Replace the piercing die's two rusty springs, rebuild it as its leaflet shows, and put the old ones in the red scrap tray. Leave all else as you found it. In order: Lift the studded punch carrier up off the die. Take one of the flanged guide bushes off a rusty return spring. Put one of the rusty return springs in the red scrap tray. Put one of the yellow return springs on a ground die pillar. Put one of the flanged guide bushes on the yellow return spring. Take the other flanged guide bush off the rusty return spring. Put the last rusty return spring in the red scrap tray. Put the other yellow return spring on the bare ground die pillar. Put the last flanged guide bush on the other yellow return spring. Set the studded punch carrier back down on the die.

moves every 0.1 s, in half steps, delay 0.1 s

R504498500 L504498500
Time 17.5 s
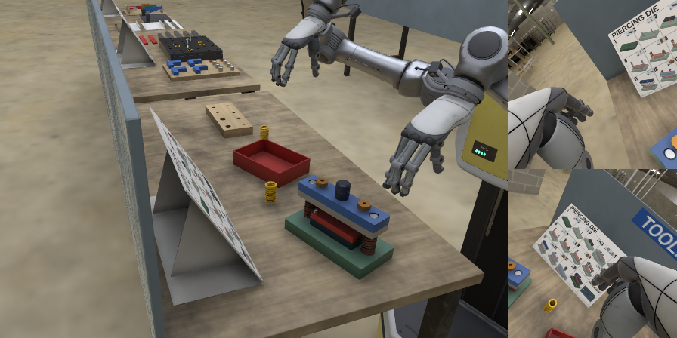C528 R531582526500600500418500442104t509490633i525612635m507613635r489613631e561580612 L575595421500600500582500558104t509510633i525388635m506387635r489387631e652589383

B500498495
B498493482
R502498502 B496487465
B495481450
L500496508 B494477439
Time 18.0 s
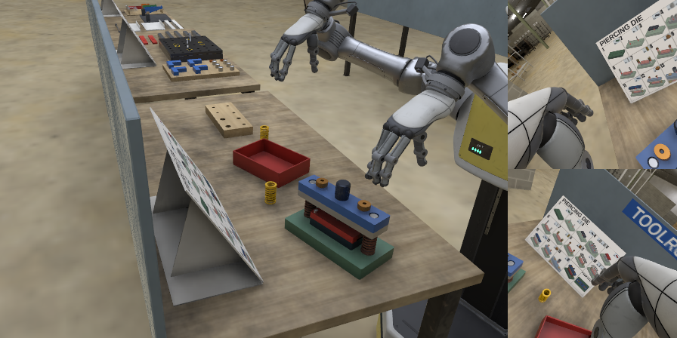C528 R531582540500600500415500448104t509490633i525612635m507613635r489613631e565580621 L567595432500600500585500552104t509510633i525388635m506387635r489387631e644589388

B492475433
B492475433
B493477438
B495481449
B497487464
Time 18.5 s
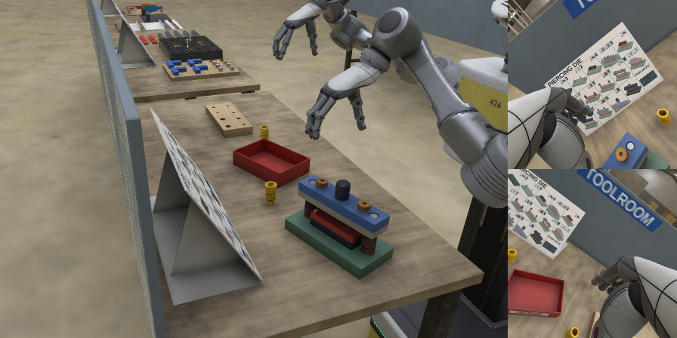C528 R535582590500600500405500469104t509490633i525612635m507613635r489613631e587580659 L546594477500600500595500531104t509510633i525388635m506387635r489387631e611589414

B498493482
hold
hold
hold
hold
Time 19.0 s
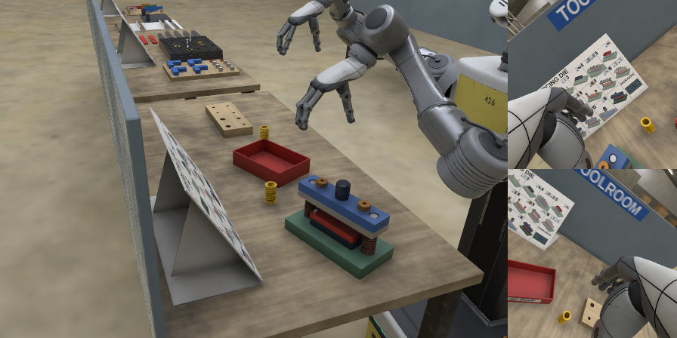C528 R538582598500600500404500473104t509490633i525612635m507613635r489613631e594580669 L543595485500600500596500527104t509510633i525388635m506387635r489387631e603589423

E501500
E514500
E541499
E574497
R503498497 L503498497 E601496
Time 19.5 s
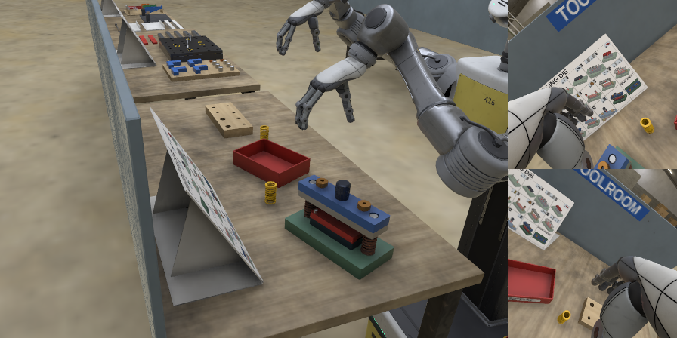C528 R538582599500600500404500473104t509490633i525612635m507613635r489613631e594580669 L543595485500600500596500527104t509510633i525388635m506387635r489387631e603589423

E611496
E600497
E570498
hold
hold
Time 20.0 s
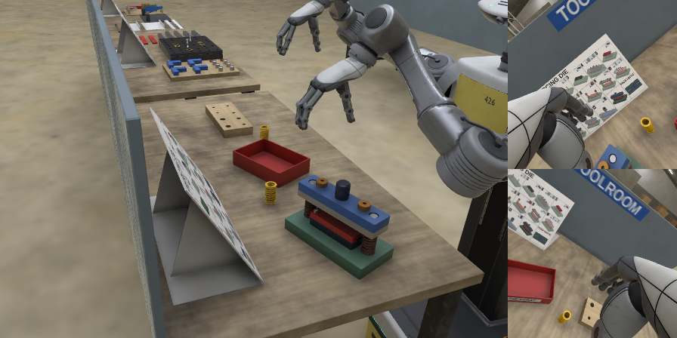C528 R538582599500600500404500473104t509490633i525612635m507613635r489613631e594580669 L543595485500600500596500527104t509510633i525388635m506387635r489387631e603589423

hold
hold
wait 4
Rr499486501
Rr499458493
Ri501500500r500436464
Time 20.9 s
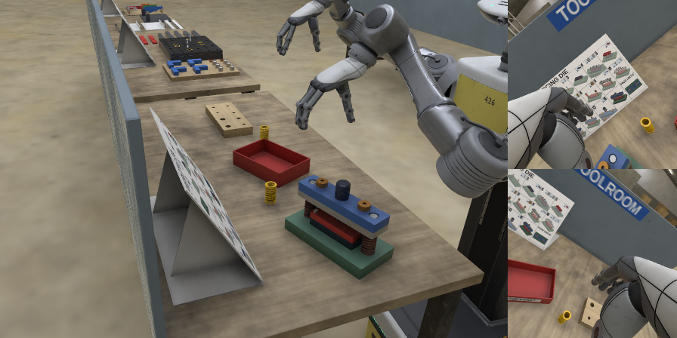C528 R538582599500600500404500473104t509490633i525612635m507613635r488610632e594580669 L543595485500600500596500527104t509510633i525388635m506387635r489387631e603589423

Rr501450446
Rr502476455
hold
Rr501499493
Rr500501495 Lt500499500i500501500m500501500r500501500
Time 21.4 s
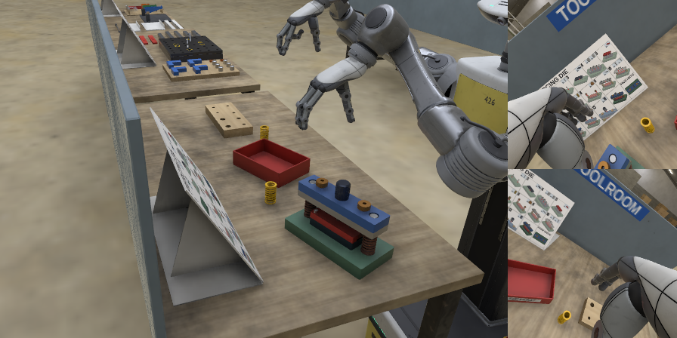C528 R538582599500600500404500473104t509490633i526612635m507613635r489543577e594580669 L543595485500600500596500527104t509510633i525388635m506387635r489387631e603589423

Rr500501496 L506504489501496498500t501496501i500504501m500504500r500504500e508496490
L510514476501490498500t501494500i500507500m500508500r500507500e518488479
L516524459503480497500t501494500m500505500r500505500e534476461
L523534444504472493500t501496500i500504500m500505500r500505500e546468450
L526538437505468491500t500497500m500501500r500505500e550466452
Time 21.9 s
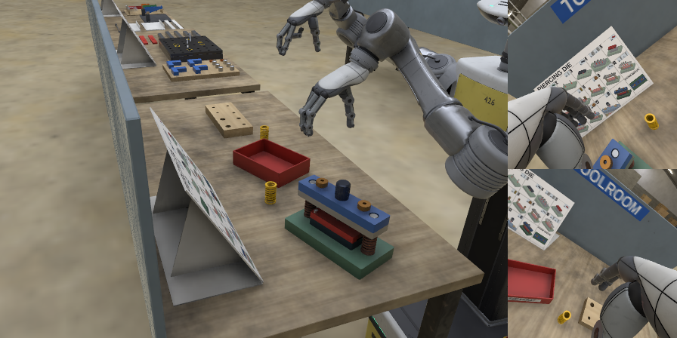C528 R537582599500600500404500473104t509490633i526612635m507613635r489544572e594580669 L545598481502600501594498534093t510503634i525395635m506394635r489393631e607586419

L523540438505466491500t500483501i500510501m500506500e548464459
L521540446505466491500t500498500i500502500m500502500r500501500e540470469
L519536451505468491500t500492500i500503500m500503500r500501500e530476479
L517538457504476493500t499506499i500497499e533478477
L516544459e536484474
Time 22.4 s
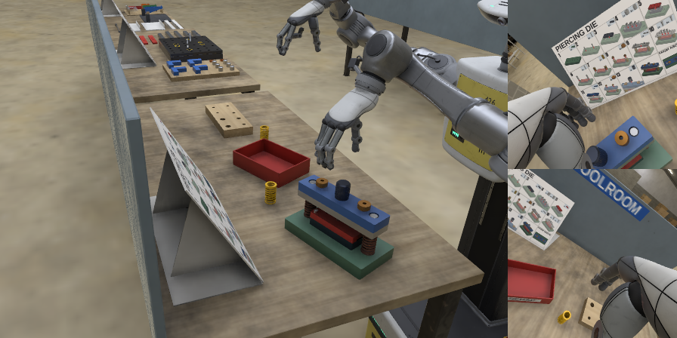C528 R538582599500600500404500473104t509490633i526612635m507613635r489543572e594580669 L550608466509599507579489560079t511495634i525400636m506399635r489398631e619578409

L515544467e529502478
L512538479500500500500
L506524489m500499500
L503510497
hold
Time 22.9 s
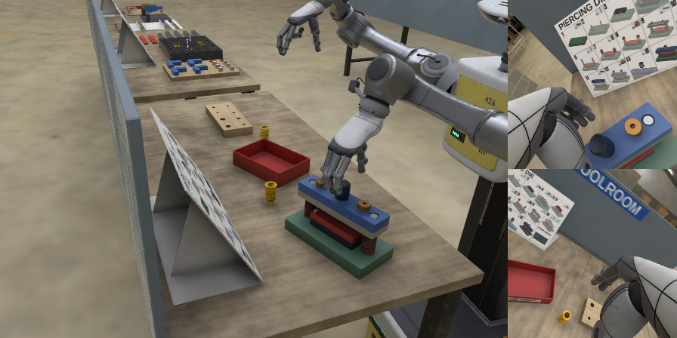C528 R538582599500600500404500473104t509490633i526612635m507613635r489543572e594580669 L553619460510599508576487564083t511499634i525399635m506399635r489398631e625578404

hold
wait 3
L503496499
hold
hold
hold
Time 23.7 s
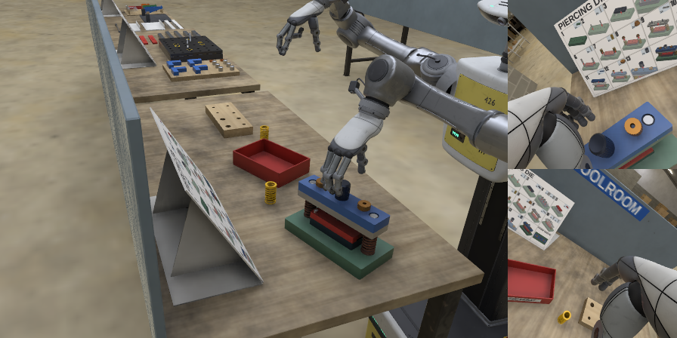C528 R538582599500600500404500473104t509490633i526612635m507613635r489543572e594580669 L553619460510599508576487563084t511499634i525399635m506399635r489398631e625578403

L503522499497500503500
L504546499496500507500
L503566499496500507500
L503574499t500497500i500503500m500502500r500502500
L503572499499500502500t501494500i500506500m500505500r500505500
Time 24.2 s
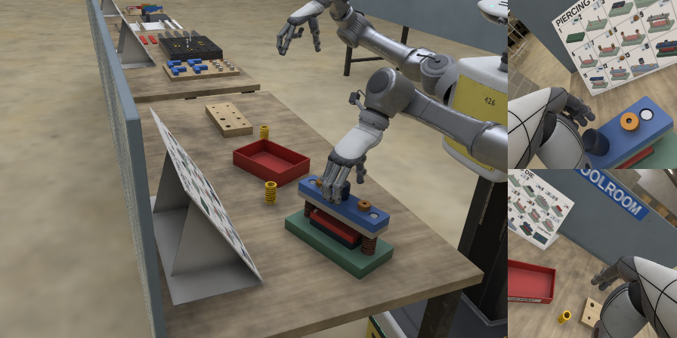C528 R538582599500600500404500473104t509490633i526612635m507613635r489543572e594580669 L553627459507600506576491564084t511499634i525399635m506398635r489398631e625583403

L503562499i500506500m500505500r500505500
L503546499t500499500i500502500m500501500r500504500
L504532499t500490500i500506500m500503500
L504516499t500499500i500501500e500504500
hold
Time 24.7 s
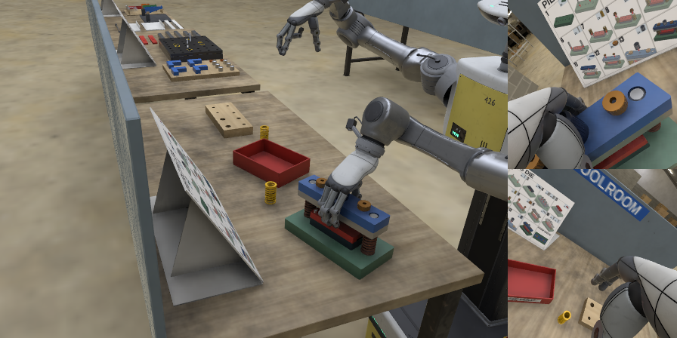C528 R538582599500600500404500473104t509490633i526612635m507613635r489543572e594580669 L553642459506600505576492564072t512492634i525406635m506403635r489404631e625592402

hold
Lt500498500i500503500m500502500r500502500
Lt501495500i500506500m500505500r500505500
Lt501495500m500505500r500505500
Lt501495500i500505500m500505500r500505500
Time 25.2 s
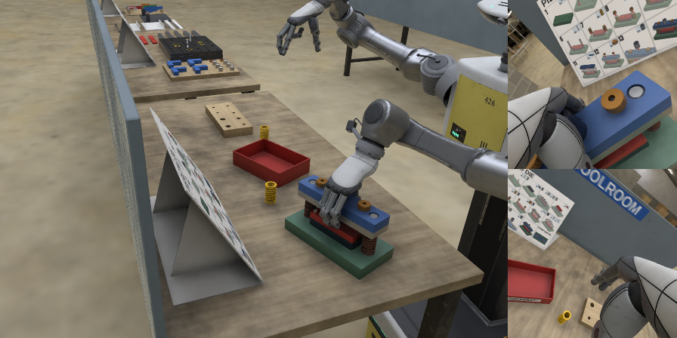C528 R538582599500600500404500473104t509490633i526612635m507613635r489544572e594580669 L553642459506600505576492564063t512489634i525410635m506409635r489408631e625591402

Lt501496500i500505500m500505500r500505500
Lt501496500i500505500m500505500r500505500
Lt501496500i500505500m500505500r500505500
Lt501496500i500505500m500505500r500505500
Li500499500m500505500r500505500
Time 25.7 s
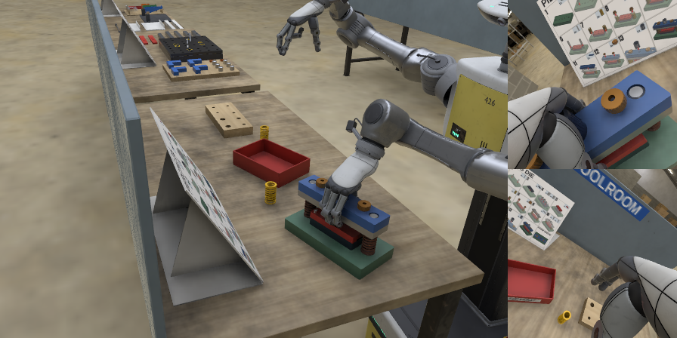C528 R538582599500600500404500473104t509490633i526612635m507613635r489544572e594580669 L553642459506600505576492564049t513482634i525417635m506416635r489415631e625591402

Lt501497500m500505500r500505500
Lt500497500m500505500r500499500
Lt500501500m500505500
Lm500505500
L503500499t500491499i500505500m500502499r500502500
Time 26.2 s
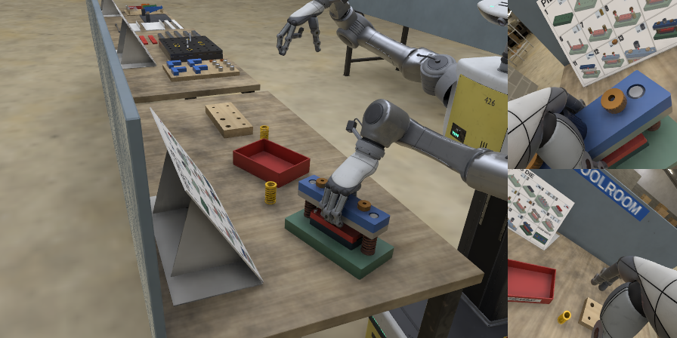C528 R538582599500600500404500473104t509490633i526612635m507613635r489543572e594580669 L553642459506600505576492564045t513481634i525416635m506423636r489416631e625591402

Lt503470493i499516497m500507497r500504499
Lt505454483i498526494m500513495r500507499
Lt506451479i498527492m500515494r500508499
Lt506451478i498527492m500515495r500508499
Lt506451478r500508499
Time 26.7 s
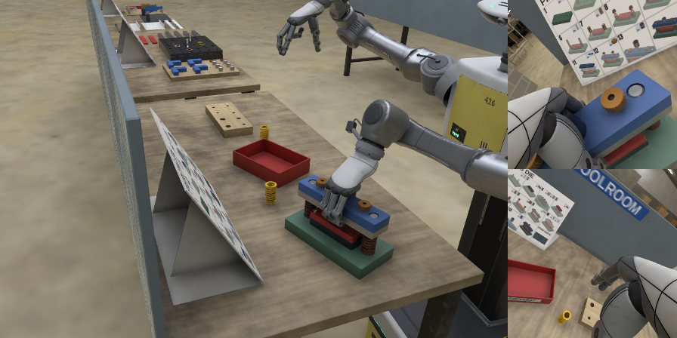C528 R538582599500600500404500473104t509490633i526612635m507613635r489543572e594580669 L553642459507600506576491564035t514476633i525422634m507428633r489419631e625591402

Lt506451478m499512497
Lt506451478
Lt506451477r500508499
Lt506451477m500512496
L501496498t506451478
Lt506451478r500508498
Lt506451477
Lt506451477
Lt505451477
Lt505451477i498524493
L501490498499500502500t505451477
L501482498501500496500t505451477m499511496
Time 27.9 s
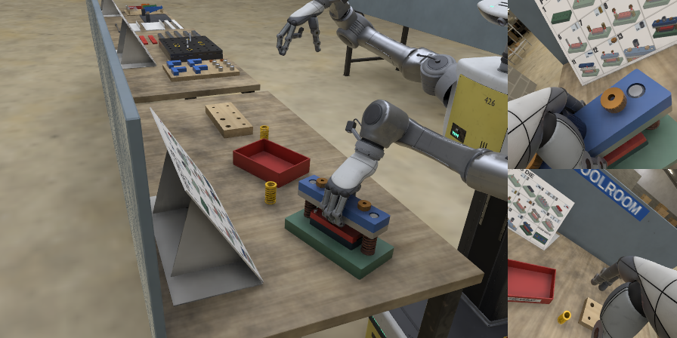C528 R538582599500600500404500473104t509490633i526612635m507613635r489543572e594580669 L553643459507600506576490564034t514476633i525423634m507429634r489421631e625591402

L501470498503500497500t505451477
L502458501t506451478i497525493m499512496
L502446501499500502500t506450478
L502434501t506450477
L502422501t506450477m500513495
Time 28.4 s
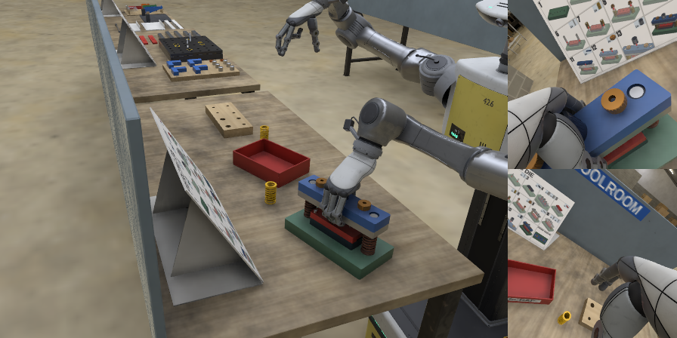C528 R537583598500600500404500473104t509490633i526612635m507613635r489543572e594580669 L553641459512599509576485563035t514476634i524421634m506428634r489421631e625590402

L504416501t506451477
L500388500t506451477
L500386500t506451477
L500396500t506451477
L504420501t506451477
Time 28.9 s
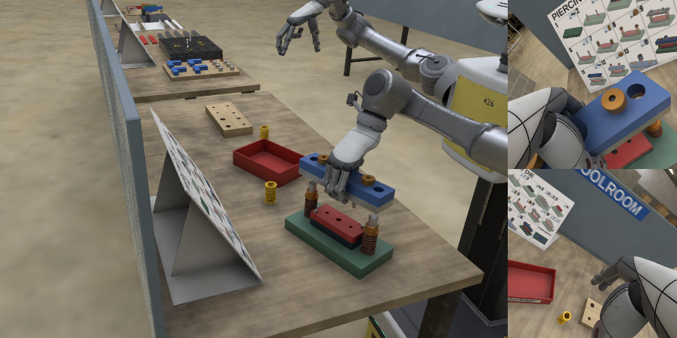C528 R537582598500600500404500473104t509490633i526612635m507613635r489543572e595580669 L553623459511599509576486564035t514476634i524421634m506428634r489421631e626580403

L502436501t506451477
L502456501t506451477
L504470501t506451477
Lt506451477e495498502
Lt506451477e497498501
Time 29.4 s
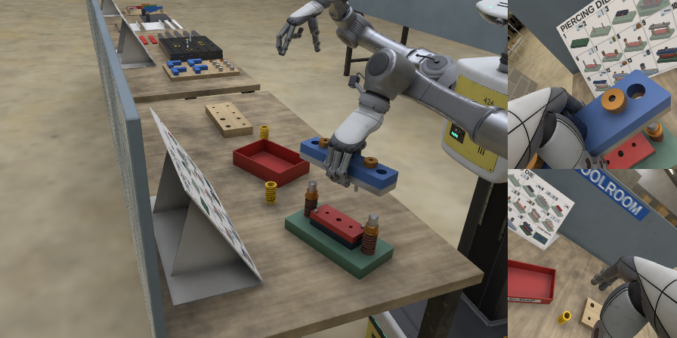C528 R537582598500600500404500473104t509490633i526612635m507613635r489544572e595580669 L553616459511599509576486564035t514476634i524421634m506428634r489421631e626576404

Lt506451477e499494502
Lt506451477e499494502
Lt506451477e499494502
Lt506451477e499492502
R507500492t501505501i500496501m500497500 L500470494t506451477e502490501
R507504473500496500500t501509501i500493501m500493500 L494466481t506451477e505492498
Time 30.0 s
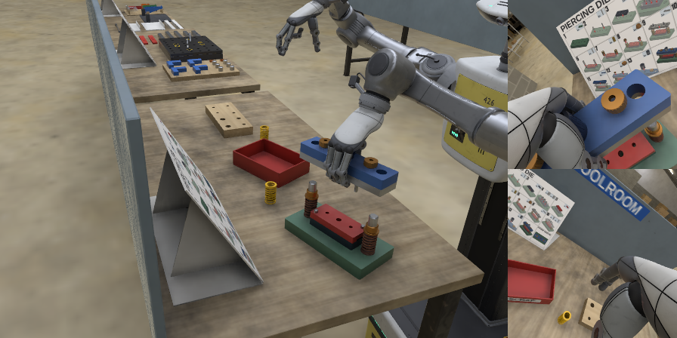C528 R537582598500600500404500473104t509490633i526612635m507613635r489544572e595580670 L553615459511599509576486563035t514476634i524421634m506428634r489421631e625577404

R505512447500494500500t502511500i500490500m500490500 L483462463t506451477e510490495
R504520421499492502500t502510500i500490500m500489500 L474458447t506451477e513492492
R503524404499490502500t502509500i500491499m500489500 L467452430t506451477e516492491
R506524394500490500500t502509500i500491500m500490500 L459446416t506451477e513490494
R509526393500490500500t502510500i500490500m500490500e438500433 L456442407t506451477e510490495
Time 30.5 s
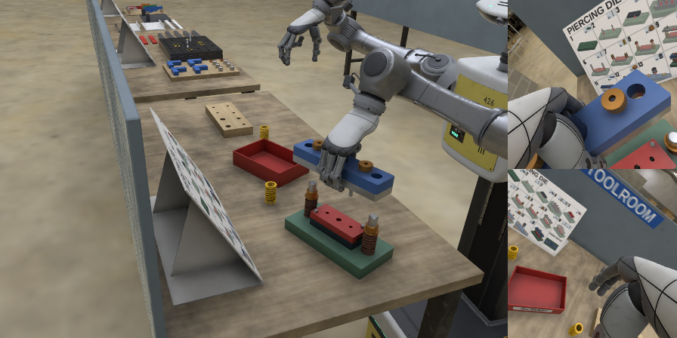C528 R537587583500600500405500468077t511505634i526598636m506599635r489543572e583583661 L547612448511599509576486563035t514476634i524421634m506428634r489421631e628577402

R508526395499488502500t502511500i500489500m500489500e447496433 L453440404t506451477e504492499
R508526397497488501500t501504500i500494500m500493500 L454440406t506451477e498490506
R506526396497488501500t501512499i499495500m500494499r500500498 L456440411t506451477e492492510
R504526396497490501500t500499500i500499500m500499500r500500499 L461444423t506451477e483480518
R506526396497490501500t500501500i500497500m500497500 L467448436t506451477
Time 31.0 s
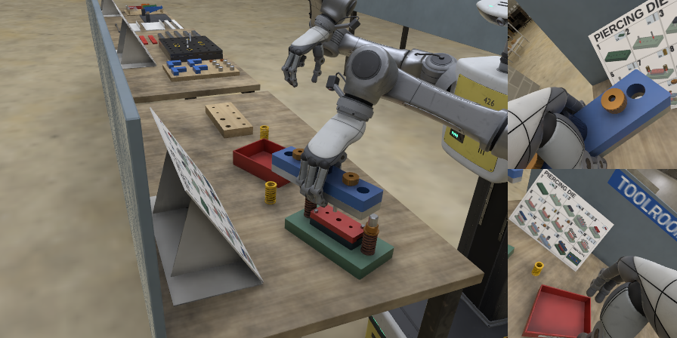C528 R537595554500600501409501459051t513518634i525585636m506585635r489544571e568583642 L534605423512599509576485563035t514476634i524421634m506428634r489421631e629575402

R507526399497488501500t500507499i500495499m500496499 L478450454t506451477
R506526401497488501500t502527494i499486498m500487497r500500498 L486456472t506451477
R506526401497490501500t500500501i500499500m501500500r500500501 L493460489t506451477r500508499
R507526399497490501500t498491502i501504501 Lt506451477
R505526398497488501500i501507501m500506502 L502466507t506451477
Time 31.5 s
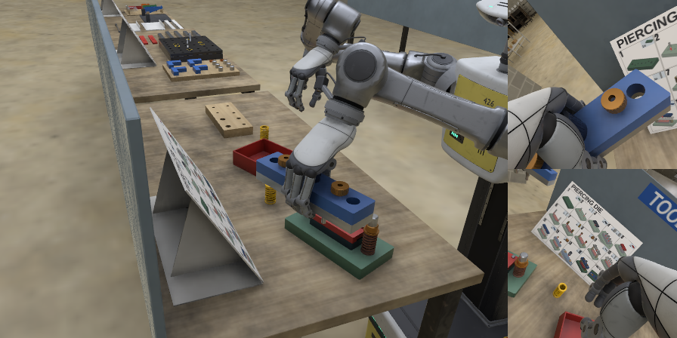C528 R537602525500600501413501450024t516535632i525575634m507576633r489543570e558585618 L527601410512599509576485564035t514476634i524421634m506428634r488420631e626573404

R505526398497488501500 Lt506451477i498527492
R505526398497490501500e487524403 L504468506t506451477
R505526398497490501500 Lt506451477
R504530402497488503500 Lt506451477
R504536408497486503500 Lt506451477
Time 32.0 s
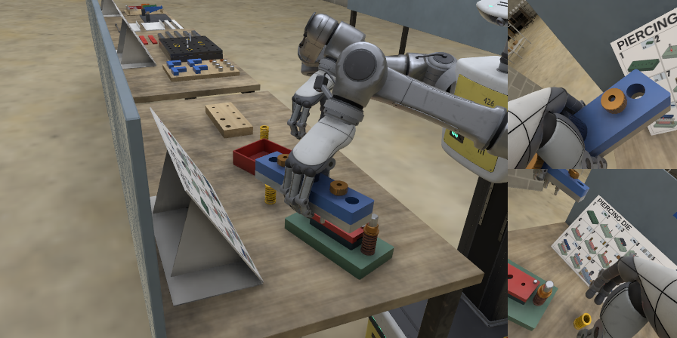C528 R538610497501600501419502442045t514520634i526581635m507582635r489544571e554589594 L527601410511599509576486564035t514476634i524421634m506428634r488421632e627573404

R503540423497490501500 Lt506451477
R503544442497494501500 Lt506451477
R503544461 Lt506451477
R502540482 Lt506451477
R503528497 Lt506451477
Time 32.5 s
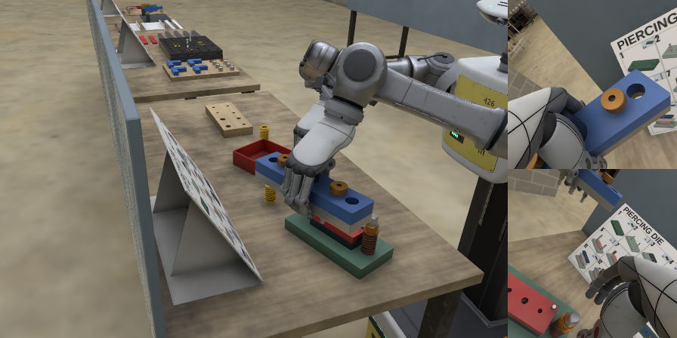C528 R538622477500600501424501435045t514520634i526582635m507582635r489544571e554593578 L527601410511599509576486564035t514476634i524421634m506428634r488420632e626573404

Lt506451477
L506468506497500503500t506451477
Lt506451477
Lt506451477
Lt506451477
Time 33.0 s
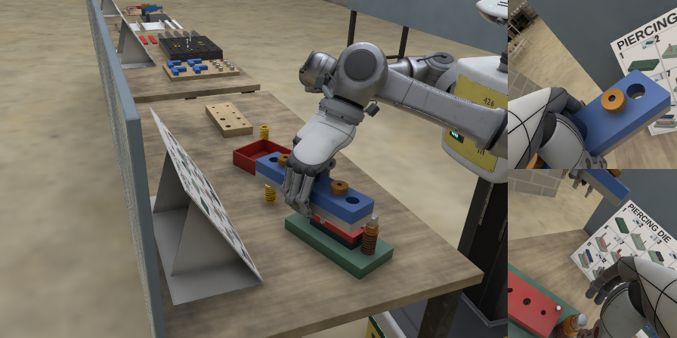C528 R538626475500600500424500436045t514520634i526582635m507582635r489544571e554596578 L527601410511599508576487564035t514476634i524421634m506428634r488421632e627573404

L502468505499500502500t506451477
Lt506451477
R506492508e499512496 Lt506451477
R509490511 Lt506451477
Lt506451477
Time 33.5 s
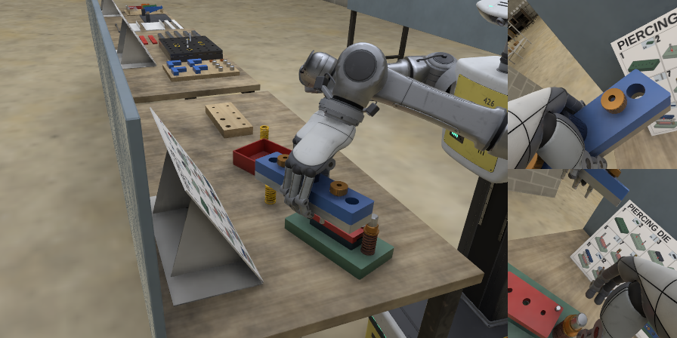C528 R537626476500600500423500436045t514520634i526582635m507582635r489544571e554596578 L527601410511599509576486564035t514476634i524421634m506428634r488421632e627573404

Lt506451477
R506494506 Lt506451477
Lt506451477
Lt506451477
R504504506 Lt506451477
R505518504t500502500i500499500 Lt506451477
R507532504497502501500t501506500i500496500m500496500 Lt506451477
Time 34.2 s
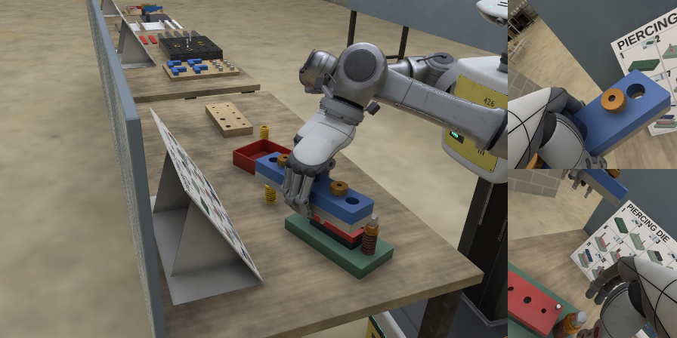C528 R538626476500600500424500436045t514520634i526582635m507582635r489544571e554597578 L527601410511599509576486564035t514476634i524421634m506428634r488421632e627573404

R507536504t501509500i500493500m500493500 Lt506451477
R504534506t502510500i500490500m500490500 Lt506451477
R505530504t502511500i500489500m500489500 Lt506451477
R505518504t501504500i500494500m500493500 Lt506451477
R505506504500500500500t500499500i500495500m500495500 Lt506451477
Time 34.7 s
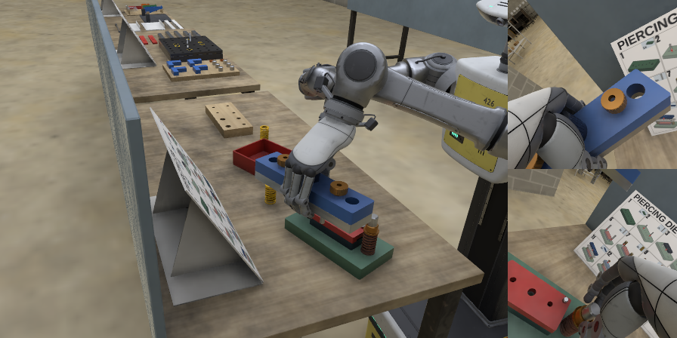C528 R538636476500600500423500436023t515531635i526571636m507571636r489544571e554602579 L527601410511599509576486564035t514476634i524421634m506428634r488421632e627573404

Rt501505498i499498499m500499499 Lt506451477
Rt501512496i499496498m500497498r500500497 Lt506451477
R506496506t502518495i499494498m500496498 Lt506451477
Rt501516496m500495498r500500497 Lt506451477
R504490506t501514496r500500497 Lt506451477
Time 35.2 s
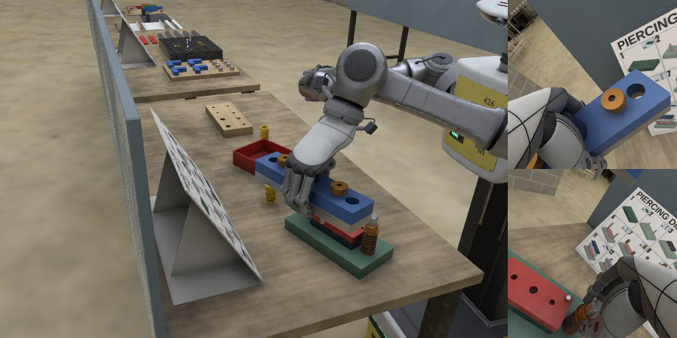C528 R538638476500600500423500436020t516533634i526569635m507569635r489544569e554603579 L527601410511599509576486564035t514476634i524421634m506428634r488421632e627573404

R504472506t501513497i498492498m500494498r500500497 Lt506451477
R505452504t501513497r500500497 Lt506451477
R505434504t501513496r500500497e499472489 Lt506451477
R511430498t501514496r500501497e503472478 Lt506451477
R533440471t501514496r500501497 Lt506451477
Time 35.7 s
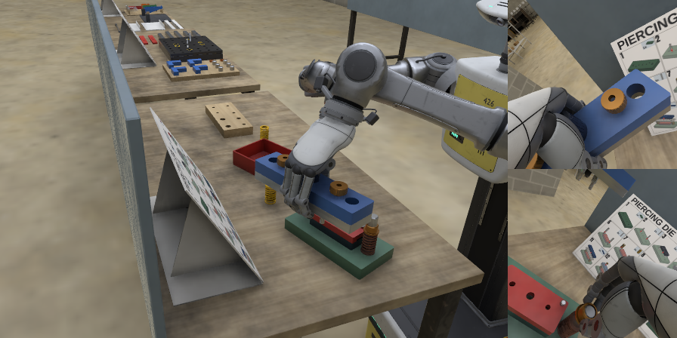C528 R538630476500600500423500436019t516533634i526569636m507569635r489544565e554599578 L527601410511599508576486564035t514476634i524421634m506428634r488421632e627573404

R554466447t501514496 Lt506451477
R560504442t501514496r500501498 Lt506451477
R547536455t501514496 Lt506451477
R526552479t501514496r500502499 Lt506451477
R511556498t501514496e502544494 Lt506451477
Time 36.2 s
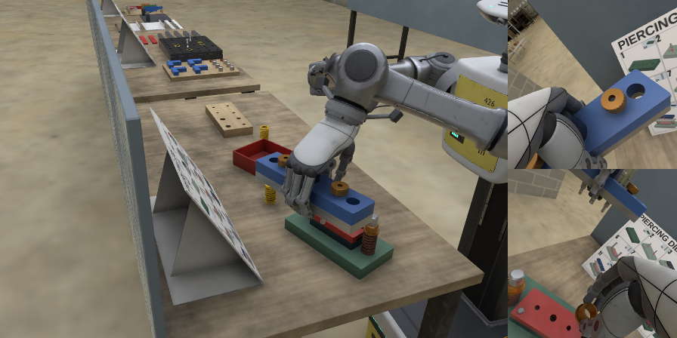C528 R548627464500600500423500436019t516533634i526569636m507569635r489545561e557595566 L527601409511599509576486564035t514476634i524421634m506428634r488421632e627573404

R506554508t501513496e502550501 Lt506451477
R506548506t500510497i499494498m500496498e502542501 Lt506451477
R507534504t500503500i500498500m500499500 Lt506451477
R505520504t500499500i500501500m500501500 Lt506451477
R504504506 Lt506451477
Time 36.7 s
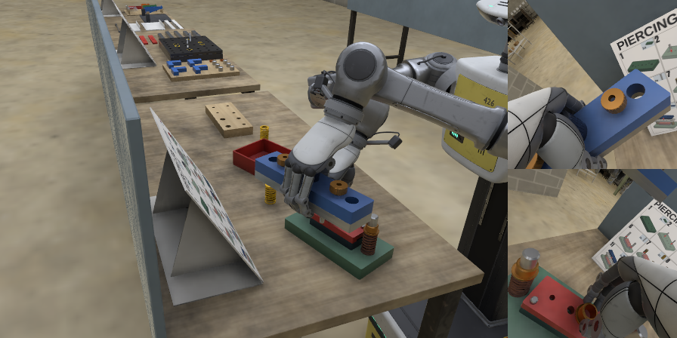C528 R549641463500600500423500436020t516533634i526569636m507569635r489547560e557604566 L527601410511599508576486564035t514476634i524421634m506428634r488421632e627573404

R504498506i500501500m500501500 Lt506451477
Rt500499500i500501500m500501500 Lt506451477
Rt500497500i500504500m500504500 Lt506451477
Rt499493500i500506500m500507500r500498504 Lt506451477
Rt499491500i500508500m500509500r500499506 Lt506451477
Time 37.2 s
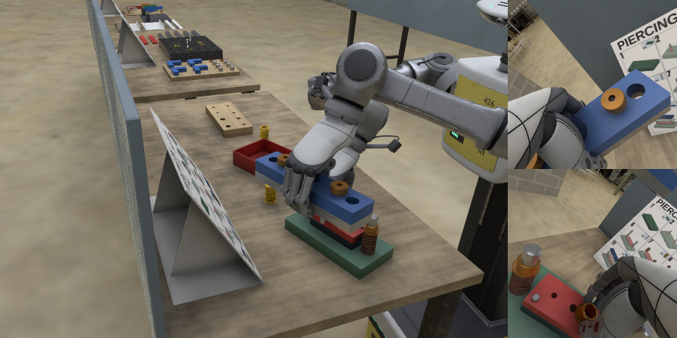C528 R549643463500600500423500436025t515530634i526572636m507571635r489547560e557605566 L527601410511599508576486564035t514476634i524421634m506428634r488421632e627573404

Rt499492500i500507500m500508500r500499506 Lt506451477
Rr500499506 Lt506451477
Rm500502500 Lt506451477
Rr500499503 Lt506451477
R504490506r500499502 Lt506451477
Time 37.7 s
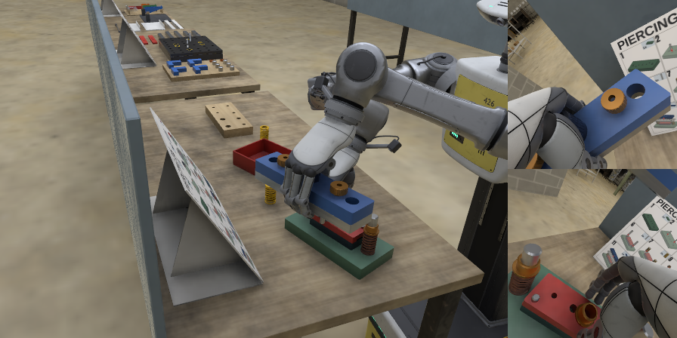C528 R549643463500600500423500436045t514521634i526581636m507582635r489544569e557605566 L527601410511599509576486564035t514476634i524421634m506428634r488421632e627573404

R504480506 Lt506451477
R504468506 Lt506451477
R507458504 Lt506451477
R494454519 Lt506451477
R469458549 Lt506451477
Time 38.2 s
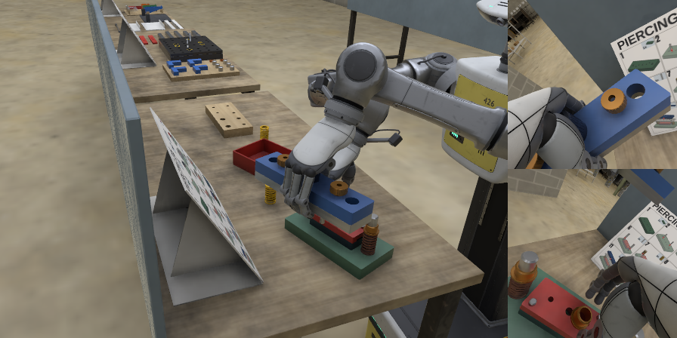C528 R549638463500600500423500436045t514520634i526581636m507582635r490543571e557602566 L527601410511599508576486564035t514476634i524421634m506428634r488421632e627573404

R452480568 Lt506451477
R454514567500498500500e490526554 Lt506451477
R469538548t501504500i500495500m500497500e495540539 Lt506451477
R488540523t501507500i500492500m500493500 Lt506451477
R501530509t502510500i500489500m500490500 Lt506451477
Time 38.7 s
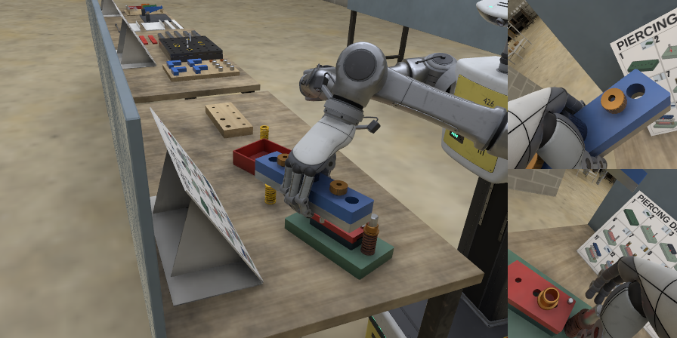C528 R539638476500600500424500436043t514521634i526580636m507581635r490543571e554603579 L527601410511599508576486564035t514476634i524421634m506428634r488421632e627573404

R508520503t502511500m500489500 Lt506451477
R507508504t501504500i500493500m500495500 Lt506451477
R504502506t500501499i500497499m500499499 Lt506451477
Rt501506498i499495498m500497498r500500499 Lt506451477
Rt501513497i499493498m500495498r500500497 Lt506451477
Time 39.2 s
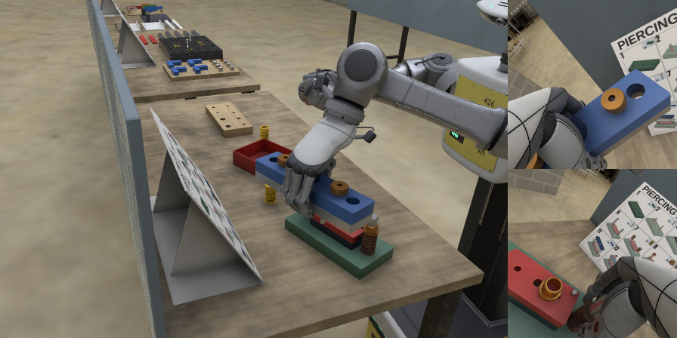C528 R538643476500600500424500435026t515528635i526570636m507571636r490543571e554606580 L527601410511599509576486564035t514476634i524421634m506428634r488421632e627573404

Rt501516496i498492498m500494498 Lt506451477
Rt501516496r500500497 Lt506451477
R504484506t501515496r500500497 Lt506451477
R504460506t501515496r500500497 Lt506451477
R505432504t501515496i499491497r500500497 Lt506451477
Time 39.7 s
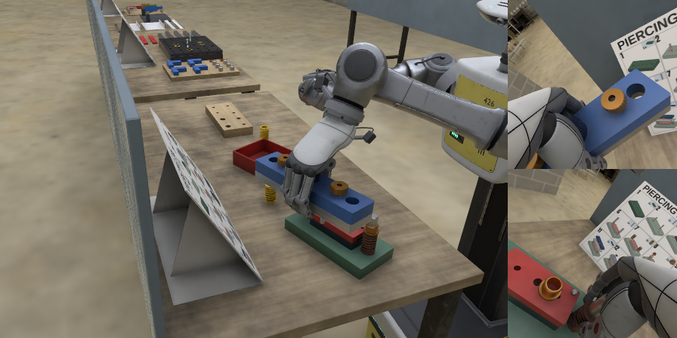C528 R538643476500600500424500436024t515530634i526570636m507570635r490543567e554606580 L527601410511599509576486564035t514476634i524421634m506428634r488421632e627573404

R507408504t501515496r500501497 Lt506451477
R507396504t501515496r500501497e500454481 Lt506451477
R504396506t501515496r500501497 Lt506451477
R501412522t501515496i498492498 Lt506451477
R495438553t501515496r500501498 Lt506451477
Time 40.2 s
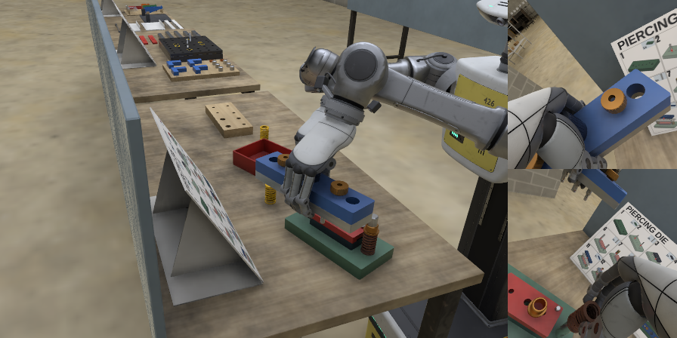C528 R538622476500600500423500436024t515530634i526570635m507570635r490544562e554594577 L527601410511599508576486564035t514476634i524421634m506428634r488421632e627573404

R489468581t501515496r499502499 Lt506451477
R485494599t501514496 Lt506451477
R484508604t501514496e498530588 Lt506451477
R485516605t501514496 Lt506451477
R485518605t501514496 Lt506451477
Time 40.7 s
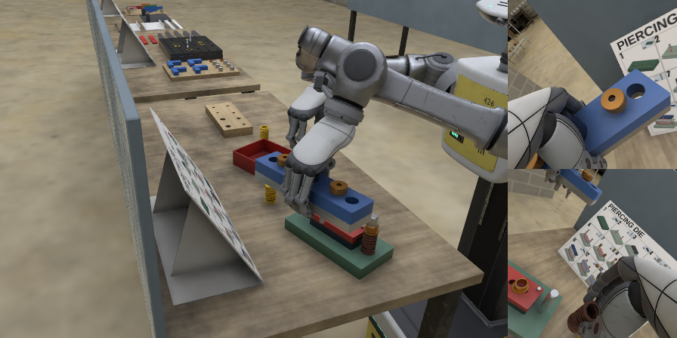C528 R534616495499600500424499436024t515530634i526570636m507570635r489547560e553593595 L527601410511599508576486564035t514476634i524421634m506428634r488421632e627573404

R484518604t501514496 Lt506451477
R484520604t501514497i499491498 Lt506451477
R484520604t501514497 Lt506451477
R485522600t501514496 Lt506451477
R486526597t501515496e529532577 Lt506451477
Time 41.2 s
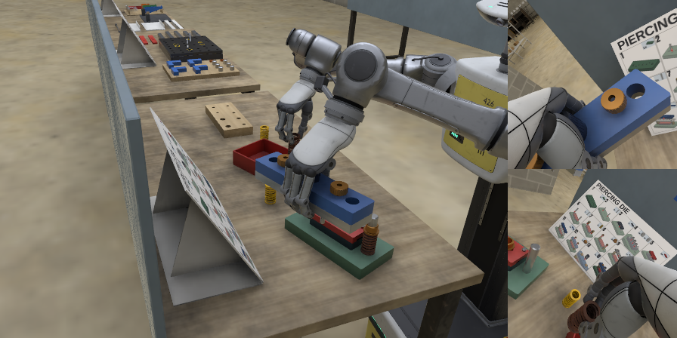C528 R529622521500600500424500436024t515530634i526570636m507570635r489547560e557598620 L527601410511599509576486564035t514476634i524421634m506428634r488421632e627573404

R489530587t501515496 Lt506451477
R492534573t501514496 Lt506451477
R495532553t501514496 Lt506451477
R499530534t501514496 Lt506451477
R502522520t501514496 Lt506451477
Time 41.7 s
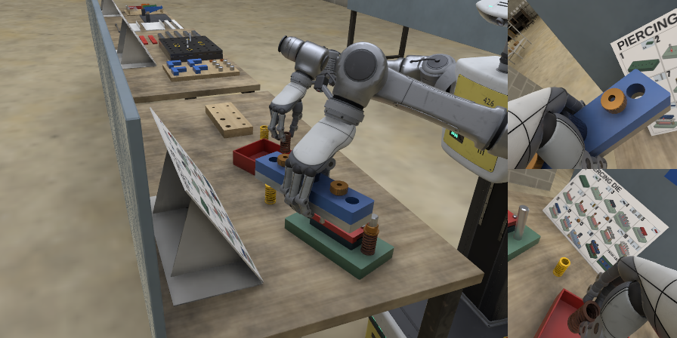C528 R525631540500600500424500435024t515530634i526570636m507571635r489547560e565604638 L527601410511599509576486564035t514476634i524421634m506428634r488421632e627573404

Rt501514496 Lt506451477
R504498506t501514496 Lt506451477
Rt501514496 Lt506451477
Rt500514496 Lt506451477
Rt500514496 Lt506451477
Rt500514496 Lt506451477
R505496504t500514496 Lt506451477
Rt500514496 Lt506451477
Rt500514496 Lt506451477
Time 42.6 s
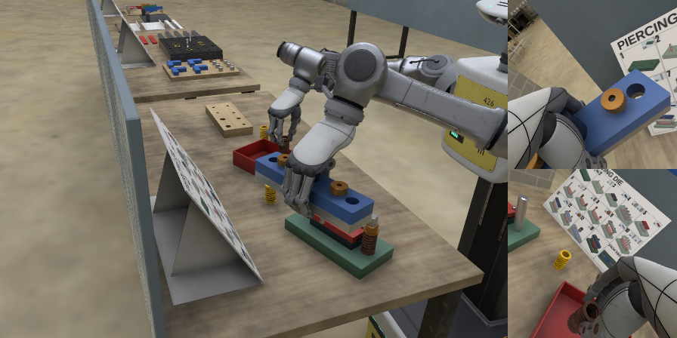C528 R524635542500600500423500436024t515530634i526570636m507571635r489547560e566606640 L527601410511599508576486564035t514476634i524421634m506428634r488421632e627573404

Rt500514496 Lt506451477
Rt500514496 Lt506451477
R505498504t500514496 Lt506451477
R507516504t500514496 Lt506451477
R507538504t500514496 Lt506451477
R507554504498502499500t500514496 Lt506451477
R505558504t500511498i499493498m500496499 Lt506451477
R505548504t500504499i500497499m500498499 Lt506451477
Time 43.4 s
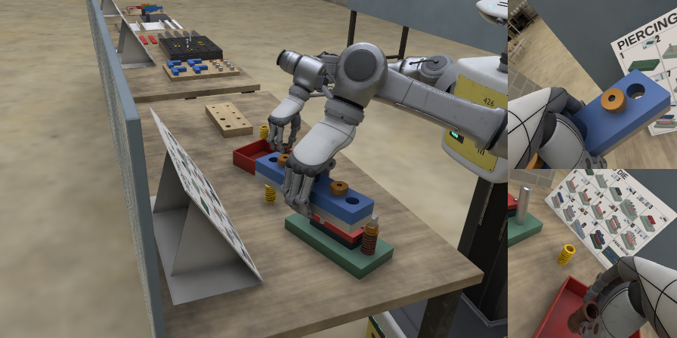C528 R525642542500600500423500436024t515530634i526570636m507571635r489547560e567610641 L527601410511599509576486564035t514476634i524421634m506428634r488421632e627573404

R505530504499500502500t500499500i500501500m500501500 Lt506451477
R504510506 Lt506451477
Ri500501500m500501500 Lt506451477
R504496506t500500499i500501500m500501500 Lt506451477
Rt500498500i500503500m500503500 Lt506451477
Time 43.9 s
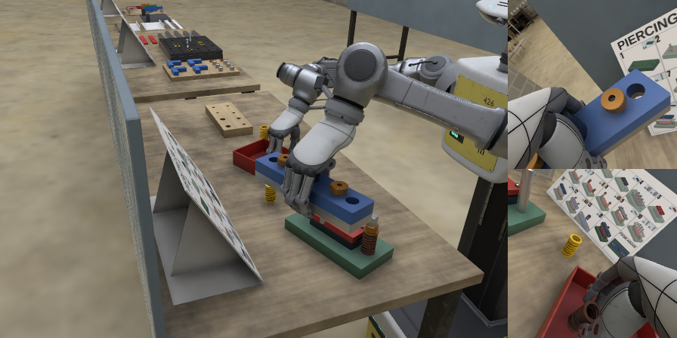C528 R525650542500600500423500436028t515528634i527572636m507572635r489547560e568614642 L527601410511599509576486564035t514476634i524421634m506428634r488421632e627573404

Rt499494500i499507500m500506500r500499503 Lt506451477
Rt499491500i499510499m500509500r501498506 Lt506451477
Rt499494500r501497507 Lt506451477
Ri500503499r500498506 Lt506451477
R505492504r500499505 Lt506451477
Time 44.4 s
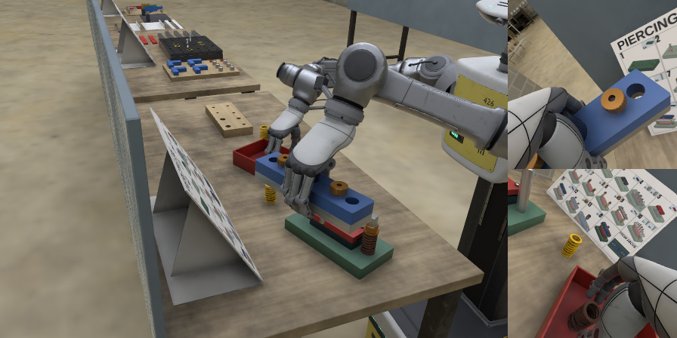C528 R525650542500600500423500436046t514520634i526582635m507581635r489544567e568614642 L527601410511599509576486564035t514476634i524421634m506428634r488421632e627573404

R505484504 Lt506451477
R505472504 Lt506451477
R504460506 Lt506451477
R501448496t500497500i500503500m500503500 Lt506451477
R494440468t499495500i500505500m500505500 Lt506451477
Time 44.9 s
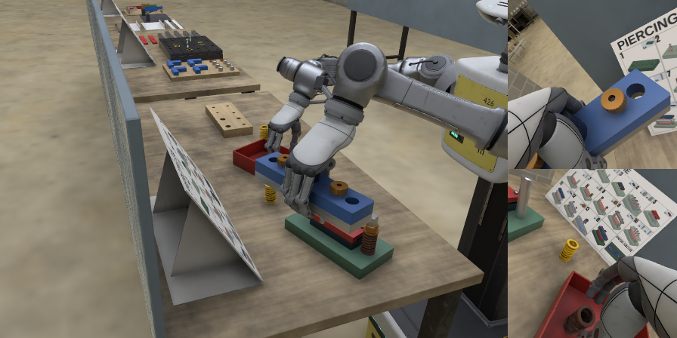C528 R525644542500600500423500436046t513519634i526582635m507582635r489543571e568611641 L527601410511599508576486564035t514476634i524421634m506428634r488421632e627573404

R486438436t499496500 Lt506451477
R480456411 Lt506451477
R475474399e456498386 Lt506451477
R475490394 Lt506451477
R477500401 Lt506451477
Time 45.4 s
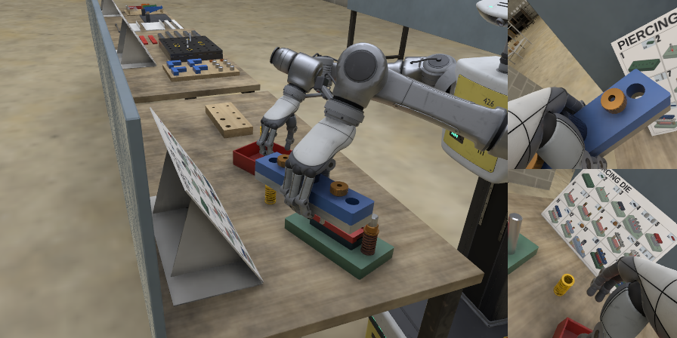C528 R519634521501600500423501436055t513515634i526586635m507587635r489543571e558606622 L527602410511599508576486564035t514476634i524421634m506428634r488421632e627574404

R480512415 Lt506451477
R486524436 Lt506451477
R491532463 Lt506451477
R499528485 Lt506451477
R503516499 Lt506451477
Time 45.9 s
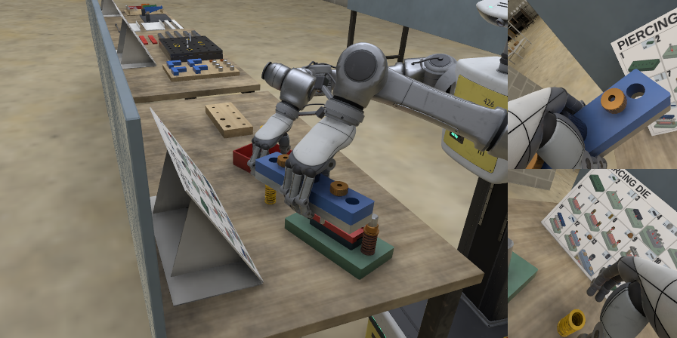C528 R513640502501600501423501436055t513515634i526586635m507587635r489543571e554607602 L527601410511599508576486564035t514476634i524421634m506428634r488421632e627573404

R505502504499498502500 Lt506451477
Lt506451477
Lt506451477
R504500506 Lt506451477
R506514506497502501500 Lt506451477
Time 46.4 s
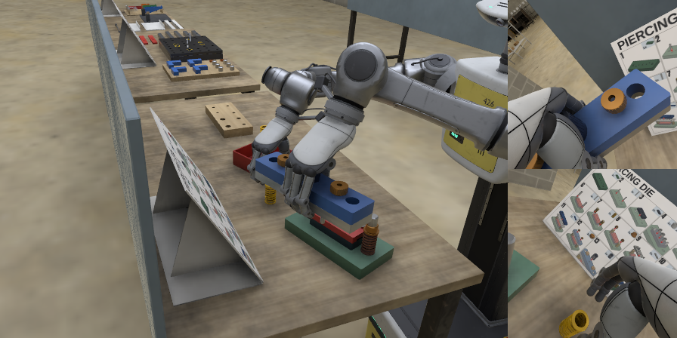C528 R513642502500600501424500435055t513515634i526586635m507587635r489543571e554609602 L527601410511599508576486564035t514476634i524421634m506428634r488421632e627573404

R508526507t501503500i500498500m500498500 Lt506451477
R508526507t501507500i500494500m500494500 Lt506451477
R506522506t502510500i500491500m500491500 Lt506451477
R506520506t502511500i500490500m500490500 Lt506451477
R504516506t502510500i500490500m500490500e503524491 Lt506451477
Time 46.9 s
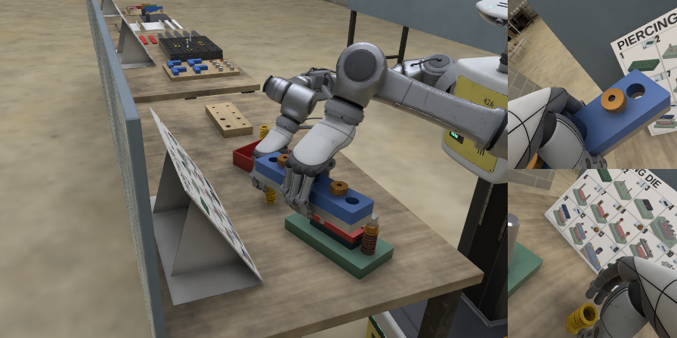C528 R514649502500600500423500436040t514523634i526579635m507580635r489543571e555612603 L527601410511599509576486564035t514476634i524421634m506428634r488421632e627574404

Rt501509500i500490500m500489500e502518488 Lt506451477
R505498504t500498500i500501500m500499500 Lt506451477
Rt500502499i499501500m500500499r500500499 Lt506451477
Rt500509497i499499499m500498498r500500497 Lt506451477
R504488506t500506499m500498499 Lt506451477
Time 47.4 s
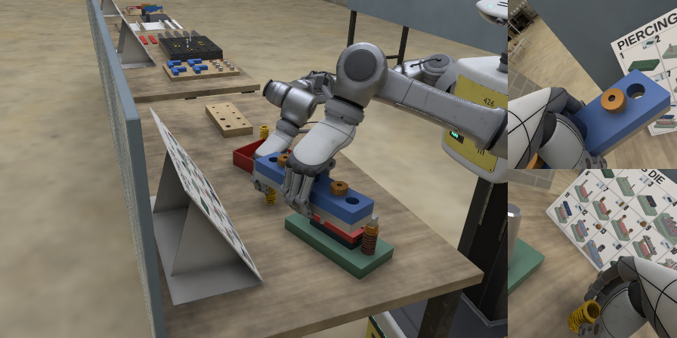C528 R514651502500600500423500436028t515529634i525573635m507573635r489543570e555615603 L527601410511599508576486564035t514476634i524421634m506428634r488421632e627573404

R504464506t500504500m500497500r500500497 Lt506451477
R508436501t500504499i500497499m500496499r500500497 Lt506451477
R522410486t500507499i500496500r500500497 Lt506451477
R538400469t500508498m500495498r500500497 Lt506451477
R552404452t500510497i499496499r500501497 Lt506451477
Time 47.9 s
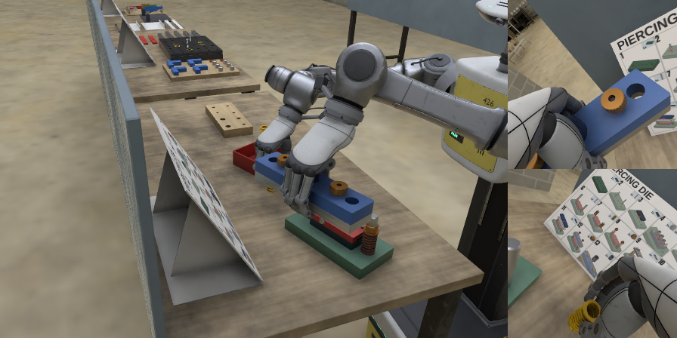C528 R516638500500600499423500436025t515530634i526572635m507572635r489543565e554609601 L527601410511599508576486564035t514476634i524421634m506428634r488421632e627573404

R559412444t500511497i499495499m499494498r500501497 Lt506451477
R565418440t500511497e497458427 Lt506451477
R567426438t500512497i499493499m500493498r500501498 Lt506451477
R566438438500498500500t500512497 Lt506451477
R559456446t500512497m500493498r500501499 Lt506451477
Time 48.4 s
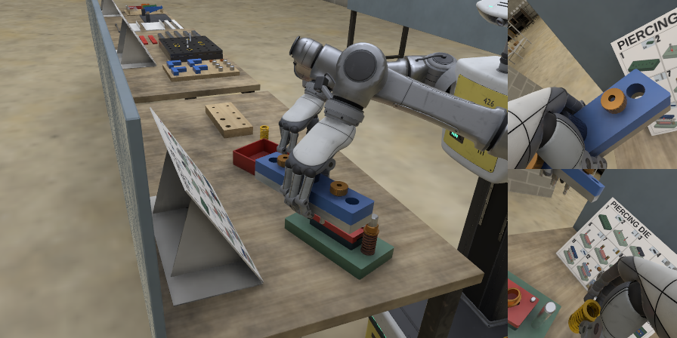C528 R531618484500600500423500436024t515531633i525572635m507571635r489545561e553595586 L527601410511599509576486564035t514476634i524421634m506428634r488421632e627573404

R544484464t500512497r500502499 Lt506451477
R527506484t500512497 Lt506451477
R513508498t500513497 Lt506451477
Rt500513497 Lt506451477
Rt500513497 Lt506451477
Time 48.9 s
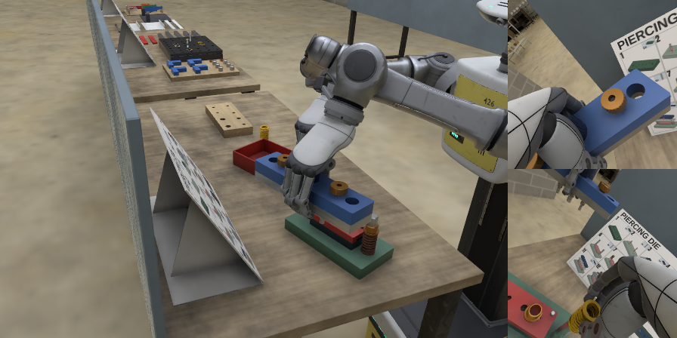C528 R538617476500600500423500436024t515531634i525571635m507571635r489547560e555592577 L527601410511599509576486564035t514476634i524421634m506428634r488421632e627573404

Rt500513497 Lt506451477
Rt500513497 Lt506451477
Rt500513497 Lt506451477
Rt500513497 Lt506451477
R506496506498500499500t500513497 Lt506451477
R506502506494500498500t500513497 Lt506451477
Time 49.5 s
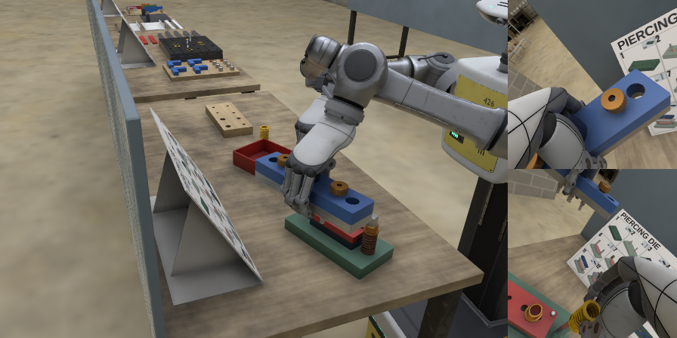C528 R538617476500600500424500436024t515531634i525571635m507571635r489547560e555592577 L527601410511599509576486564035t514476634i524421634m506428634r488421632e627573404

R506506508494500498500t500513496 Lt506451477
R504506508t500513496 Lt506451477
R504506506t500513496 Lt506451477
R507506504t500512497 Lt506451477
R506506506t500512497 Lt506451477
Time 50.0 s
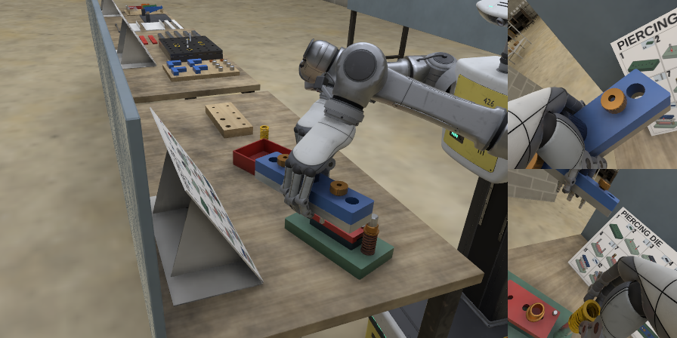C528 R538620476502600497423500436024t515531634i525571636m507571635r489547560e554594578 L527601410511599508576486564035t514476634i524421634m506428634r488421632e627573404

R504506506t500512497 Lt506451477
R504504506t500512497 Lt506451477
Rt499512497 Lt506451477
Rt499512497 Lt506451477
Rt499513497 Lt506451477
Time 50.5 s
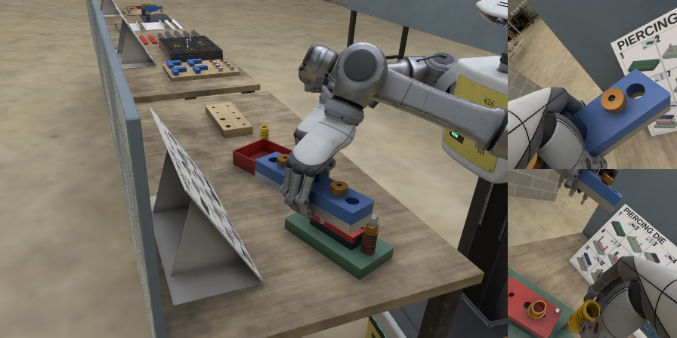C528 R538622476502600498423500436024t515531634i525571636m507571635r489547560e554596579 L527601410511599509576486564035t514476634i524421634m506428634r488421632e627573404

Rt499513497 Lt506451477
Rt499513497 Lt506451477
Rt499513496 Lt506451477
Rt499513496 Lt506451477
R506492506t499513496 Lt506451477
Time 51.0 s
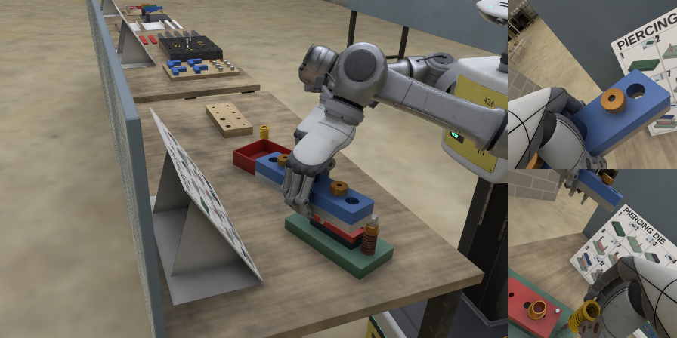C528 R538622476502600498424500436024t515531634i525571636m507571635r489547560e554596579 L527601410511599509576486564035t514476634i524421634m506428634r488421632e627573404

Rt499512497 Lt506451477
Rt499512497 Lt506451477
Rt499512497 Lt506451477
R504496506t499513497 Lt506451477
R504510506t499513497 Lt506451477
R504530506t499513497e501536498 Lt506451477
R504550506t499513496e501542496 Lt506451477
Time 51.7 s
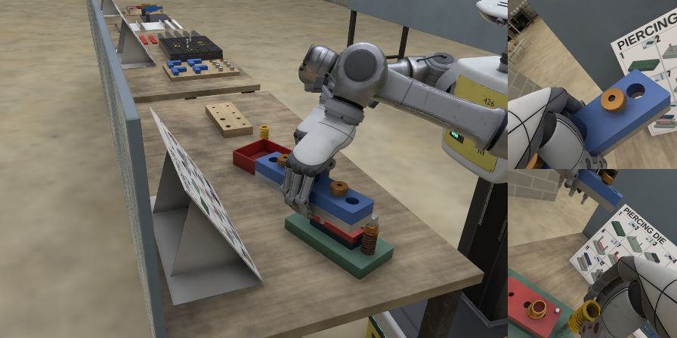C528 R538623476502600498424500436024t515531634i525571635m507571635r489547560e554596579 L527601410511599509576486564035t514476634i524421634m506428634r488421632e627573404

R506560506t499513496e502546501 Lt506451477
R506562506t499512496 Lt506451477
R507554504t499510497i499494498m500495498 Lt506451477
R507542504t499504499i500498499m500498499 Lt506451477
R505524504t500500501i500501500m500501500 Lt506451477
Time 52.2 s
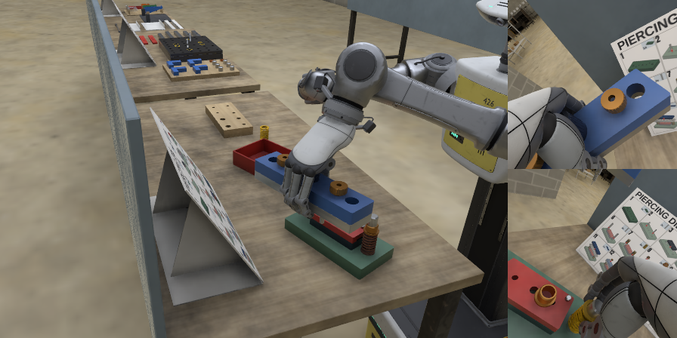C528 R538639476502600498423500436024t515530634i525571635m507571635r489547560e554606580 L527601410511599509576486564035t514476634i524421634m506428634r488421632e627573404

R504510506 Lt506451477
R504500506t500500499i500501500m500501500 Lt506451477
Rt500500499i500501500m500501500 Lt506451477
Rt500498499i500502500m500502500 Lt506451477
Rt499494500i500506500m500506500r500499502 Lt506451477
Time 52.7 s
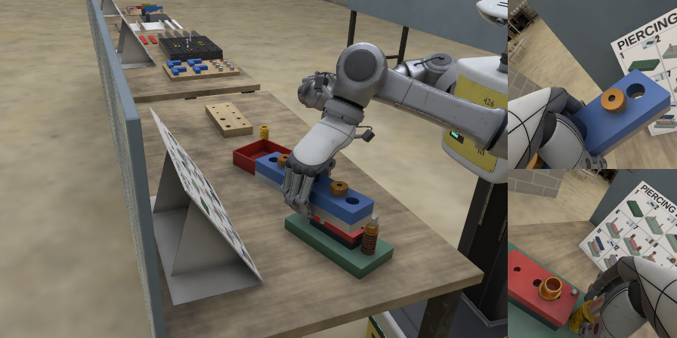C528 R538643476502600497424500436028t515529634i526573635m507573635r489547560e555609581 L527601410511599509576486564035t514476634i524421634m506428634r488421632e627573404

Rt499491500i500508500m500508500r500498506 Lt506451477
Rr500497507 Lt506451477
Rr500498507 Lt506451477
Rr500499505 Lt506451477
R504484506 Lt506451477
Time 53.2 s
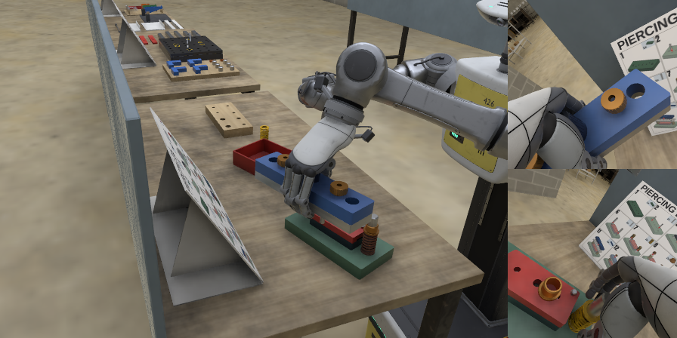C528 R538643476502600497424500436045t514520634i526581635m507581635r489544568e555609581 L527601410511599509576486564035t514476634i524421634m506428634r488421632e627573404

R504472506r500500502 Lt506451477
R504456506 Lt506451477
R508448503 Lt506451477
R522452484 Lt506451477
R538462462502500501500 Lt506451477
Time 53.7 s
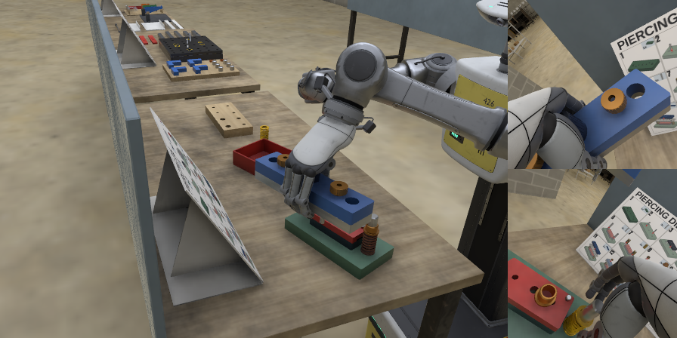C528 R538637476502600497423500436046t514520634i526582635m507581635r489544571e554604580 L527601410511599508576486564035t514476634i524421634m506428634r488421632e627573404

R551478450503500503500e512490432 Lt506451477
R551492450503500503500 Lt506451477
R539506465 Lt506451477
R525512481 Lt506451477
R512508496499500502500 Lt506451477
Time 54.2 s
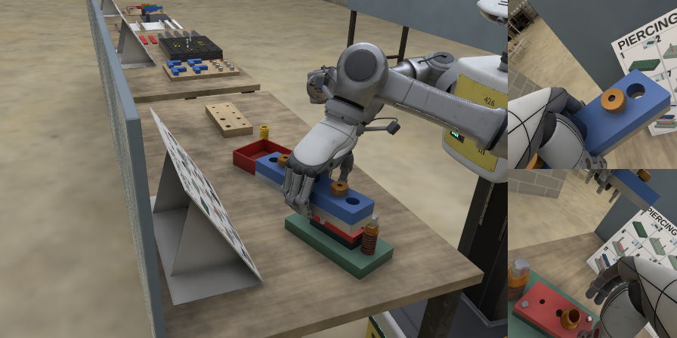C528 R548633464501600500424500436046t514520634i526582635m507581635r489544571e557601567 L527601410511599509576486564035t514476634i524421634m506428634r488421632e627573404

Lt506451477
Lt506451477
Lt506451477
R506496506 Lt506451477
R506504506 Lt506451477
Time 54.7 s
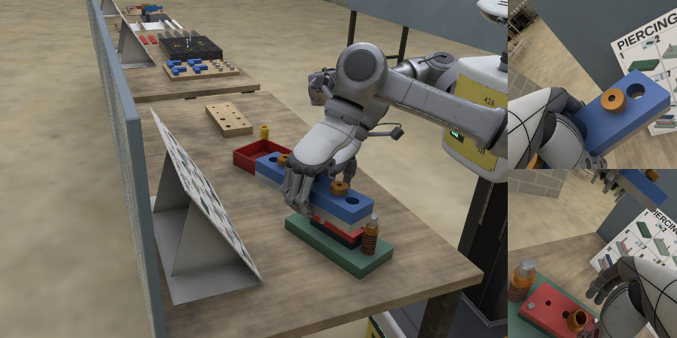C528 R549635463500600500424500436046t514520634i526582635m507581635r489544571e557601565 L527601410511599508576486564035t514476634i524421634m506428634r488421632e627573404

R505514504500502500500t500501501i500498500m500498500 Lt506451477
R506520502t501504501i500495500m500495500 Lt506451477
R505518504t501507500i500492500m500492500 Lt506451477
R504516506t502510500i500490500m500490500 Lt506451477
R504514506t502511500i500489500m500489500 Lt506451477
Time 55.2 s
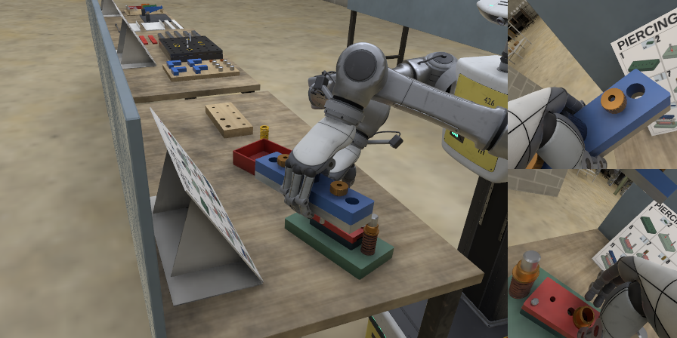C528 R549640463500600500423500436034t514525634i526575636m507575635r489544571e557603565 L527601410511599509576486564035t514476634i524421634m506428634r488421632e627573404

R506508506t502510500i500494500m500495500 Lt506451477
Rt501504500i500495500m500495500 Lt506451477
Rt500503499i499497499m500497499 Lt506451477
R505496504t500508497i499495498m500494497r500500497 Lt506451477
Rt501514495i499493497m500493496 Lt506451477
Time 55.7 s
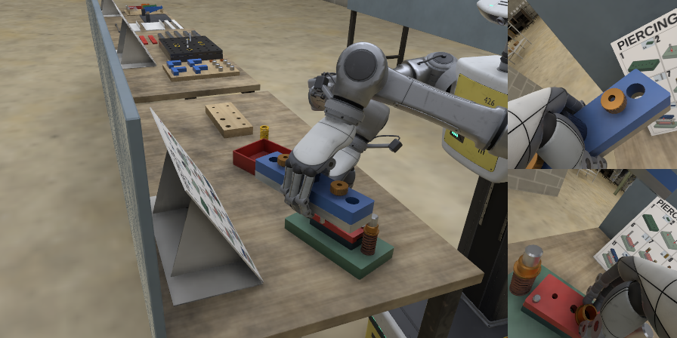C528 R549642463500600500423500436021t515531635i526568636m507568636r489544571e557605566 L527601410511599508576486564035t514476634i524421634m506428634r488421632e627573404

R504480506t501514496i499494498m500494497r500500497 Lt506451477
R504460506t501515496i499493498m500493498r500500497 Lt506451477
R501434509t501514496r500500497e499476496 Lt506451477
R497418516t501514496r500500497 Lt506451477
R483414532t501514496r500501497 Lt506451477
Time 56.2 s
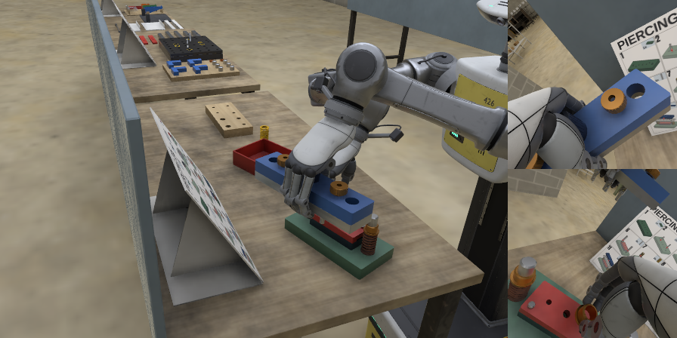C528 R549634463500600500423500436019t516532634i526567635m507567635r489544566e557601565 L527601410511599509576486564035t514476634i524421634m506428634r488421632e627573404

R469424547t501514496r500501497 Lt506451477
R462454557t501514496r500501497 Lt506451477
R464482557t501514496 Lt506451477
R474504544t501514496r500501498 Lt506451477
R487514525t501514496 Lt506451477
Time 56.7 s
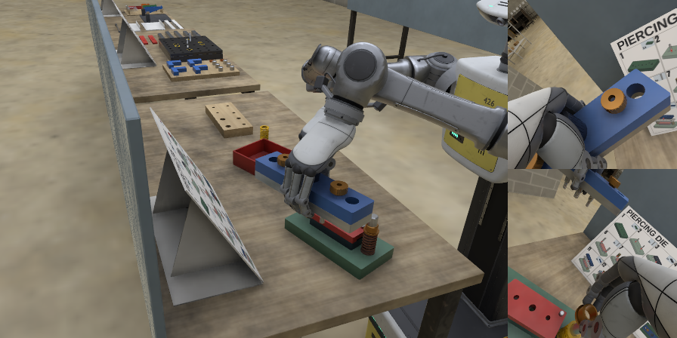C528 R539622474500600500423500436019t516532634i526567635m507567635r489545561e555594575 L527601410511599508576486564035t514476634i524421634m506428634r488421632e627573404

R500512513t501514496r500502499 Lt506451477
Rt501514496 Lt506451477
Rt501514496 Lt506451477
Rt501514496 Lt506451477
R504494506t501514496 Lt506451477
R502498505t501514496 Lt506451477
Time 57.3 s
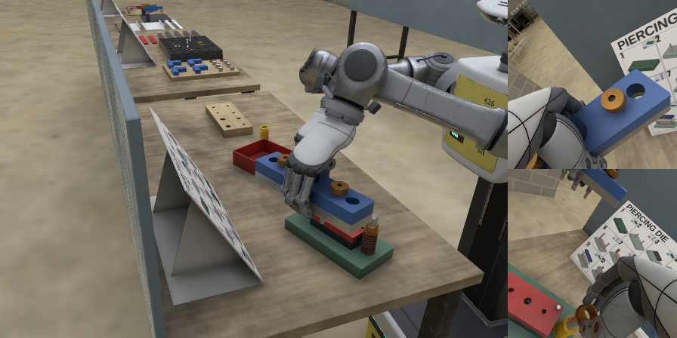C528 R538625476500600500423500436019t516532634i526567635m507567635r489547560e554596578 L527601410511599509576486564035t514476634i524421634m506428634r488421632e627573404

R503502503t501514496e500516494 Lt506451477
R503504503t501514496 Lt506451477
R504506506t501514496 Lt506451477
R504506506t501514496 Lt506451477
R506506506t501514496 Lt506451477
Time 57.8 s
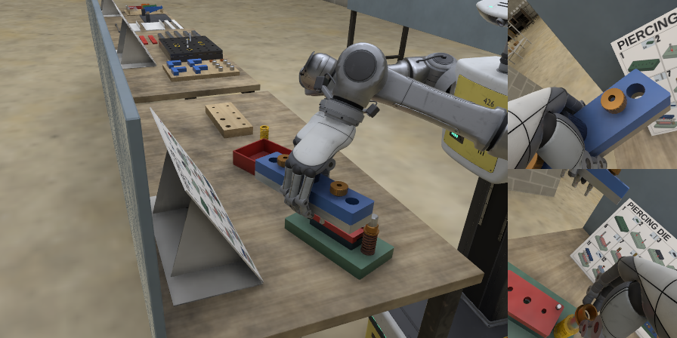C528 R538627476500600500423501436019t516532634i526567635m507567635r489547560e554598578 L527601410511599509576486564035t514476634i524421634m506428634r488421632e627573404

R507506504t501514497 Lt506451477
R505506504t501514497 Lt506451477
R504506506t501514496 Lt506451477
R504506506t501514496 Lt506451477
R506506506t501514496 Lt506451477
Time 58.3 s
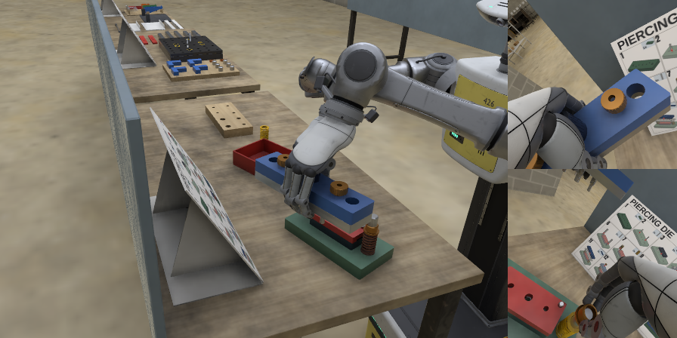C528 R538631476500600500423500436019t515532634i526567635m507567636r489547560e554600578 L527601410511599509576486564035t514476634i524421634m506428634r488421632e627573404

R506506506t501514496m499492497 Lt506451477
R504506506t501514496 Lt506451477
R504508506t501514496 Lt506451477
R505508504t501514496 Lt506451477
R504506506t501514496 Lt506451477
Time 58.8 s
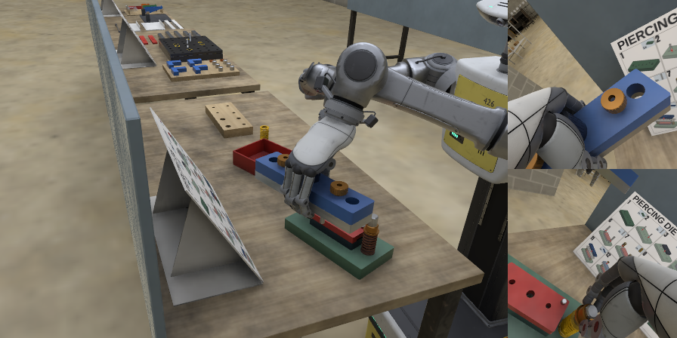C528 R538634476500600500423500436019t516532634i526567635m506567635r489547560e554601578 L527601410511599509576486564035t514476634i524421634m506428634r488421632e627573404

R504504506t501514496 Lt506451477
R504506506t500507498i499497499m500496498 Lt506451477
R505506504t500499500i500499500m500499500 Lt506451477
R505504504i500501500m500501500 Lt506451477
Lt506451477
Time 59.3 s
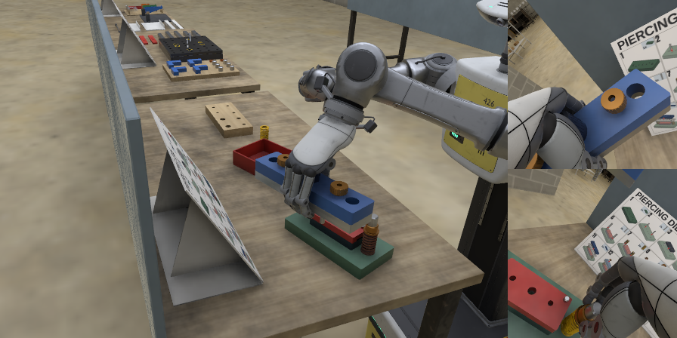C528 R538637476500600500423500436021t515530634i526567635m506568636r489547560e554603579 L527601410511599509576486564035t514476634i524421634m506428634r488421632e627573404

R506496506t500500499i500502500m500501500 Lt506451477
Rt500499500m500502500 Lt506451477
Rt499496500i500505500m500506500 Lt506451477
Rt499493500i500508500m500509500r500498505 Lt506451477
Rt498491500i500511500m500511500 Lt506451477
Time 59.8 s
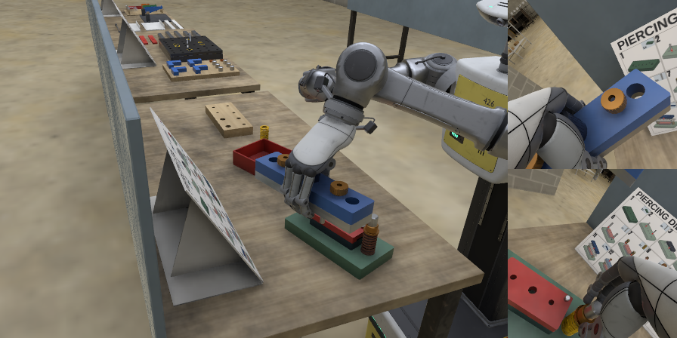C528 R538637476500600500423500436028t515527634i526572635m506573636r489547560e554604579 L527601410511599509576486564035t514476634i524421634m506428634r488421632e627573404

Rt499494500r500499506 Lt506451477
Rr500499506 Lt506451477
Rr500499505 Lt506451477
R504484506r500499504 Lt506451477
R504466506r500499502 Lt506451477
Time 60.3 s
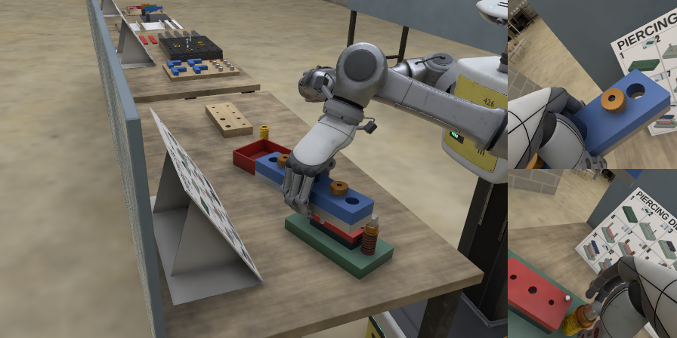C528 R538637476500600500423500436045t514520634i526581635m506582636r489544570e554604579 L527601410511599509576486564035t514476634i524421634m506428634r488421632e627573404

R505446504e501484490 Lt506451477
R505434504 Lt506451477
R519440487 Lt506451477
R540452463 Lt506451477
R561470438 Lt506451477
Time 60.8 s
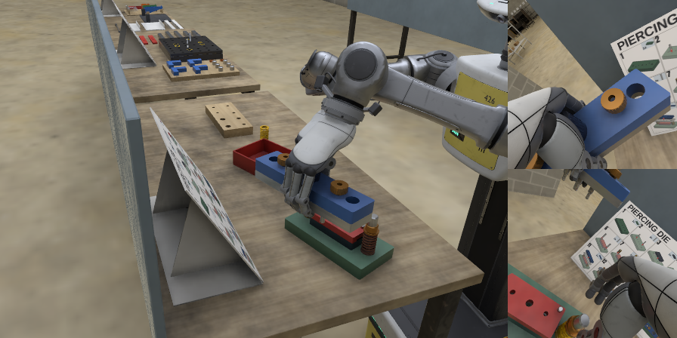C528 R540625474500600500423500436045t514520634i526581635m506582636r489543571e555597576 L527601410510599508576487564035t514476634i524421634m506428634r488421632e627572403

R572484425 Lt506451477
R577492423e528494410 Lt506451477
R577494423e533496408 Lt506451477
R574496424e537496415 Lt506451477
R571494427497498501500e538490418 Lt506451477
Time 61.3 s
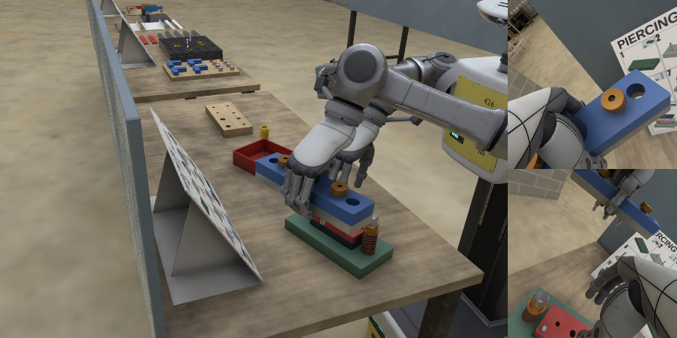C528 R557623453500600501423501436045t514520634i526581635m506582636r489543571e560592556 L527602410511599509576486564035t514476634i524421634m506428634r488421632e627574404

R559504446e533504435 Lt506451477
R539512467e522508461 Lt506451477
R520514490e510514482 Lt506451477
Lt506451477
R506496506 Lt506451477
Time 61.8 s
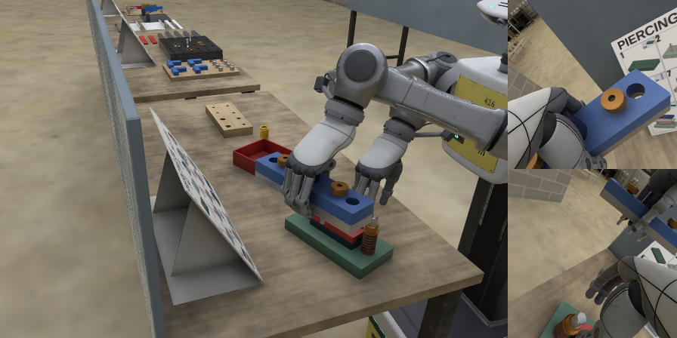C528 R567626441500600500423500436045t514520634i526581635m506582636r489543571e567591542 L527601410511599509576486564035t514476634i524421634m506428634r488421632e626573404

Lt506451477
Lt506451477
Lt506451477
Lt506451477
R504496506 Lt506451477
R505508504 Lt506451477
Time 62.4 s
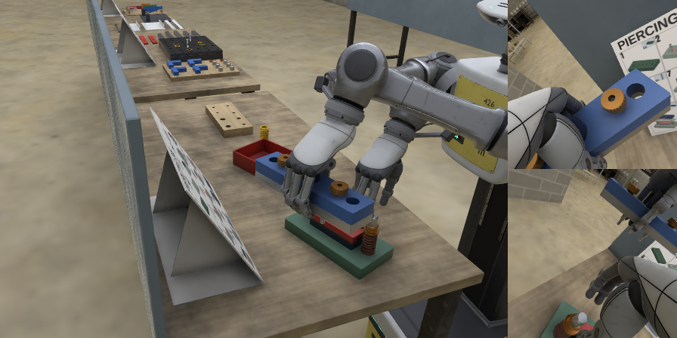C528 R567626441500600500423500436045t514520634i526581635m506582636r489543571e567592542 L527601410511599509576486564035t514476634i524421634m506428634r488421632e626574404

R505524504t500502500i500499500m501498500 Lt506451477
R507534504t501505500i500495500m501494500 Lt506451477
R504536506t501508500i500492500m500491500 Lt506451477
R504534506t502510500i500490500m500490500 Lt506451477
R504528506t502511500i500489500m500490499 Lt506451477
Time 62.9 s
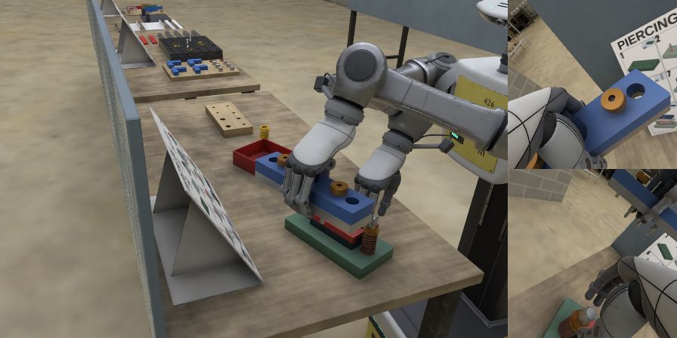C528 R567633441500600500423500436036t514524634i526577635m507576636r489543571e567596543 L527601410511599509576486564035t514476634i524421634m506428634r488421632e626574404

R506516506t501509500i500495500 Lt506451477
Rt500498500i499495500m500499500 Lt506451477
R504496506t500503498i499498499m500497499 Lt506451477
Rt501509497i499496499m499494498r500500497 Lt506451477
Rt501513497 Lt506451477
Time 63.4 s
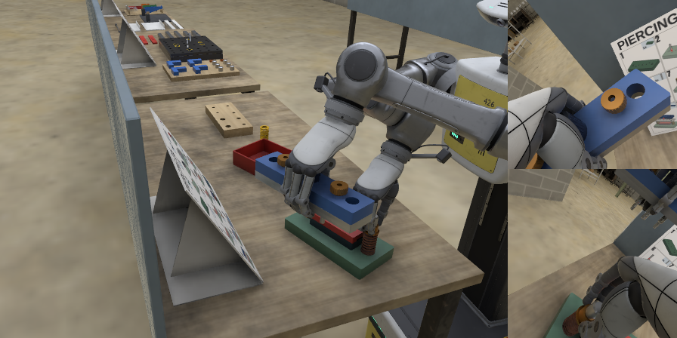C528 R567637441500600500423500436022t515530634i526567636m507569636r489543571e567598543 L527601410511599508576486564035t514476634i524421634m506428634r488421632e626573404

Rt501510498r500500497 Lt506451477
Rt501510498i499496499r500500497 Lt506451477
R504486506t500510497r500500497 Lt506451477
R504468506t500510497m500494498r500500497 Lt506451477
R504446506t500510497r500500497e503480491 Lt506451477
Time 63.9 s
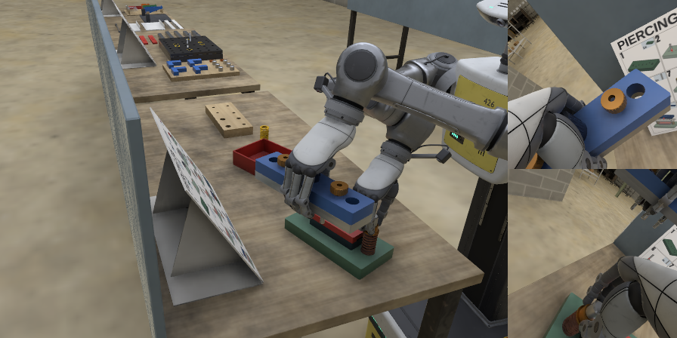C528 R567637441500600500423500436020t515532634i525567635m506569635r489543566e567598543 L527601410511599509576486564035t514476634i524421634m506428634r488421632e626574404

R506430506t500510498r500501497e506474487 Lt506451477
R494430519t500511498r500501497 Lt506451477
R469446549t500511497i500495498 Lt506451477
R452476568t500511497r500501498 Lt506451477
R454514567t500512496m500493497 Lt506451477
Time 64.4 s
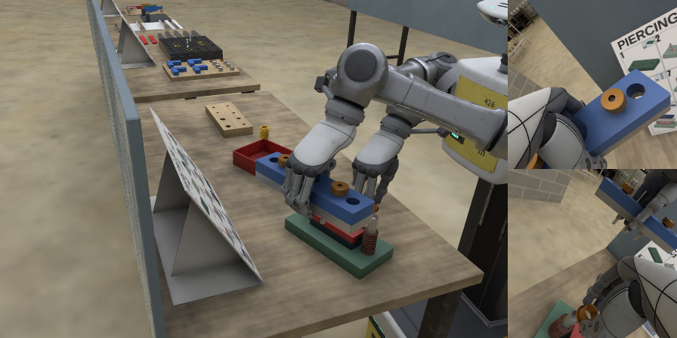C528 R564623445500600500423500436020t516532634i526567635m506569635r489544562e565591546 L527601410511599509576486564035t514476634i524421634m506428634r488421632e626574404

R469544548t500513496r499502499 Lt506451477
R489556526t500513496i499495499m500492497e492548518 Lt506451477e489494509
R503556510t500513496e499544504 Lt506451477
R508552503t500513496e503540499 Lt506451477e488492511
R504546506t500507498i499497499m500496498e503538499 Lt506451477
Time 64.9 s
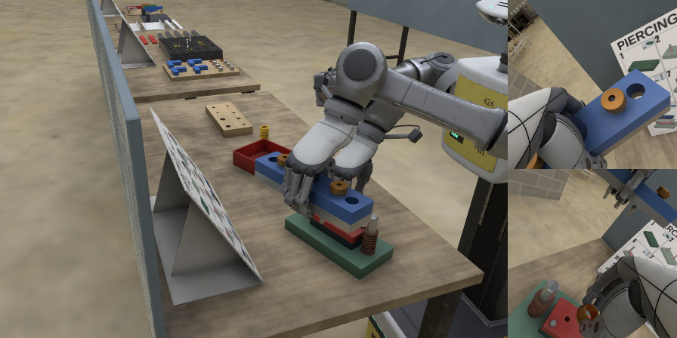C528 R556634454500600500423500436019t516533634i526567635m506569635r489547560e560599556 L527601410511599508576487564035t514476634i524421634m506428634r488421632e626574404

R504530506t500501500i500500499m500499500 Lt506451477
R506516506t500499500i500501500m500501500 Lt506451477
R505502504 Lt506451477
Rt500499500i500501500m500501500 Lt506451477
Ri500501500m500501500 Lt506451477
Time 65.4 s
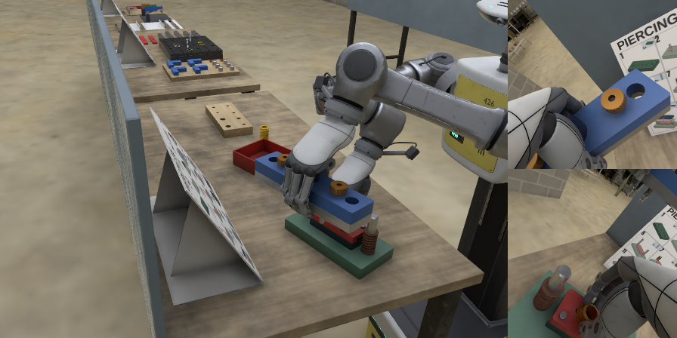C528 R556642454500600500423500436022t515530634i526568635m506570636r488547560e560604557 L527601410511599508576486564035t514476634i524421634m506428634r488421632e627573404

Rt499496500i500505500m500505500 Lt506451477
Rt499492500i500509500m500508500r500498505 Lt506451477
Rt498490500i500511500m500510500r500499506 Lt506451477
Rt499494500r501499506 Lt506451477
Rr501499505 Lt506451477
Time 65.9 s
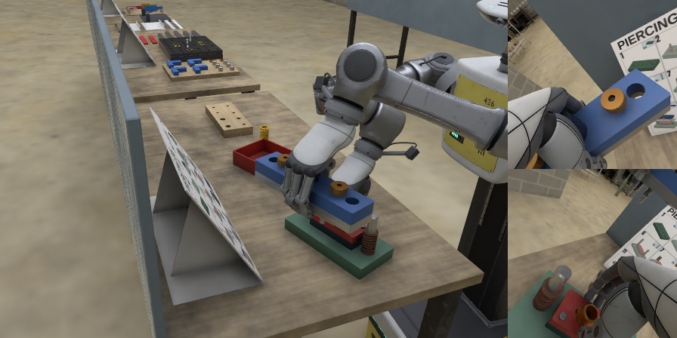C528 R556642454500600500423500436038t514523634i526577635m507578636r489545564e560604557 L527601410511599509576486564035t514476634i524421634m506428634r488421632e627573404

Rt500499500i499502500r500498505 Lt506451477
R504488506 Lt506451477
R506478506 Lt506451477
R506466506 Lt506451477
R505454504 Lt506451477
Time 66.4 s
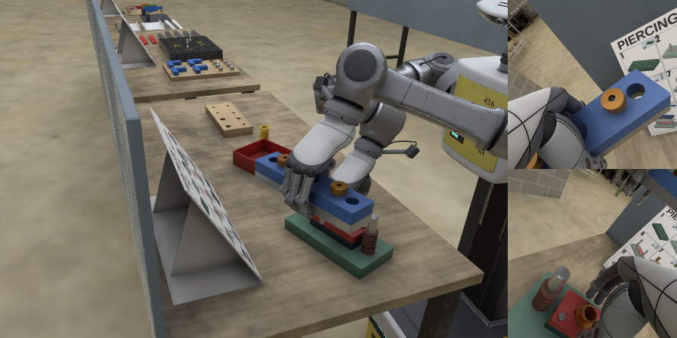C528 R556641454500600500423500436045t514520634i525582635m507582636r489543571e560603557 L527601410511599509576486564035t514476634i524421634m506428634r488421632e627573404

R520452486 Lt506451477
R546460457 Lt506451477
R560488442501502503500 Lt506451477
R554522447t500501500m500499500e531514439 Lt506451477
R536540468t501504500i500497500m500496499e521530463 Lt506451477
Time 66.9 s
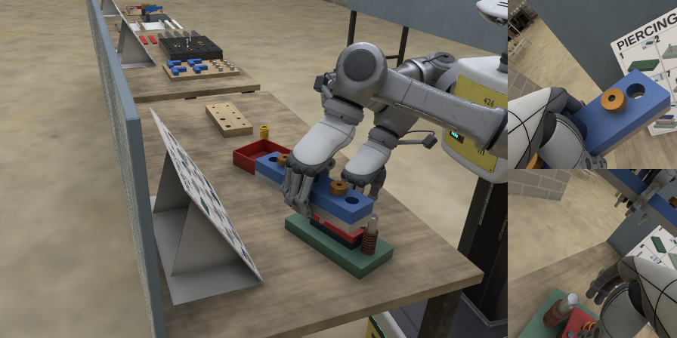C528 R563633446500600501423500436045t514520634i525582635m507582636r489543571e564596548 L527601410511599508576486564035t514476634i524421634m506428634r488421632e627573404

R518538491t501507500i500493500m500492499e509532486 Lt506451477
R507528504t502510500i500490500m500490500 Lt506451477
R506518508t502511500i500489500m500489500 Lt506451477
R504508506t500501500i500499500m501500500 Lt506451477
R505500504t500502499i500500499m500500499r500500499 Lt506451477
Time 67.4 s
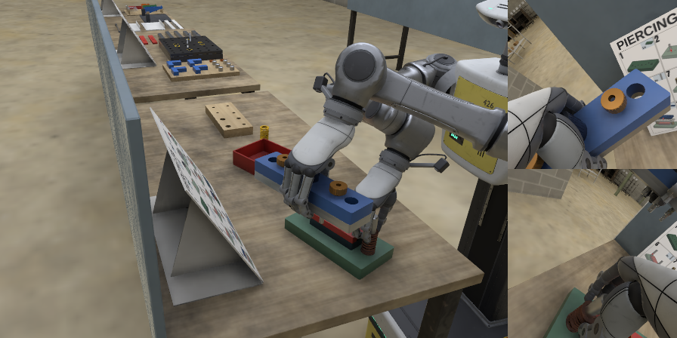C528 R567643442500600501423500436026t515529634i525572635m507571636r489543571e567602543 L527601410511599508576486564035t514476634i524421634m506428634r488421632e626574404

Rt500508497i499498498m500498498r500500497 Lt506451477
Rt501512497i499495499m500495498 Lt506451477
Rt500511497r501500497 Lt506451477
Rt500511497i500494499m500494498r501500497 Lt506451477
Rt500511498i500493499r500500497 Lt506451477
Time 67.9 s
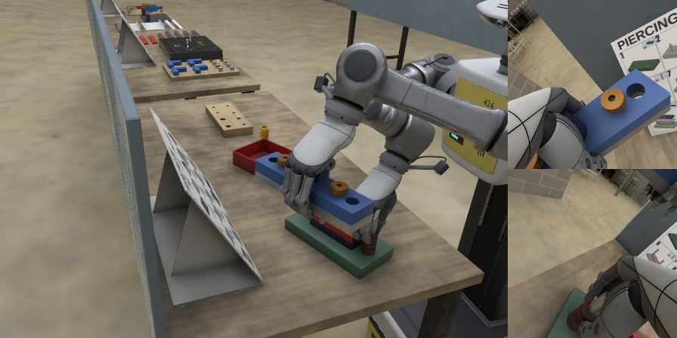C528 R567644442500600501423500436025t515531633i525573635m507571634r489543568e567602543 L527601410511599509576486564035t514476634i524421634m506428634r488421632e626574404

R504486506t500511498r500500497 Lt506451477
R504462506t500512497r500501497 Lt506451477
R505436504t501513497i499493499m499493499r500501497 Lt506451477
R507412504t501513497i499493498 Lt506451477
R506400506t501513497r500501498 Lt506451477
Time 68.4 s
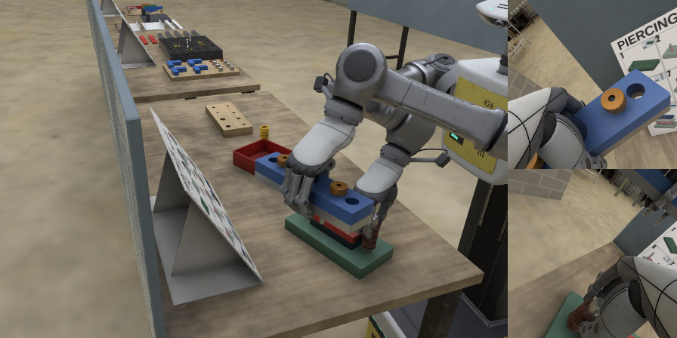C528 R567638442500600500423500436024t515530634i526572635m507571635r489544563e567598543 L527601410511599509576486564035t514476634i524421634m506428634r488421632e626574404

R504396506t501513497e510452491 Lt506451477
R501404515t501514496r500501499 Lt506451477
R485428545500502500500t501514496r500502499 Lt506451477
R469456578498504499500t500513496 Lt506451477
R457482602498506499500t500513497i499492498e459516577 Lt506451477
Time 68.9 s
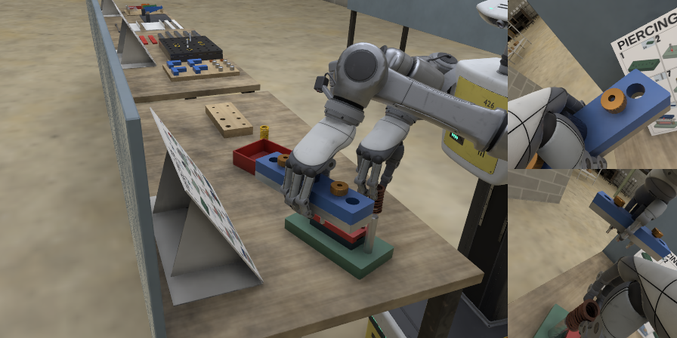C528 R565615445499600501423500437024t515531634i526572635m506570635r489546561e567585545 L527601410511599509576486564035t514476634i524421634m506428634r488421632e626574404

R454498609500506500500t500513497 Lt506451477
R452506610502508501500t500513497 Lt506451477
R454510609502508501500t500513497i498492498 Lt506451477
R454510609500506500500t500513497e474530595 Lt506451477
R454512611501506498500t500513496 Lt506451477
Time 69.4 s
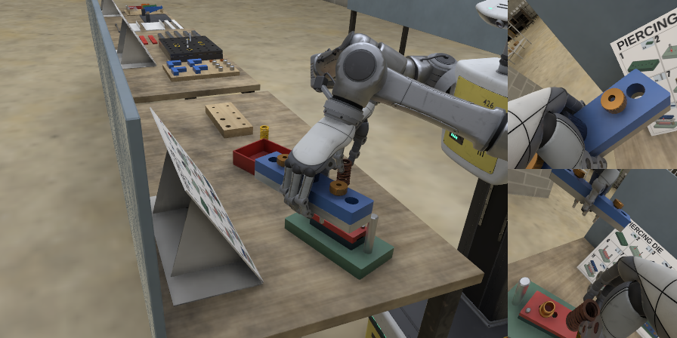C528 R552615471499600500419499441024t515531634i526571635m506569635r489547560e557589569 L527601410511599508576486564035t514476634i524421634m506428634r488421632e626574404

R452512610501508498500t500513496m501495498 Lt506451477
R452512608502508501500t500513496 Lt506451477
R454510609502506501500t500513497e497524594 Lt506451477
R454508609500506500500t500513497e501528591 Lt506451477
R454510609501506498500t500513497 Lt506451477
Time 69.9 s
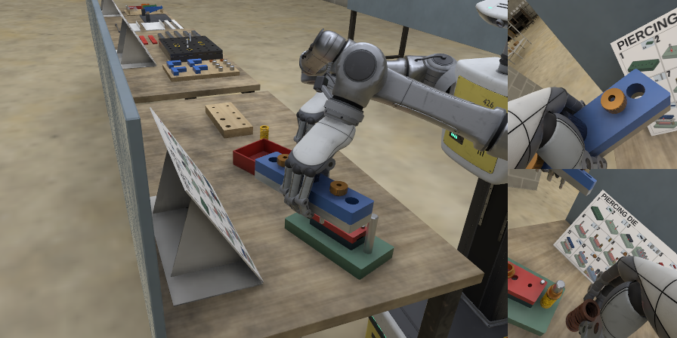C528 R539619498499600500416499446024t515530634i526571635m507570635r489547560e553595595 L527601410511599509576486564035t514476634i524421634m506428634r488421632e626574404

R454510609500508500500t500513497 Lt506451477
R454508609500508500500t500513496 Lt506451477
R454508609500506500500t500513496 Lt506451477
R453510607500506500500t500513496 Lt506451477
R455512607500508500500t500513497e528518573 Lt506451477
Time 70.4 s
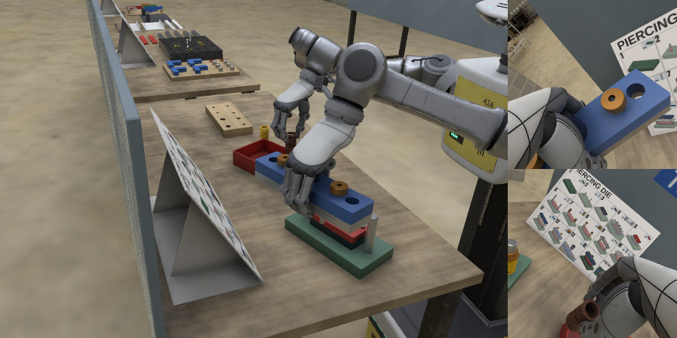C528 R526623525500600500413500451024t515530634i526571635m507570635r489547560e558599621 L527601410511599509576486564035t514476634i524421634m506428634r488421632e627574404

R455514607502508501500t500513497e529520569 Lt506451477
R457518602502508501500t500513497 Lt506451477
R463524589500506500500t500513497 Lt506451477
R474528569500504500500t500513497 Lt506451477
R485532545t500513497 Lt506451477
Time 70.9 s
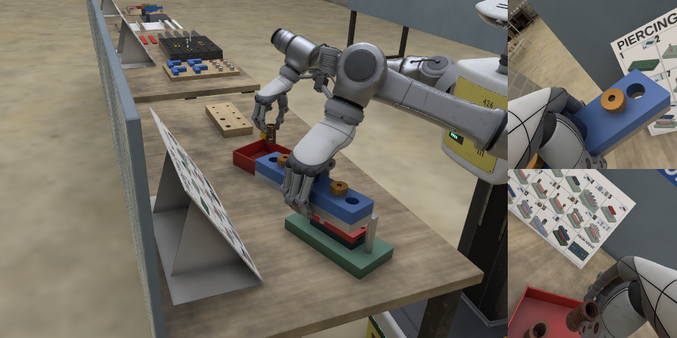C528 R513628550500600500410500457024t515530634i526571635m507570635r489547560e566602640 L527601410511599509576486564035t514476634i524421634m506428634r488421632e627574404

R494528525t500513496 Lt506451477
R500514513t500513496 Lt506451477
Rt500513496 Lt506451477
R507496504t500513497 Lt506451477
Rt500513497 Lt506451477
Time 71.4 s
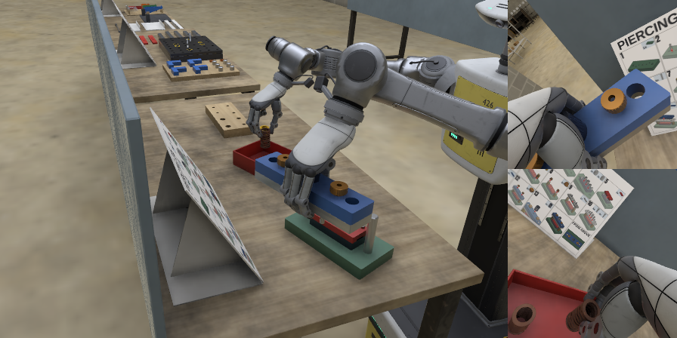C528 R510634556500600501409501458024t515530634i526571635m507570635r489547560e569605644 L527601410511599509576486564035t514476634i524421634m506428634r488421632e627574404

R504502506497500501500t500513497 Lt506451477
R505522504t500513497 Lt506451477
R507544504t500513497 Lt506451477
R507558504t500513497 Lt506451477
R504560506t500509498i499495499m500496499 Lt506451477
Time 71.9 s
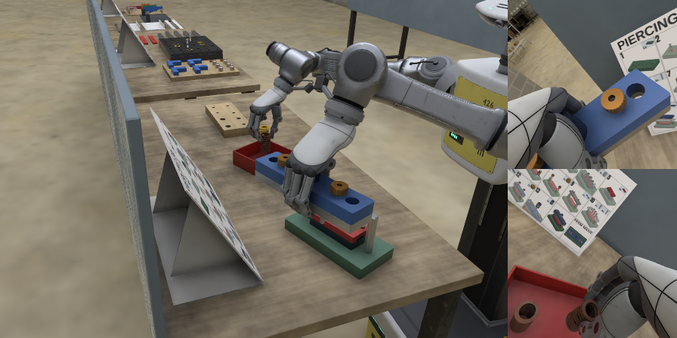C528 R510640556500600500409500458024t515530634i526571635m507570635r489547560e569607645 L527601410511599509576486564035t514476634i524421634m506428634r488421632e627574404

R505544504t500502500i500499500m500499500 Lt506451477
R505524504t500499500i500501500m500501500 Lt506451477
Lt506451477
Ri500501500m500501500 Lt506451477
Rt500499500i500501500m500501500 Lt506451477
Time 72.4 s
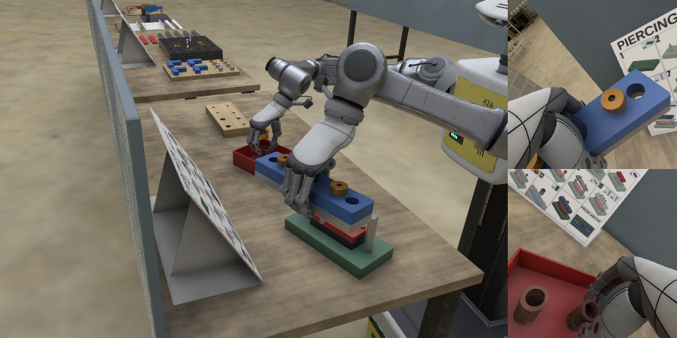C528 R510650556500600500409500458027t515528634i526573635m507571635r489547560e571612646 L527601410511599509576486564035t514476634i524421634m506428634r488421632e627574404

Rt499497500i500504500m500504500 Lt506451477
Rt499492500i500507500m500509500r500498504 Lt506451477
Rt499492500i500508500m500510500r500497507 Lt506451477
R505496504i500505500r500497507 Lt506451477
R505498504t500498500r500499506 Lt506451477
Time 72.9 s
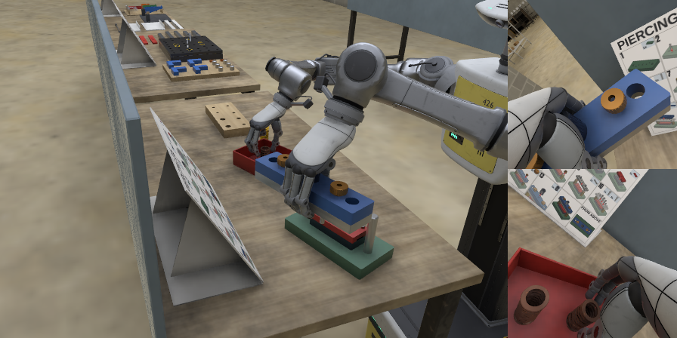C528 R510650556500600500409500458044t514521634i526581636m507581635r489544565e571612646 L527601410511599509576486564035t514476634i524421634m506428634r488421632e627574404

Rr500500504 Lt506451477
Rr500500503 Lt506451477
Lt506451477
Lt506451477
R505488504 Lt506451477
R505478504 Lt506451477
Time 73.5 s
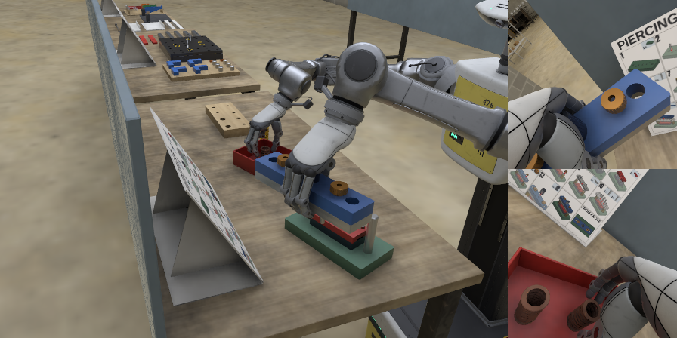C528 R510651556500600500409500458046t513520634i526582636m507582635r489543571e571612646 L527601410511599509576486564035t514476634i524421634m506428634r488421632e627574404

R504464506 Lt506451477
R504452506e492490491 Lt506451477
R504442525499502502500t499496500i500504500m500504500e499484502 Lt506451477
R504438550499504502500t499495500i500505500m500505500 Lt506451477
R503448577498510499500 Lt506451477
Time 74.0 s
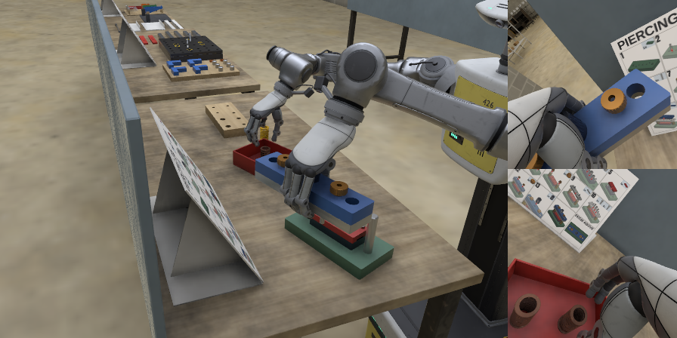C528 R510640558499600500409499458050t513518634i526584636m507584635r489543571e570609646 L527601410511599509576486564035t514476634i524421634m506428634r488421632e627574404

R504464592498518499500 Lt506451477
R505480603500520500500 Lt506451477
R505488603502520501500 Lt506451477
R506496601500520500500 Lt506451477
R505502597501520498500 Lt506451477
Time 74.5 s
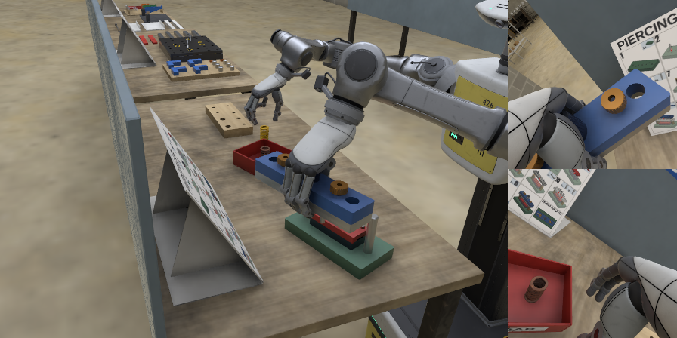C528 R510634582499600500404499473055t513515634i526587635m507587635r489543571e581601660 L527601410511599509576486564035t514476634i524421634m506428634r488421632e627574404

R505512586501516498500 Lt506451477
R503522571500510500500 Lt506451477
R505528548 Lt506451477
R506528527 Lt506451477
R504520512 Lt506451477
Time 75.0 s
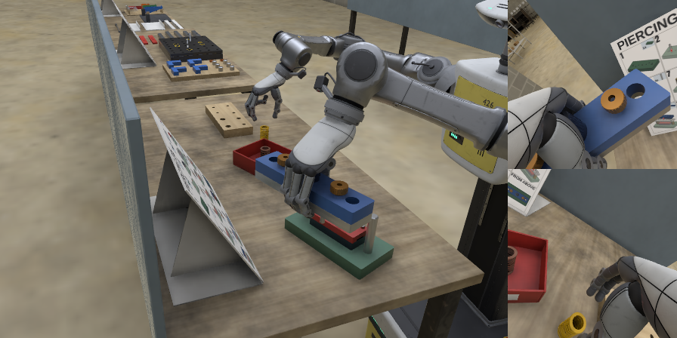C528 R510639599500600500402500482055t513515634i526587635m507587635r489543571e592598670 L527601410511599509576486564035t514476634i524421634m506428634r488421632e626574404

Lt506451477
R505498504 Lt506451477
Lt506451477
Lt506451477
R506508502 Lt506451477
R508522501t500502500i500499500m500499500 Lt506451477
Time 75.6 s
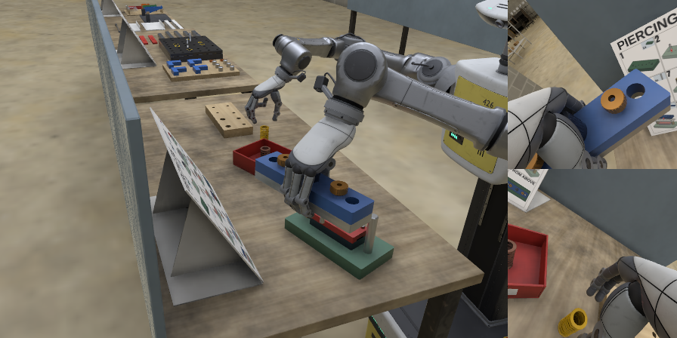C528 R510642600500600500402500483055t513515634i526587635m507587635r489543571e593599671 L527601410511599508576486564035t514476634i524421634m506428634r488421632e626574404

R508530501t501506500i500496500m500496500 Lt506451477
R506526502t501509500i500492500m500492500 Lt506451477
R505522504t502510500i500490500m500490500 Lt506451477
R505520504t502511500i500489500m500489500 Lt506451477
R505514504t502510500i500489500m500489500 Lt506451477
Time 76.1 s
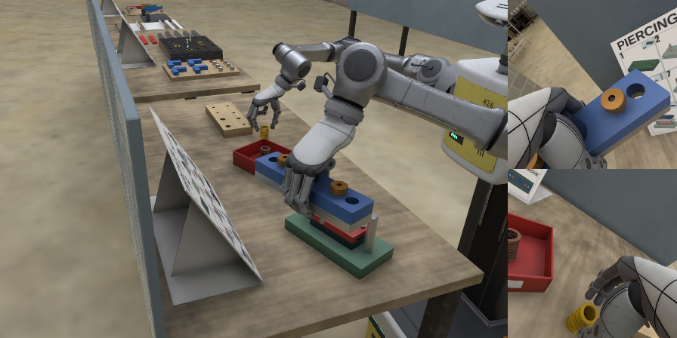C528 R511649599500600500402500482036t514525634i526577636m507578636r489543571e593601671 L527601410511599508576486564035t514476634i524421634m506428634r488421632e626574404

Rt501506500i500494500m500494500 Lt506451477
R505498504t500498500m500499500 Lt506451477
Rt500505498i499498499m500497498 Lt506451477
Rt501511497i499495499m500495498r500500497 Lt506451477
R505484504t502516496i499494498m499493497 Lt506451477
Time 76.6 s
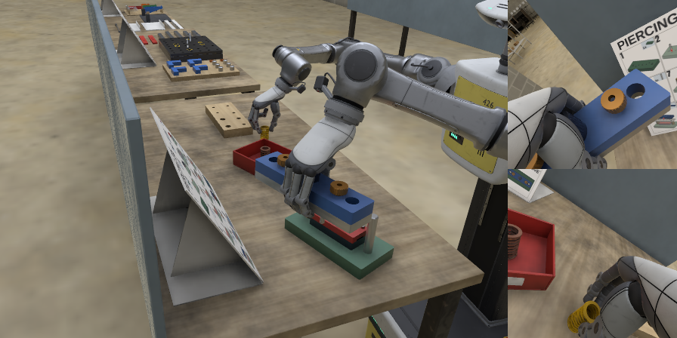C528 R511651599500600500402500483026t515529634i526571636m507571635r489543571e593602671 L527601410511599508576486564035t514476634i524421634m506428634r488421632e626574404

R505464504t501515496i499493498r500500497 Lt506451477
R505438504t501515496i499492498m500492498r500500497 Lt506451477
R505416504t501514496r500500497 Lt506451477
R511410485t501514496r500500497 Lt506451477
R521420456499498502500t501514496r500501497 Lt506451477
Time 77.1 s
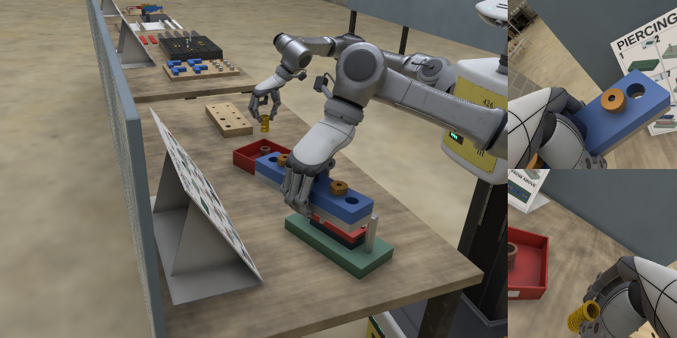C528 R511638599500600500402500483024t515531634i526570636m507571636r489543566e593598671 L527601410511599508576486564035t514476634i524421634m506428634r488421632e626574404

R531440428500494500500t501514496r500501497 Lt506451477
R537458411500490500500t501514496m499493497r500501497 Lt506451477
R542472402500488500500t501514496 Lt506451477
R542478400500490500500t501514496r500501498 Lt506451477
R542480400500490500500t501514497e433518429 Lt506451477
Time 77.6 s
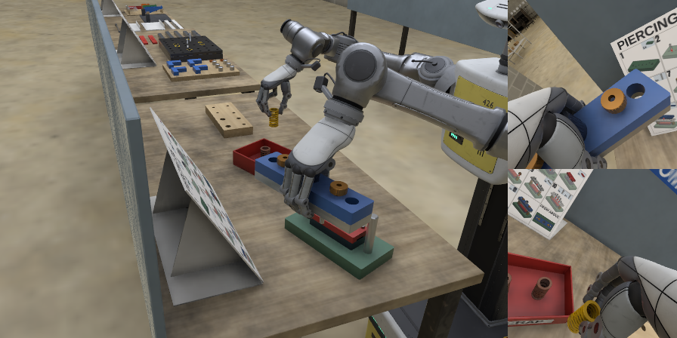C528 R518626577500600500403500476024t515530634i526570636m506571635r489545561e583596662 L527601410511599508576486564035t514476634i524421634m506428634r488421632e626574404

R542482400500490500500t501514497r499502499 Lt506451477
R542482400498488499500t501514497 Lt506451477
R544484403498488499500t501515496 Lt506451477
R542482402497490501500t501515496 Lt506451477
R542482402499490502500t501515496 Lt506451477
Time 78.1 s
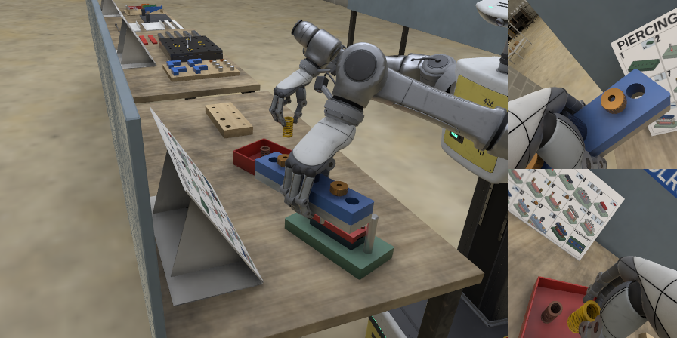C528 R528623550500600500406500467024t515530634i526570636m506571635r488547560e568598643 L527601410511599508576486564035t514476634i524421634m506428634r488421632e627574404

R542482400500490500500t501515496 Lt506451477
R542482402498490499500t501515496 Lt506451477
R542482402497490501500t501515496e466500400 Lt506451477
R544482403497490501500t501515496e472500397 Lt506451477
R544482401497490501500t500515496 Lt506451477
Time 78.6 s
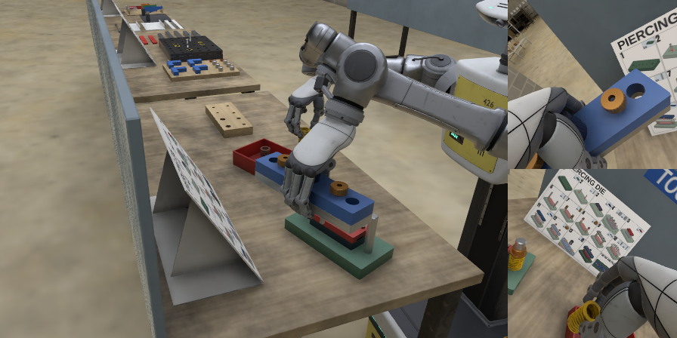C528 R538620522500600500409500459024t515530634i526570636m506571635r488547560e557596619 L527601410511599508576486564035t514476634i524421634m506428634r488421632e627574404

R542480402497490501500t500515496 Lt506451477
R544482403500488500500t500515496 L506468506t506451477
R542480402500490500500t500515496 Lt506451477
R542482402497490501500t500515496e502492395 Lt506451477
R541482404497490501500t500515496e508494397 Lt506451477
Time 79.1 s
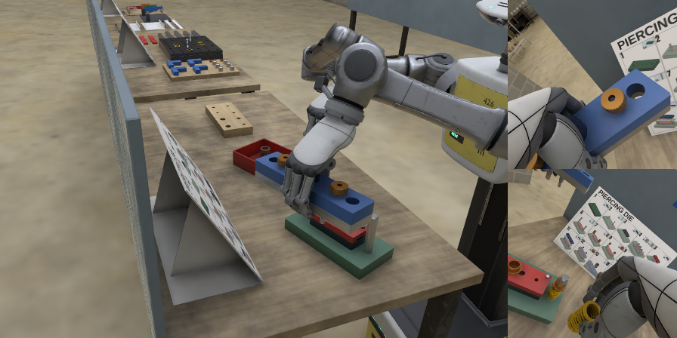C528 R548616495501600501413501451024t515530634i526570636m506571635r488547560e553591592 L527601410511599508576486564035t514476634i524421634m506428634r488421632e627573404

R541482404497490501500t500515496e513492401 Lt506451477
R543480405497490501500t500515496e518486405 Lt506451477
R544482403497490501500t500515496e523486407 Lt506451477
R542482402497490501500t500514496e529490402 Lt506451477
R542484402497488501500t500514496 Lt506451477
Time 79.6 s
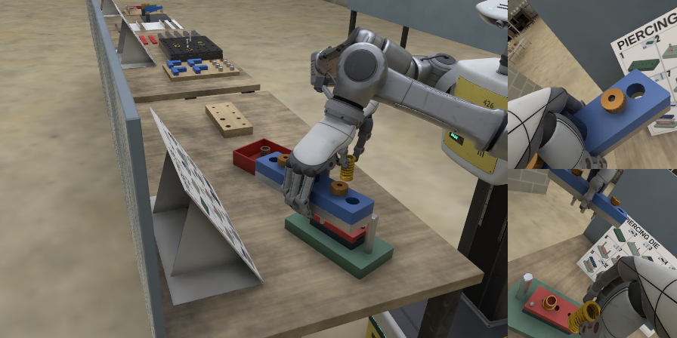C528 R558613468501600501418501443024t515530634i526570636m506571635r488547560e557587566 L527601410511599508576486564035t514476634i524421634m506428634r488421632e626574404

R541486404496488501500t500515496 Lt506451477
R538496414496490501500t500514496 Lt506451477
R531504426497492503500t500514496 Lt506451477
R523516451t500514496 Lt506451477
R515522475t500514496e513526473 Lt506451477
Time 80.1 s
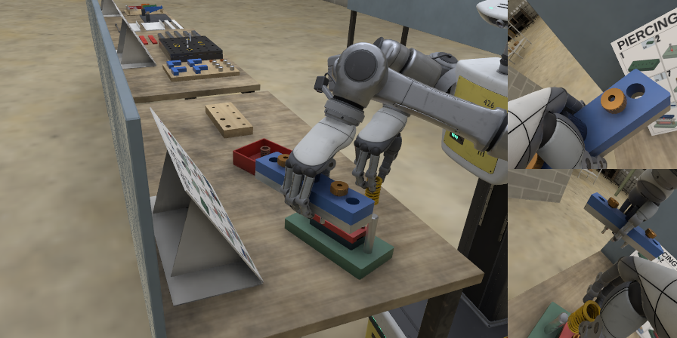C528 R566613444500600501423501436024t515530634i526570636m506571635r488547560e567583545 L527601410511599509576486564035t514476634i524421634m506428634r488421632e626574404

R508518494t500514496 Lt506451477
Rt500514496 Lt506451477
Rt500514496 Lt506451477
Rt500514496 Lt506451477
Rt500514496 Lt506451477
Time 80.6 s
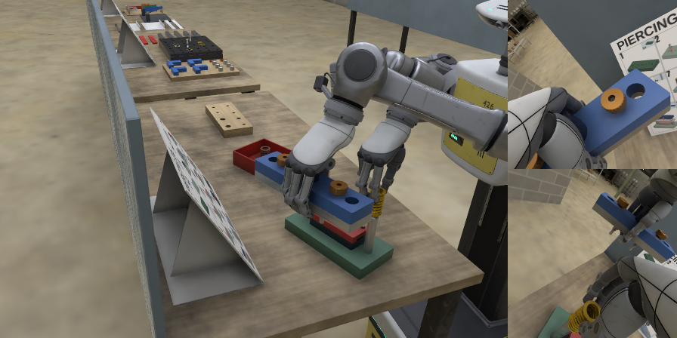C528 R567617441500600500423500436024t515530634i526570636m506571635r488547560e568586542 L527601410511599508576486564035t514476634i524421634m506428634r488421632e626574404

Rt499514496 Lt506451477
Rt499514496 Lt506451477
R504496506t499514496 Lt506451477
R506500506499500497500t499514496 Lt506451477
R506502506499500496500t499514496 Lt506451477
R504504506499500497500t499514496 Lt506451477
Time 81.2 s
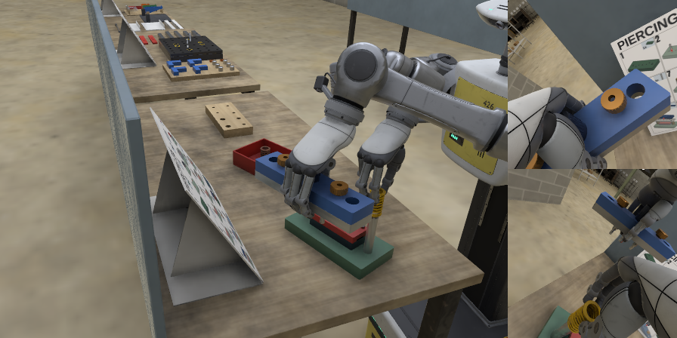C528 R567618441501600500423500436024t515530634i526570636m506571635r488547560e568587542 L527601410511599509576486564035t514476634i524421634m506428634r488421632e626574404

R504506506t499514496 Lt506451477
R506506506t499514497 Lt506451477
R506506506t499514497 Lt506451477
R506506506t499514496m501494498 Lt506451477
R506506506t499515496 Lt506451477
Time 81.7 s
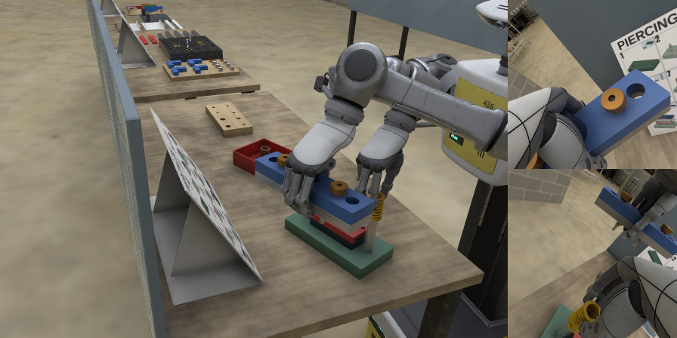C528 R567621441502600500423501436024t515530634i526570636m506571635r488547560e568589542 L527601410511599509576486564035t514476634i524421634m506428634r488421632e626574404

R504502506t499515496m500494498 Lt506451477
Rt499514496 Lt506451477
Rt499514496 Lt506451477
Rt499514496 Lt506451477
Rt499514496 Lt506451477
Rt499514496 Lt506451477
R506492506t499514496 Lt506451477
Rt499514496 Lt506451477
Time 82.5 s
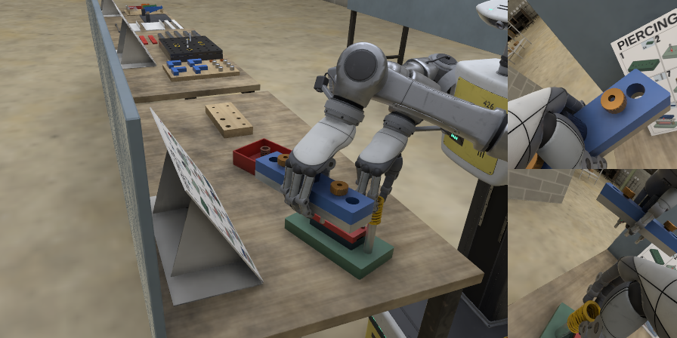C528 R567622441502600500423501436024t515530634i526570636m507571635r488547560e567590542 L527601410511599509576486564035t514476634i524421634m506428634r488421632e626574404

R506492506t499514496 Lt506451477
Rt499514496 Lt506451477
Rt499514496 Lt506451477
Rt499514496 Lt506451477
R506500506t499514496 Lt506451477
R506518506t499514496 Lt506451477
R504538506t499514496 Lt506451477
R504554506t499514496 Lt506451477
R504562506t499514496 Lt506451477
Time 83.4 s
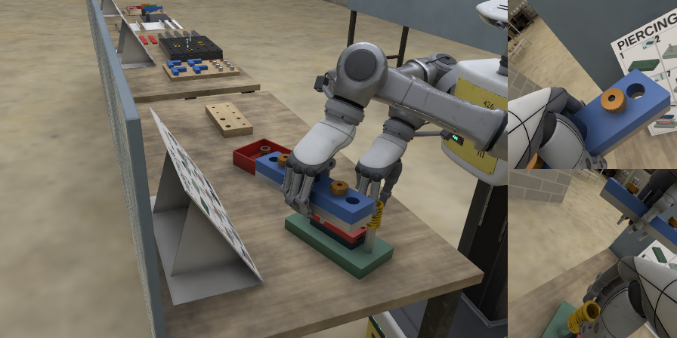C528 R567627441502600500423501436024t515530634i526570636m507571635r488547560e567592543 L527601410511599509576486564035t514476634i524421634m506428634r488421632e626574404

R506560506t499514496e500550500 Lt506451477e489494509
R506550506t499509498i499495499m500496499 Lt506451477
R504534506t500502500i500499500m500499500 Lt506451477
R504520506t500499500i500501500m500501500 Lt506451477
Lt506451477
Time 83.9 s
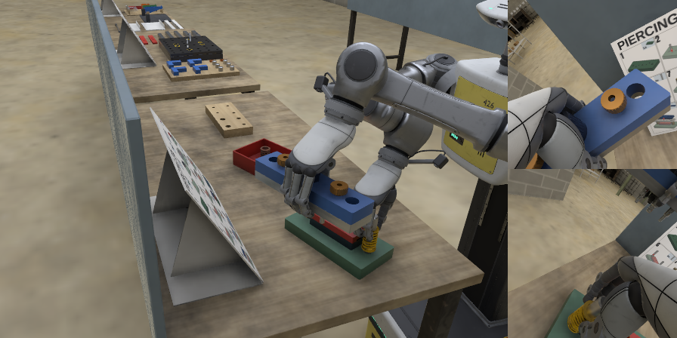C528 R567642442502600500423501436025t515530634i526570636m507571636r488547560e566602544 L527601410511599509576486564035t514476634i524421634m506428634r488421632e626574404

Rt500500499i500501500m500501500 Lt506451477
Rt500499500i500501500m500501500 Lt506451477
Rt499497500i500504500m500504500 Lt506451477
Rt499493500i500508500m500507500r500498504 Lt506451477
Rt499492500i499509500m500508500r501497507 Lt506451477
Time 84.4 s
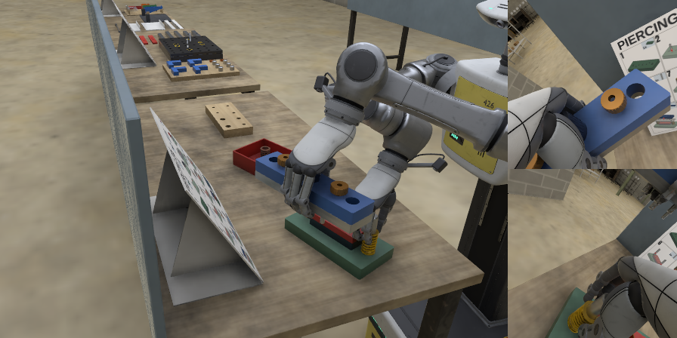C528 R567643442502600500423501436032t515526634i526574636m507575636r488547560e566603544 L527601410511599509576486564035t514476634i524421634m506428634r488421632e626574404

Rt499495500r501497507 Lt506451477
Rr500499506 Lt506451477
R505492504r500500504 Lt506451477
R505482504r500500503 Lt506451477
R504470506 Lt506451477
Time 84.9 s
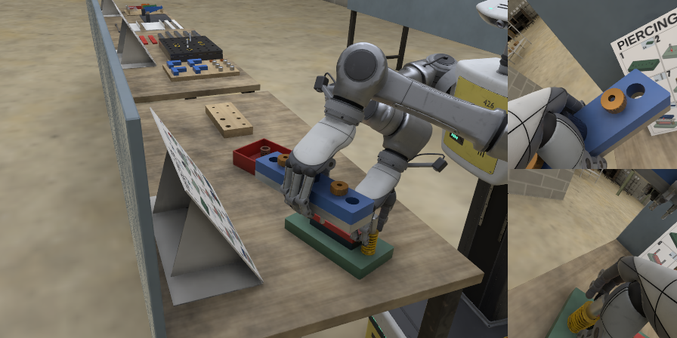C528 R567643441502600500423501436045t514520634i525582636m507582636r489544570e566602544 L527601410511599509576486564035t514476634i524421634m506428634r488421632e626574404

R504456506 Lt506451477
R501450511 Lt506451477
R486454529 Lt506451477
R469464549499500502500 Lt506451477
R459480560501500503500e474508546 Lt506451477
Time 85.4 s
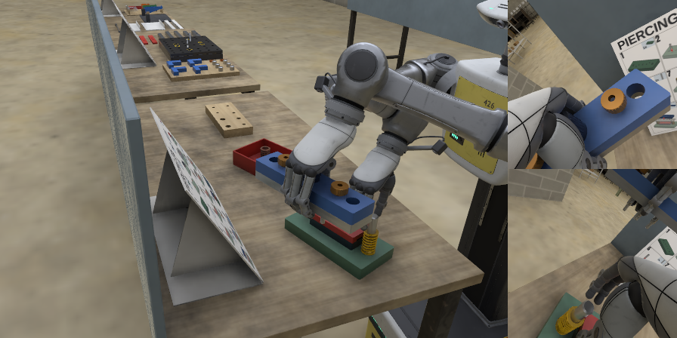C528 R564633445502600499423501436045t514520634i525582636m507582636r489543571e565597545 L527601410511599509576486564035t514476634i524421634m506428634r488421632e626574404

R461496559501500503500 Lt506451477
R475508542 Lt506451477
R490512524 Lt506451477
R499506510 Lt506451477
Lt506451477
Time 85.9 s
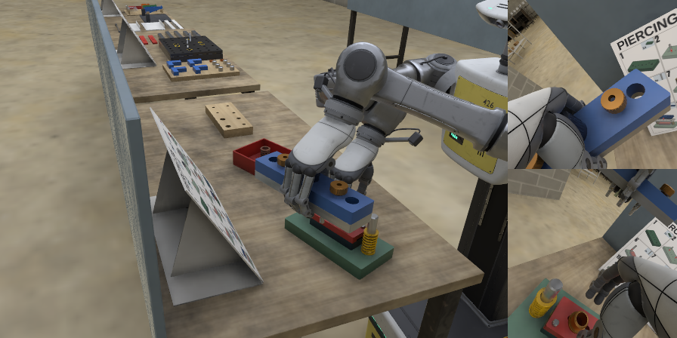C528 R556635454500600500423500436045t514520634i525582636m507582636r489543571e560599556 L527601410511599508576486564035t514476634i524421634m506428634r488421632e626574404

Lt506451477
Lt506451477
R506498508 Lt506451477
R504506508 Lt506451477
R504516508499500502500t500503500i500496500m500497500 Lt506451477
R504520506t501506500i500493500m500493500 Lt506451477
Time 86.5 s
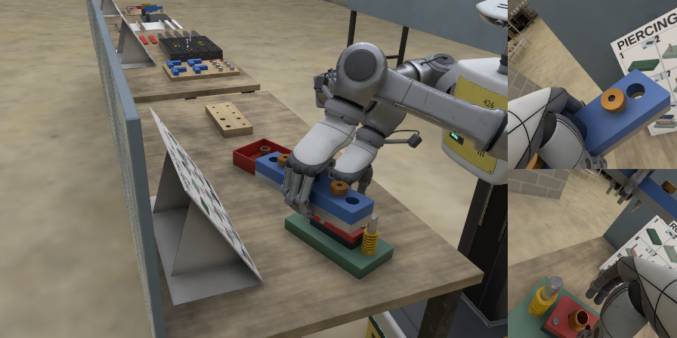C528 R556636455500600500423500436045t514520634i525582636m507582636r489543571e560600557 L527601410511599509576486564035t514476634i524421634m506428634r488421632e626574404

R504518506t501509500i500490500m500490500 Lt506451477
R505516504t502510500i500490499m500489499 Lt506451477
R504514506t502511500m500494499 Lt506451477
R504508506t501504500i500494500m500494500 Lt506451477
Rt500500499i500499500m500499500 Lt506451477
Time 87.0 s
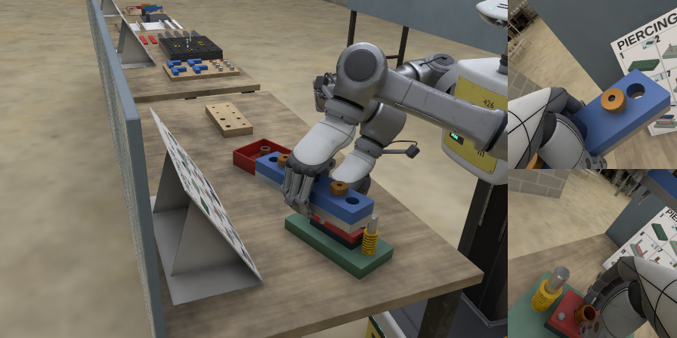C528 R556642455500600500423500436022t515531634i526569635m507569635r489543571e560603557 L527601410511599509576486564035t514476634i524421634m506428634r488421632e626574404

Rt500505498i499497499m500497499r500500499 Lt506451477
Rt501512497i499495498m500496498r500500497 Lt506451477
Rt501514496i499494498m499494497 Lt506451477
Rt501514496i499493498m499494498r500500497 Lt506451477
R505484504t501514496m500493498r500500497 Lt506451477
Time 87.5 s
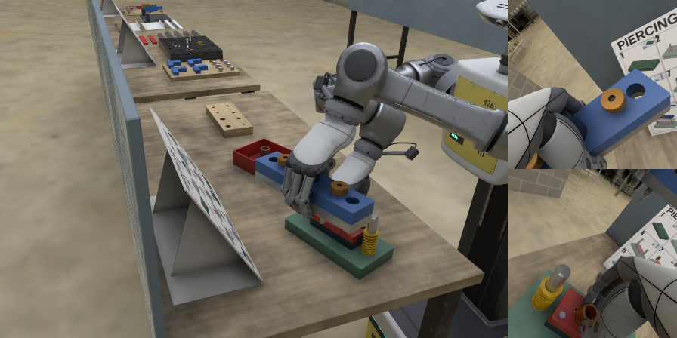C528 R556643455500600500423500436020t516532634i525568635m507568635r489543568e560603557 L527601410511599509576486564035t514476634i524421634m506428634r488421632e626574404

R505466504t501513497r500500497 Lt506451477
R508442503t501513497r500500497e505480487 Lt506451477
R513422500t501513496r500501497 Lt506451477
R524414485t501513496r500501497 Lt506451477
R537418466t501513496 Lt506451477
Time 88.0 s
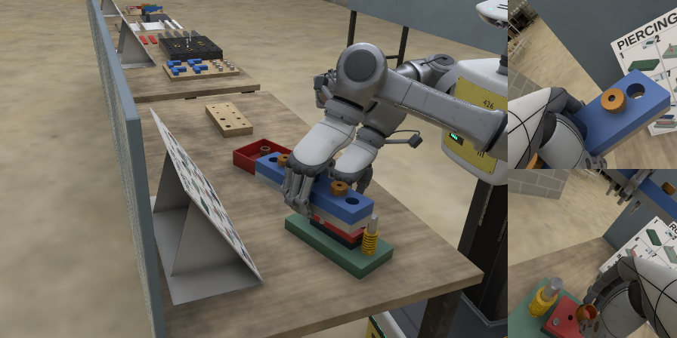C528 R557633454500600500423500436019t516532634i525568635m507568635r489544564e560598556 L527601410511599509576486564035t514476634i524421634m506428634r488421632e626574404

R547442455t501513496r500501498 Lt506451477
R550474454t500513496 Lt506451477
R539500465t500513496r500501499 Lt506451477
R524514481t500513497r500501499 Lt506451477
R512512496t500513497 Lt506451477
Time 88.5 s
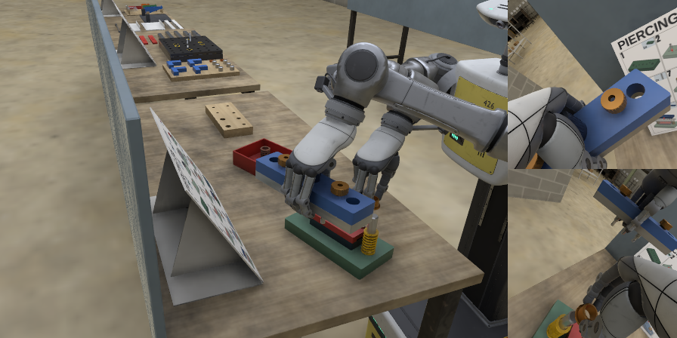C528 R566623443500600501423500436019t516532634i525568635m507568635r489545561e567589544 L527601410511599509576486564035t514476634i524421634m506428634r488421632e626574404

R508502503t500513497 Lt506451477
Rt500513496 Lt506451477
Rt500513496 Lt506451477
R506494506t500513496 Lt506451477
Rt500513496 Lt506451477
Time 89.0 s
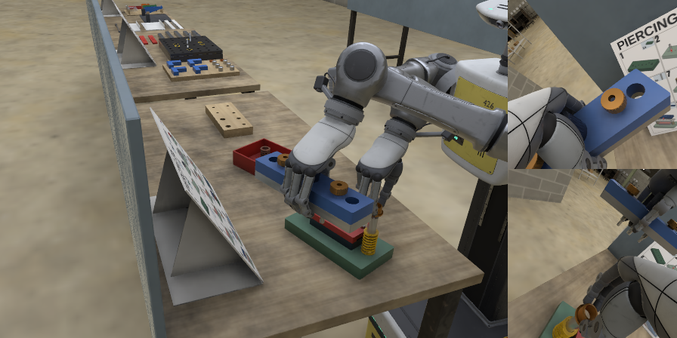C528 R567625441500600500423500436019t516532634i525568635m507568635r489546560e567590542 L527601410511599508576486564035t514476634i524421634m506428634r488421632e626574404

Rt500513496 Lt506451477
Rt500513496 Lt506451477
R504500508t500513496 Lt506451477
R504504508t500513497e500520500 Lt506451477
R504506508t500513497 Lt506451477
R504506506t500513497 Lt506451477
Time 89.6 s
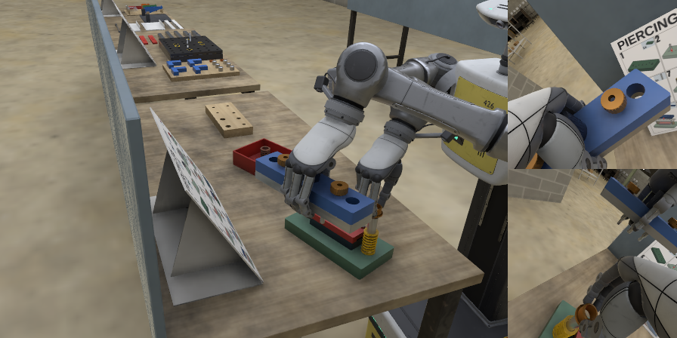C528 R567626442500600500423500436019t516532634i525568635m507568635r489546560e567591543 L527601410511599509576486564035t514476634i524421634m506428634r488421632e626574404

R504506506t500513496 Lt506451477
R506506506t500513496 Lt506451477
R506506506t500513496 Lt506451477
R504506506t500513496 Lt506451477
R504506506t500513496 Lt506451477
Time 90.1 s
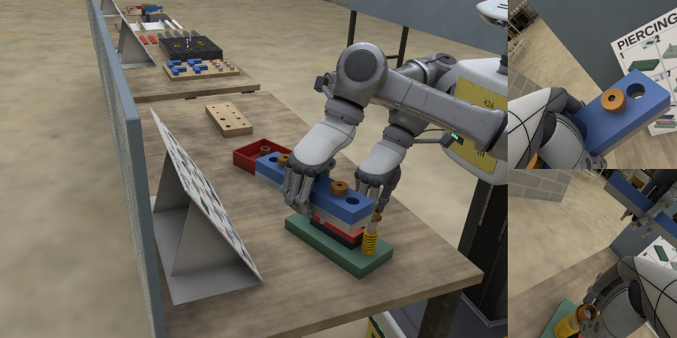C528 R567629442500600500423500436019t516532634i525568635m507568635r489546560e567594543 L527601410511599509576486564035t514476634i524421634m506428634r488421632e626574404

R504506506t500513496 Lt506451477
R504506506t500513497 Lt506451477
R504506506t500513497 Lt506451477
R504506506t500513497 Lt506451477
R505506504t500513496 Lt506451477
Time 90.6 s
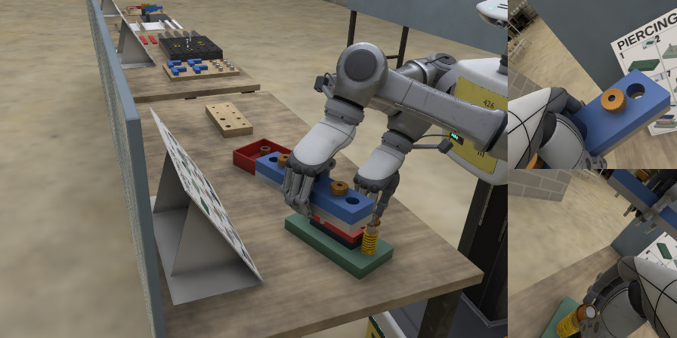C528 R567632442500600500423500436019t516532634i525568635m507567635r489546560e567595543 L527601410511599509576486564035t514476634i524421634m506428634r488421632e626574404

R505506504t500513496 Lt506451477
R506506506t500513496 Lt506451477
R506506506t500512497i499494498m499494497 Lt506451477
R504506506t500505499i500497499m500497499 Lt506451477
R504506506t500499500i500501500m501500500 Lt506451477
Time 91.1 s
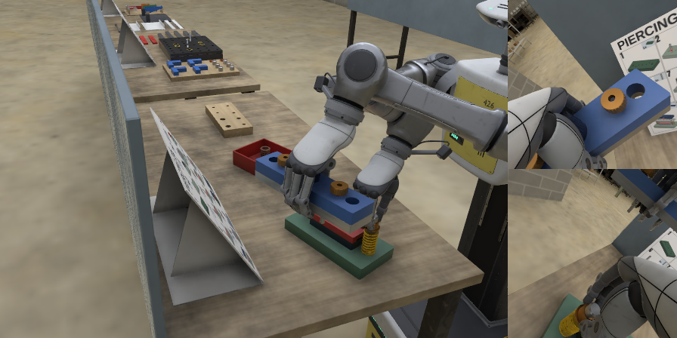C528 R567636442500600500423500436019t516532634i525568635m507567635r489546560e566597543 L527601410511599509576486564035t514476634i524421634m506428634r488421632e626574404

R504504506m500501500 Lt506451477
Rm500501500 Lt506451477
Rt500500499i500501500m500501500 Lt506451477
Rt500499500i500502500m500502500 Lt506451477
Rt499495500i500506500m500507500r500499502 Lt506451477
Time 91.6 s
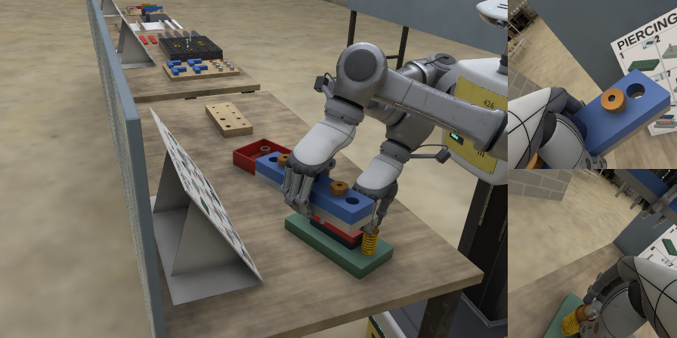C528 R567637442500600500423500436023t515530634i526570635m507569635r489546560e566598544 L527601410511599509576486564035t514476634i524421634m506428634r488421632e626574404

Rt499491500i500509500m500510500r500499505 Lt506451477
Rt499491500i500510500m500510500r500499506 Lt506451477
Rr500499506 Lt506451477
Ri500503500r500499505 Lt506451477
Rr500499504 Lt506451477
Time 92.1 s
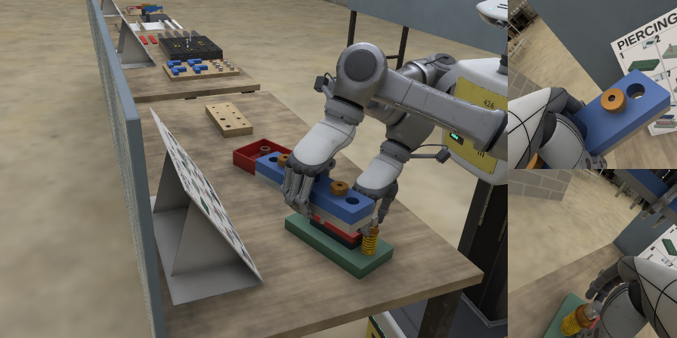C528 R567637442500600500423500436044t514520634i526581635m507581635r489545567e566598544 L527601410511599509576486564035t514476634i524421634m506428634r488421632e626574404

R506482506r500499503 Lt506451477
R506466506 Lt506451477
R504444506 Lt506451477
R504428506e506472494 Lt506451477
R499420527 L509470516t506451477
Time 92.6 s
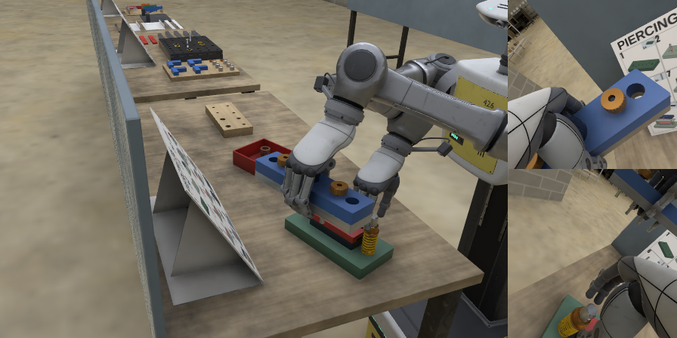C528 R567632442500600500423500436046t513520634i526582635m507582635r489543571e567594543 L527601410511599509576486564035t514476634i524421634m506428634r488421632e626574404

R491424556 L516474527t506451477
R482444585 L523478544t506451477
R477468606e462506582 L530482555t506451477
R473486616e461522590 L536486569t506451477
R473492617 L541492577t506451477
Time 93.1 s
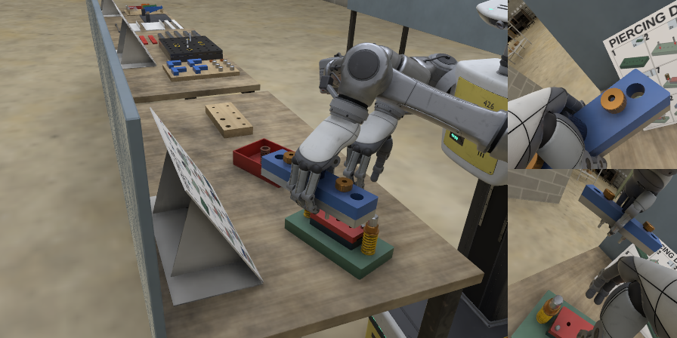C528 R563617456499600499423499436046t513520634i526582635m507582635r489543571e561588556 L531603417510599508576487564035t514476634i524421634m506428634r488421632e628575403

R475494616 L547494586500502500500t506451477
R475494616 L552498590t506451477
R473492616 L551496591t506451477
R473492616e490520602 L551496591t506451477e489504507
R475492610e496522598 L547496590t506451477e486500510
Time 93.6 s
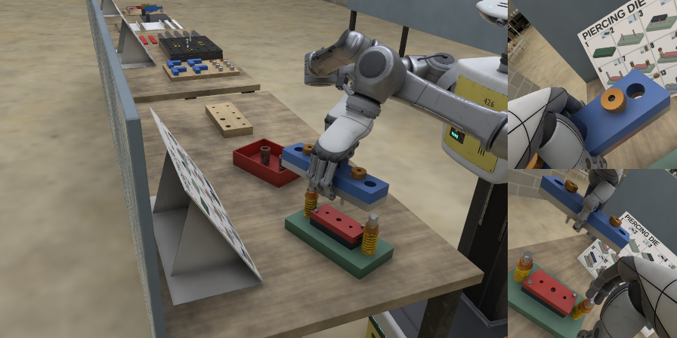C528 R555616485499600499423499436046t513520634i526582635m507582635r489543571e554591583 L542609438510599508576487563035t514476634i524421634m506428634r488421632e630576401

R477494604 L543496584t506451477e481500513
R482494585 L536500567501502498500t506451477e478502514
R488496559 L529506550t506451477e485506507
R496496530 L519514532t506451477e488510504
R500498513 L511520517t506451477e490514503
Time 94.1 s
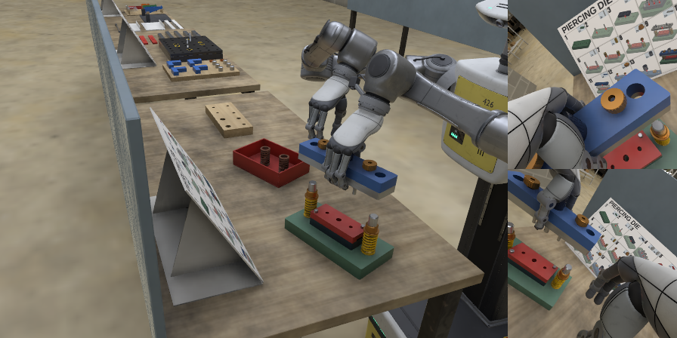C528 R549615508499600499423499436046t513520634i526582635m507582635r489543571e554595605 L552616457510599509577486562035t514476634i524421634m506428634r488421632e627578403

L506522508t506451477e494518500
L503520503t506451477e497520497
L501510503t506451477e496514499
L503502503t506451477e499508497
L504490506t506451477e498502499
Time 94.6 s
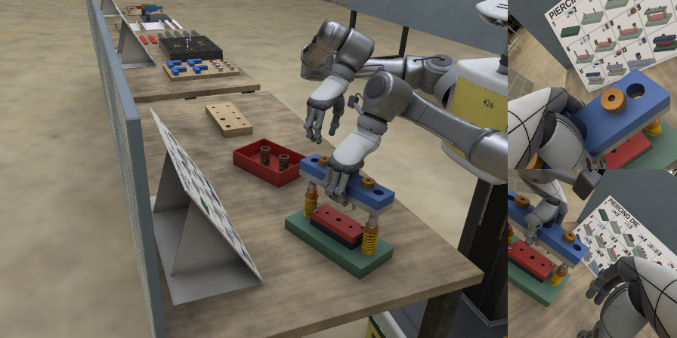C528 R548615509500600500423500436046t513520634i526582635m507582635r489543571e554595606 L553628459511599509577485562035t514476634i524421634m506428634r488421632e626584402

Lt506451477e497498501
Lt506451477e497492503
L501470503t506451477e497490503
Lt506451477e497492501
Lt506451477e497494501
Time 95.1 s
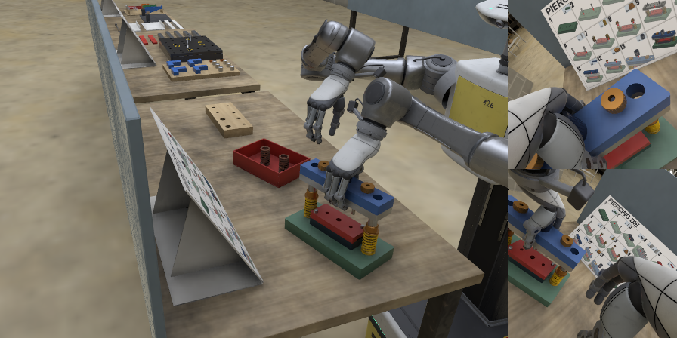C528 R548615509500600500423500436046t513520634i526582635m507582635r489543571e554595606 L553630459511599509577485562035t514476634i524421634m506428634r488421632e626585402

Lt506451477e497492503
R505498504 L504470508t506451477e494494504
L506470508t506451477e494494504
Lt506451477e497490503
Lt506451477e497492503
Lt506451477e497492503
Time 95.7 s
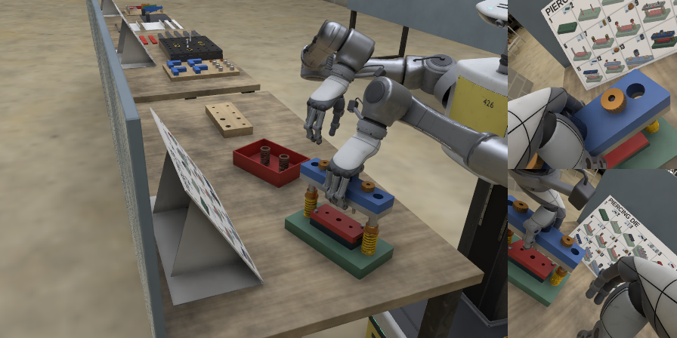C528 R548616509500600500423500436046t513520634i526582635m507582635r489543571e554595606 L554630460511599509577485562035t514476634i524421634m506428634r488421632e625585402

Lt506451477e497492503
Lt506451477e497490503
Lt506451477e497492503
Lt506451477e497492503
R505496504 L501476504t506451477e494496504
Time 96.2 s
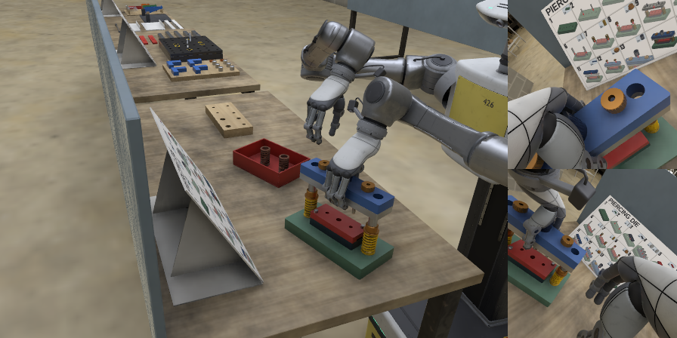C528 R548616509500600500423500436046t513520634i526582635m507582635r489543571e554595606 L554630460511599509577485562035t514476634i524421634m506428634r488421632e625585402

L499478502t506451477e497496501
L499480502t506451477e497496501
L499480502t506451477e497496501
L501482503t506451477e494498504
L503484503t506451477e497498501
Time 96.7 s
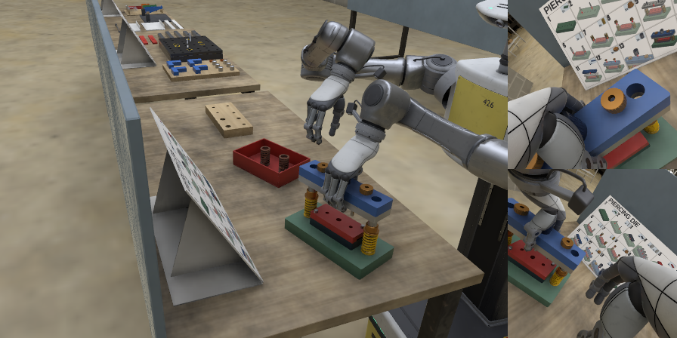C528 R548616509500600500423500436046t513520634i526582635m507582635r489543571e554595606 L553632460511599509577485562035t514476634i524421634m506428634r488421632e625586402

L503484503t506451477e497498501
L503484503t506451477e497498501
L503484503t506451477e497498501
L503484503t506451477e497500501
L503484503t506451477e497500501
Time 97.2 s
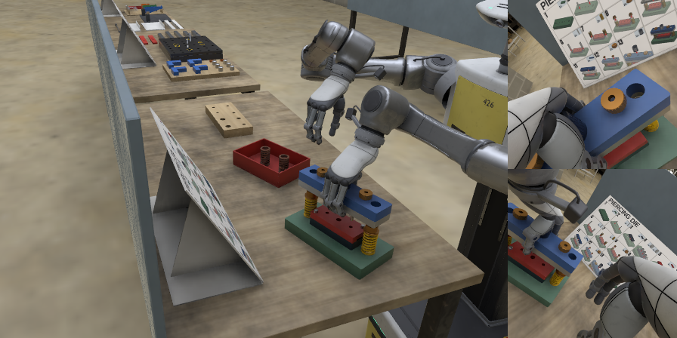C528 R548616509500600500423500436046t513520634i526582635m507582635r489543571e554595606 L553635460511599509577485562035t514476634i524421634m506428634r488421632e625588402

L503484503t506451477e497498501
L503484503t506451477e497496501
L501482503t506451477e497496501
L501484503t506451477e497498501
L501484503t506451477e497498501
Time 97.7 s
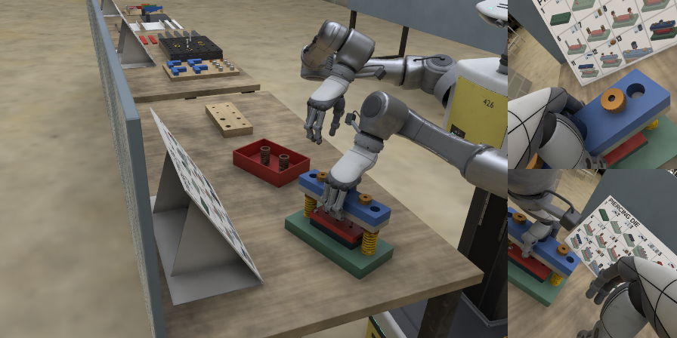C528 R548616509500600500423500436046t513520634i526582635m507582635r489543571e554595606 L553638460511599509577485562035t514476634i524421634m506428634r488421632e625590402

L503484503t506451477e494500504
L503484503t506451477e497498501
L503484503t506451477e497498501
L503486503t506451477e497498501
L501484503t506451477e494500504
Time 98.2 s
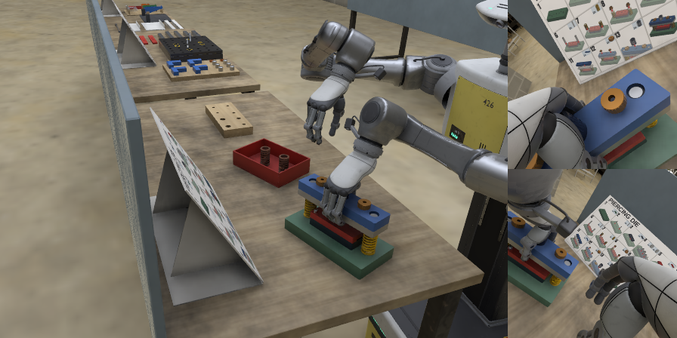C528 R548616509500600500423500436046t513520634i526582635m507582635r489543571e554595606 L553642460511599509577485562035t514476634i524421634m506428634r488421632e625592402

L501484503t506451477e494500504
L503486503t506451477e497498501
L503488503t506451477e497500501
Lt506451477r500508498e497500501
Lt506451477e497498501
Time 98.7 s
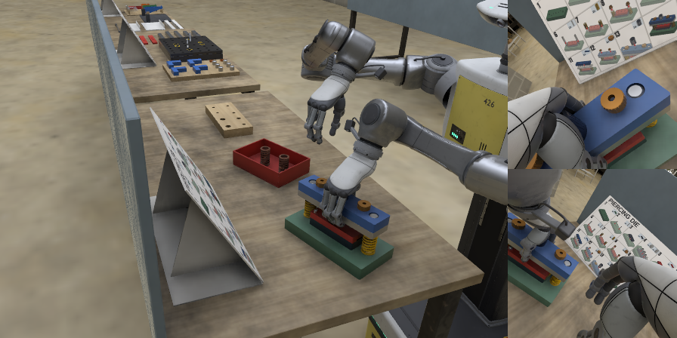C528 R548616509500600500423500436046t513520634i526582635m507582635r489543571e554595606 L553642460511599509577486562034t514476634i524422634m506428634r488421632e625593402

Lt506451478e497498501
Lt506451478e497498501
Lt506451478e497498501
Lt506451478e497498501
Lt506451478e497498501
Lt506452479i498525493m500512496e497498501
L503510503500498500500t502476494i499512498m500506499r500504499e497498501
Lt500501500i500501500m500501500r500500501
Li500499500m500499500r500499500
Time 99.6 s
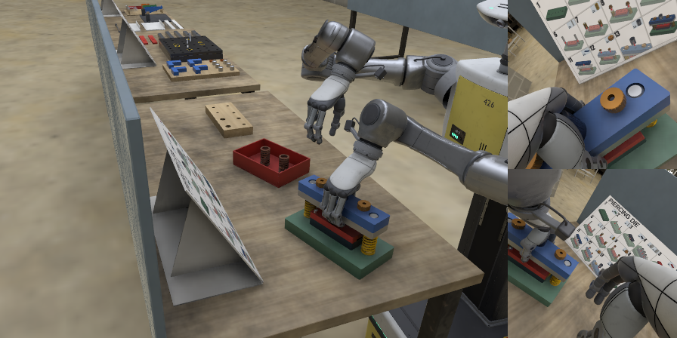C528 R548615509500600500423500436046t513520634i526582635m507582635r489543571e554595606 L553643460511599509577486563034t514476634i524422634m506429634r488422631e625592402

Lr500499500
Lt500500499i500501500m500499500r500499499
Lt500501500i500499500m500499500r500498500
Lt499504500i500495501m500494500r500494500
Lt499509500i501490501m500490500r500492500
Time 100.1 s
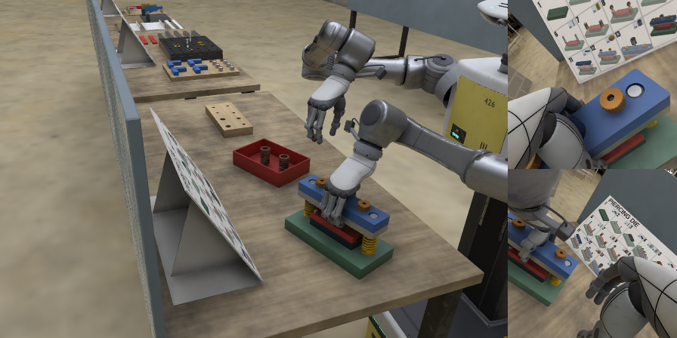C528 R548615509500600500423500436046t513520634i526582635m507582635r489543571e554595606 L553643460510599509577486563041t514479633i524419634m506426634r488419631e625592402

Lt498511500i501484501m500488501r500490500
Lt498513500i501479500m500488501r500490500
Lt498511500i501481499m500489501r501490500
Lt498511500i500491500m500483501r501490500
Lt499506500m501481501r500492500
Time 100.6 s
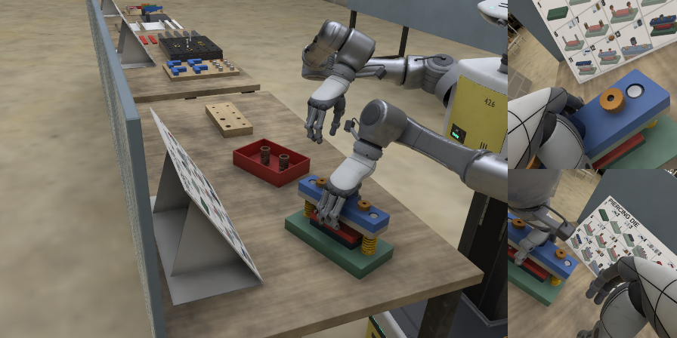C528 R548615510500600500423500436046t513520634i526582635m507582635r489543571e554595606 L553643460510599509576486563075t511496634i525395635m506413634r489403631e625592402

Lt500501500i499501501m501488500r500496500
Li500503500m500499500r499500500
Lt500498500i500503500m500503500r500502500
Lt500498500i500503500m500503500r500502500
Li500502500m500502500
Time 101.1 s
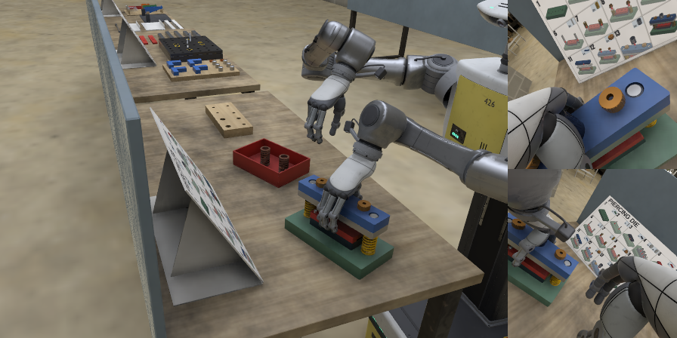C528 R548615509500600500423500436046t513520634i526582635m507582635r489543571e554595606 L553643460511599510576486563084t511498634i525397636m507399635r488399631e625592402

L504492501i500503500
L504474501
L503456503
L503446503
L502434501
L502420501
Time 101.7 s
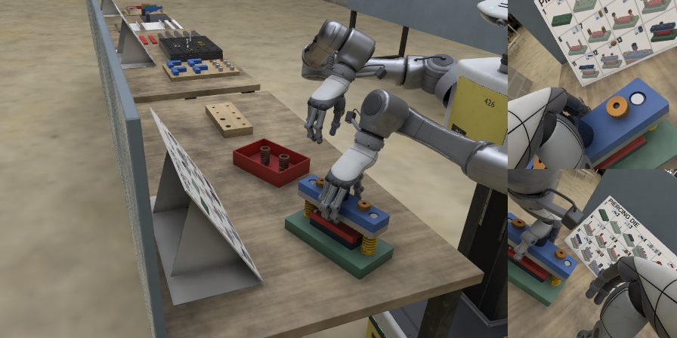C528 R548615509500600500423500436046t513520634i526582635m507582635r489543571e554595606 L553636460511599509576486563081t511497634i525400635m507400635r488399631e625588402

L504404501
L506392502e502442511
L523394506e518422508
L552406509e535420501
L576428511e546432495
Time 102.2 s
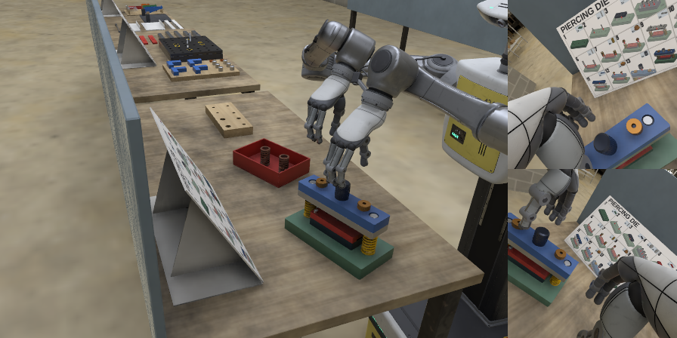C528 R548615509500600500423500436046t513520634i526582635m507582635r489543571e554595606 L555612460511599510576486563081t511497634i525400636m507400635r489399631e627573404

L590450514e556438492
L580468513e549454491
L560478510
L533488507
L513496505
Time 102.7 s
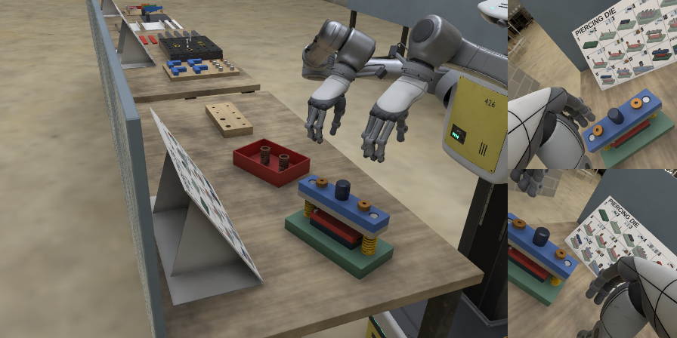C528 R549615510500600500423500436046t513520634i526582635m507582635r489543571e554595606 L574599463510599509577486563081t511497634i525400636m507400635r489399631e640559402

L504500501
hold
hold
hold
hold
L500502500
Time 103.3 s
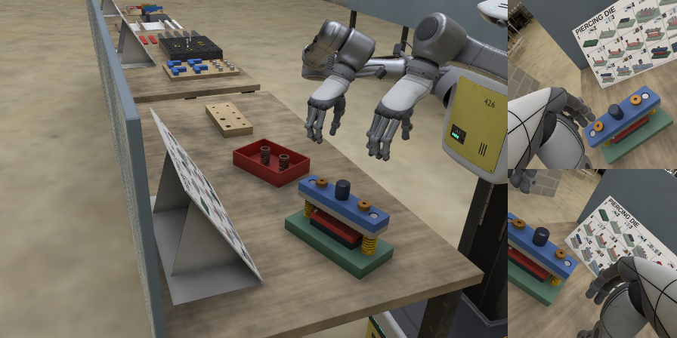C528 R548615509500600500423500436046t513520634i526582635m507582635r489543571e554595606 L576599463511599509576486563081t511497634i525400636m507400635r489399631e640558402

hold
L502500501
hold
hold
hold
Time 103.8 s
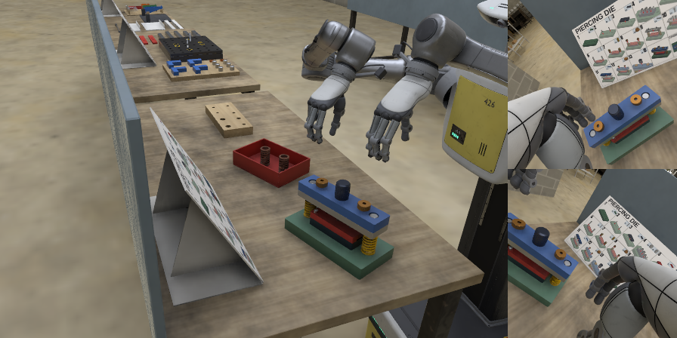C528 R548615509500600500423500436046t513520634i526582635m507582635r489543571e554595606 L575599463511599509576485563081t511497634i525400636m507400635r489399631e640559402

hold
hold
hold
hold
hold
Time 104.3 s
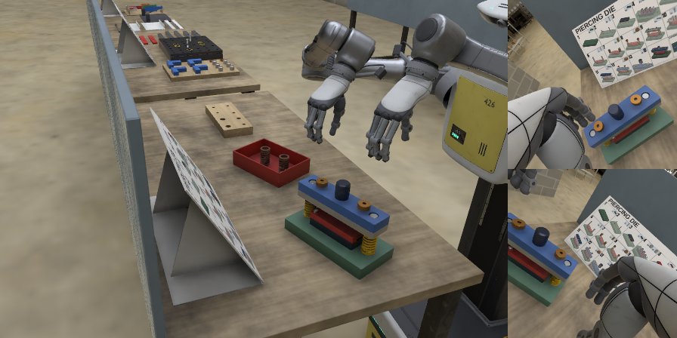C528 R548615509500600500423500436046t513520634i526582635m507582635r489543571e554595606 L575599463511599509576485563081t511497634i525400636m507400635r489399631e640559402

done
